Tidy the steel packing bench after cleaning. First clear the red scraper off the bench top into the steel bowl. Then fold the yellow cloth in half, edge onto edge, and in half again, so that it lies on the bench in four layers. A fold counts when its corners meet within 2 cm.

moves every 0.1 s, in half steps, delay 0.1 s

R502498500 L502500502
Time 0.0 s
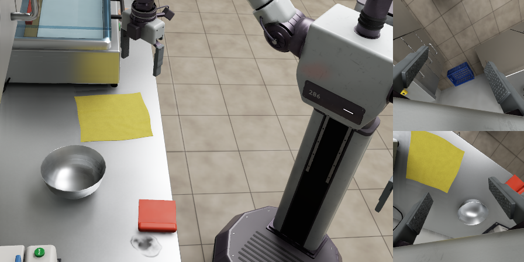C542 R493706537500600500580500439104e530623586 L639701412500600500580500439104e695622437

hold
R502496498498500500500 L502498500
R503494492494498501500
R502488486490496501500
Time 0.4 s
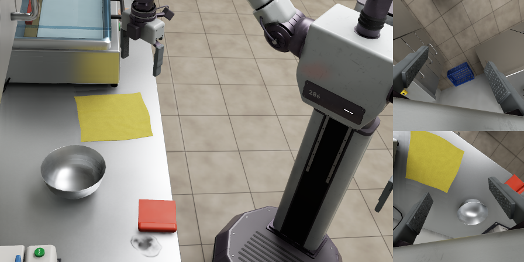C542 R493706537500600499580499439104e530623586 L639701412500600500579500439104e695622437

R503484480486496500500
R502480474484494500500
R502476468480492499500
R501470464476490501500
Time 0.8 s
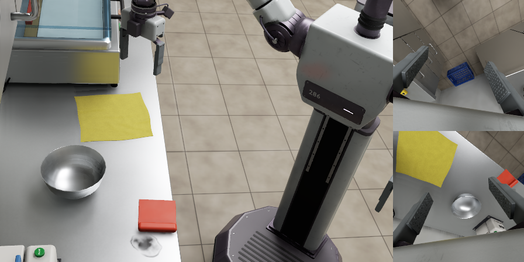C542 R493703532500599490582494443104e530624589 L639701412500600500579500439104e695622437

R501464462472490500500
R499462464471488502500
R497462465469488502500
R494464469469486504500
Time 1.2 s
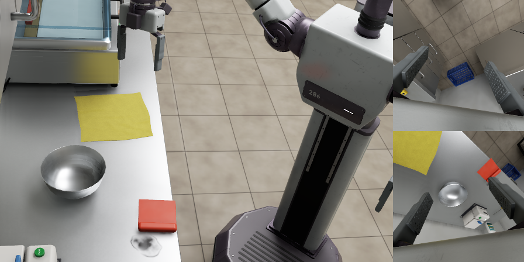C542 R492696525501596472586485451104e530627594 L639701412500600500579500439104e695622437

R491470475469484506500
R489478480469482508500
R484490488471482508500
R479504493473482508500
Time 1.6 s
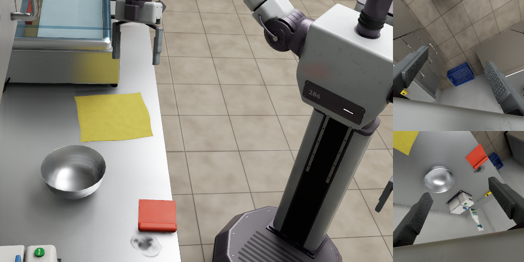C542 R490691520502588452591479465104e529634602 L639701412500600500579500439104e695622437

R476520497476482511500e485554532
R474534496476482513500e486558530
R477542495476480515500e486564530
R479550491475480517500
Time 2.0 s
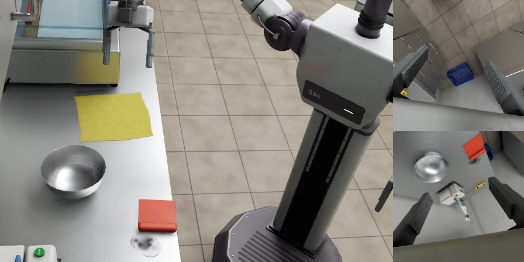C542 R485696519502579439596482480104e526645609 L639701412500600500579500439104e695622437

R482554485475478519500
R487558476475478519500e480582513
R491560466475478521500e481582505
R498560455475478523500e482586501
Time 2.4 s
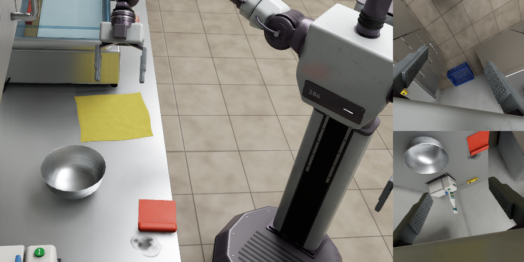C542 R480707515503568427600492497104e522661614 L639701412500600500579500439104e695622437

R506562444472476524500
R515560433470476526500
R523558424470476528500e483600477
R535554412470476530500e483604465
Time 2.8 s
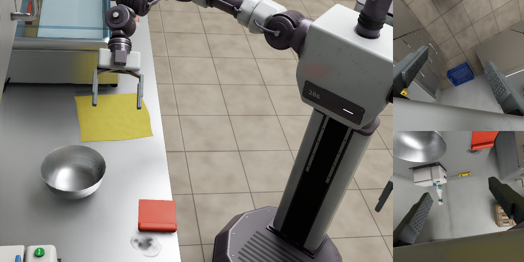C542 R481719503506554416599510514104e519678613 L639701412500600500579500439104e695622437

R545546395467474532500e485606451
R559542385467476534500e484602439
R570532375467476536500e486594427 L504500501
R586522365466476538500e488588413
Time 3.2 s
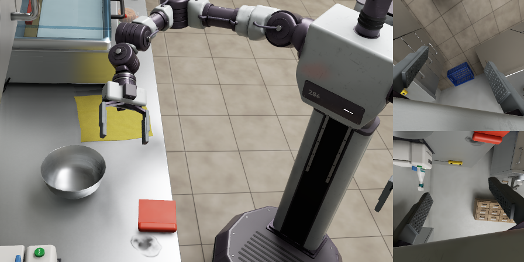C542 R489729482511536408590536525104e516698605 L639701412500600500579500439104e695622437

R598508360464476539500e491582404
R615496357464476541500e495576392
R632484353462476543500e499566381
R650468353461476545500e504554369
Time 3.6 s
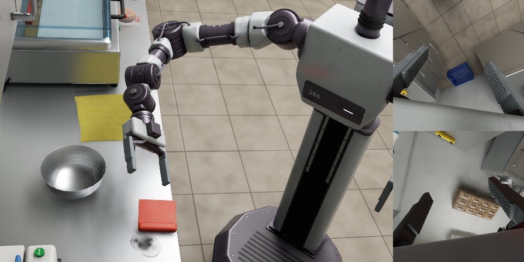C542 R509730453520518404571565527104e513714587 L639701412500600500579500439104e695622437

R667456358459476549500e510544360
R674440365459480549500e516532355
R659414373459494545500e524522356
R593386396466520526500
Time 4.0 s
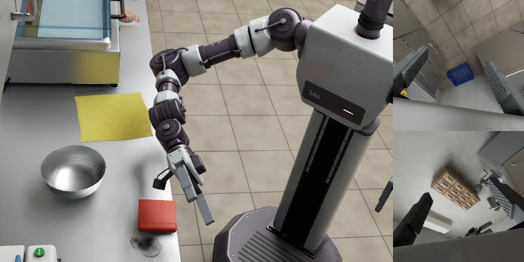C542 R540721425531501405542589515104e514723560 L639701412500600500579500439104e695622437

R503376432478542501500
R423382471487556478500e524522455
R376394503491562464500e524526473
R359414529494562455500e525530481
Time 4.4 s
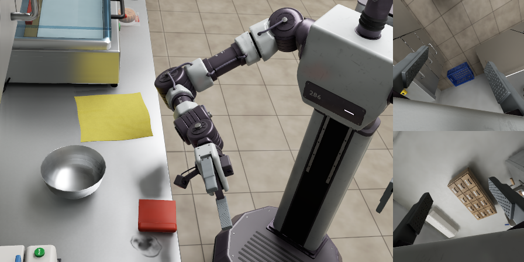C542 R539698412503487401543590490104e519726543 L639701412500600500579500439104e695622437

R353426552493562447500e524526485
R354436576492562438500e522524485
R359442601486558429500e520522487
R365436630473556417500e518518488
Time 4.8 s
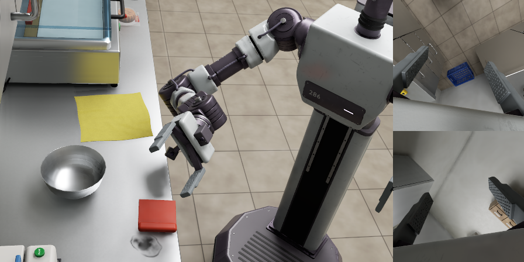C542 R511684423460490409563569464104e523731540 L639701412500600500579500439104e695622437

R372430664458554407500e514512490
R387430686443550403500e510506489
R405442691432546406500e510506485
R421452673425538413500
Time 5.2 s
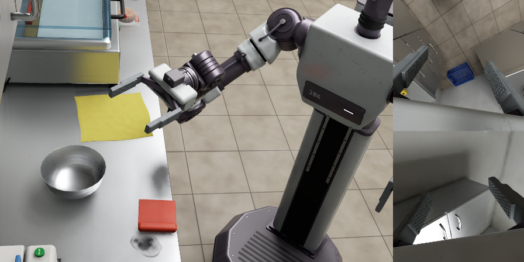C542 R489672454429500430570509429104e527734537 L639701412500600500579500439104e695622437

R431464644424530423500e522500459
R438482614423522429500e534502444
R439508601425518431500e545504436
R445538591427516431500e556504435
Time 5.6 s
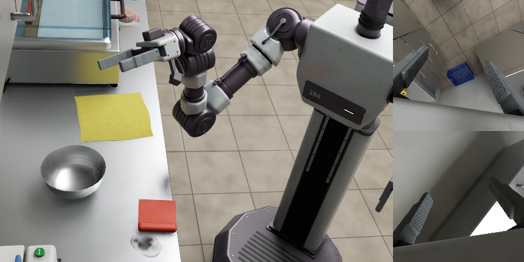C542 R477666479420508441544441432104e534736526 L639701412500600500579500439104e695622437

R452570584427516427500e563506438
R461596577431516428500e567504441
R467606574442516435500e560498446
R469602576457516448500e547486452
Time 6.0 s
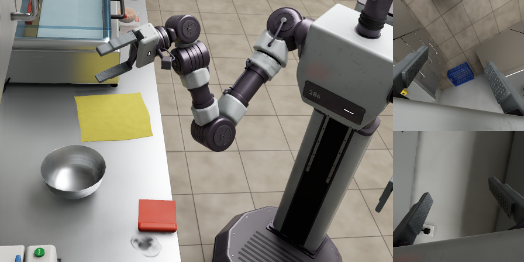C542 R470680494420517442503405468104e547735510 L639701412500600500579500439104e695622437

R471590581469516461500e532474458
R474586581478516471500e521468463
R484588574483514475500e517466464
R496596560487510476500e517464466
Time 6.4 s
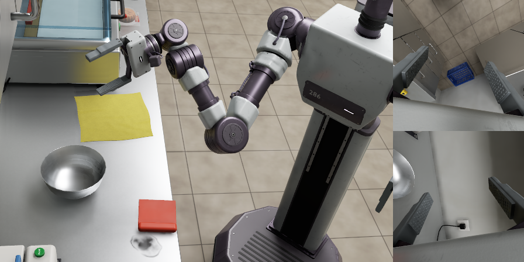C542 R465697507421524444477403490104e554728499 L639701412500600500579500439104e695622437

R508606542489508476500e523462465
R523612523489504474500e527462465
R534614505487500474500e529460466
R533604493481502475500e523450469
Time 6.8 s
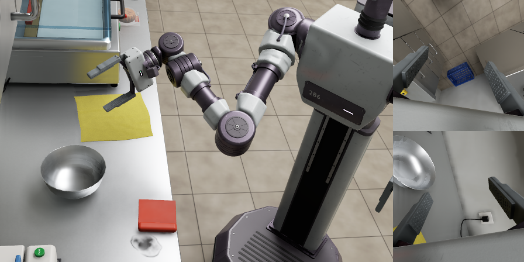C542 R468718514423532444462407499104e558719491 L639701412500600500579500439104e695622437

R521590481471506476500e510432469
R502568472461514476500e495418475
R492554458455520476500e486408482
R494544441456518472500e486408488
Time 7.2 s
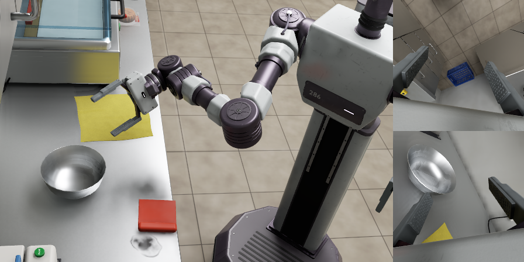C542 R470734509425530441450416522104e559704485 L639701412500600500579500439104e695622437

R507536418458512468500e489410492
R525526394461506464500e492410497
R540512372459500460500e494406501
R556494360453498445500e497400506
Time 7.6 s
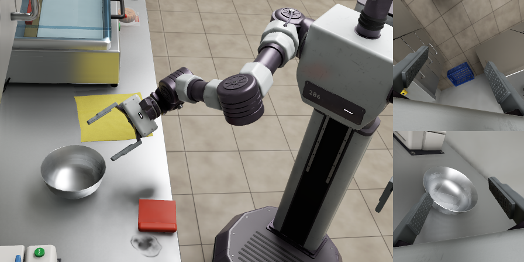C542 R472740491426528439437439548104e555685484 L639701412500600500579500439104e695622437

R568482374444504422500e501398510
R571482411443514401500e502406514
R565490455452522398500e502422516
R555496485461526404500e500442516
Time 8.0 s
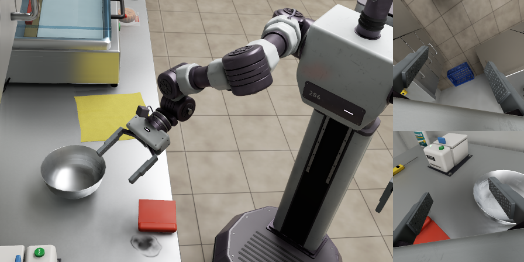C542 R485738468440539431424499565104e555664486 L639701412500600500579500439104e695622437

R550498501468528411500e500452514
R552498505473528416500e500458514
R556494504477528418500e504460513
R561494498481526419500e506460513
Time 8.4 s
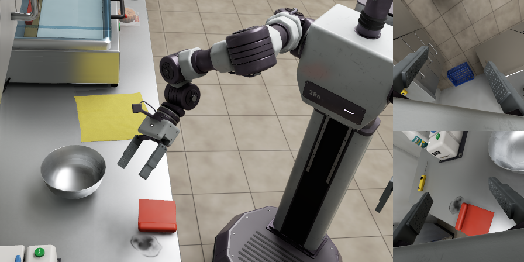C542 R495737467455555430454553571104e556653489 L639701412500600500579500439104e695622437

R564494493486522423500e509462511
R566498487494516426500e507468511
R565506481505506436500e507476509
R560516476513494447500e505484505
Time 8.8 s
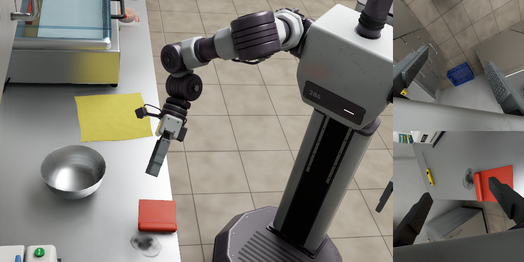C542 R508736464477567430498572570104e557646492 L639701412500600500579500439104e695622437

R548522474521484463500e502496500
R540526477526478473500e500504498
R529524480529478482500e501506496
R522520485530480486500e501508496
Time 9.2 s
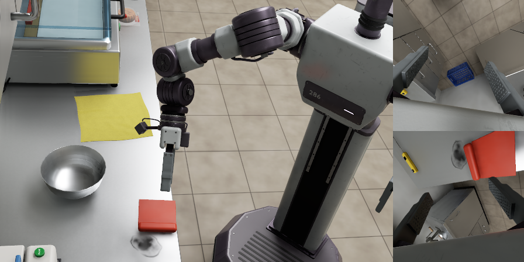C542 R517741459502580439507560579104e558644492 L639701412500600500579500439104e695622437

R514514488530482490500e499508496
R509512491529486494500e498508498
R503506492527488498500e498506498
R499502494526490500500e498506498
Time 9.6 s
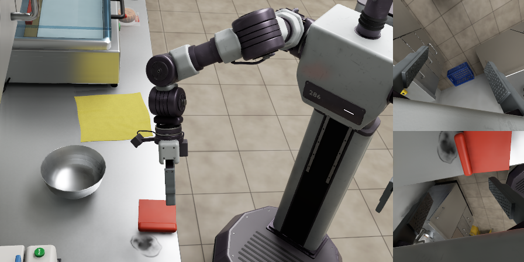C542 R520744456513590458501543590104e558644492 L639701412500600500579500439104e695622437

R495498493526492502500
R495496495524496503500
R491494495522496505500e498508498
R489490494519498507500e496504501
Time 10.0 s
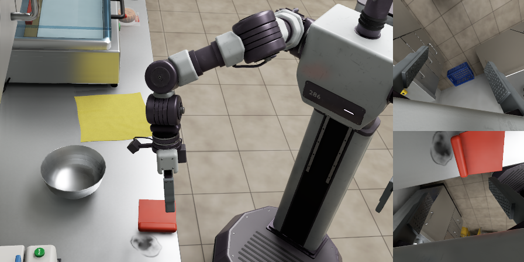C542 R519744454514596474496526596104e559645491 L639701412500600500579500439104e695622437

R489488494517498506500e494504501
R489486494517500508500e496504499
R488486496515500508500
R489486494513502508500
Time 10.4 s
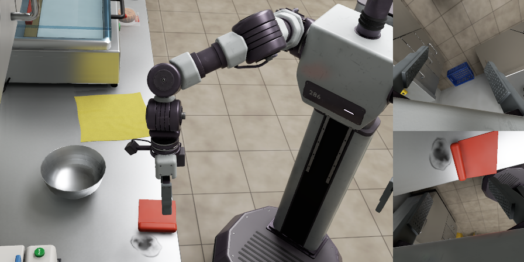C542 R516742452510599487494514599104e559645491 L639701412500600500579500439104e695622437

R488486496511502508500
R490486497511502508500
R492486497509500507500
R492486497507500507500
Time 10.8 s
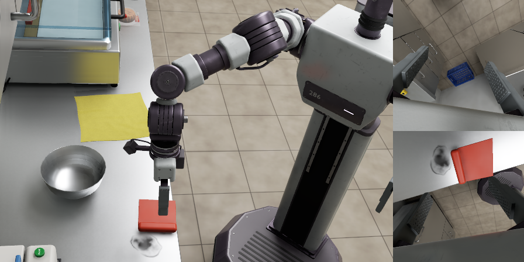C542 R514739451504600495495505600104e559646490 L639701412500600500579500439104e695622437

R494490499505502505500
R494490501503502505500
R496492501504502503500
R496494501
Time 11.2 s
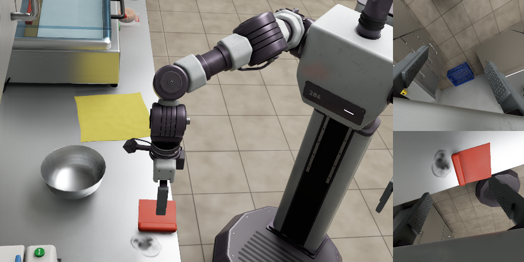C542 R513737450501600499495501600104e560646490 L639701412500600500579500439104e695622437

R498496502502500502500
hold
hold
hold
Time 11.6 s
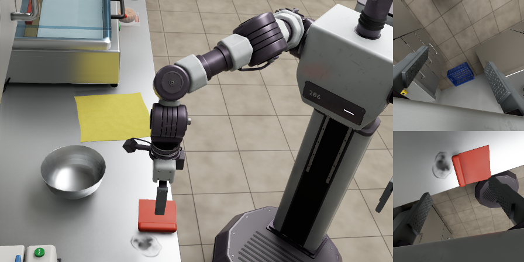C542 R512737450500600500496500600104e560646490 L639701412500600500579500439104e695622437

hold
hold
R501500506
R501498508
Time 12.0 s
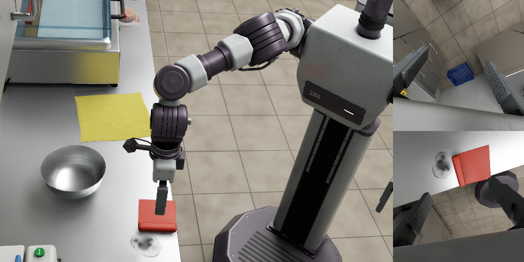C542 R512737450500600500496500600104e560646490 L639701412500600500579500439104e695622437

hold
hold
hold
R499518504500500500490
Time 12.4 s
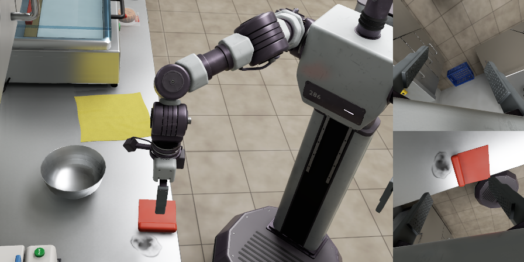C542 R513737450500600500496500600104e560646490 L639701412500600500579500439104e695622437

R499536504500500500477e491534489
R501550504e492546483
R500554502500500500474e495552481
R500556502e494552483
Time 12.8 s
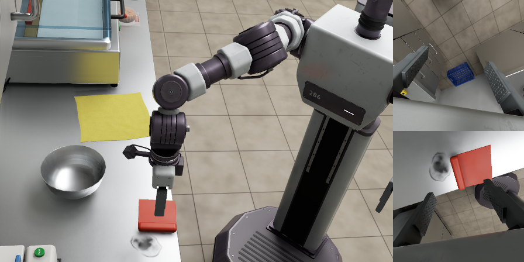C542 R512744450500600500496500600082e560650488 L639701412500600500579500439104e695622437

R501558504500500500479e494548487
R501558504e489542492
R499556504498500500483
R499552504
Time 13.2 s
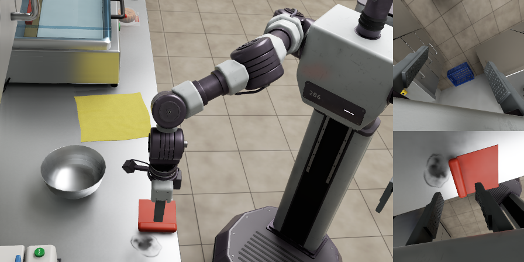C542 R513755450500600501496499600054e560659485 L639701412500600500579500439104e695622437

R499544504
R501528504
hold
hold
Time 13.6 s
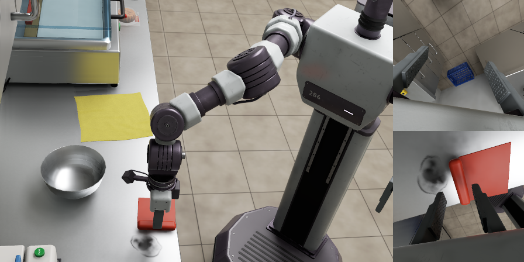C542 R513763450500600500496500600046e559664484 L639701412500600500579500439104e695622437

hold
hold
R495502522500498500500
R488506541500494500500
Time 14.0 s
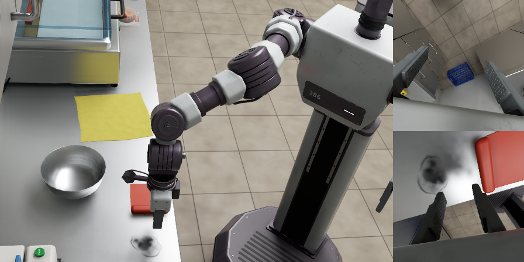C542 R513763451500600500495500600046e559664484 L639701412500600500579500439104e695622437

R486514555500490500500
R486520555500488500500
R492532539
R495540522
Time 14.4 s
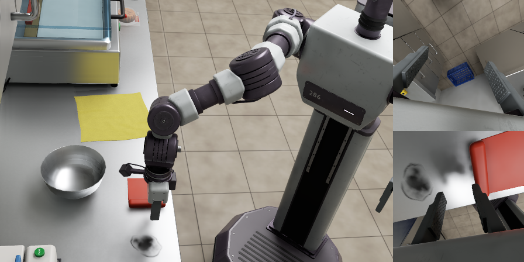C542 R510766460500600500489500599046e560665484 L639701412500600500579500439104e695622437

R499540508
R499534504500500500485
R500538502
R500538502498500498460
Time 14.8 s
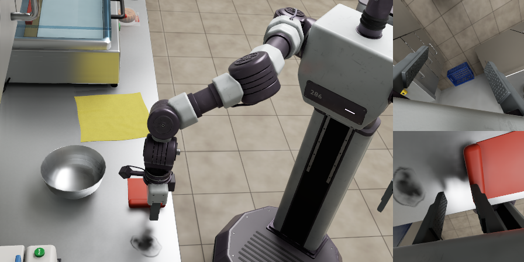C542 R510770462499600502489498599040e559668483 L640701413500600500579500439104e695622437

R501536494496500497463
hold
hold
hold
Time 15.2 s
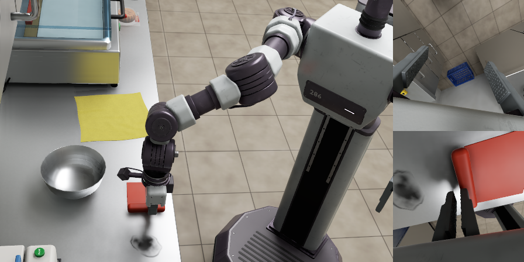C542 R509771462499600502489498599006e558670484 L639701412500600500579500439104e694622437

hold
hold
hold
hold
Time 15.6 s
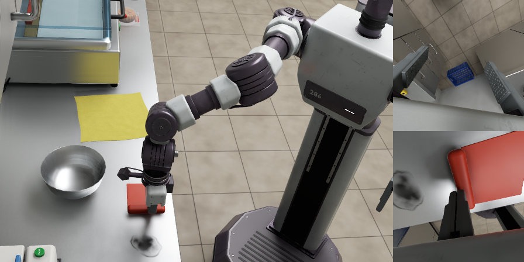C542 R509772462499600501489499599000e558670484 L640701412500600500579500439104e694622437

hold
hold
hold
R504502501
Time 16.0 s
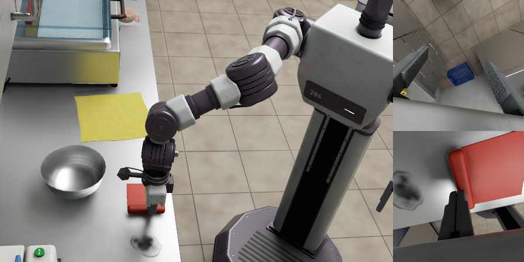C542 R509772462499600501489499599000e558670484 L640701412500600500579500439104e695622437

R502482502498500500510
R497474504498500500500
R495470507498500500520
R494480511 L503496508
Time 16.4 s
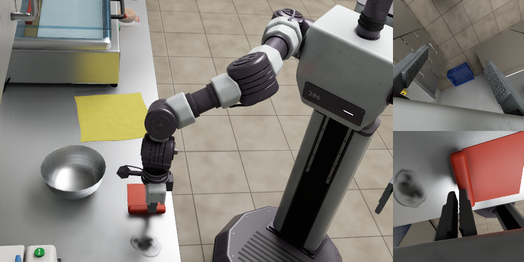C542 R509769461500600500488500599010e559667483 L639701412500600501580500439104e695622437

R492488513500500500520
R490494511
R491496509500500500524
R491496509
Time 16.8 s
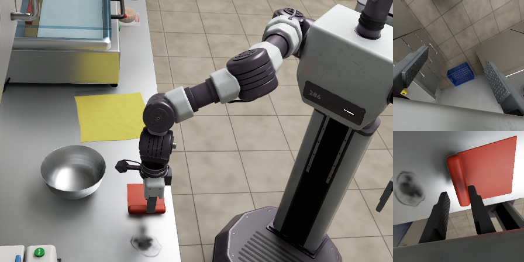C542 R507767463500600500488500599037e558666484 L639701412500600500579500439104e695622437

R492496511
hold
R499498506
hold
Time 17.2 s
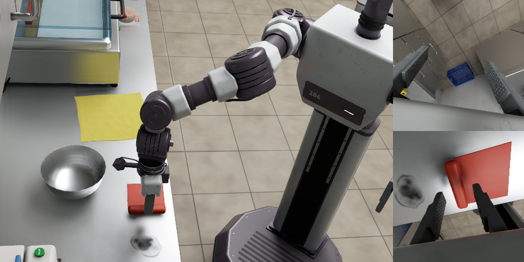C542 R506766465500600500488500599048e557665485 L639701412500600500579500439104e695622437

hold
hold
R500516502500498500497
R498532502
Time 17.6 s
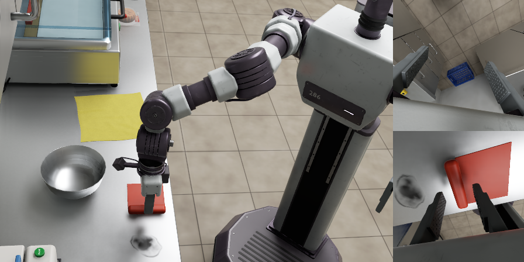C542 R506766465500600500488500599048e557665485 L639701412500600500579500439104e695622437

R498542502
R498538502500500500486
R500524502
R500512502
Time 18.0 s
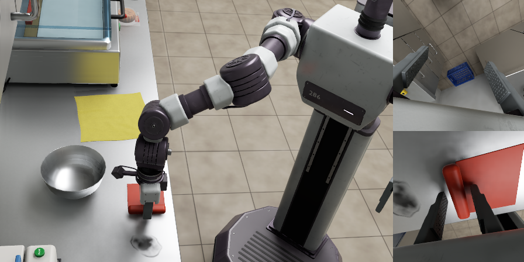C542 R505774464500600501488499599037e556670485 L639701412500600500579500439104e695622437

hold
R502502502
hold
R502502502498500500469
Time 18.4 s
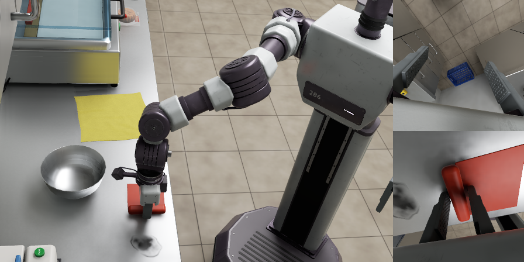C542 R505774464500600501488499599031e555672485 L639701412500600500579500439104e695622437

hold
hold
hold
hold
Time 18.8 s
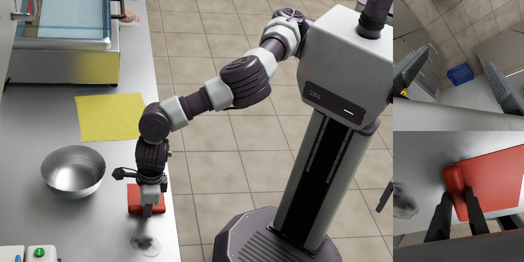C542 R506775464500600500488500599023e556672485 L639701412500600500579500439104e695622437

hold
hold
hold
hold
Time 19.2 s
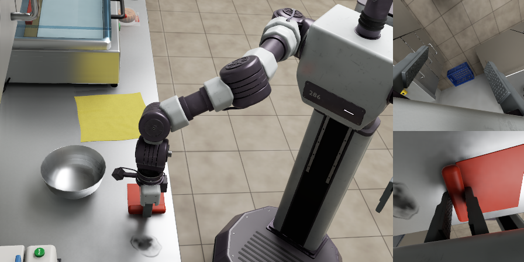C542 R506775464500600500488500599022e556672484 L639701412500600500579500439104e695622437

hold
R500472502
R499442504
R497410504
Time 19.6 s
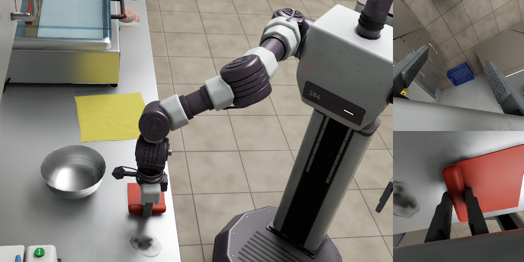C542 R505772464500600500488500599022e556671484 L639701412500600500579500439104e695622437

R495400507
R484408510
R476426513500498498500
R472452514500488500500
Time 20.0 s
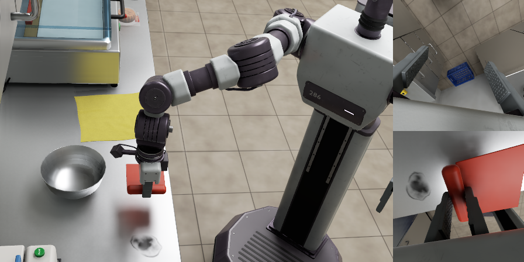C542 R504754465499600500487500599022e557659486 L640701412500600500579500439104e695622437

R472468514502476502500
R474480514501466504500
R472484514501464504500
R470488514499462504500
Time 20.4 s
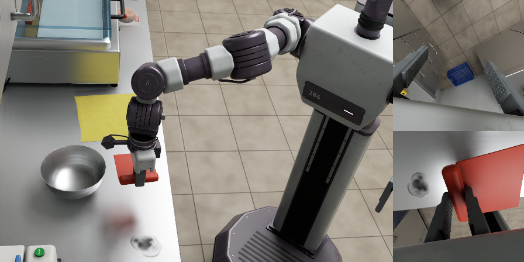C542 R498748467498600500471499596022e554656489 L639701412500600500579500439104e695622437

R466490515499460504500
R463494517499460504500
R461498517499460506500
R461502519501462506500
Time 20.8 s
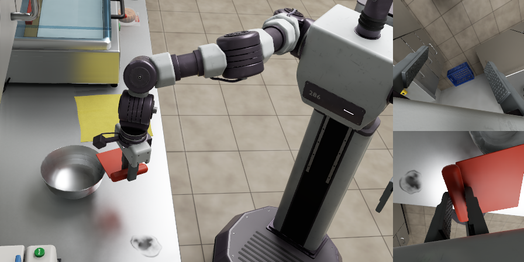C542 R491747470495600500447498585022e551658490 L639701412500600500579500439104e695622437

R459502518501462506500
R457502518499460504500
R457502520499460504500
R457504520499460504500
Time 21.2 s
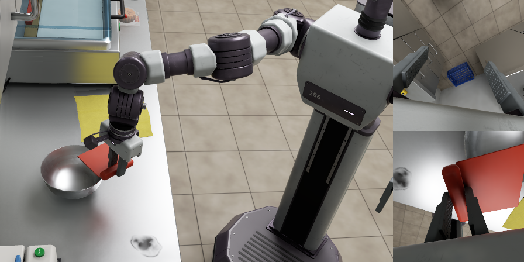C542 R483747473492600498426496567022e546661492 L639701412500600500579500439104e695622437

R457502518499462506500
R459502518501462506500
R459502518501462506500
R459502518499460504500e455512534
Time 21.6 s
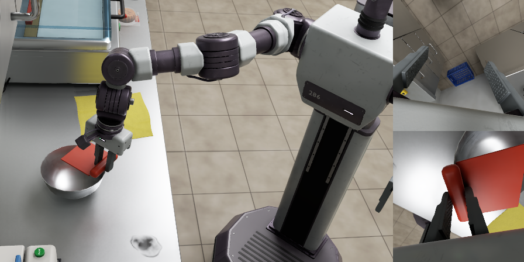C542 R474748477490599496411492545022e539664496 L639701412500600500579500439104e695622437

R457504518499460504500e454508538
R459502518499462504500e456510538
R466502515499468504500e463514533
R478500511499480504500
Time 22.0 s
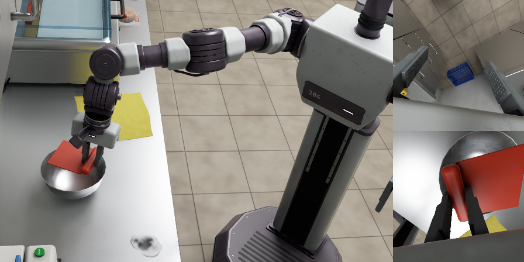C542 R466749480489599494403490520022e532665503 L639701412500600500579500439104e695622437

hold
R502498502500498502500
hold
hold
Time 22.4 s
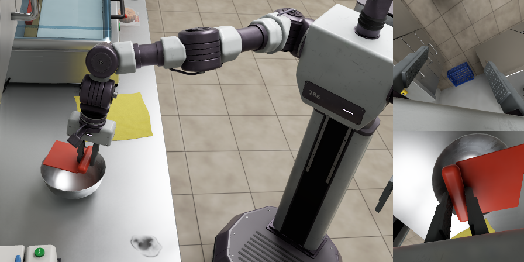C542 R464749480488599493402489514022e529666505 L639701412500600500579500439104e695622437

hold
hold
R504498503
R506496501
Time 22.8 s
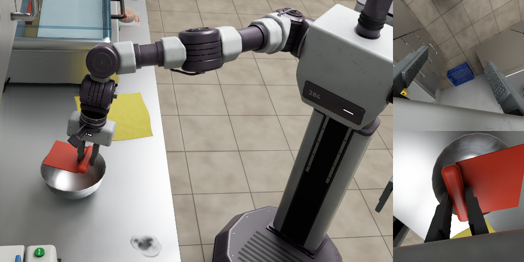C542 R464749480488599493402489514022e529666505 L639701412500600500579500439104e695622437

hold
hold
hold
R507514509505490493500
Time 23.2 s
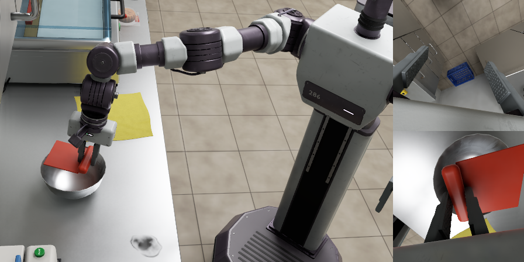C542 R464749480488599493402489514022e530666504 L639701412500600500579500439104e695622437

R510530516510480485500
R509538519513474482500e427552577
R507534519510476485500e440554570
R506528513505486491500e468538540
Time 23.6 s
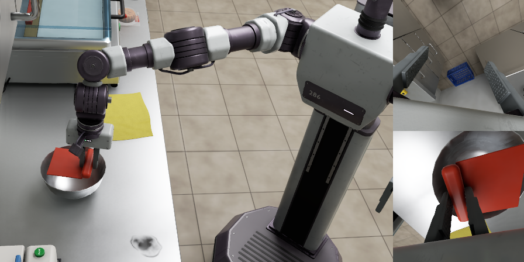C542 R465755482498600499400498501022e522672513 L639701412500600500579500439104e695622437

R507528509
R510526503500498500500
R508524501500498502511
hold
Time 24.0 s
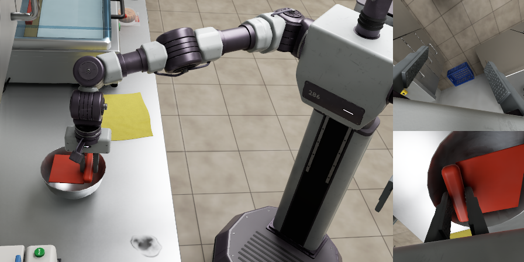C542 R466760483500600500400500496023e518677518 L639701412500600500579500439104e695622437

R503504505
hold
hold
R506498503
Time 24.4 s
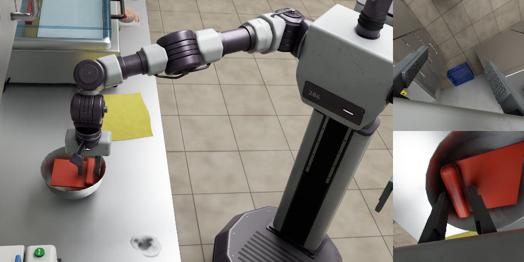C542 R465762483500600500400500496034e518678517 L639701412500600500579500439104e695622437

hold
hold
hold
hold
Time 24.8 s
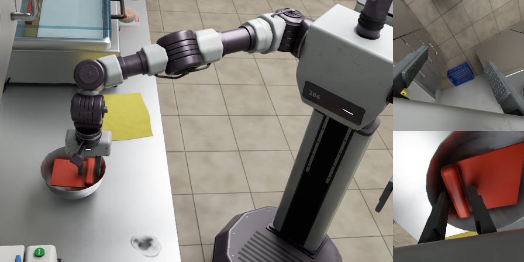C542 R465762483500600500400500496034e518678517 L639701412500600500579500439104e695622437

hold
R507498505
hold
hold
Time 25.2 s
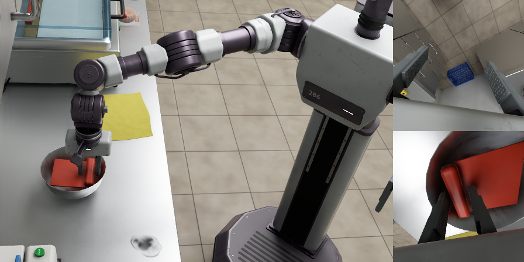C542 R466762483500600500400500496034e518678517 L639701412500600500579500439104e695622437

hold
R506468503
R505436505
R502404514500500500500e505432505
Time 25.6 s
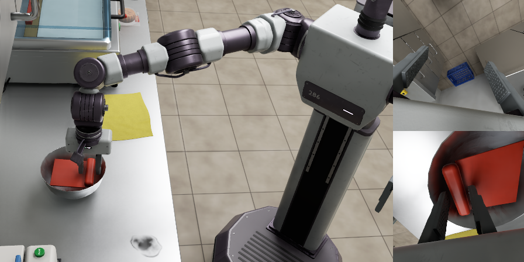C542 R466759483500600500400500496034e518677517 L639701412500600500579500439104e695622437

R502398531500500500503e507424511
R493422564500494500500e506430513
R485460595500486500500e502452514
R480504614500484498500e496482514
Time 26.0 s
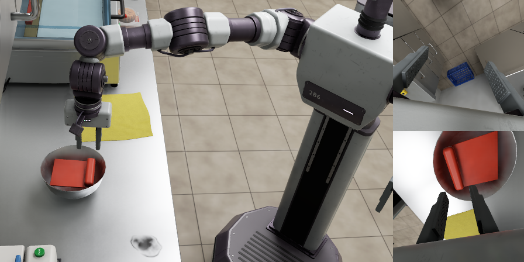C542 R464742491500600500400500493037e520662517 L639701412500600500579500439104e695622437

R478534612500484500495e490504513
R477558608502486500500e481526518
R480570598502488500492
R481576590502490500500
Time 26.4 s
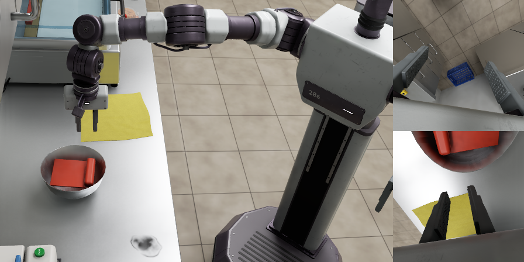C542 R460749512500600500401500483030e519661520 L639701412500600500579500439104e695622437

R485574581500490500500
R487562563500492500500
R491544547500494502500
R498522526
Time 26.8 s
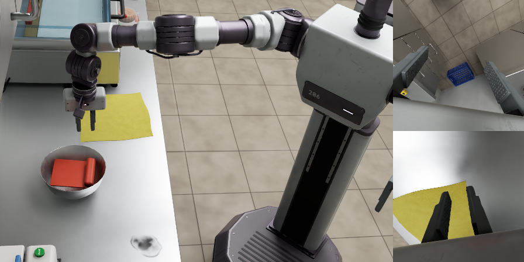C542 R456763527501600500403501477028e514670525 L639701412500600500579500439104e695622437

R503506510500498500497
R504498501500500500497
hold
hold
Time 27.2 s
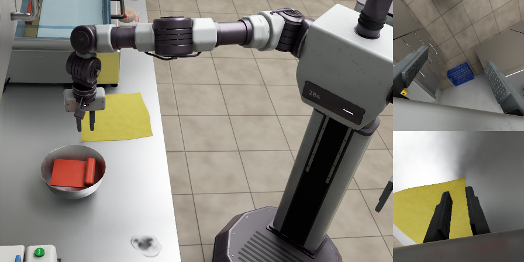C542 R456765529500600500403500476025e513673526 L639701412500600500579500439104e695622437

hold
hold
hold
hold
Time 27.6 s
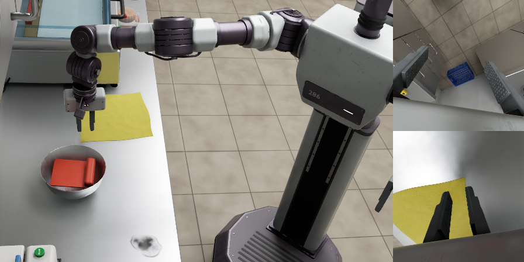C542 R456765529500600500403500476025e514673526 L639701412500600500579500439104e695622437

R502498498
hold
R502498498
hold
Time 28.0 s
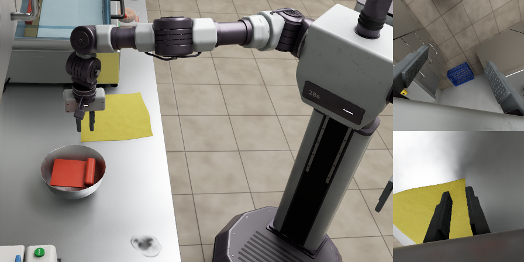C542 R456765528500600500403500476025e514673526 L639701412500600500579500439104e695622437

hold
hold
R504518503
R504536503500498500500
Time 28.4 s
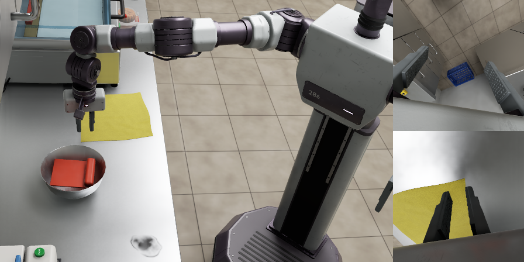C542 R456765528500600500403500476025e514673526 L639701412500600500579500439104e695622437

R503546505
R502540502
R502532502
R502524500
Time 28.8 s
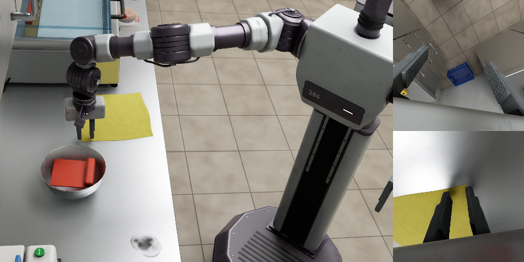C542 R456774529500600500403500475025e513678527 L639701412500600500579500439104e695622437

R504514501
hold
hold
hold
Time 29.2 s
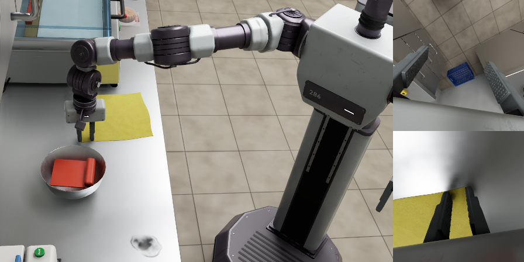C542 R456775528500600500403500475024e512680528 L639701412500600500579500439104e695622437

hold
R506508503500500500495
R508508503500500500490
R510508503
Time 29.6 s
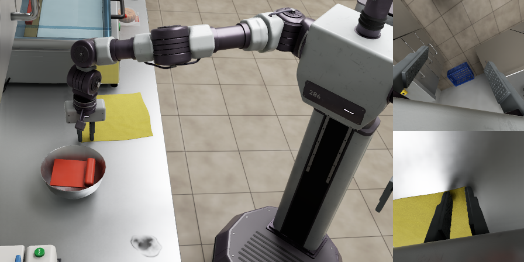C542 R456775529500600500403500475020e512680528 L639701412500600500579500439104e695622437

R512506504500500500492
R512506504
R512506504500500500497
hold
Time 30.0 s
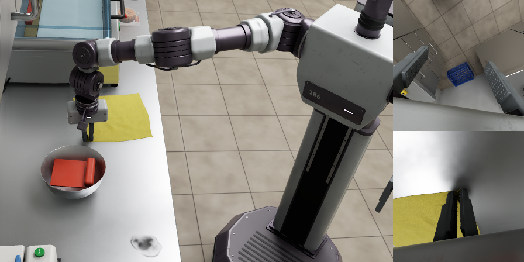C542 R458776529500600500403500475006e513680525 L639701412500600500579500439104e695622437

hold
R506504503500500500495
hold
hold
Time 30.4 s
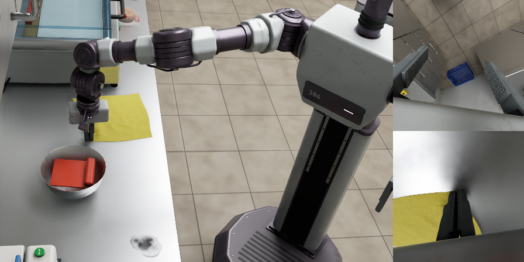C542 R458776529500600500403500475002e514680524 L639701412500600500579500439104e695622437

R504504503
hold
hold
hold
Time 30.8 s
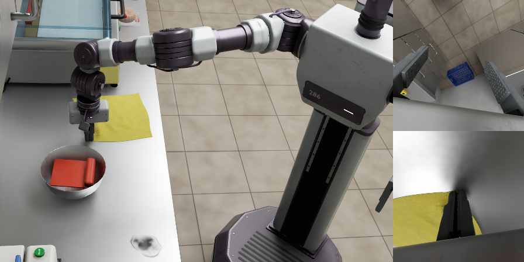C542 R458776529500600500403500475001e514680524 L639701412500600500579500439104e695622437

hold
hold
hold
R511486506500500502500
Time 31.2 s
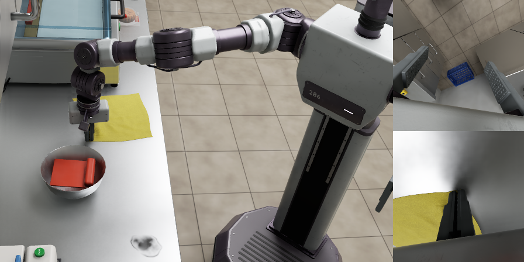C542 R458776529500600500403500475001e514680524 L639701412500600500579500439104e695622437

R523466507499500504500
R533444509499500508500
R541432510498500512500e542446443
R549432513496500518500
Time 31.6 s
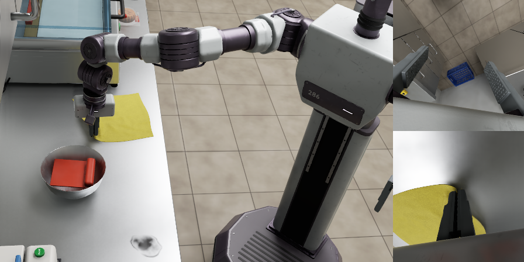C542 R462769530496600499403496475001e518675518 L639701412500600500579500439104e695622437

R554438516495500522500
R560448518494500525500
R564458519494500527500
R568478520492500527500
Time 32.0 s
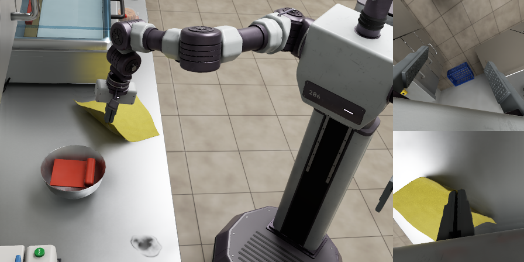C542 R473758533480598495405480476001e529666505 L639701412500600500579500439104e695622437

R572496522492500527500
R570514522492500527500
R566526521492500527500
R554530518493500523500
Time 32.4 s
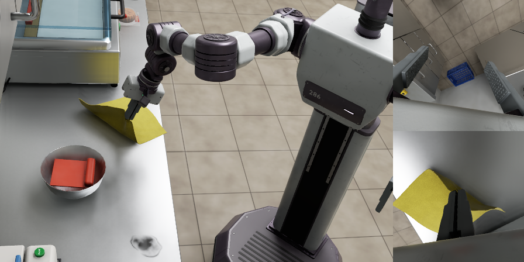C542 R486758536462592490411460477001e538665497 L639701412500600500579500439104e695622437

R540526514495500520500
R523516509
hold
hold
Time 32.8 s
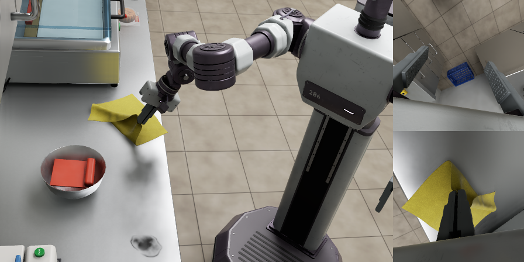C542 R493762538452587488416450478001e538671496 L639701412500600500579500439104e695622437

hold
hold
hold
R499500504
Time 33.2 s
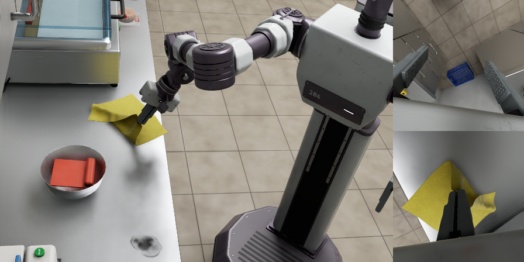C542 R493762538452587488416451478001e538671496 L639701412500600500579500439104e695622437

hold
R499500504
hold
hold
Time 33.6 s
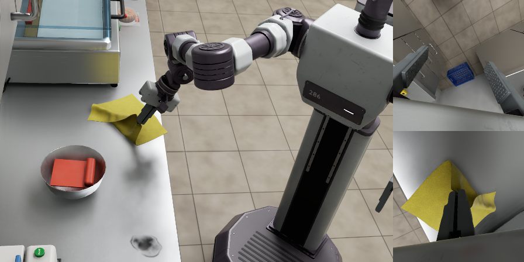C542 R493762538452587488416451478001e537671496 L639701412500600500579500439104e695622437

hold
R518492502500490502500e481466524
R536490503500478502500e459436551
R548498507498470500500e434432582
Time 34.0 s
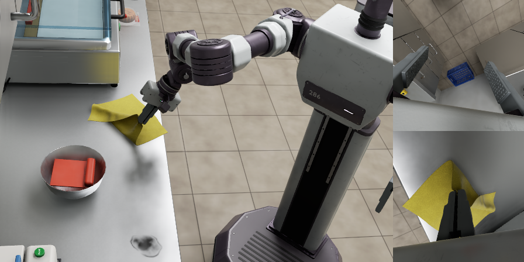C542 R495762538452586486417450474001e536669497 L639701412500600500579500439104e695622437

R547514511498468498500e426452595
R539528513498472498500e428484595
R532536515500478500500e437504588
R524538514500486500500e452516570
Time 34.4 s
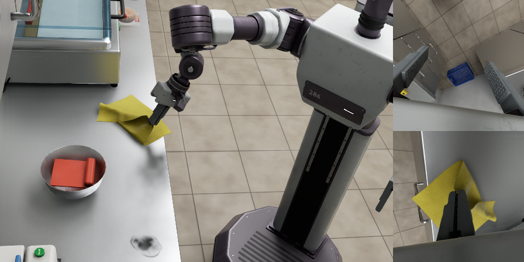C542 R503765540456587476424450459001e522659516 L639701413500600500579500439104e695622437

R519534511e467524546
R515532510e481532520
R513526508e486532512
R507516505
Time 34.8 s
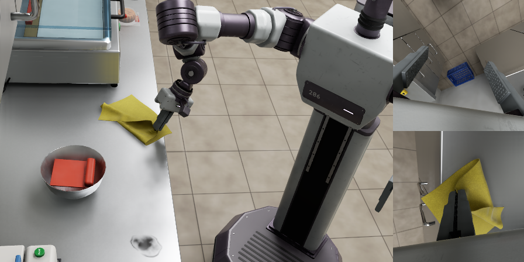C542 R506772541457587475425450456001e515663527 L639701412500600500579500439104e695622437

R505506505
hold
R502498502
hold
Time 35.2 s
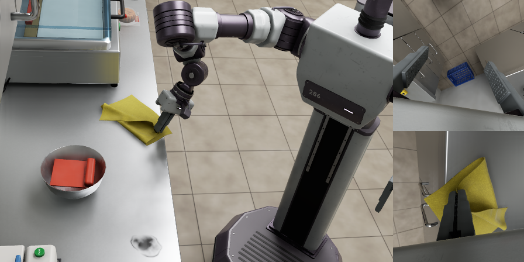C542 R507774542457587475425450456001e513666529 L639701412500600500579500439104e695622437

hold
R497484495505500493500
R491468489508500485500
R486452482513500480500
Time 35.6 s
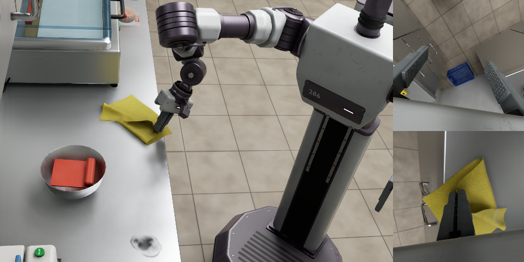C542 R506772541460588476424453455001e515665526 L639701413500600500579500439104e695622437

R483446479515500478500
R475446476517500476500
R469450473518502474500
R463458473516502474500
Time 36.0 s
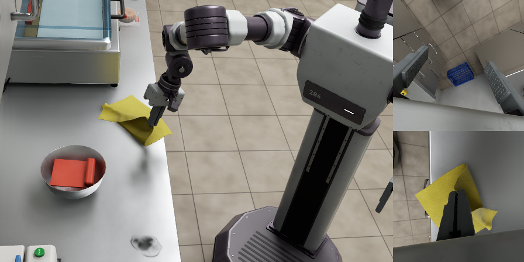C542 R502762536474595485418470451001e531653508 L639701412500600500579500439104e695622437

R459464472516504474500
R455474474511504479500
R453482475508506485500
R453490477505506491500
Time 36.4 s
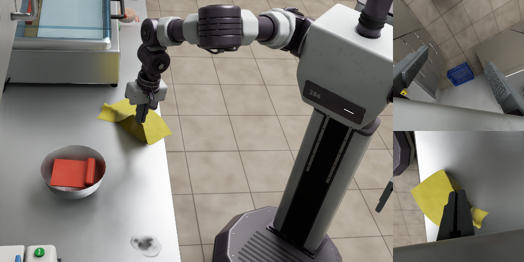C542 R493756531490599494413488452001e538649503 L639701412500600500579500439104e695622437

R451494477505508491500
R448496479505508491500
R450496479503506490500
R456496482503506492500
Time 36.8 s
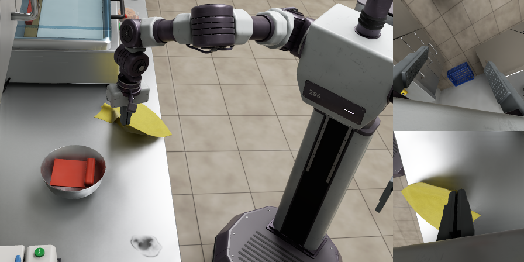C542 R483755526496600499410496456001e535651505 L639701412500600500579500439104e695622437

R466496485503504494500
R481496491
hold
R500498500
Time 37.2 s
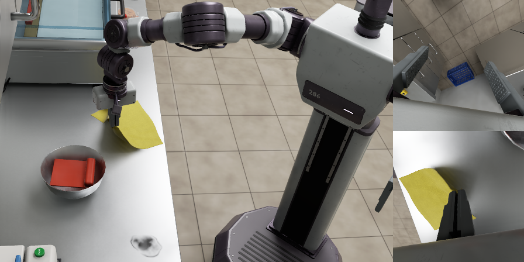C542 R477754523500600500409500458001e530652509 L639701412500600500579500439104e695622437

hold
hold
hold
hold
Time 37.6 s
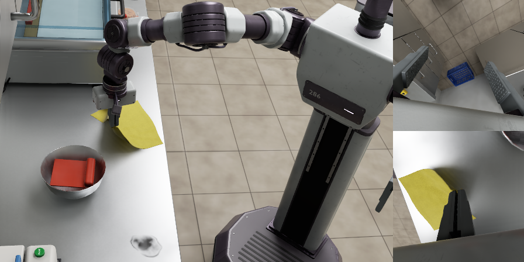C542 R477754523500600500409500458001e530652510 L639701412500600500579500439104e695622437

R484500498500504500500e485502518
R465500493500508500500
R453500491500510498500
R455500492500510500500
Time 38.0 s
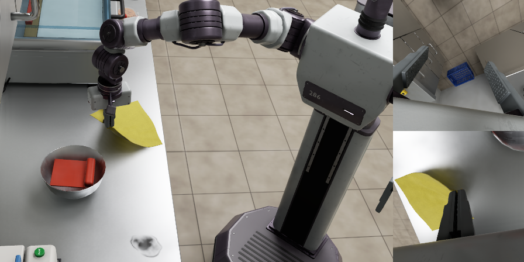C542 R472754522500600500408500461001e528653512 L639701412500600500579500439104e695622437

R472500496
R492498499498504502500
R510496503
R521494507497500504500
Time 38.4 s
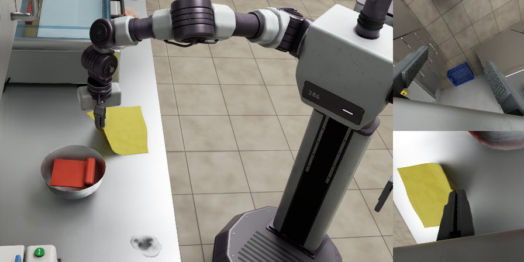C542 R467755521500600500406500465001e524654517 L639701412500600500579500439104e695622437

R539492511497500510500
R551492513494500513500
R554494516493500521500
R550500515490498525500
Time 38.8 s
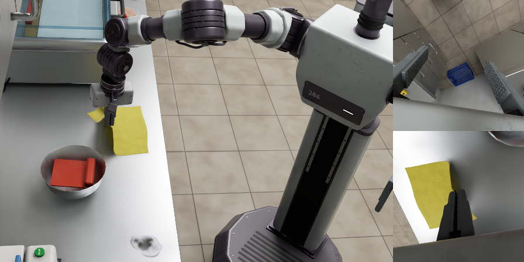C542 R475754523493600497407492465001e530651511 L639701412500600500579500439104e695622437

R544504514490498527500
R535506513491498523500
R521504509494498515500
R507502505
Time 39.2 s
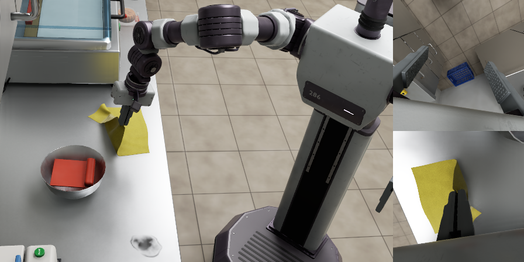C542 R483754525476597490410474465001e538649503 L639701412500600500579500439104e695622437

hold
hold
hold
R511506491497506508500
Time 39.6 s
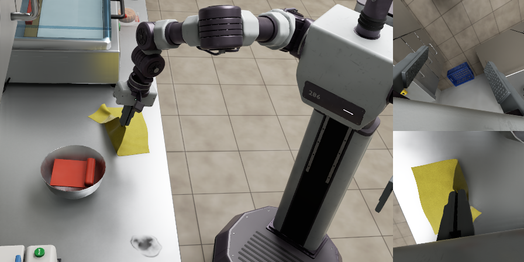C542 R483755526475596490411473464001e539649502 L639701412500600500579500439104e695622437

R521514483494510515500
R529524478493514521500
R533528480493512523500e543532455
R532532486493512523500
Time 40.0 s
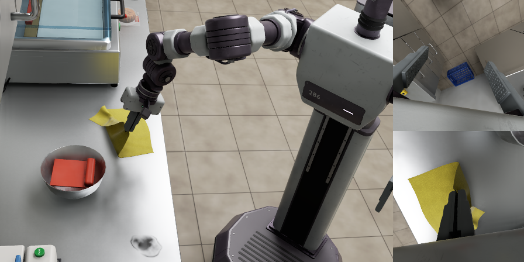C542 R487758522464593489412463472001e543652497 L639701412500600500579500439104e695622437

R529534494493510521500
R525536497494506515500
R518536499
R514536500
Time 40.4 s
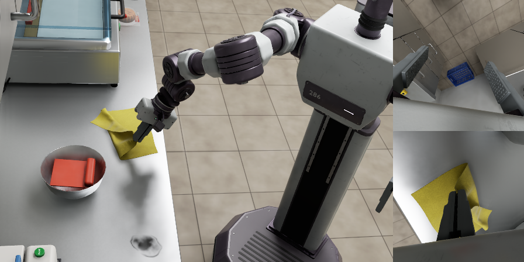C542 R492765520452587487416451478001e550661490 L639701412500600500579500439104e695622437

R510536501500500502500
R508532503
R506528503
R504516503
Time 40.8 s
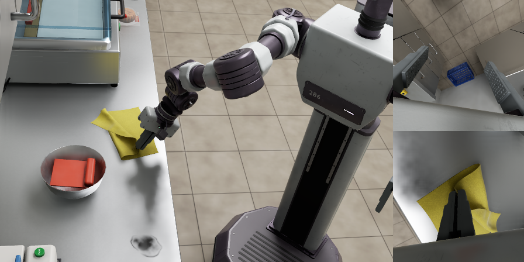C542 R494772520452587487416450478001e551668487 L639701412500600500579500439104e695622437

hold
hold
hold
hold
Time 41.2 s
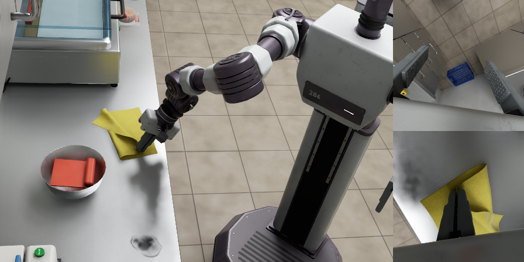C542 R494774520452587487416450478001e552671487 L639701412500600500579500439104e695622437

R499482504500494498500
R501466508501488494500
R500452514503484492500
R502452516501480492500e460434541
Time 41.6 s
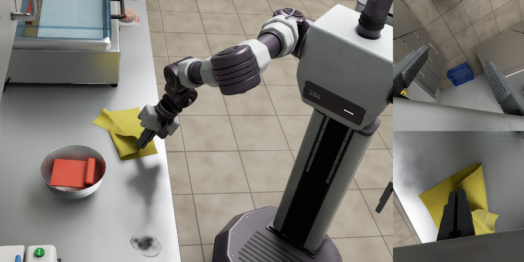C542 R494769521454588486416452473001e549667488 L639701412500600500579500439104e695622437

R506464517500478498500e455448546
R512484518498478502500e451468546
R514508514497480506500e455502534
R514524512495484507500e456524526
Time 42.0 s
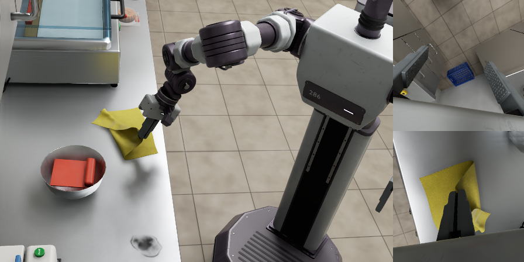C542 R496764524458588480421453461001e541656497 L639701412500600500579500439104e695622437

R513534510
R511536508
R507532505500498500500
R508528503
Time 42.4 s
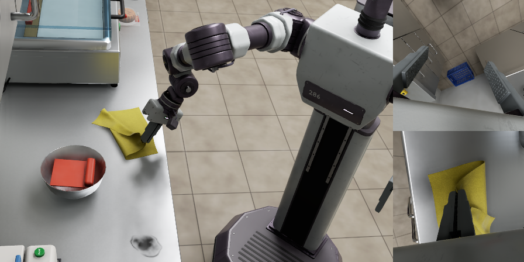C542 R498771525456587476424450458001e534662501 L639701412500600500579500439104e695622437

R506516503
hold
hold
hold
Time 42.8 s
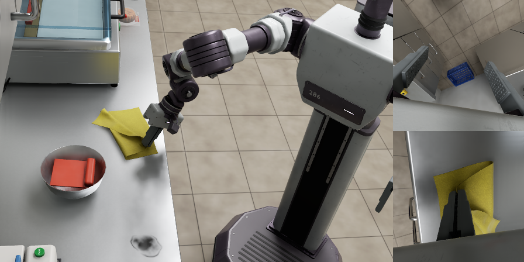C542 R499774525457587476424450458001e533666501 L639701412500600500579500439104e695622437

R503490505500500500519
R505484505500500500534
R509480507
R511480510
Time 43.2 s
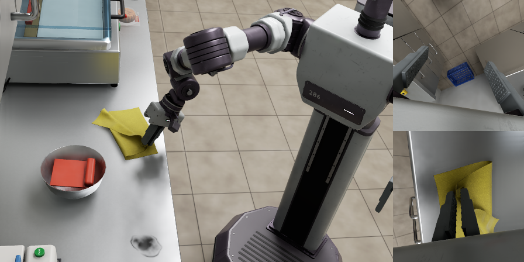C542 R499772525457587476424450458014e533665501 L639701412500600500579500439104e695622437

R513468510
R507456511500500500506
R483454522505498493500
R455462536510496483495
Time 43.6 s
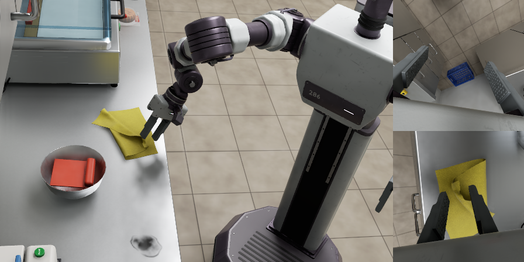C542 R501765527457587476424451457033e533658503 L639701412500600500579500439104e695622437

R425476546516494474500
R410488552518494470500e470486538
R399498559521492469500
R401504559521492469496
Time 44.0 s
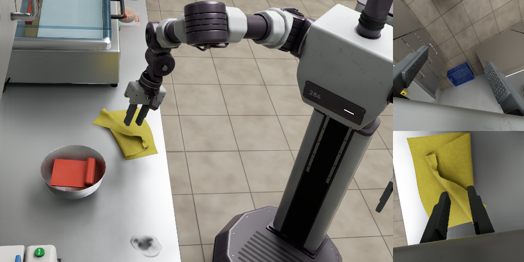C542 R486761536474595484419469450030e530652509 L639701412500600500579500439104e695622437

R405506557520492471500
R414508551520492473500
R432506541515494478500
R449504531512496484500
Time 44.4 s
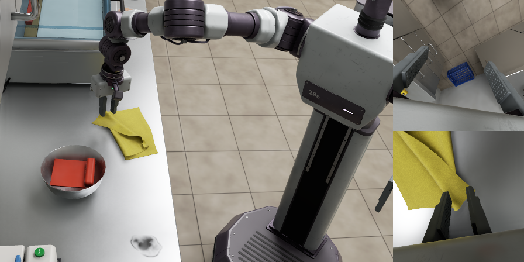C542 R468763547495600496418494443026e519658522 L639701412500600500579500439104e695622437

R473500516
hold
hold
R502496498
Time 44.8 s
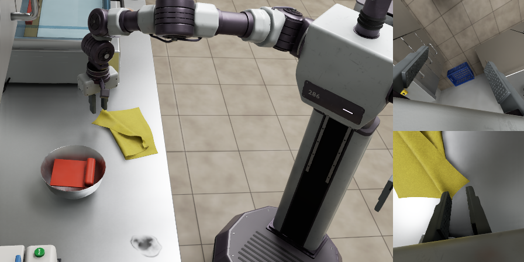C542 R463763550500600500418500442026e514662530 L639701413500600500579500439104e695622437

hold
hold
R500520500
R498540498
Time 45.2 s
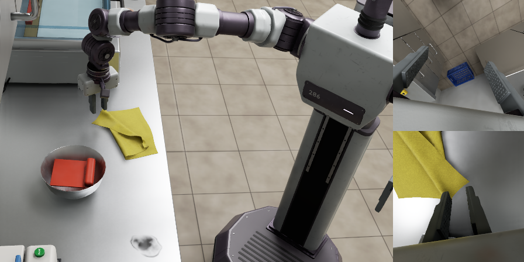C542 R463763550500600500419500442026e514662530 L639701412500600500579500439104e695622437

R496552497
R496546497
R500538500e493524507
R502528500500500500493e495518505
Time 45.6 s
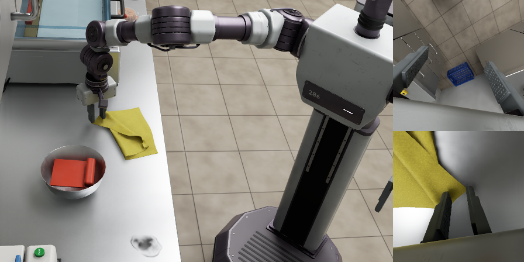C542 R461773549500600500419500442026e512669531 L639701412500600500579500439104e695622437

R506514503
R508510503500500500490
R506508503500500502493
R505508505500500502493
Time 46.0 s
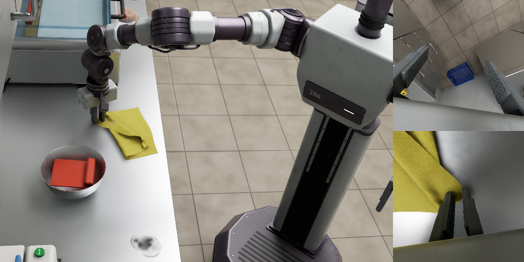C542 R462776550500600500419501442013e511671532 L639701412500600500579500439104e695622437

R507508505
R507508505
R507508505500500500495
hold
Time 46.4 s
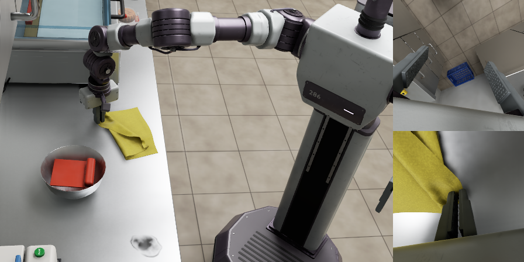C542 R463776550500600500419500442004e512671531 L639701412500600500579500439104e695622437

hold
hold
hold
hold
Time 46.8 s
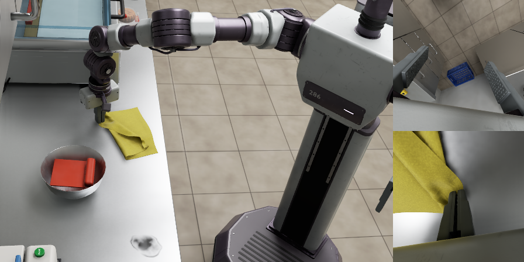C542 R464776550500600500419500442001e512671531 L639701412500600500579500439104e695622437

hold
hold
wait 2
R507486505498500502500
R511464510495498503500
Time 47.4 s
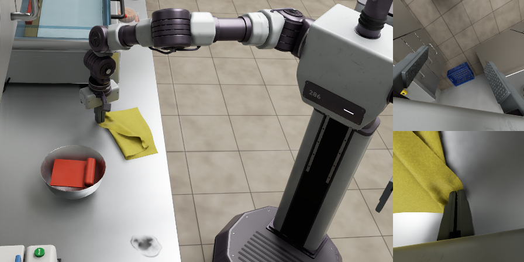C542 R464776550500600500419500442001e512671531 L639701412500600500579500439104e695622437

R515438510491494509500
R519424511486490514500
R526422514481486522500
R532432517474482527500e512436514
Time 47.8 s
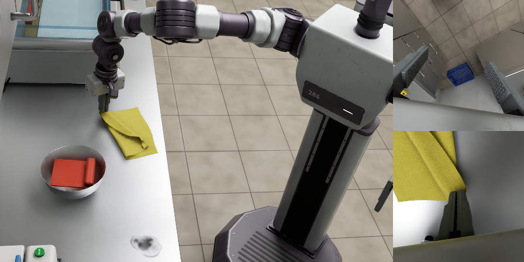C542 R466765552493600493422490439001e514662529 L639701412500600500579500439104e695622437

R543458524472482528500e502452533
R552486532472482526500
R556514534476484525500
R552526534481486522500
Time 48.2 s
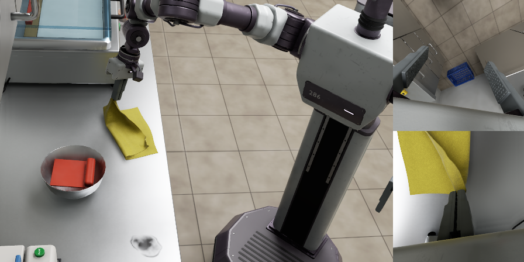C542 R475758557476594474434465434001e515653534 L639701412500600500579500439104e695622437

R546532529483488518500e470514585
R537528521486490514500e477504592
R523518509
hold
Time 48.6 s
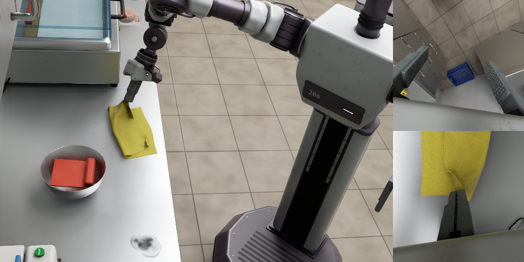C542 R483764562468587462444450434001e510655551 L639701412500600500579500439104e695622437

hold
R502498500
hold
hold
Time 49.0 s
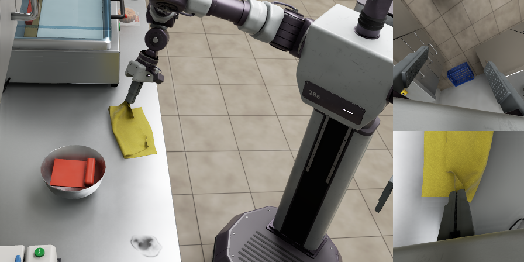C542 R483764561468587462444450434001e509655553 L639701412500600500579500439104e695622437

R511512508500504500500
R519524511500508500500
R521532511500508500500
R517530506
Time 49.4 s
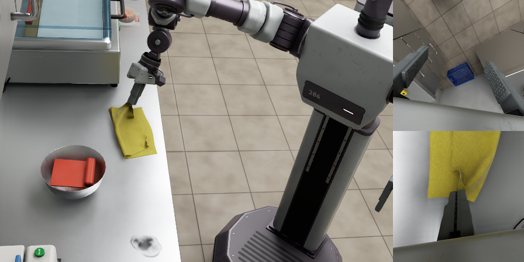C542 R485768563467587463442450436001e509657554 L639701412500600500579500439104e695622437

R513528506
R510524503
R508514503
hold
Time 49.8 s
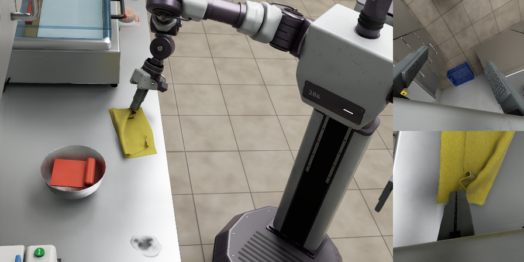C542 R487773564466587464441450436001e507662557 L639701412500600500579500439104e695622437

hold
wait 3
R502498498
hold
hold
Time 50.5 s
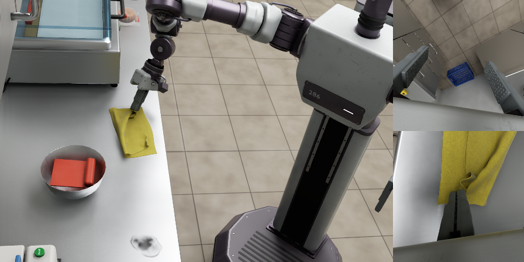C542 R488773564466587464441450436001e507662557 L639701412500600500579500439104e695622437

hold
R506490503500500502519
R507484505500500502535
R509480507
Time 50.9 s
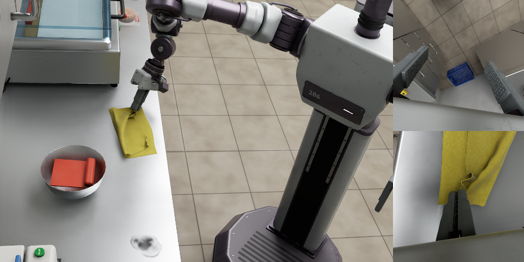C542 R488773564466587464441450436004e507662557 L639701412500600500579500439104e695622437

R511478510
R511468510
R511458506500502498500
R514454484503510490500
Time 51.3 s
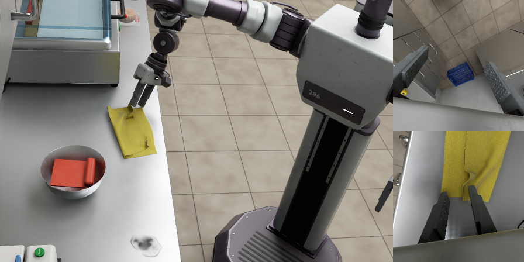C542 R489768565466587464441450436036e508659558 L639701412500600500579500439104e695622437

R522460459510520483500
R526472427515528476500
R531486407520534471500e581476313
R532500400521536469500
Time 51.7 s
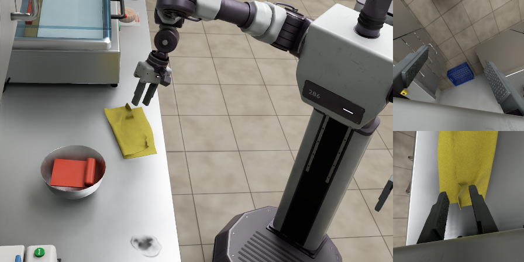C542 R493761556473593474427462443036e514651540 L639701413500600500579500439104e695622437

R532508401523538469500
R529514409521538469500
R526516417520536471500
R522514432515528476500
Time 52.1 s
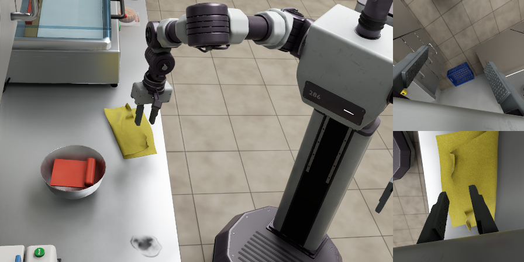C542 R499763537490599493409488460036e532652508 L639701412500600500579500439104e695622437

R517510450510520483500
R510504471505512491500
hold
hold
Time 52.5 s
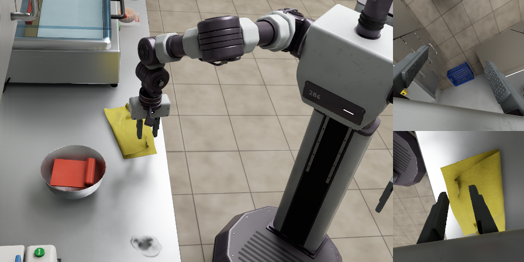C542 R501765527500600501404500471036e539654499 L639701412500600500579500439104e695622437

hold
hold
R500500502
R497500504
hold
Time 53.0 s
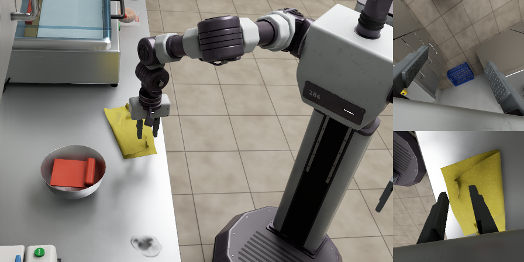C542 R501765527500600500404500471036e539654499 L639701412500600500579500439104e695622437

hold
hold
R502516500500506500491
R504532499500510500488
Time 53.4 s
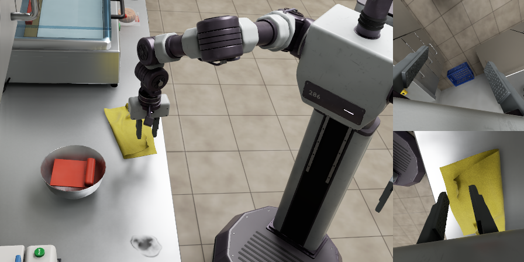C542 R501765528500600500404500471036e539655499 L639701412500600500579500439104e695622437

R504538499500508500500e488526500
R502530500498506500500
R502526502
R502522502500502500492
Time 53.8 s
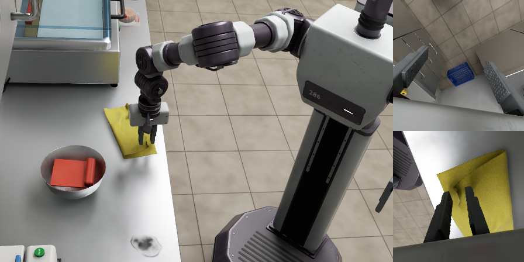C542 R501772527500600500403500477024e537658500 L639701412500600500579500439104e695622437

R500514500
R500508500500500500489
hold
R502502502
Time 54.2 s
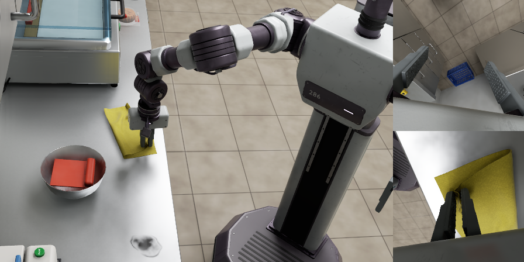C542 R501775527500600500403500477008e536661499 L639701412500600500579500439104e695622437

hold
R502500502500500500495
hold
R502500502
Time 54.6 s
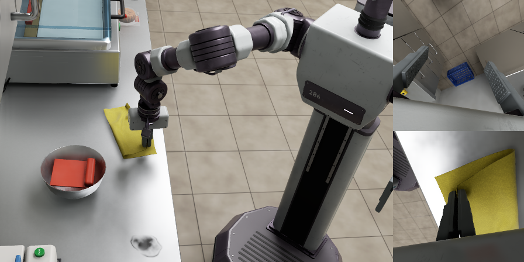C542 R501775527500600500403500477002e536662499 L639701412500600500579500439104e695622437

hold
hold
hold
hold
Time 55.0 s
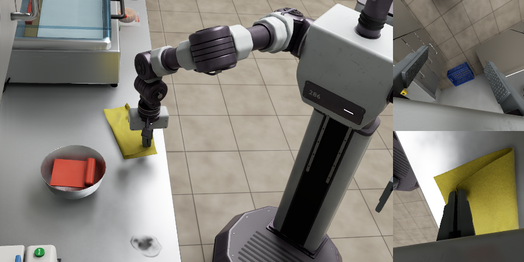C542 R501775527500600500403500477001e536662499 L639701412500600500579500439104e695622437

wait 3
R496480499500506500500
R495464495500512500500
R498462486500518500500
R507478479500522500500
R513500480500518500500
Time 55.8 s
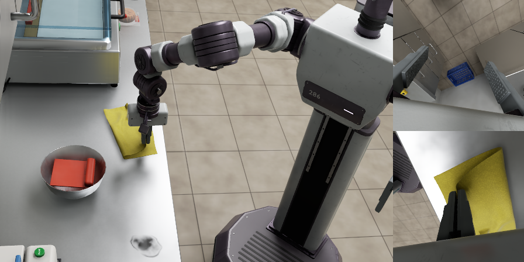C542 R501771526500600500401500483001e537658499 L639701412500600500579500439104e695622437

R514518486
R514528490
R511528493
R508518499
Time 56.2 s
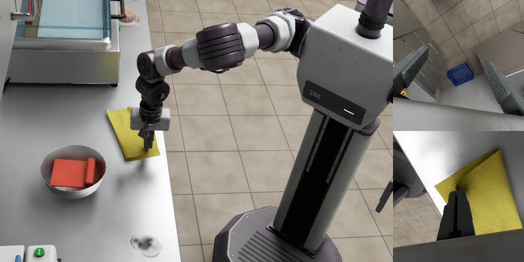C542 R503773522500600500400500491001e540659497 L639701412500600500579500439104e695622437

hold
hold
R502500502500502500500
hold
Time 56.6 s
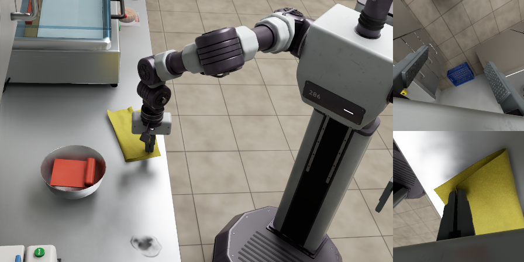C542 R504775522500600500400500491001e540661496 L639701412500600500579500439104e695622437

hold
hold
R489482505500496500500
R477464509500494500500
R466450511500492500500
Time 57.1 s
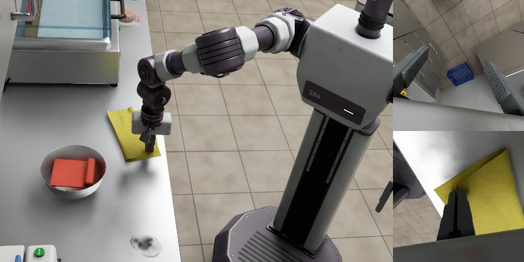C542 R503775522500600500400500491001e540661497 L639701412500600500579500439104e695622437

R464448511500492500500
R457450504e486466524
R456454494
R461462487
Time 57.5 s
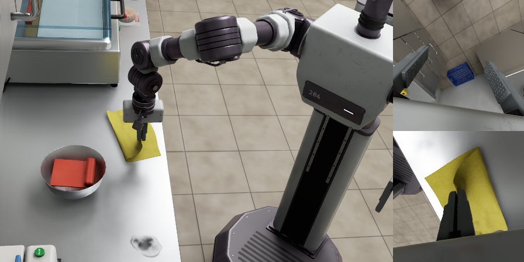C542 R496765523500600500401500486001e538654501 L639701412500600500579500439104e695622437

R472470482500502502500
R491480477498506502500
R505488477
R508494485500504500500
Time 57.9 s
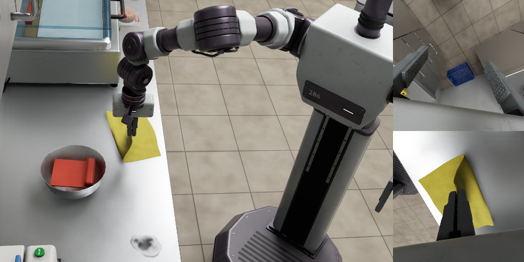C542 R490759520500600500401500488001e537650503 L639701412500600500579500439104e695622437

R505498495
hold
hold
hold
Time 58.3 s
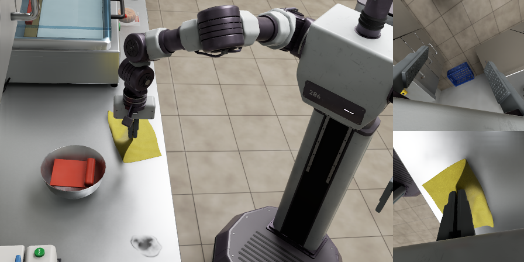C542 R491758518500600500401500489001e539650502 L639701412500600500579500439104e695622437

hold
hold
R516500502495500509500
R530502504491498521500
R540508506490498531500
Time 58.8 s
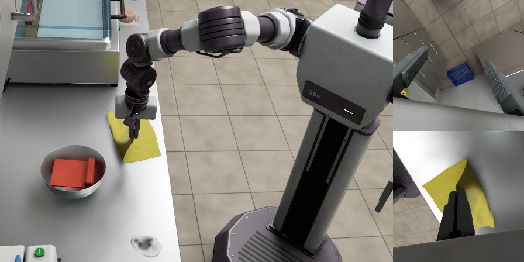C542 R493759518496600498401496489001e540650501 L639701412500600500579500439104e695622437

R539514508489498533500
R535524507489500533500
R527532506490500531500
R522536503493500521500
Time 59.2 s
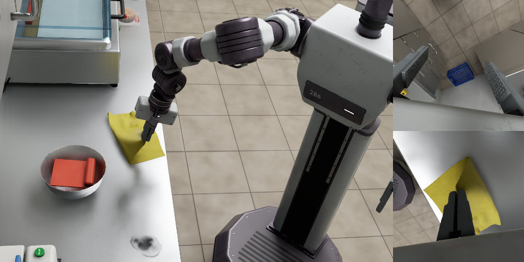C542 R500762518475596491404474489001e549651494 L639701412500600500579500439104e695622437

R518534504496500512500
R516534504
R514534504e497530494
R512532504
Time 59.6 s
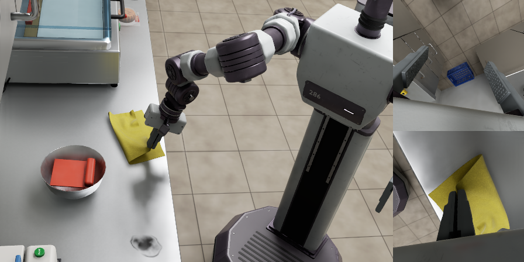C542 R503769519467594489406466490001e551659489 L639701412500600500579500439104e695622437

R510528503
R506516503
hold
hold
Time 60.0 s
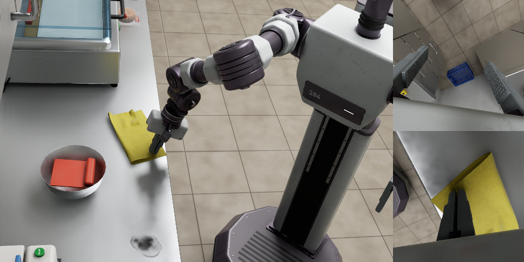C542 R505774519467594489406466490001e551663489 L639701412500600500579500439104e695622437

hold
R492482503501496494500
R483466504504492488500
R475450503506488485500
R475448505506488483500
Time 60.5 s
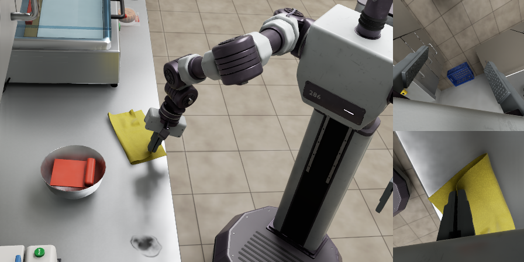C542 R503771519471595489406470487001e549660491 L639701412500600500579500439104e695622437

R471446504506490483500
R471452502506492483500
R467454502508492485500
R471460502508492487500
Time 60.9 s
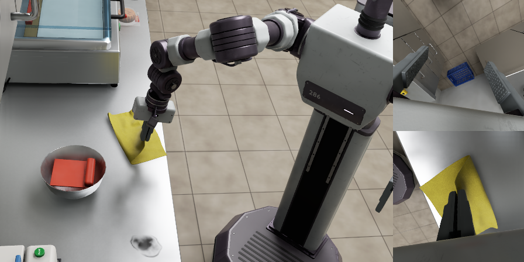C542 R498761519483598492404482479001e546651496 L639701412500600500579500439104e695622437

R495480505503494496500
R521500511497494508500e511496495
R539516513494494515500e518506484
R540522514493494519500e517514482
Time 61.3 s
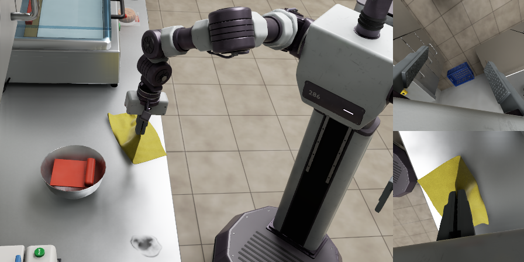C542 R496757520487599494404485475001e545648498 L639701412500600500579500439104e695622437

R539530511491498521500
R533536509491500521500
R525538506492500517500
R522538505
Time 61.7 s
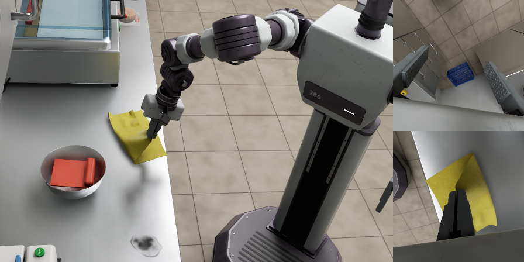C542 R503762522473596488408471474001e547651495 L639701412500600500579500439104e695622437

R518538504497500504500
R514536504
R512534504500500502500
R510528503
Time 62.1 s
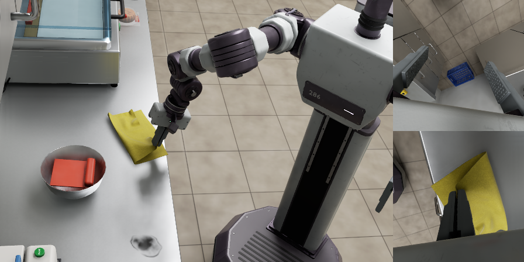C542 R507770522469594486409467475001e546659492 L639701412500600500579500439104e695622437

R508518503
hold
hold
hold
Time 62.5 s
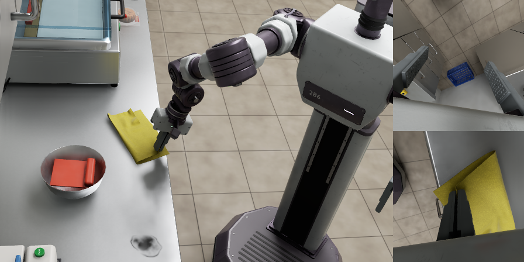C542 R508774522469594486409466475001e546664491 L639701412500600500579500439104e695622437

hold
R502492502500500500519
R505488505500500500534
R509484505
R511482506
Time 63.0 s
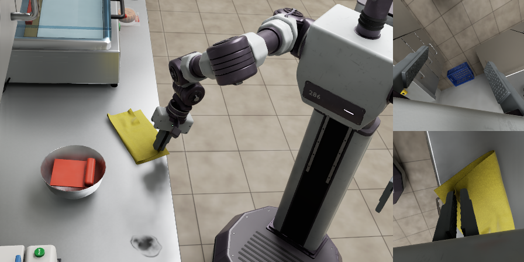C542 R509773522469594486409466475012e547663491 L639701412500600500579500439104e695622437

R509470505
R507460505500500498503
R500456502503500492500
R490466499506502483482
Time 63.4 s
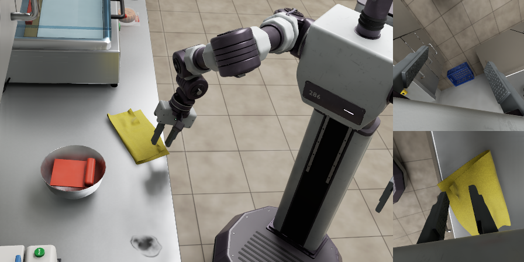C542 R511767523470594487409467474034e548657492 L639701412500600500579500439104e695622437

R477484495512504473500
R465500489515504464488e480490515
R461508489518506460500e462504523
R467508491518506460500e454512526
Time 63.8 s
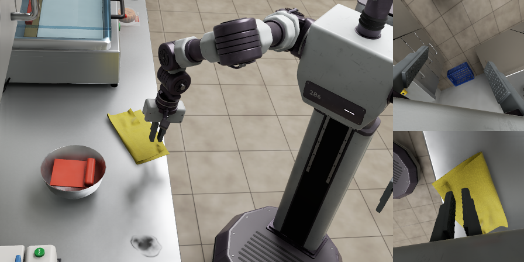C542 R506764521488599495404487475010e548652494 L639701412500600500579500439104e695622437

R482504498512504473500e467512518
Re485506508
hold
hold
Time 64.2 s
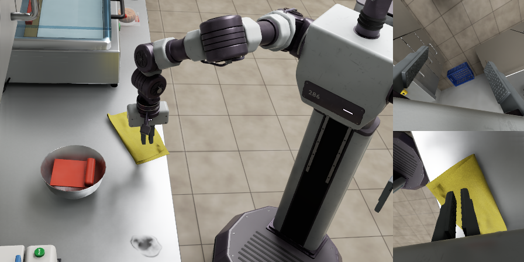C542 R502765520504600502403504477010e541653498 L639701412500600500579500439104e695622437

hold
hold
R490500517500490500500
R481500536500478500500
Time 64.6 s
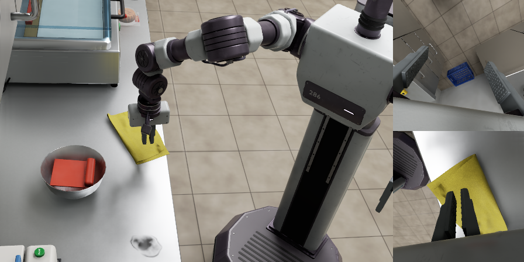C542 R502765520503600501403504477010e542653498 L639701412500600500579500439104e695622437

R467498560500462500500
R459498575500452500500
R451498588500446500500
R451498590500444500500e442518551
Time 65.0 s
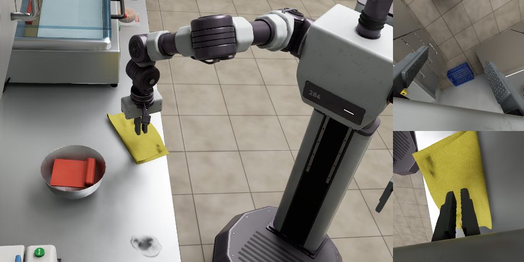C542 R496765532503600503413504452010e535656502 L639701412500600500579500439104e695622437

R451496590500444500500e444516555
R454496584500446500500e450518552
R462498569500456500500e460520543
R473498549500466502500e473514531
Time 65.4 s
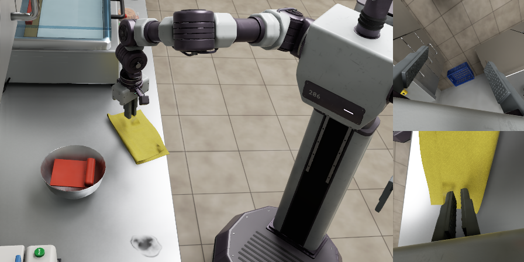C542 R486765549502600503436504423010e525659513 L639701412500600500579500439104e695622437

R486498528500482502500
hold
hold
hold
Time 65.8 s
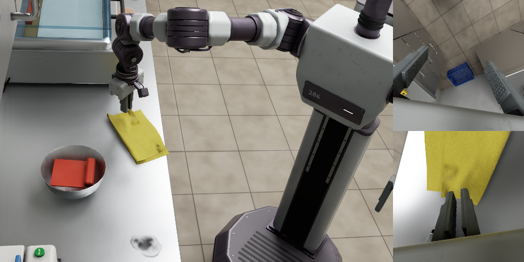C542 R483765554501600503445503417010e521661517 L639701412500600500579500439104e695622437

hold
hold
R504498499
hold
hold
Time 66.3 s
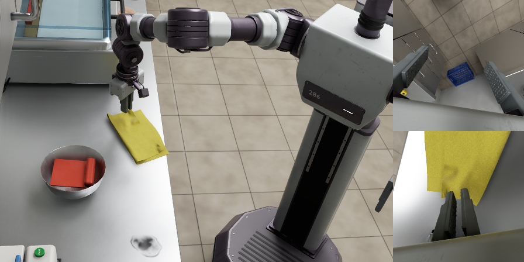C542 R484765554501600503445503417010e521661517 L639701412500600500579500439104e695622437

hold
R506506515498516500505
R512516530498534502512
R517522541495548503500
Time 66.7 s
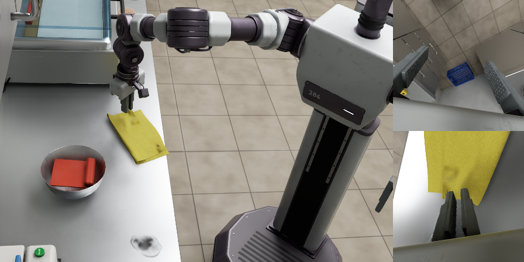C542 R484765555501600503439503420010e521661517 L639701412500600500579500439104e695622437

R515524538495548503500
R512526530496536501500
R508528517498518500500
R503526506500506500500
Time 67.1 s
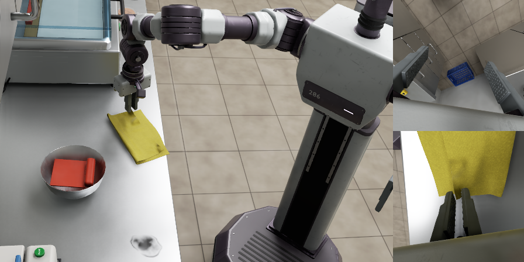C542 R487771561500600500420500440016e517662523 L639701413500600500579500439104e695622437

R502524500500502500495
R500516498
R496508497500500502486
R493502495
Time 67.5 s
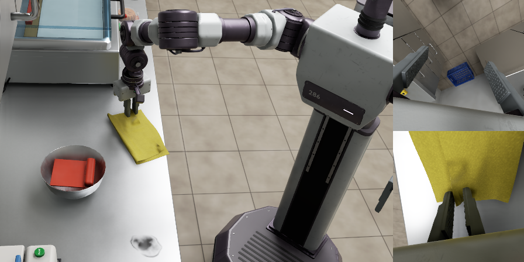C542 R487775561501600500419500441013e516666524 L639701412500600500579500439104e695622437

R495500495500500500495
R497500495
R498500498500500500500
hold
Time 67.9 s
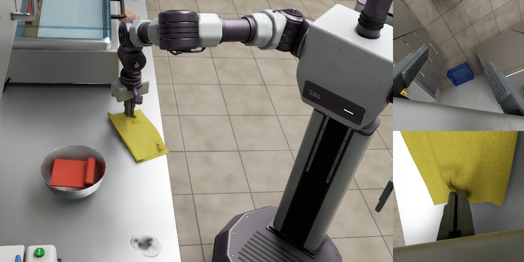C542 R485775560500600500419500441002e516667523 L639701412500600500579500439104e695622437

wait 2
R497482495499500504500
R491464489497502506500
R488446484495502507500e512454498
R490442482495502507500e514448500
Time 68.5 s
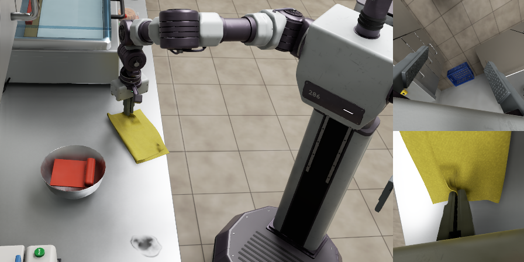C542 R484772559498600499419498442002e517664522 L639701412500600500579500439104e695622437

R488440482495502507500e519450493
R490444484495502507500e519458491
R495458489494502511500e515468496
R506472499492502513500
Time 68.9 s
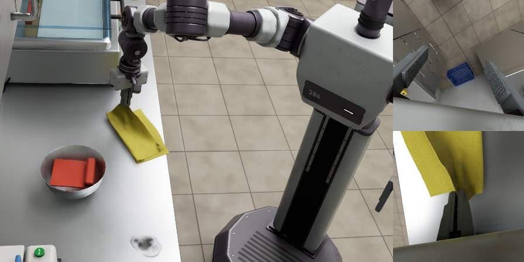C542 R482761556493600496418492443002e520655522 L639701412500600500579500439104e695622437

R519494511490502517500
R527512520487502518500
R529528524487502520500
R525534524487504518500
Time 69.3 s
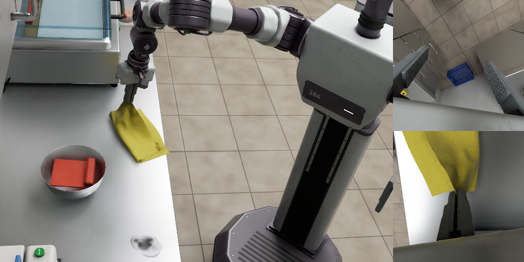C542 R484759557482598490419480445002e520651524 L639701412500600500579500439104e695622437

R519538521490504517500
R514536516494502511500
R512538512497500508500
R509536509
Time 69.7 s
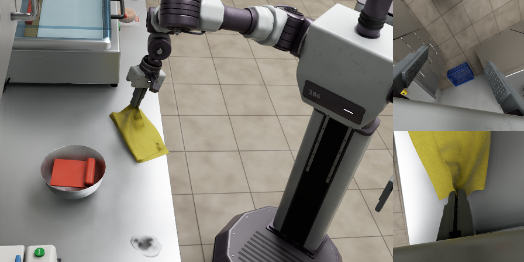C542 R488767561471594484421467449002e515657530 L639701412500600500579500439104e695622437

R509534507
R505526507
R505516505
hold
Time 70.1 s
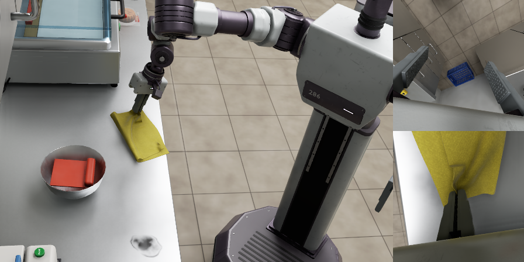C542 R489773562470594484421466449002e513663532 L639701412500600500579500439104e695622437

hold
hold
R504492501500500500516
R504488503500500500528
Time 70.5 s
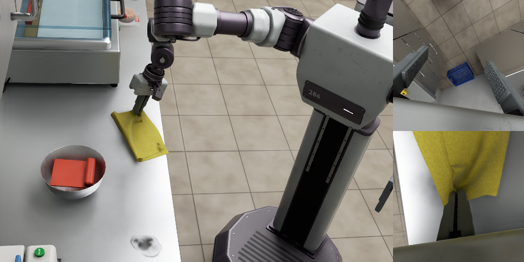C542 R490774562470594484421466449002e512664533 L639701412500600500579500439104e695622437

R507486505
R509484505
R509472505
R510458501
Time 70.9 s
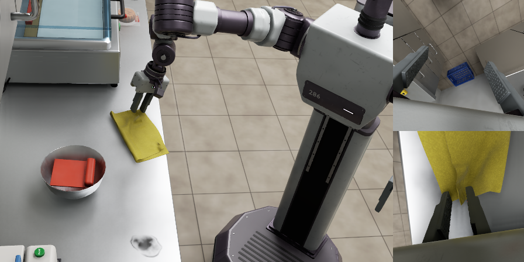C542 R491772563470594484421466449030e513662533 L639701412500600500579500439104e695622437

R519452482503502494500
R530458460506504489500e545458436
R542472429508506483500
R549488412509508479497
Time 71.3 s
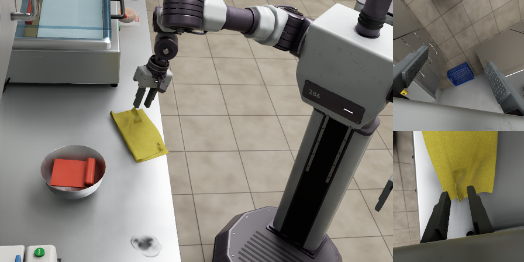C542 R494764558474596486419471449030e517654527 L639701413500600500579500439104e695622437

R552500400511508477500
R552508404513508478500
R551514408511508477500
R546514418509508479500
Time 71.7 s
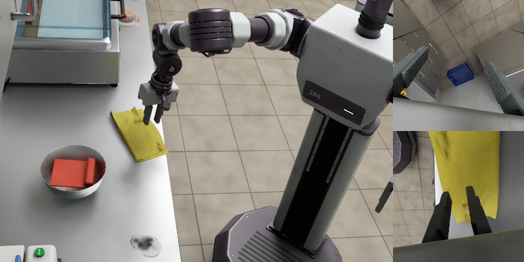C542 R504764538489599495413488452027e533653505 L639701412500600500579500439104e695622437

R537514435506506483500e551508457
R527510451506504487500
R514506476
R505502491
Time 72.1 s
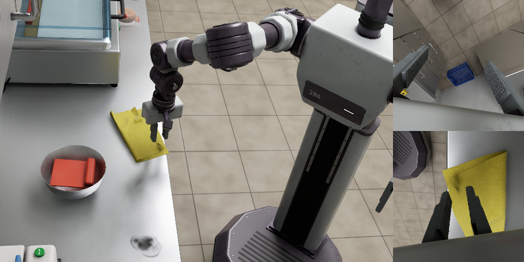C542 R510766526499600500411499455027e544655495 L639701412500600500579500439104e695622437

R502500500
hold
hold
hold
hold
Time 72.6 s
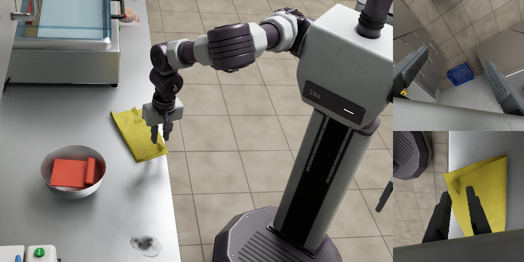C542 R511767525500600500410500455027e545656494 L639701412500600500579500439104e695622437

R497500504
hold
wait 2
R502512502500492500500
R501524504500484500500
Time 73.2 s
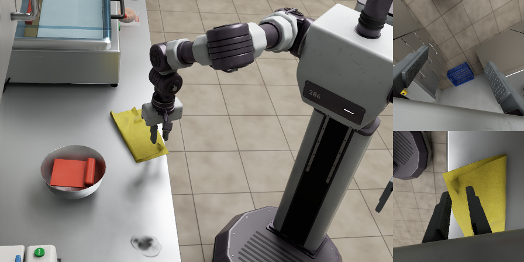C542 R510767526500600500410500455027e545656494 L639701412500600500579500439104e695622437

R501530504500484500500
R499528504500490500500
R499522504
R501520504500500500493
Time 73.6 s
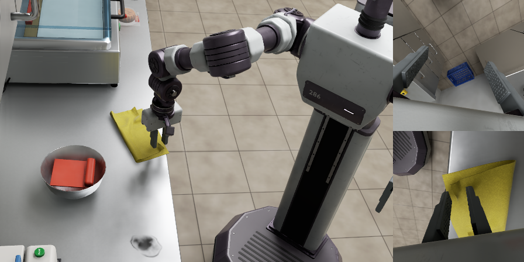C542 R511772526500600500415500448027e543660494 L639701412500600500579500439104e695622437

R498512500
R494506497500500500487
R494502497
R494502497500500500495
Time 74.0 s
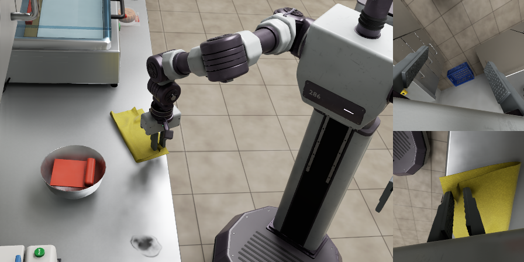C542 R510775526500600500415500447014e543663494 L639701412500600500579500439104e695622437

R494502497
R494502497500500500497
hold
R498500502500500500505
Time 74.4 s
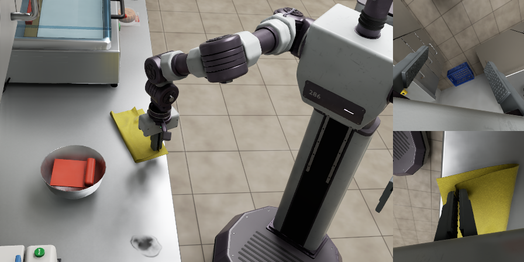C542 R509775525500600500415500447003e542664494 L639701412500600500579500439104e695622437

R500500502
R500500502498500500495
hold
R500500502
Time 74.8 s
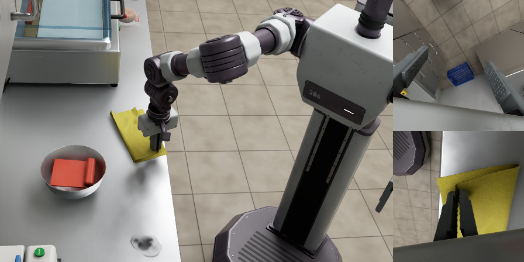C542 R508776525500600500415500447005e542664494 L639701412500600500579500439104e695622437

hold
hold
hold
hold
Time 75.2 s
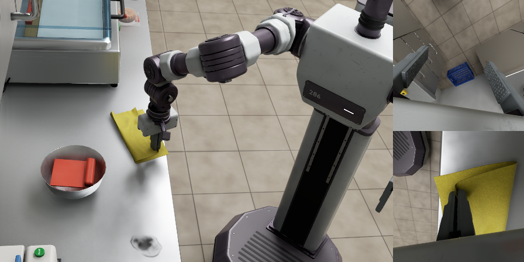C542 R508775525500600500415500447001e542664494 L639701412500600500579500439104e695622437

hold
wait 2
R494482499499502504500
R488464498497502508500
R482448496495504509500e511456506
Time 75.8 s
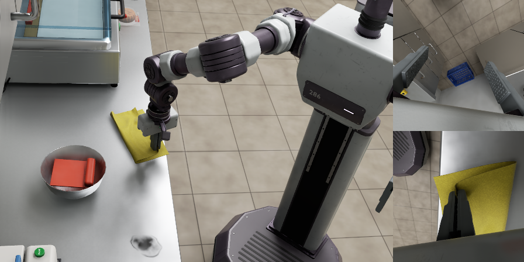C542 R508775525499600500415499448001e542663494 L639701412500600500579500439104e695622437

R483446494492506511500e513454506
R488450488492510515500e522460501
R496464483489512519500
R508488487489512521500
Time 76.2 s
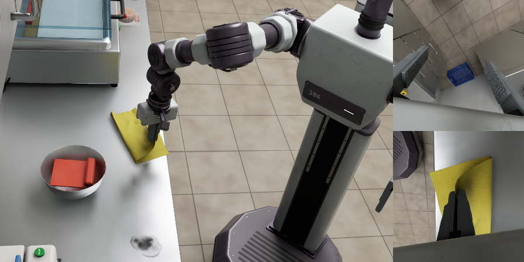C542 R505765523491600496413490451001e545655495 L639701412500600500579500439104e695622437

R521510497489510521500
R524526503492506515500
R520532505495502509500
R513536506
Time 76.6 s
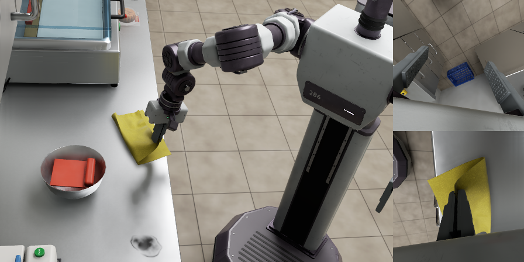C542 R508765521478597490412476459001e549655492 L639701412500600500579500439104e695622437

R511536506
R509532505
R507528505
R506518503
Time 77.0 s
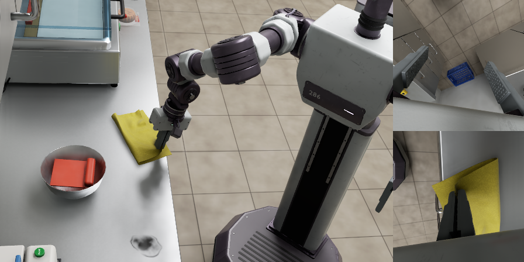C542 R510772522477597489413474459001e549662490 L639701412500600500579500439104e695622437

R504506503
hold
hold
hold
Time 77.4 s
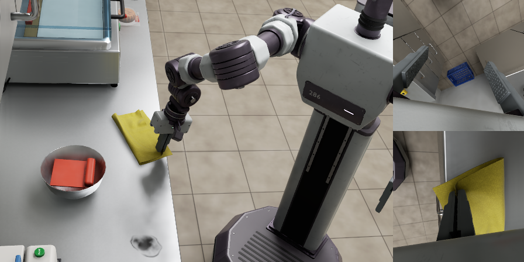C542 R511775522477597489413474459001e548664490 L639701412500600500579500439104e695622437

R499492504
R499488506
R501494508
R503506508
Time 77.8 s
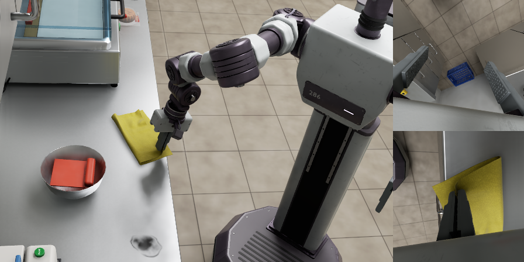C542 R511773522477597489413475459001e548663490 L639701412500600500579500439104e695622437

R503510506
hold
R502500502
hold
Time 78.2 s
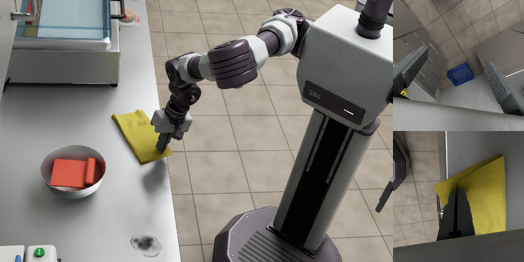C542 R511775523477597489413475459001e547665490 L639701412500600500579500439104e695622437

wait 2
R502494502498500500516
R504490503498500500528
R505488505
R507486507
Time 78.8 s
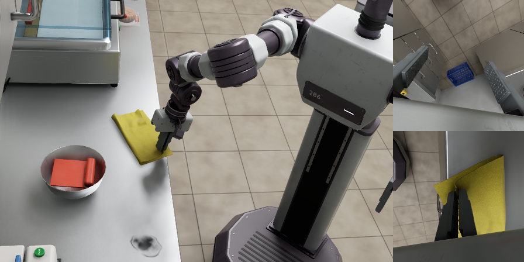C542 R511774523477597489413474459008e547664491 L639701412500600500579500439104e695622437

R507476505
R505464505e512462502
R500458502503504494495e516456504
R490460497506510489486e518460504
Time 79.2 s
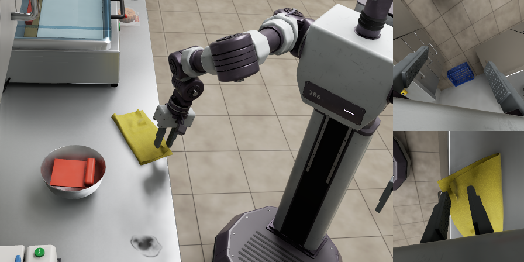C542 R513770524477597489413474459030e548659491 L639701412500600500579500439104e695622437

R477480489509516477500
R468498483512520471485
R464508485513522467500
R469508488512522469500
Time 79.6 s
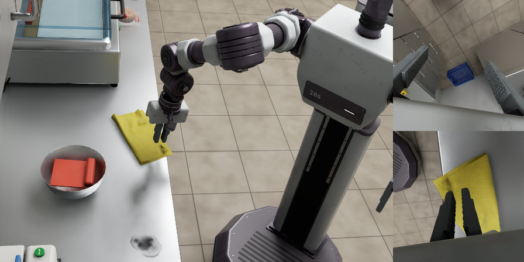C542 R509765521489599496407488466010e549654492 L639701412500600500579500439104e695622437

R483504494509514481500
R496500499503506492500
hold
hold
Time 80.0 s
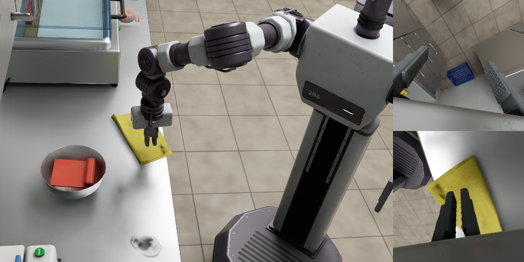C542 R505766520503600502403504476010e544655495 L639701412500600500579500439104e695622437

hold
hold
R500514502
R500528502
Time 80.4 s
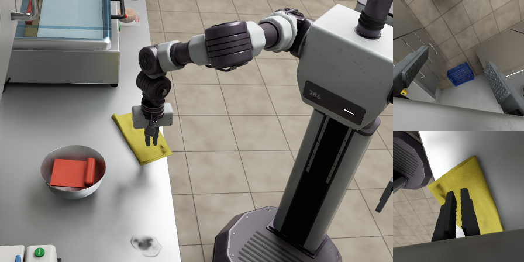C542 R505766520503600502403504476010e544655495 L639701412500600500579500439104e695622437

R500536502
R500536500
R502532502
R502524502500500502511
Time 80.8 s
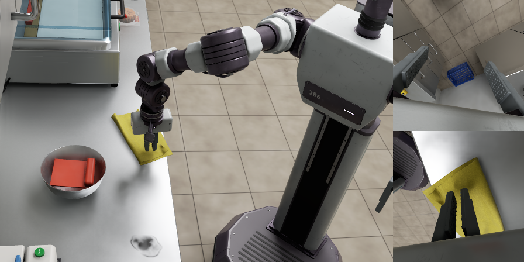C542 R505772519504600502403504476010e542660495 L639701412500600500579500439104e695622437

R505510505
R512500504500500500523
R515496506
R515496506500500500523
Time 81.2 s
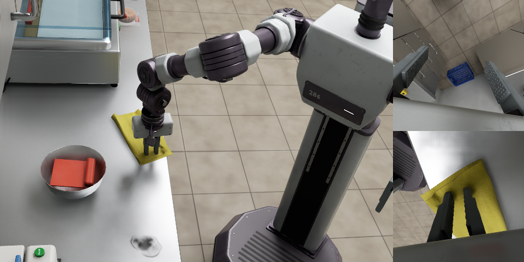C542 R506775520503600502403503476022e542663494 L639701412500600500579500439104e695622437

R513496506
R513498506500500500518
R513498506
R515496506500500498500
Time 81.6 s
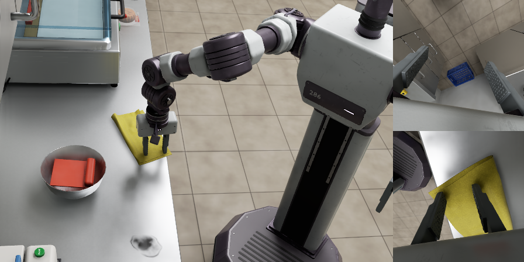C542 R508774520502600502403503476048e544662493 L639701412500600500579500439104e695622437

hold
R505496505
R502480502e501482504
R499460506500498500490e505466509
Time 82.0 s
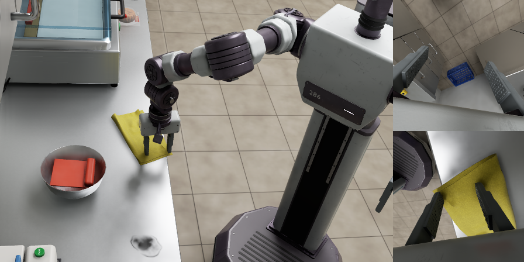C542 R510773521503600502403503476057e545661493 L639701412500600500579500439104e695622437

R485452518500488500500
R472458539500474500479
R455476558500462500500
R446492571500454500483
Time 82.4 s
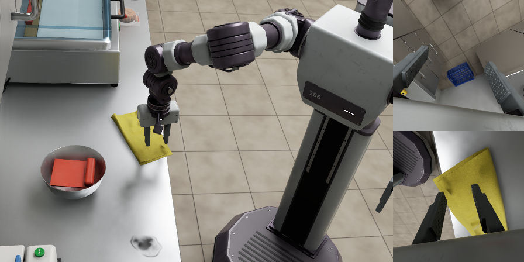C542 R508765524503600502405503468040e544655496 L639701412500600500579500439104e695622437

R438502580500450498500
R436502584500448498484
R436502584500446500500e436520556
R440502580500444502492e442520556
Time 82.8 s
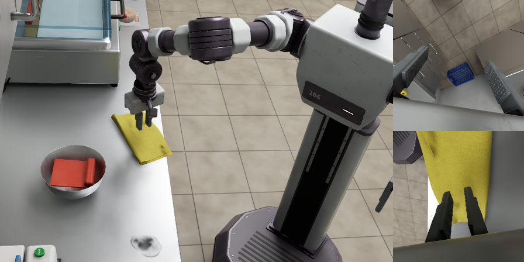C542 R497765539503600503420504440018e532658504 L639701412500600500579500439104e695622437

R452502568500452502500
R465500552500466500500
R480500527500482500500
hold
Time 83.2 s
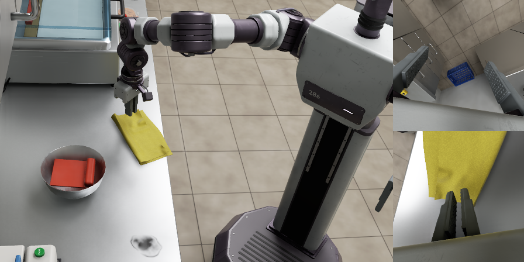C542 R487765552502600503444504418010e523661514 L639701413500600500579500439104e695622437

hold
hold
hold
hold
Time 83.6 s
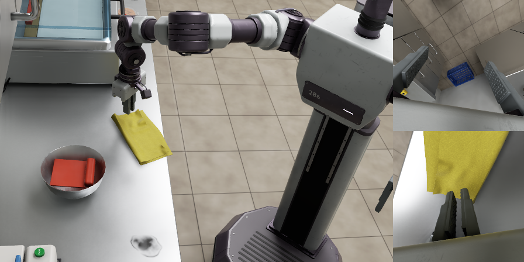C542 R486765553501600503446504416010e522662516 L639701412500600500579500439104e695622437

hold
R502498500
hold
R504498501
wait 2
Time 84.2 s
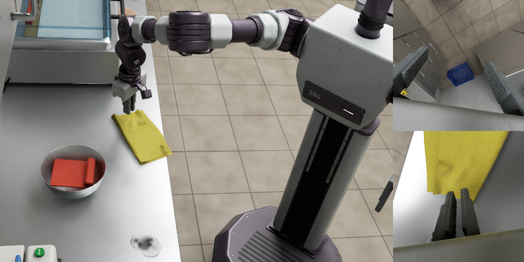C542 R486765553501600503446504416010e522662515 L639701412500600500579500439104e695622437

hold
R500514500500502500500
R498528498500506500500
R498538500500506500500
R500538500
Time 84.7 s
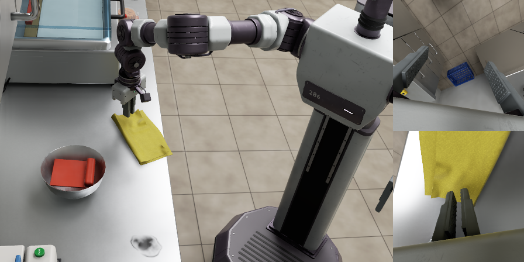C542 R485769553502600504444504417010e521664515 L639701412500600500579500439104e695622437

R502534500
R502526502500500502514
R505512507
R509498511500500500526
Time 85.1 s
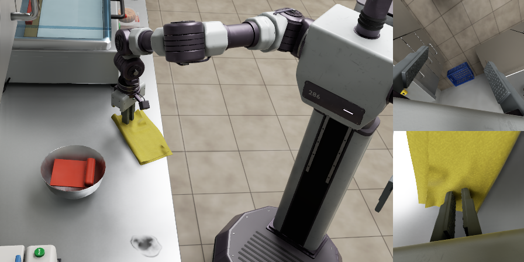C542 R485775553501600503443503418015e520669516 L639701412500600500579500439104e695622437

R512494516
R512496516500500500525
R512496516
R512496516500500500523
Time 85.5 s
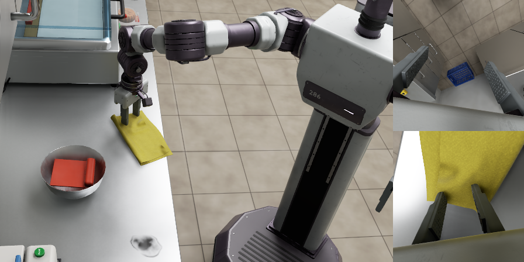C542 R487774556501600503443503418048e520668516 L639701412500600500579500439104e695622437

R512496516500500498500
R512496516
R509498511
R505496507
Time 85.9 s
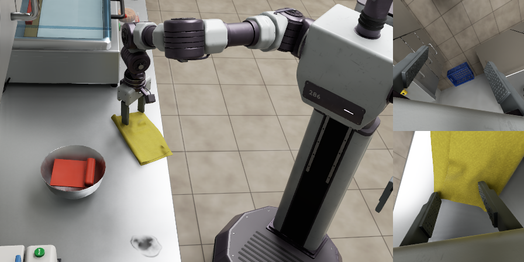C542 R489773558501600503443503418067e520668517 L639701412500600500579500439104e695622437

R503480505e504482499
R502460500502502500497e508468499
R505450493500510500500
R510456483500520500500
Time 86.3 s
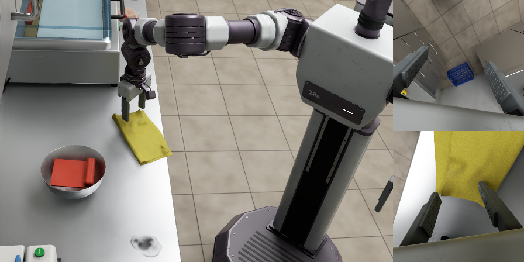C542 R489768558501600503442503418066e520664517 L639701412500600500579500439104e695622437

R516470470500536502500
R519482462500550502500
R520488456500558502500
R523490455500560502500
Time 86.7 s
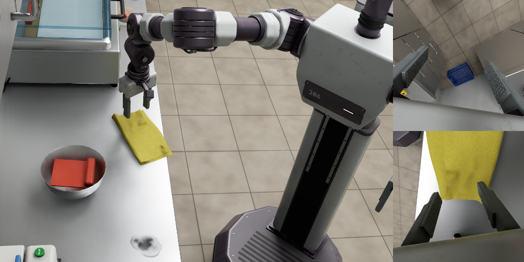C542 R492763552501600503423503437064e524658513 L639701412500600500579500439104e695622437

R522492457500556502497e530478476
R520492460500550502500
R514494476500532502500
hold
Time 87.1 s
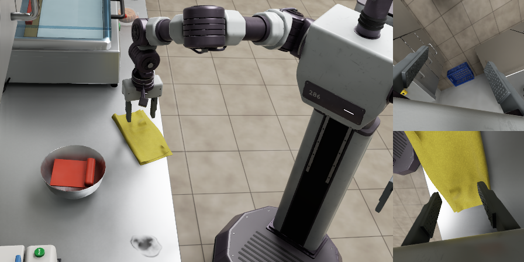C542 R496761544501600503405501468064e530654509 L639701412500600500579500439104e695622437

R502500500500502500500
hold
hold
hold
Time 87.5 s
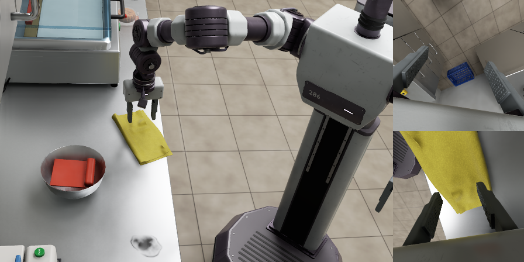C542 R496761543501600503404501471061e531653507 L639701412500600500579500439104e695622437

hold
R508500487500522502497
R514500474500544502494
R519502462500558502500
R519502462500558502496
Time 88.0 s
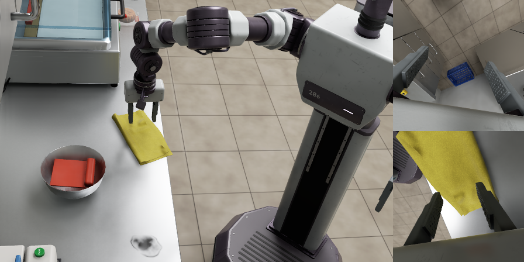C542 R497762541500600503401501484056e533653506 L639701412500600500579500439104e695622437

R519502462500558502500
R519502462499558504497e524488485
R519502462499558504500e527488484
R519500462500558502497
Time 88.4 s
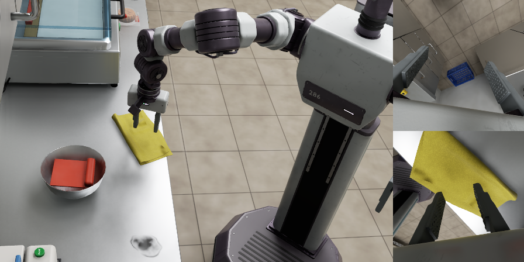C542 R500762533500600503403499524049e538651502 L639701412500600500579500439104e695622437

R519502464500558502500
R519502464500558502497
R519502462500558502500
R519502462500558502497
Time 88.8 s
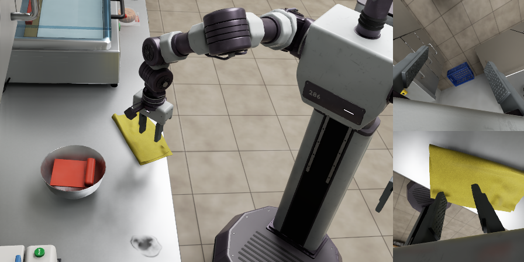C542 R504763525499600503419497559043e543649499 L639701412500600500579500439104e695622437

R519502464499556504500
R517502468497552504500
R511500481498534502500
hold
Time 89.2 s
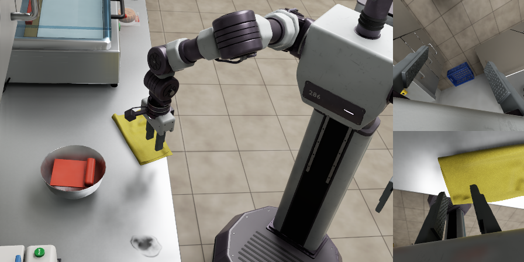C542 R507763518498600503447496585040e548649495 L639701412500600500579500439104e695622437

hold
hold
hold
hold
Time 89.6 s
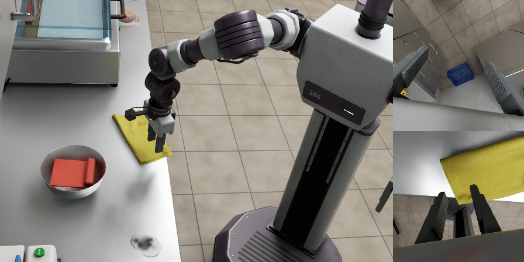C542 R508763517498600503453497588040e549648495 L639701412500600500579500439104e695622437

hold
R499500504
hold
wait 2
R502518500500496500500
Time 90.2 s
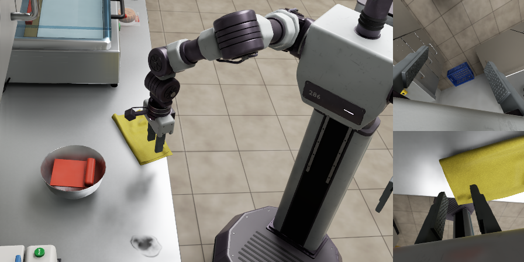C542 R507764517498600503453497588040e548648495 L639701412500600500579500439104e695622437

R502538500500492500500
R500548500500492500500e495552481
R498540500500494500500e496550483
R500532500500496500500
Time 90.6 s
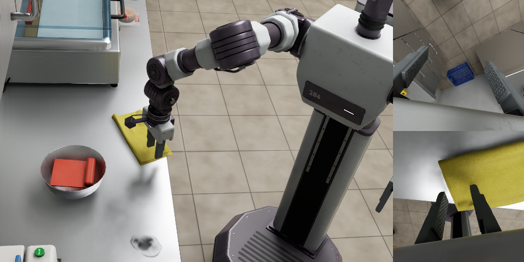C542 R508771516498600503449497586040e547654494 L639701412500600500579500439104e695622437

R502526502500498500492
R499516506
R497508510500500500486
R497506510
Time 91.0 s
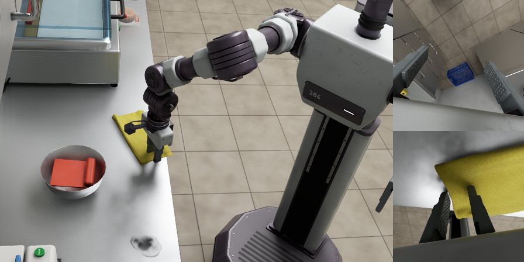C542 R507775517498600503448496585030e546660492 L639701412500600500579500439104e695622437

R495506509500500500490
R494506511
R494506511498500500491
R494506511
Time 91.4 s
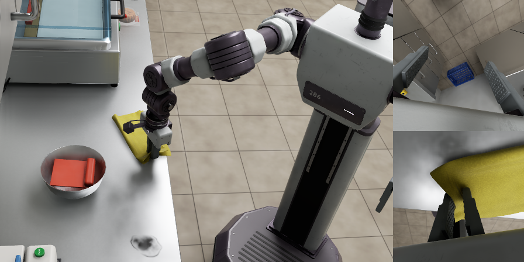C542 R506776518498600503448496585014e545661493 L639701412500600500579500439104e695622437

R494506511500500500494
R497506510500500500495
R497506508
R499506506
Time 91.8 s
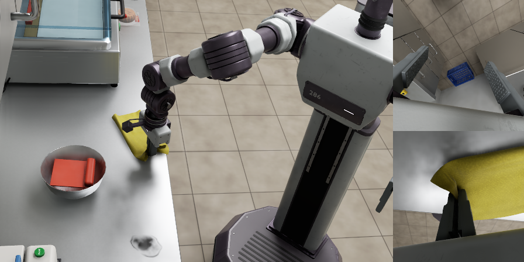C542 R506776520498600503448497585003e543661494 L639701412500600500579500439104e695622437

hold
hold
R496484512500500498500
R493462521499500496500
R488440531495498491500
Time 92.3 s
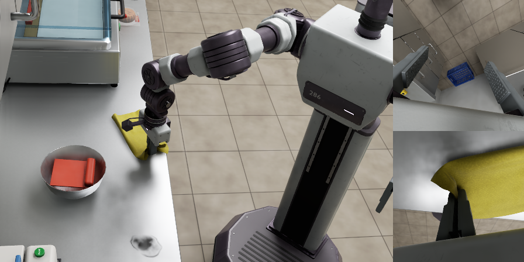C542 R505774521499600503448497585003e543661494 L639701412500600500579500439104e695622437

R487432537492498487500
R482430544490498484500
R479436550489498480500
R474448555487498478500e430464595
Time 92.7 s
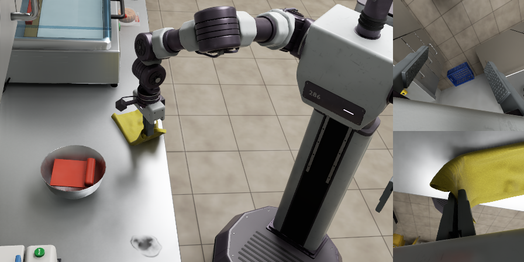C542 R502762528507600497447506584003e537651503 L639701412500600500579500439104e695622437

R469462560485496476500
R467484566485496476500
R466504568485496476500
R469524566486498474500
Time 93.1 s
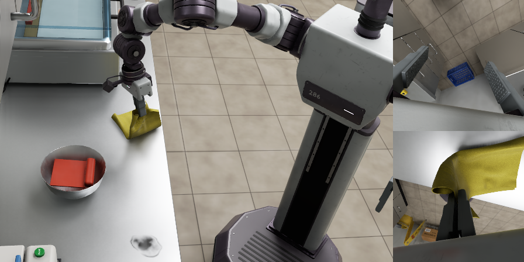C542 R496756540523596488447523582003e523646522 L639701412500600500579500439104e695622437

R471534561486498474500
R479536550487498478500
R485532538488498482500
R493518519
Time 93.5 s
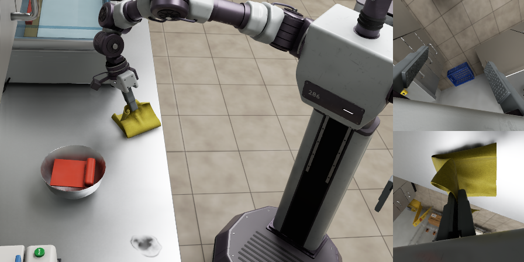C542 R491762551539590480451539578003e510657546 L639701413500600500579500439104e695622437

R499506506496500497500
hold
hold
hold
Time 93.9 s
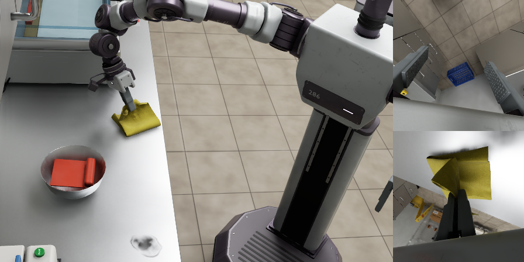C542 R490764552542588478452542577003e507662554 L639701412500600500579500439104e695622437

R502498502
R501500504502498500500
R498510514507494505500
R495522523513488510500
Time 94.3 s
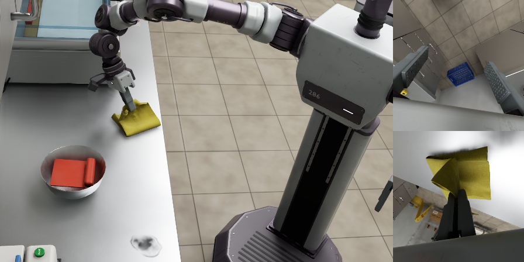C542 R490764553542588479451542577003e507662554 L639701413500600500579500439104e695622437

R492530527513488510500
R495530522509492505500
R496528516506496503500
R498524512
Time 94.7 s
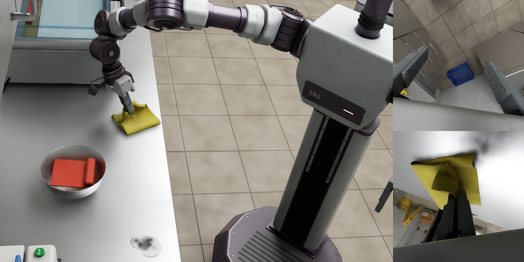C542 R488770557539592488444533576003e507665548 L639701412500600500579500439104e695622437

R501514506
R502504502
hold
hold
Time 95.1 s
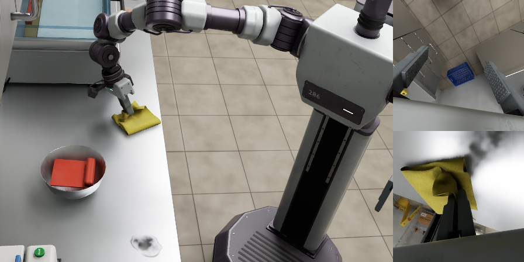C542 R488773559538592489444533576003e507668549 L639701413500600500579500439104e695622437

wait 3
R504496499
hold
hold
R504498501
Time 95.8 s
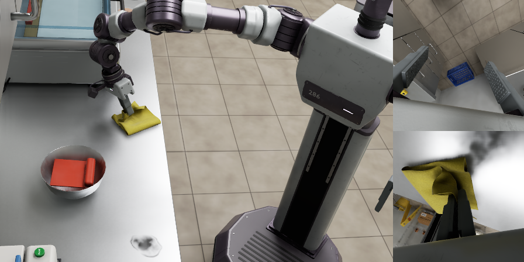C542 R488773558538592489444532576003e507668548 L639701412500600500579500439104e695622437

hold
hold
R500492502500500500518
R497486504500500500533
R495484507
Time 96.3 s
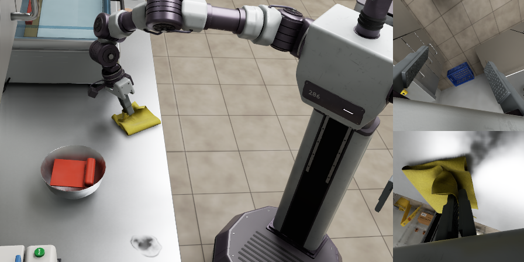C542 R488772558538592489444532576006e507668548 L639701412500600500579500439104e695622437

R497482508
R495472507
R495462503500502502505
R502458500503506506500
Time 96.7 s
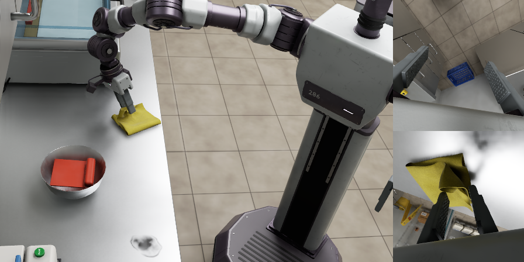C542 R486768560538592489444533576036e507666550 L639701412500600500579500439104e695622437

R513464494507510511485
R526482487513520520500
R537500483518528529487
R541510483519532535500
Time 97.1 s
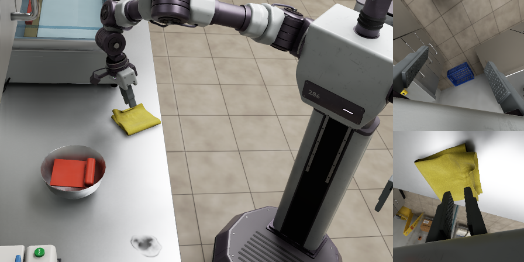C542 R489763558528596491449523583019e511658542 L639701413500600500579500439104e695622437

R540510485519530535494
R538508489520530531500
R533504493518526529500e554494421
R521502497512518518500e535496452
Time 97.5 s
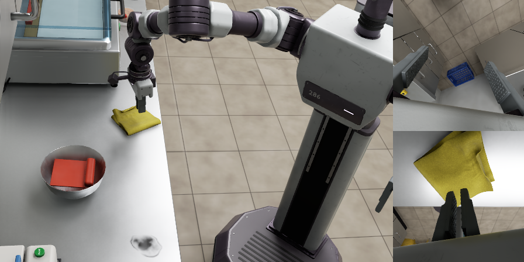C542 R496765555505600501465501594010e521655520 L639701412500600500579500439104e695622437

hold
hold
hold
hold
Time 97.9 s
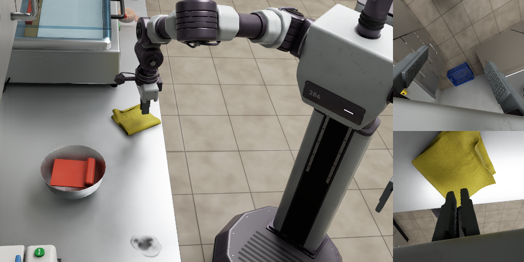C542 R497765555500600505470496595010e525654514 L639701412500600500579500439104e695622437

hold
R504514501
R502528500
R502538500
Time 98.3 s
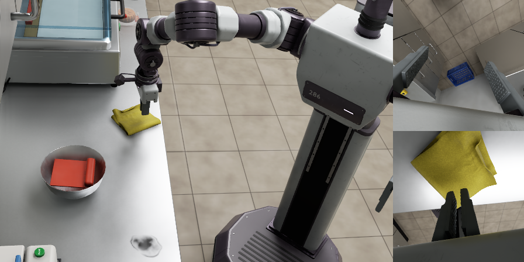C542 R498767555500600505470496595010e525654514 L639701412500600500579500439104e695622437

R500538500
R502534500
R502526502500500502513
R499510508
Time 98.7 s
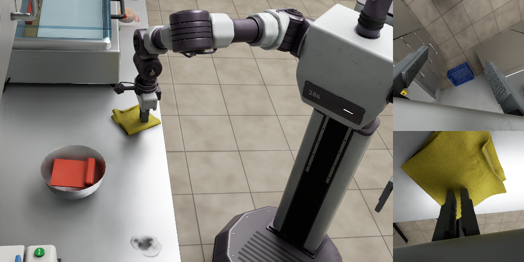C542 R497774554500600505470496595010e523661514 L639701412500600500579500439104e695622437

R498498514500500502526
R496494518500500500500
R496496518500500500528
R496496518
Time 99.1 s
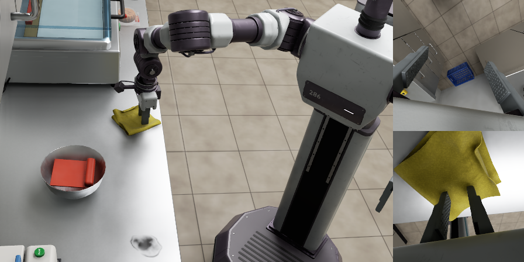C542 R497774557499600504470496595034e522662515 L639701412500600500579500439104e695622437

R496496516500500500525
R496498516
R496498514
R499500510
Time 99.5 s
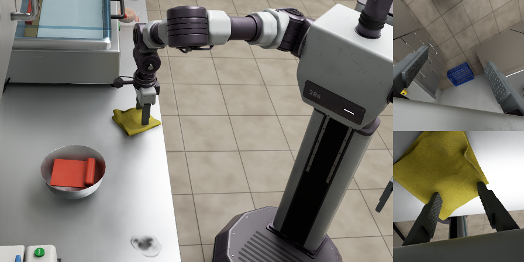C542 R496773560500600504470496595063e521661518 L639701412500600500579500439104e695622437

R499498508
R499480504
R500462502502498500493
R499454496500494500500
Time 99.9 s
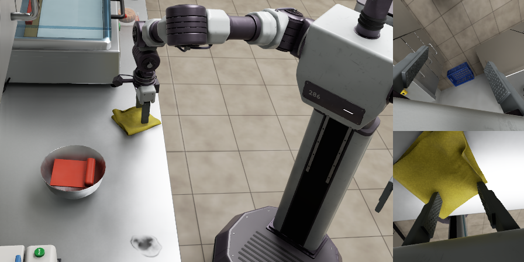C542 R495770560500600504470496595063e520660519 L639701412500600500579500439104e695622437

R499466490500488500481
R495482481500478500500
R491496477500470500477
R489504474500466500500
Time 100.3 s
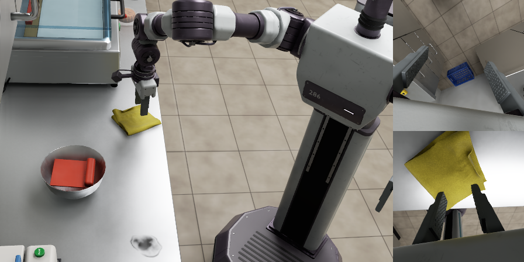C542 R494765558499600504460496592039e523655517 L639701412500600500579500439104e695622437

R488508472500464500481
R485512464500456500500e509514481
R483516459500450500486
R485524464500454502500
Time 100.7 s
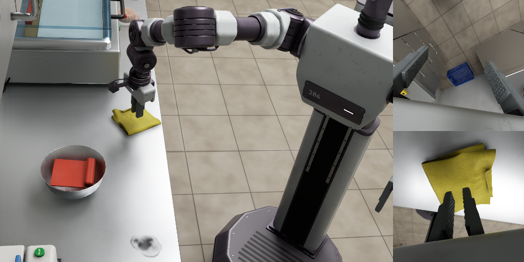C542 R491767551498600504437496578012e525658513 L639701412500600500579500439104e695622437

R489534474500468500500
R496536487500484500500
R499534496498494500513
R497518506
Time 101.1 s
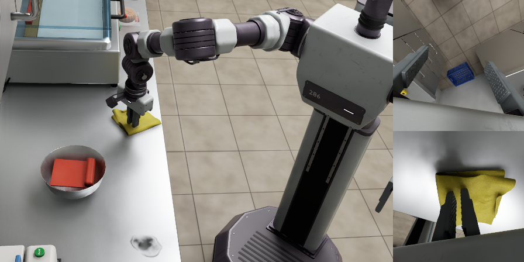C542 R489773546498600504423496564010e525663510 L639701412500600500579500439104e695622437

R493502509500500502526
R488494512
R488494512500500500527
R488496512
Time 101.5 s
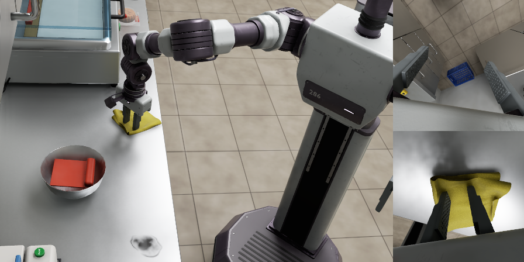C542 R487774548497600504423495563035e524665511 L639701412500600500579500439104e695622437

R488496510500500500524
R488496510
R490498511
R493500509
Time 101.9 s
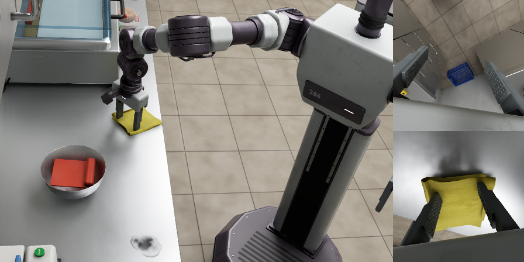C542 R485773550498600503423496563063e522664514 L639701412500600500579500439104e695622437

hold
hold
hold
R502482502
R500464500500502500507
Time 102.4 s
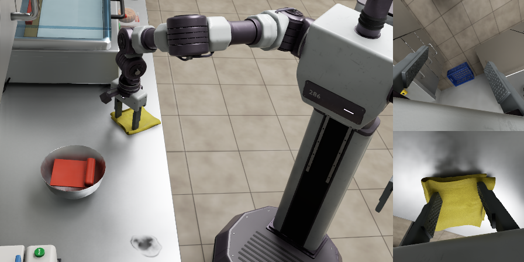C542 R484772551497600503423496563063e522664515 L639701412500600500579500439104e695622437

R497446495
R495440489500500500519
R492436483
R491438479500500500517e521456497
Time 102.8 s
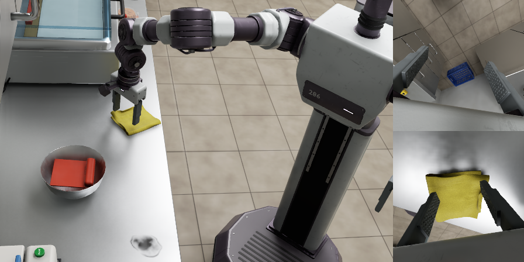C542 R483764550497600503423496564078e524658514 L639701412500600500579500439104e695622437

R487440476e520456499
R487444476500500500517e518462499
R489450480e516468498
R492458485
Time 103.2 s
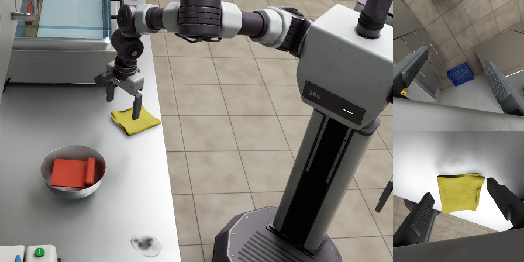C542 R481752545497600503423496564100e528649514 L639701412500600500579500439104e695622437

R495474491
R499488496
R502498500
hold
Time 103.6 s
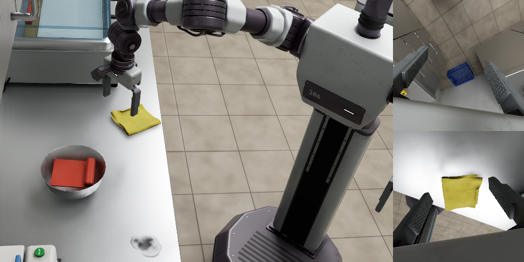C542 R479747543497600503423496564104e529646514 L639701412500600500579500439104e695622437

hold
hold
R506508513500520500500
R511516526500540500500
R513522534498554500500
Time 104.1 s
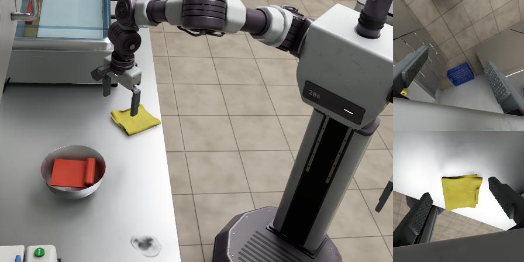C542 R480747543498600503425496566104e529646514 L639701412500600500579500439104e695622437

R513522536498556502500
R515522538498558502500
R515522536498558500500
R515522536498558500500
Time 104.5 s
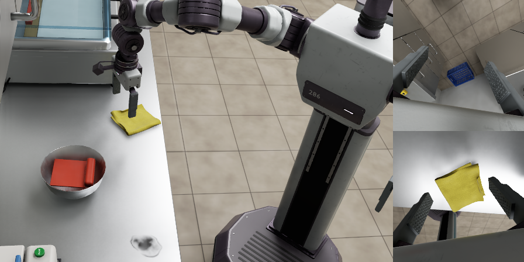C542 R482752550498600503455497589104e526647518 L639701412500600500579500439104e695622437

R513522534498558500500e482500528
R513522536498558500500
R513522536498558500500
R515522536498558500500
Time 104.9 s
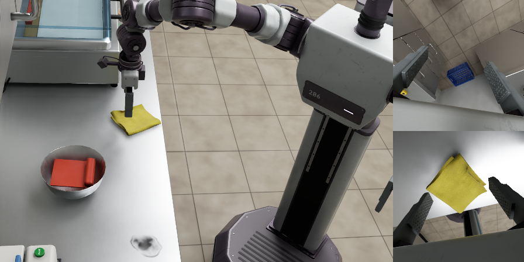C542 R485756556500600502494498600104e522647524 L639701412500600500579500439104e695622437

R515522536498558502500
R513522534498554502500
R512520532498550500500
R509512519500532500500
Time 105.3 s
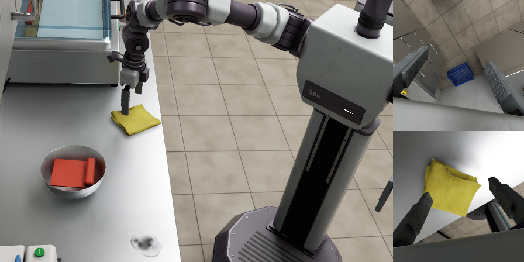C542 R487761563500600500533500594104e519648530 L639701412500600500579500439104e695622437

hold
R502498500
R502498500500500500500
hold
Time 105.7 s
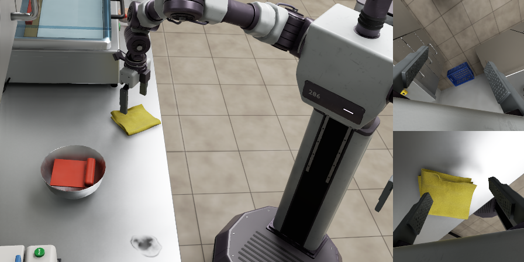C542 R488763565500600500546500589104e518648531 L639701412500600500579500439104e695622437

R504500499500490500486
R505502493500472500500
R508504487500458500476
R508506485502452500500
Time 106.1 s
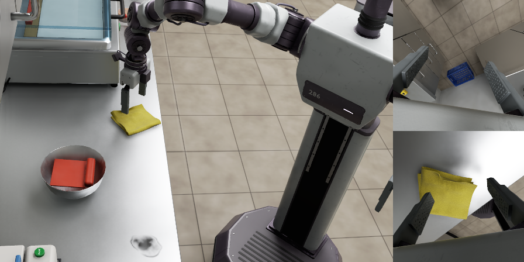C542 R488763565500600500539500592094e518649530 L639701413500600500579500439104e695622437

R508506485502450500478e507512477
R508506485502450500500
R508504485500452500477
R508504487500452500500
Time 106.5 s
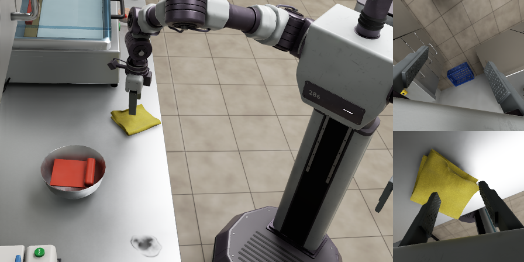C542 R490765562500600501507499600065e519651526 L639701412500600500579500439104e695622437

R508506487500452498481
R508506485502452500500
R506506485502452500478
R508506487502452500500
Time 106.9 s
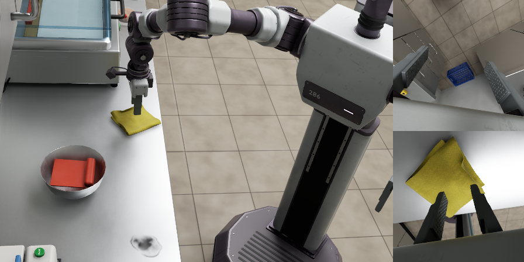C542 R491766559500600502474498597037e520654522 L639701412500600500579500439104e695622437

R508508489500452500481
R506508489500452500500
R505516491500462500500
R503524492500480500500e499518492
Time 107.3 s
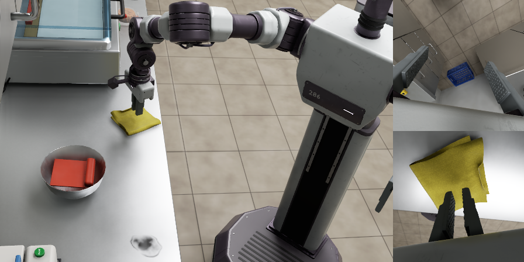C542 R492768556499600502444497583011e522658517 L639701412500600500579500439104e695622437

R505532497
R502534500
R499526504500500500512
R495510507
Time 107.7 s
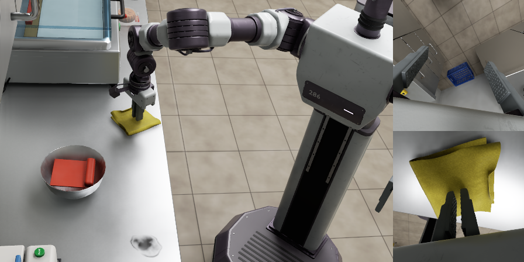C542 R492774555499600502437498577009e521662517 L639701412500600500579500439104e695622437

R492496511500500500522
R492496513
R492496513500502500521
R492496511
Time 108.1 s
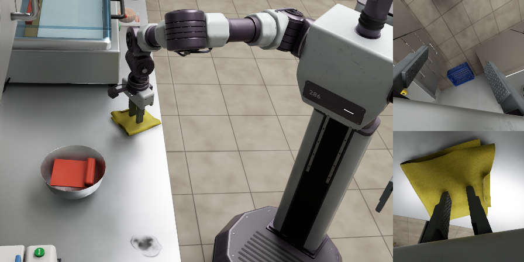C542 R491774557499600503436497577031e520663518 L639701412500600500579500439104e695622437

R492498511500500500517
R492498511
R494498511
R497500506
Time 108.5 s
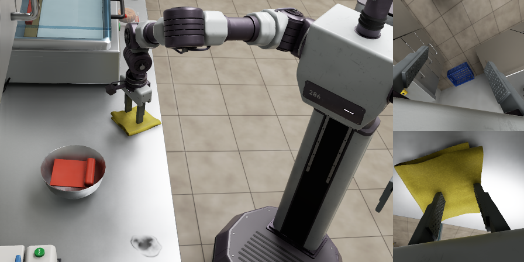C542 R489773559499600503437497577055e519662520 L639701412500600500579500439104e695622437

hold
hold
R502490502
R502470502
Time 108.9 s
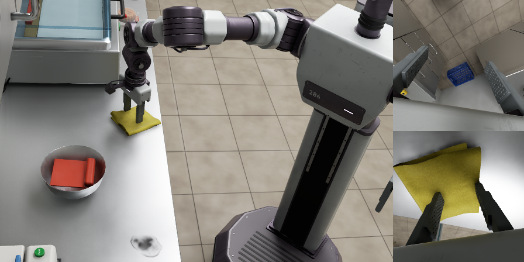C542 R489773559499600502437498577056e518662521 L639701412500600500579500439104e695622437

R504458501500500500494
R510458501500502500495
R516470502500502500481
R522486501500502500500
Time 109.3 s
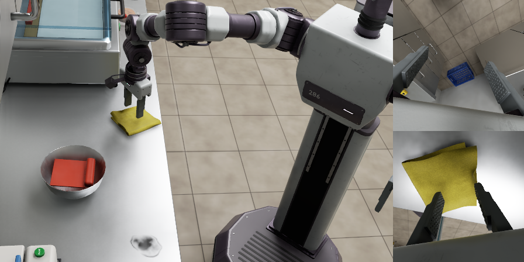C542 R489767559499600503437498578051e520658520 L639701412500600500579500439104e695622437

R528496500500504500473
R534502501
R538502501500504500476
R542500502500506500500
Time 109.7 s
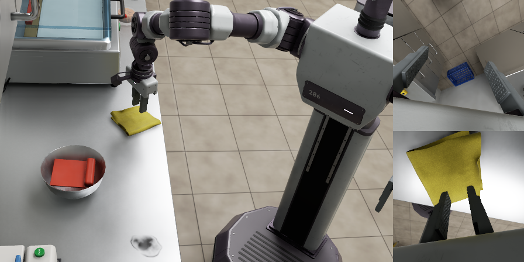C542 R494765559499600503439497579025e522656518 L639701412500600500579500439104e695622437

R534498501
R520498501
hold
hold
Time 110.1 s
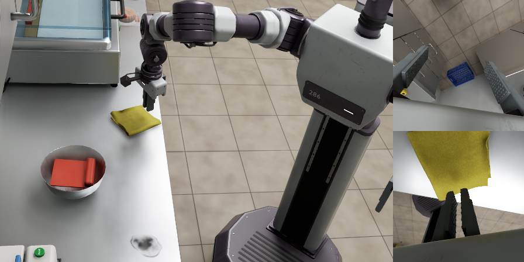C542 R500765559499600503441497580010e524656516 L639701412500600500579500439104e695622437

hold
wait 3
R500500502
hold
hold
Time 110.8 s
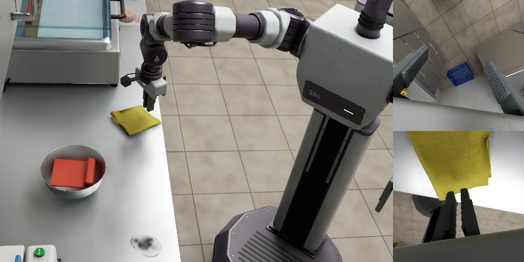C542 R500766559499600503441497580010e524656516 L639701412500600500579500439104e695622437

hold
R516508498500482500500e503504494
R527518496500466500500
R527530496500472500500
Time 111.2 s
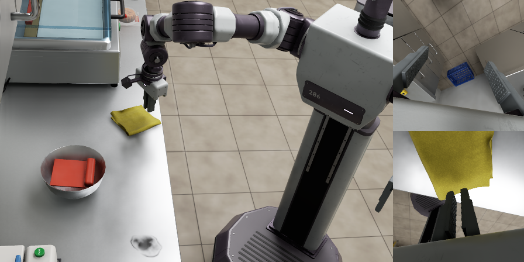C542 R502767559499600502435498576010e524656516 L639701412500600500579500439104e695622437

R514536498
R506538499
R502532502500500500513
R497516506
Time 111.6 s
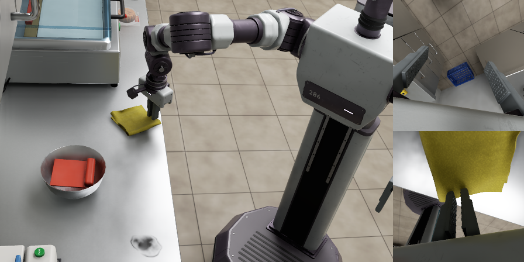C542 R504774558499600503429498570010e523662514 L639701412500600500579500439104e695622437

R493502509500500500525
R490494513
R488496512498500500526
R488496512
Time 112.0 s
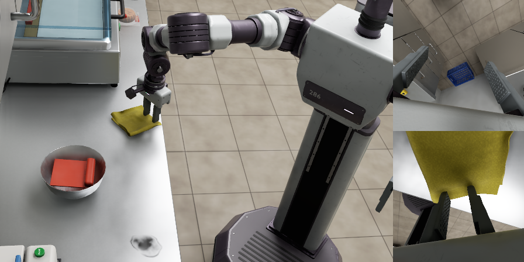C542 R503774560499600503429497570036e522663515 L639701412500600500579500439104e695622437

R488496512500500500522
R490498513
R490498511500500500520
R490498511
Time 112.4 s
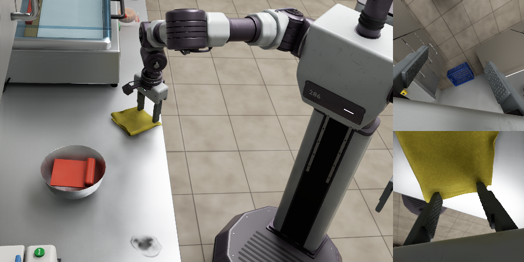C542 R500773562499600502429498570062e520662518 L639701412500600500579500439104e695622437

R488496512
hold
R497500506
hold
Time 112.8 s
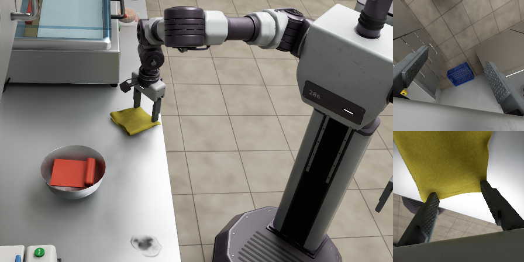C542 R498772563499600502429498570075e519662520 L639701412500600500579500439104e695622437

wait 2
R500482502
R500462502500502500504
R498448500500510500500
R494448497500522500510
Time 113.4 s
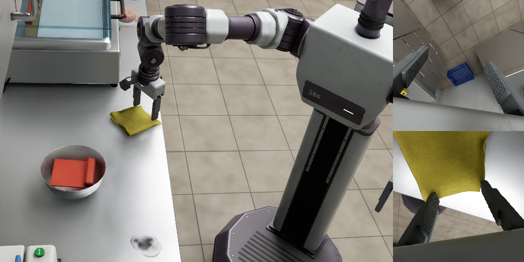C542 R498769563499600502429498570077e520660520 L639701412500600500579500439104e695622437

R491450493498538500500
R487454492498550500513e513454510
R485458492498556500500
R483458492498556500512
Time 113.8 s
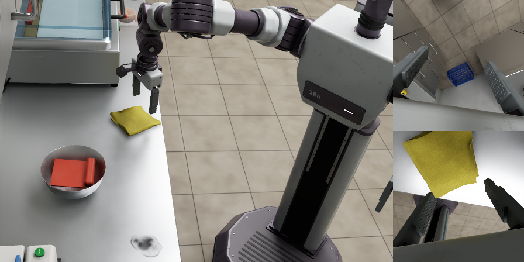C542 R496760562499600501446499584092e522651520 L639701412500600500579500439104e695622437

R485460490498554500500
R487462490498550500500
R493476495498532500500
hold
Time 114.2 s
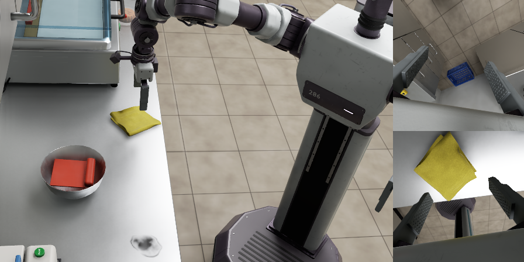C542 R493752560500600500481500598104e525643523 L639701412500600500579500439104e695622437

R502498502500502500500
hold
hold
hold
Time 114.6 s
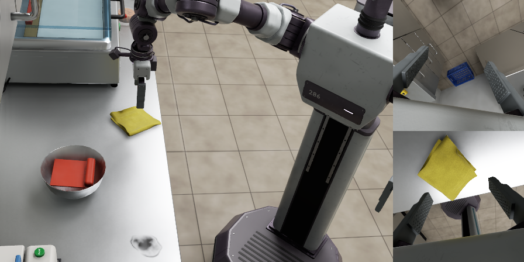C542 R492751560500600500487500599104e525642523 L639701412500600500579500439104e695622437

hold
hold
hold
hold
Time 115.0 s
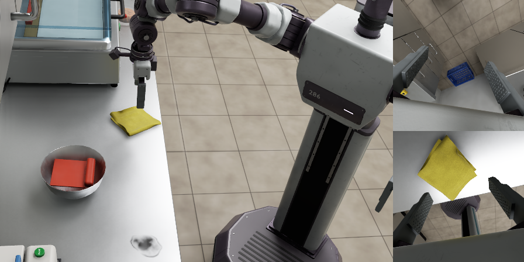C542 R492751560500600500487500599104e525642523 L639701412500600500579500439104e695622437

hold
hold
hold
hold
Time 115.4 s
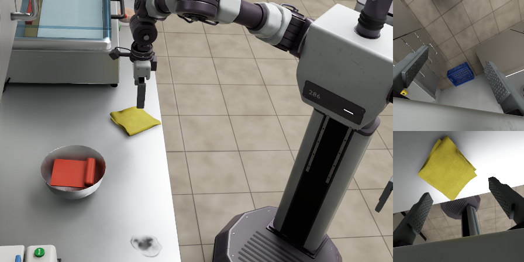C542 R492751560500600500487500599104e525642523 L639701412500600500579500439104e695622437

done
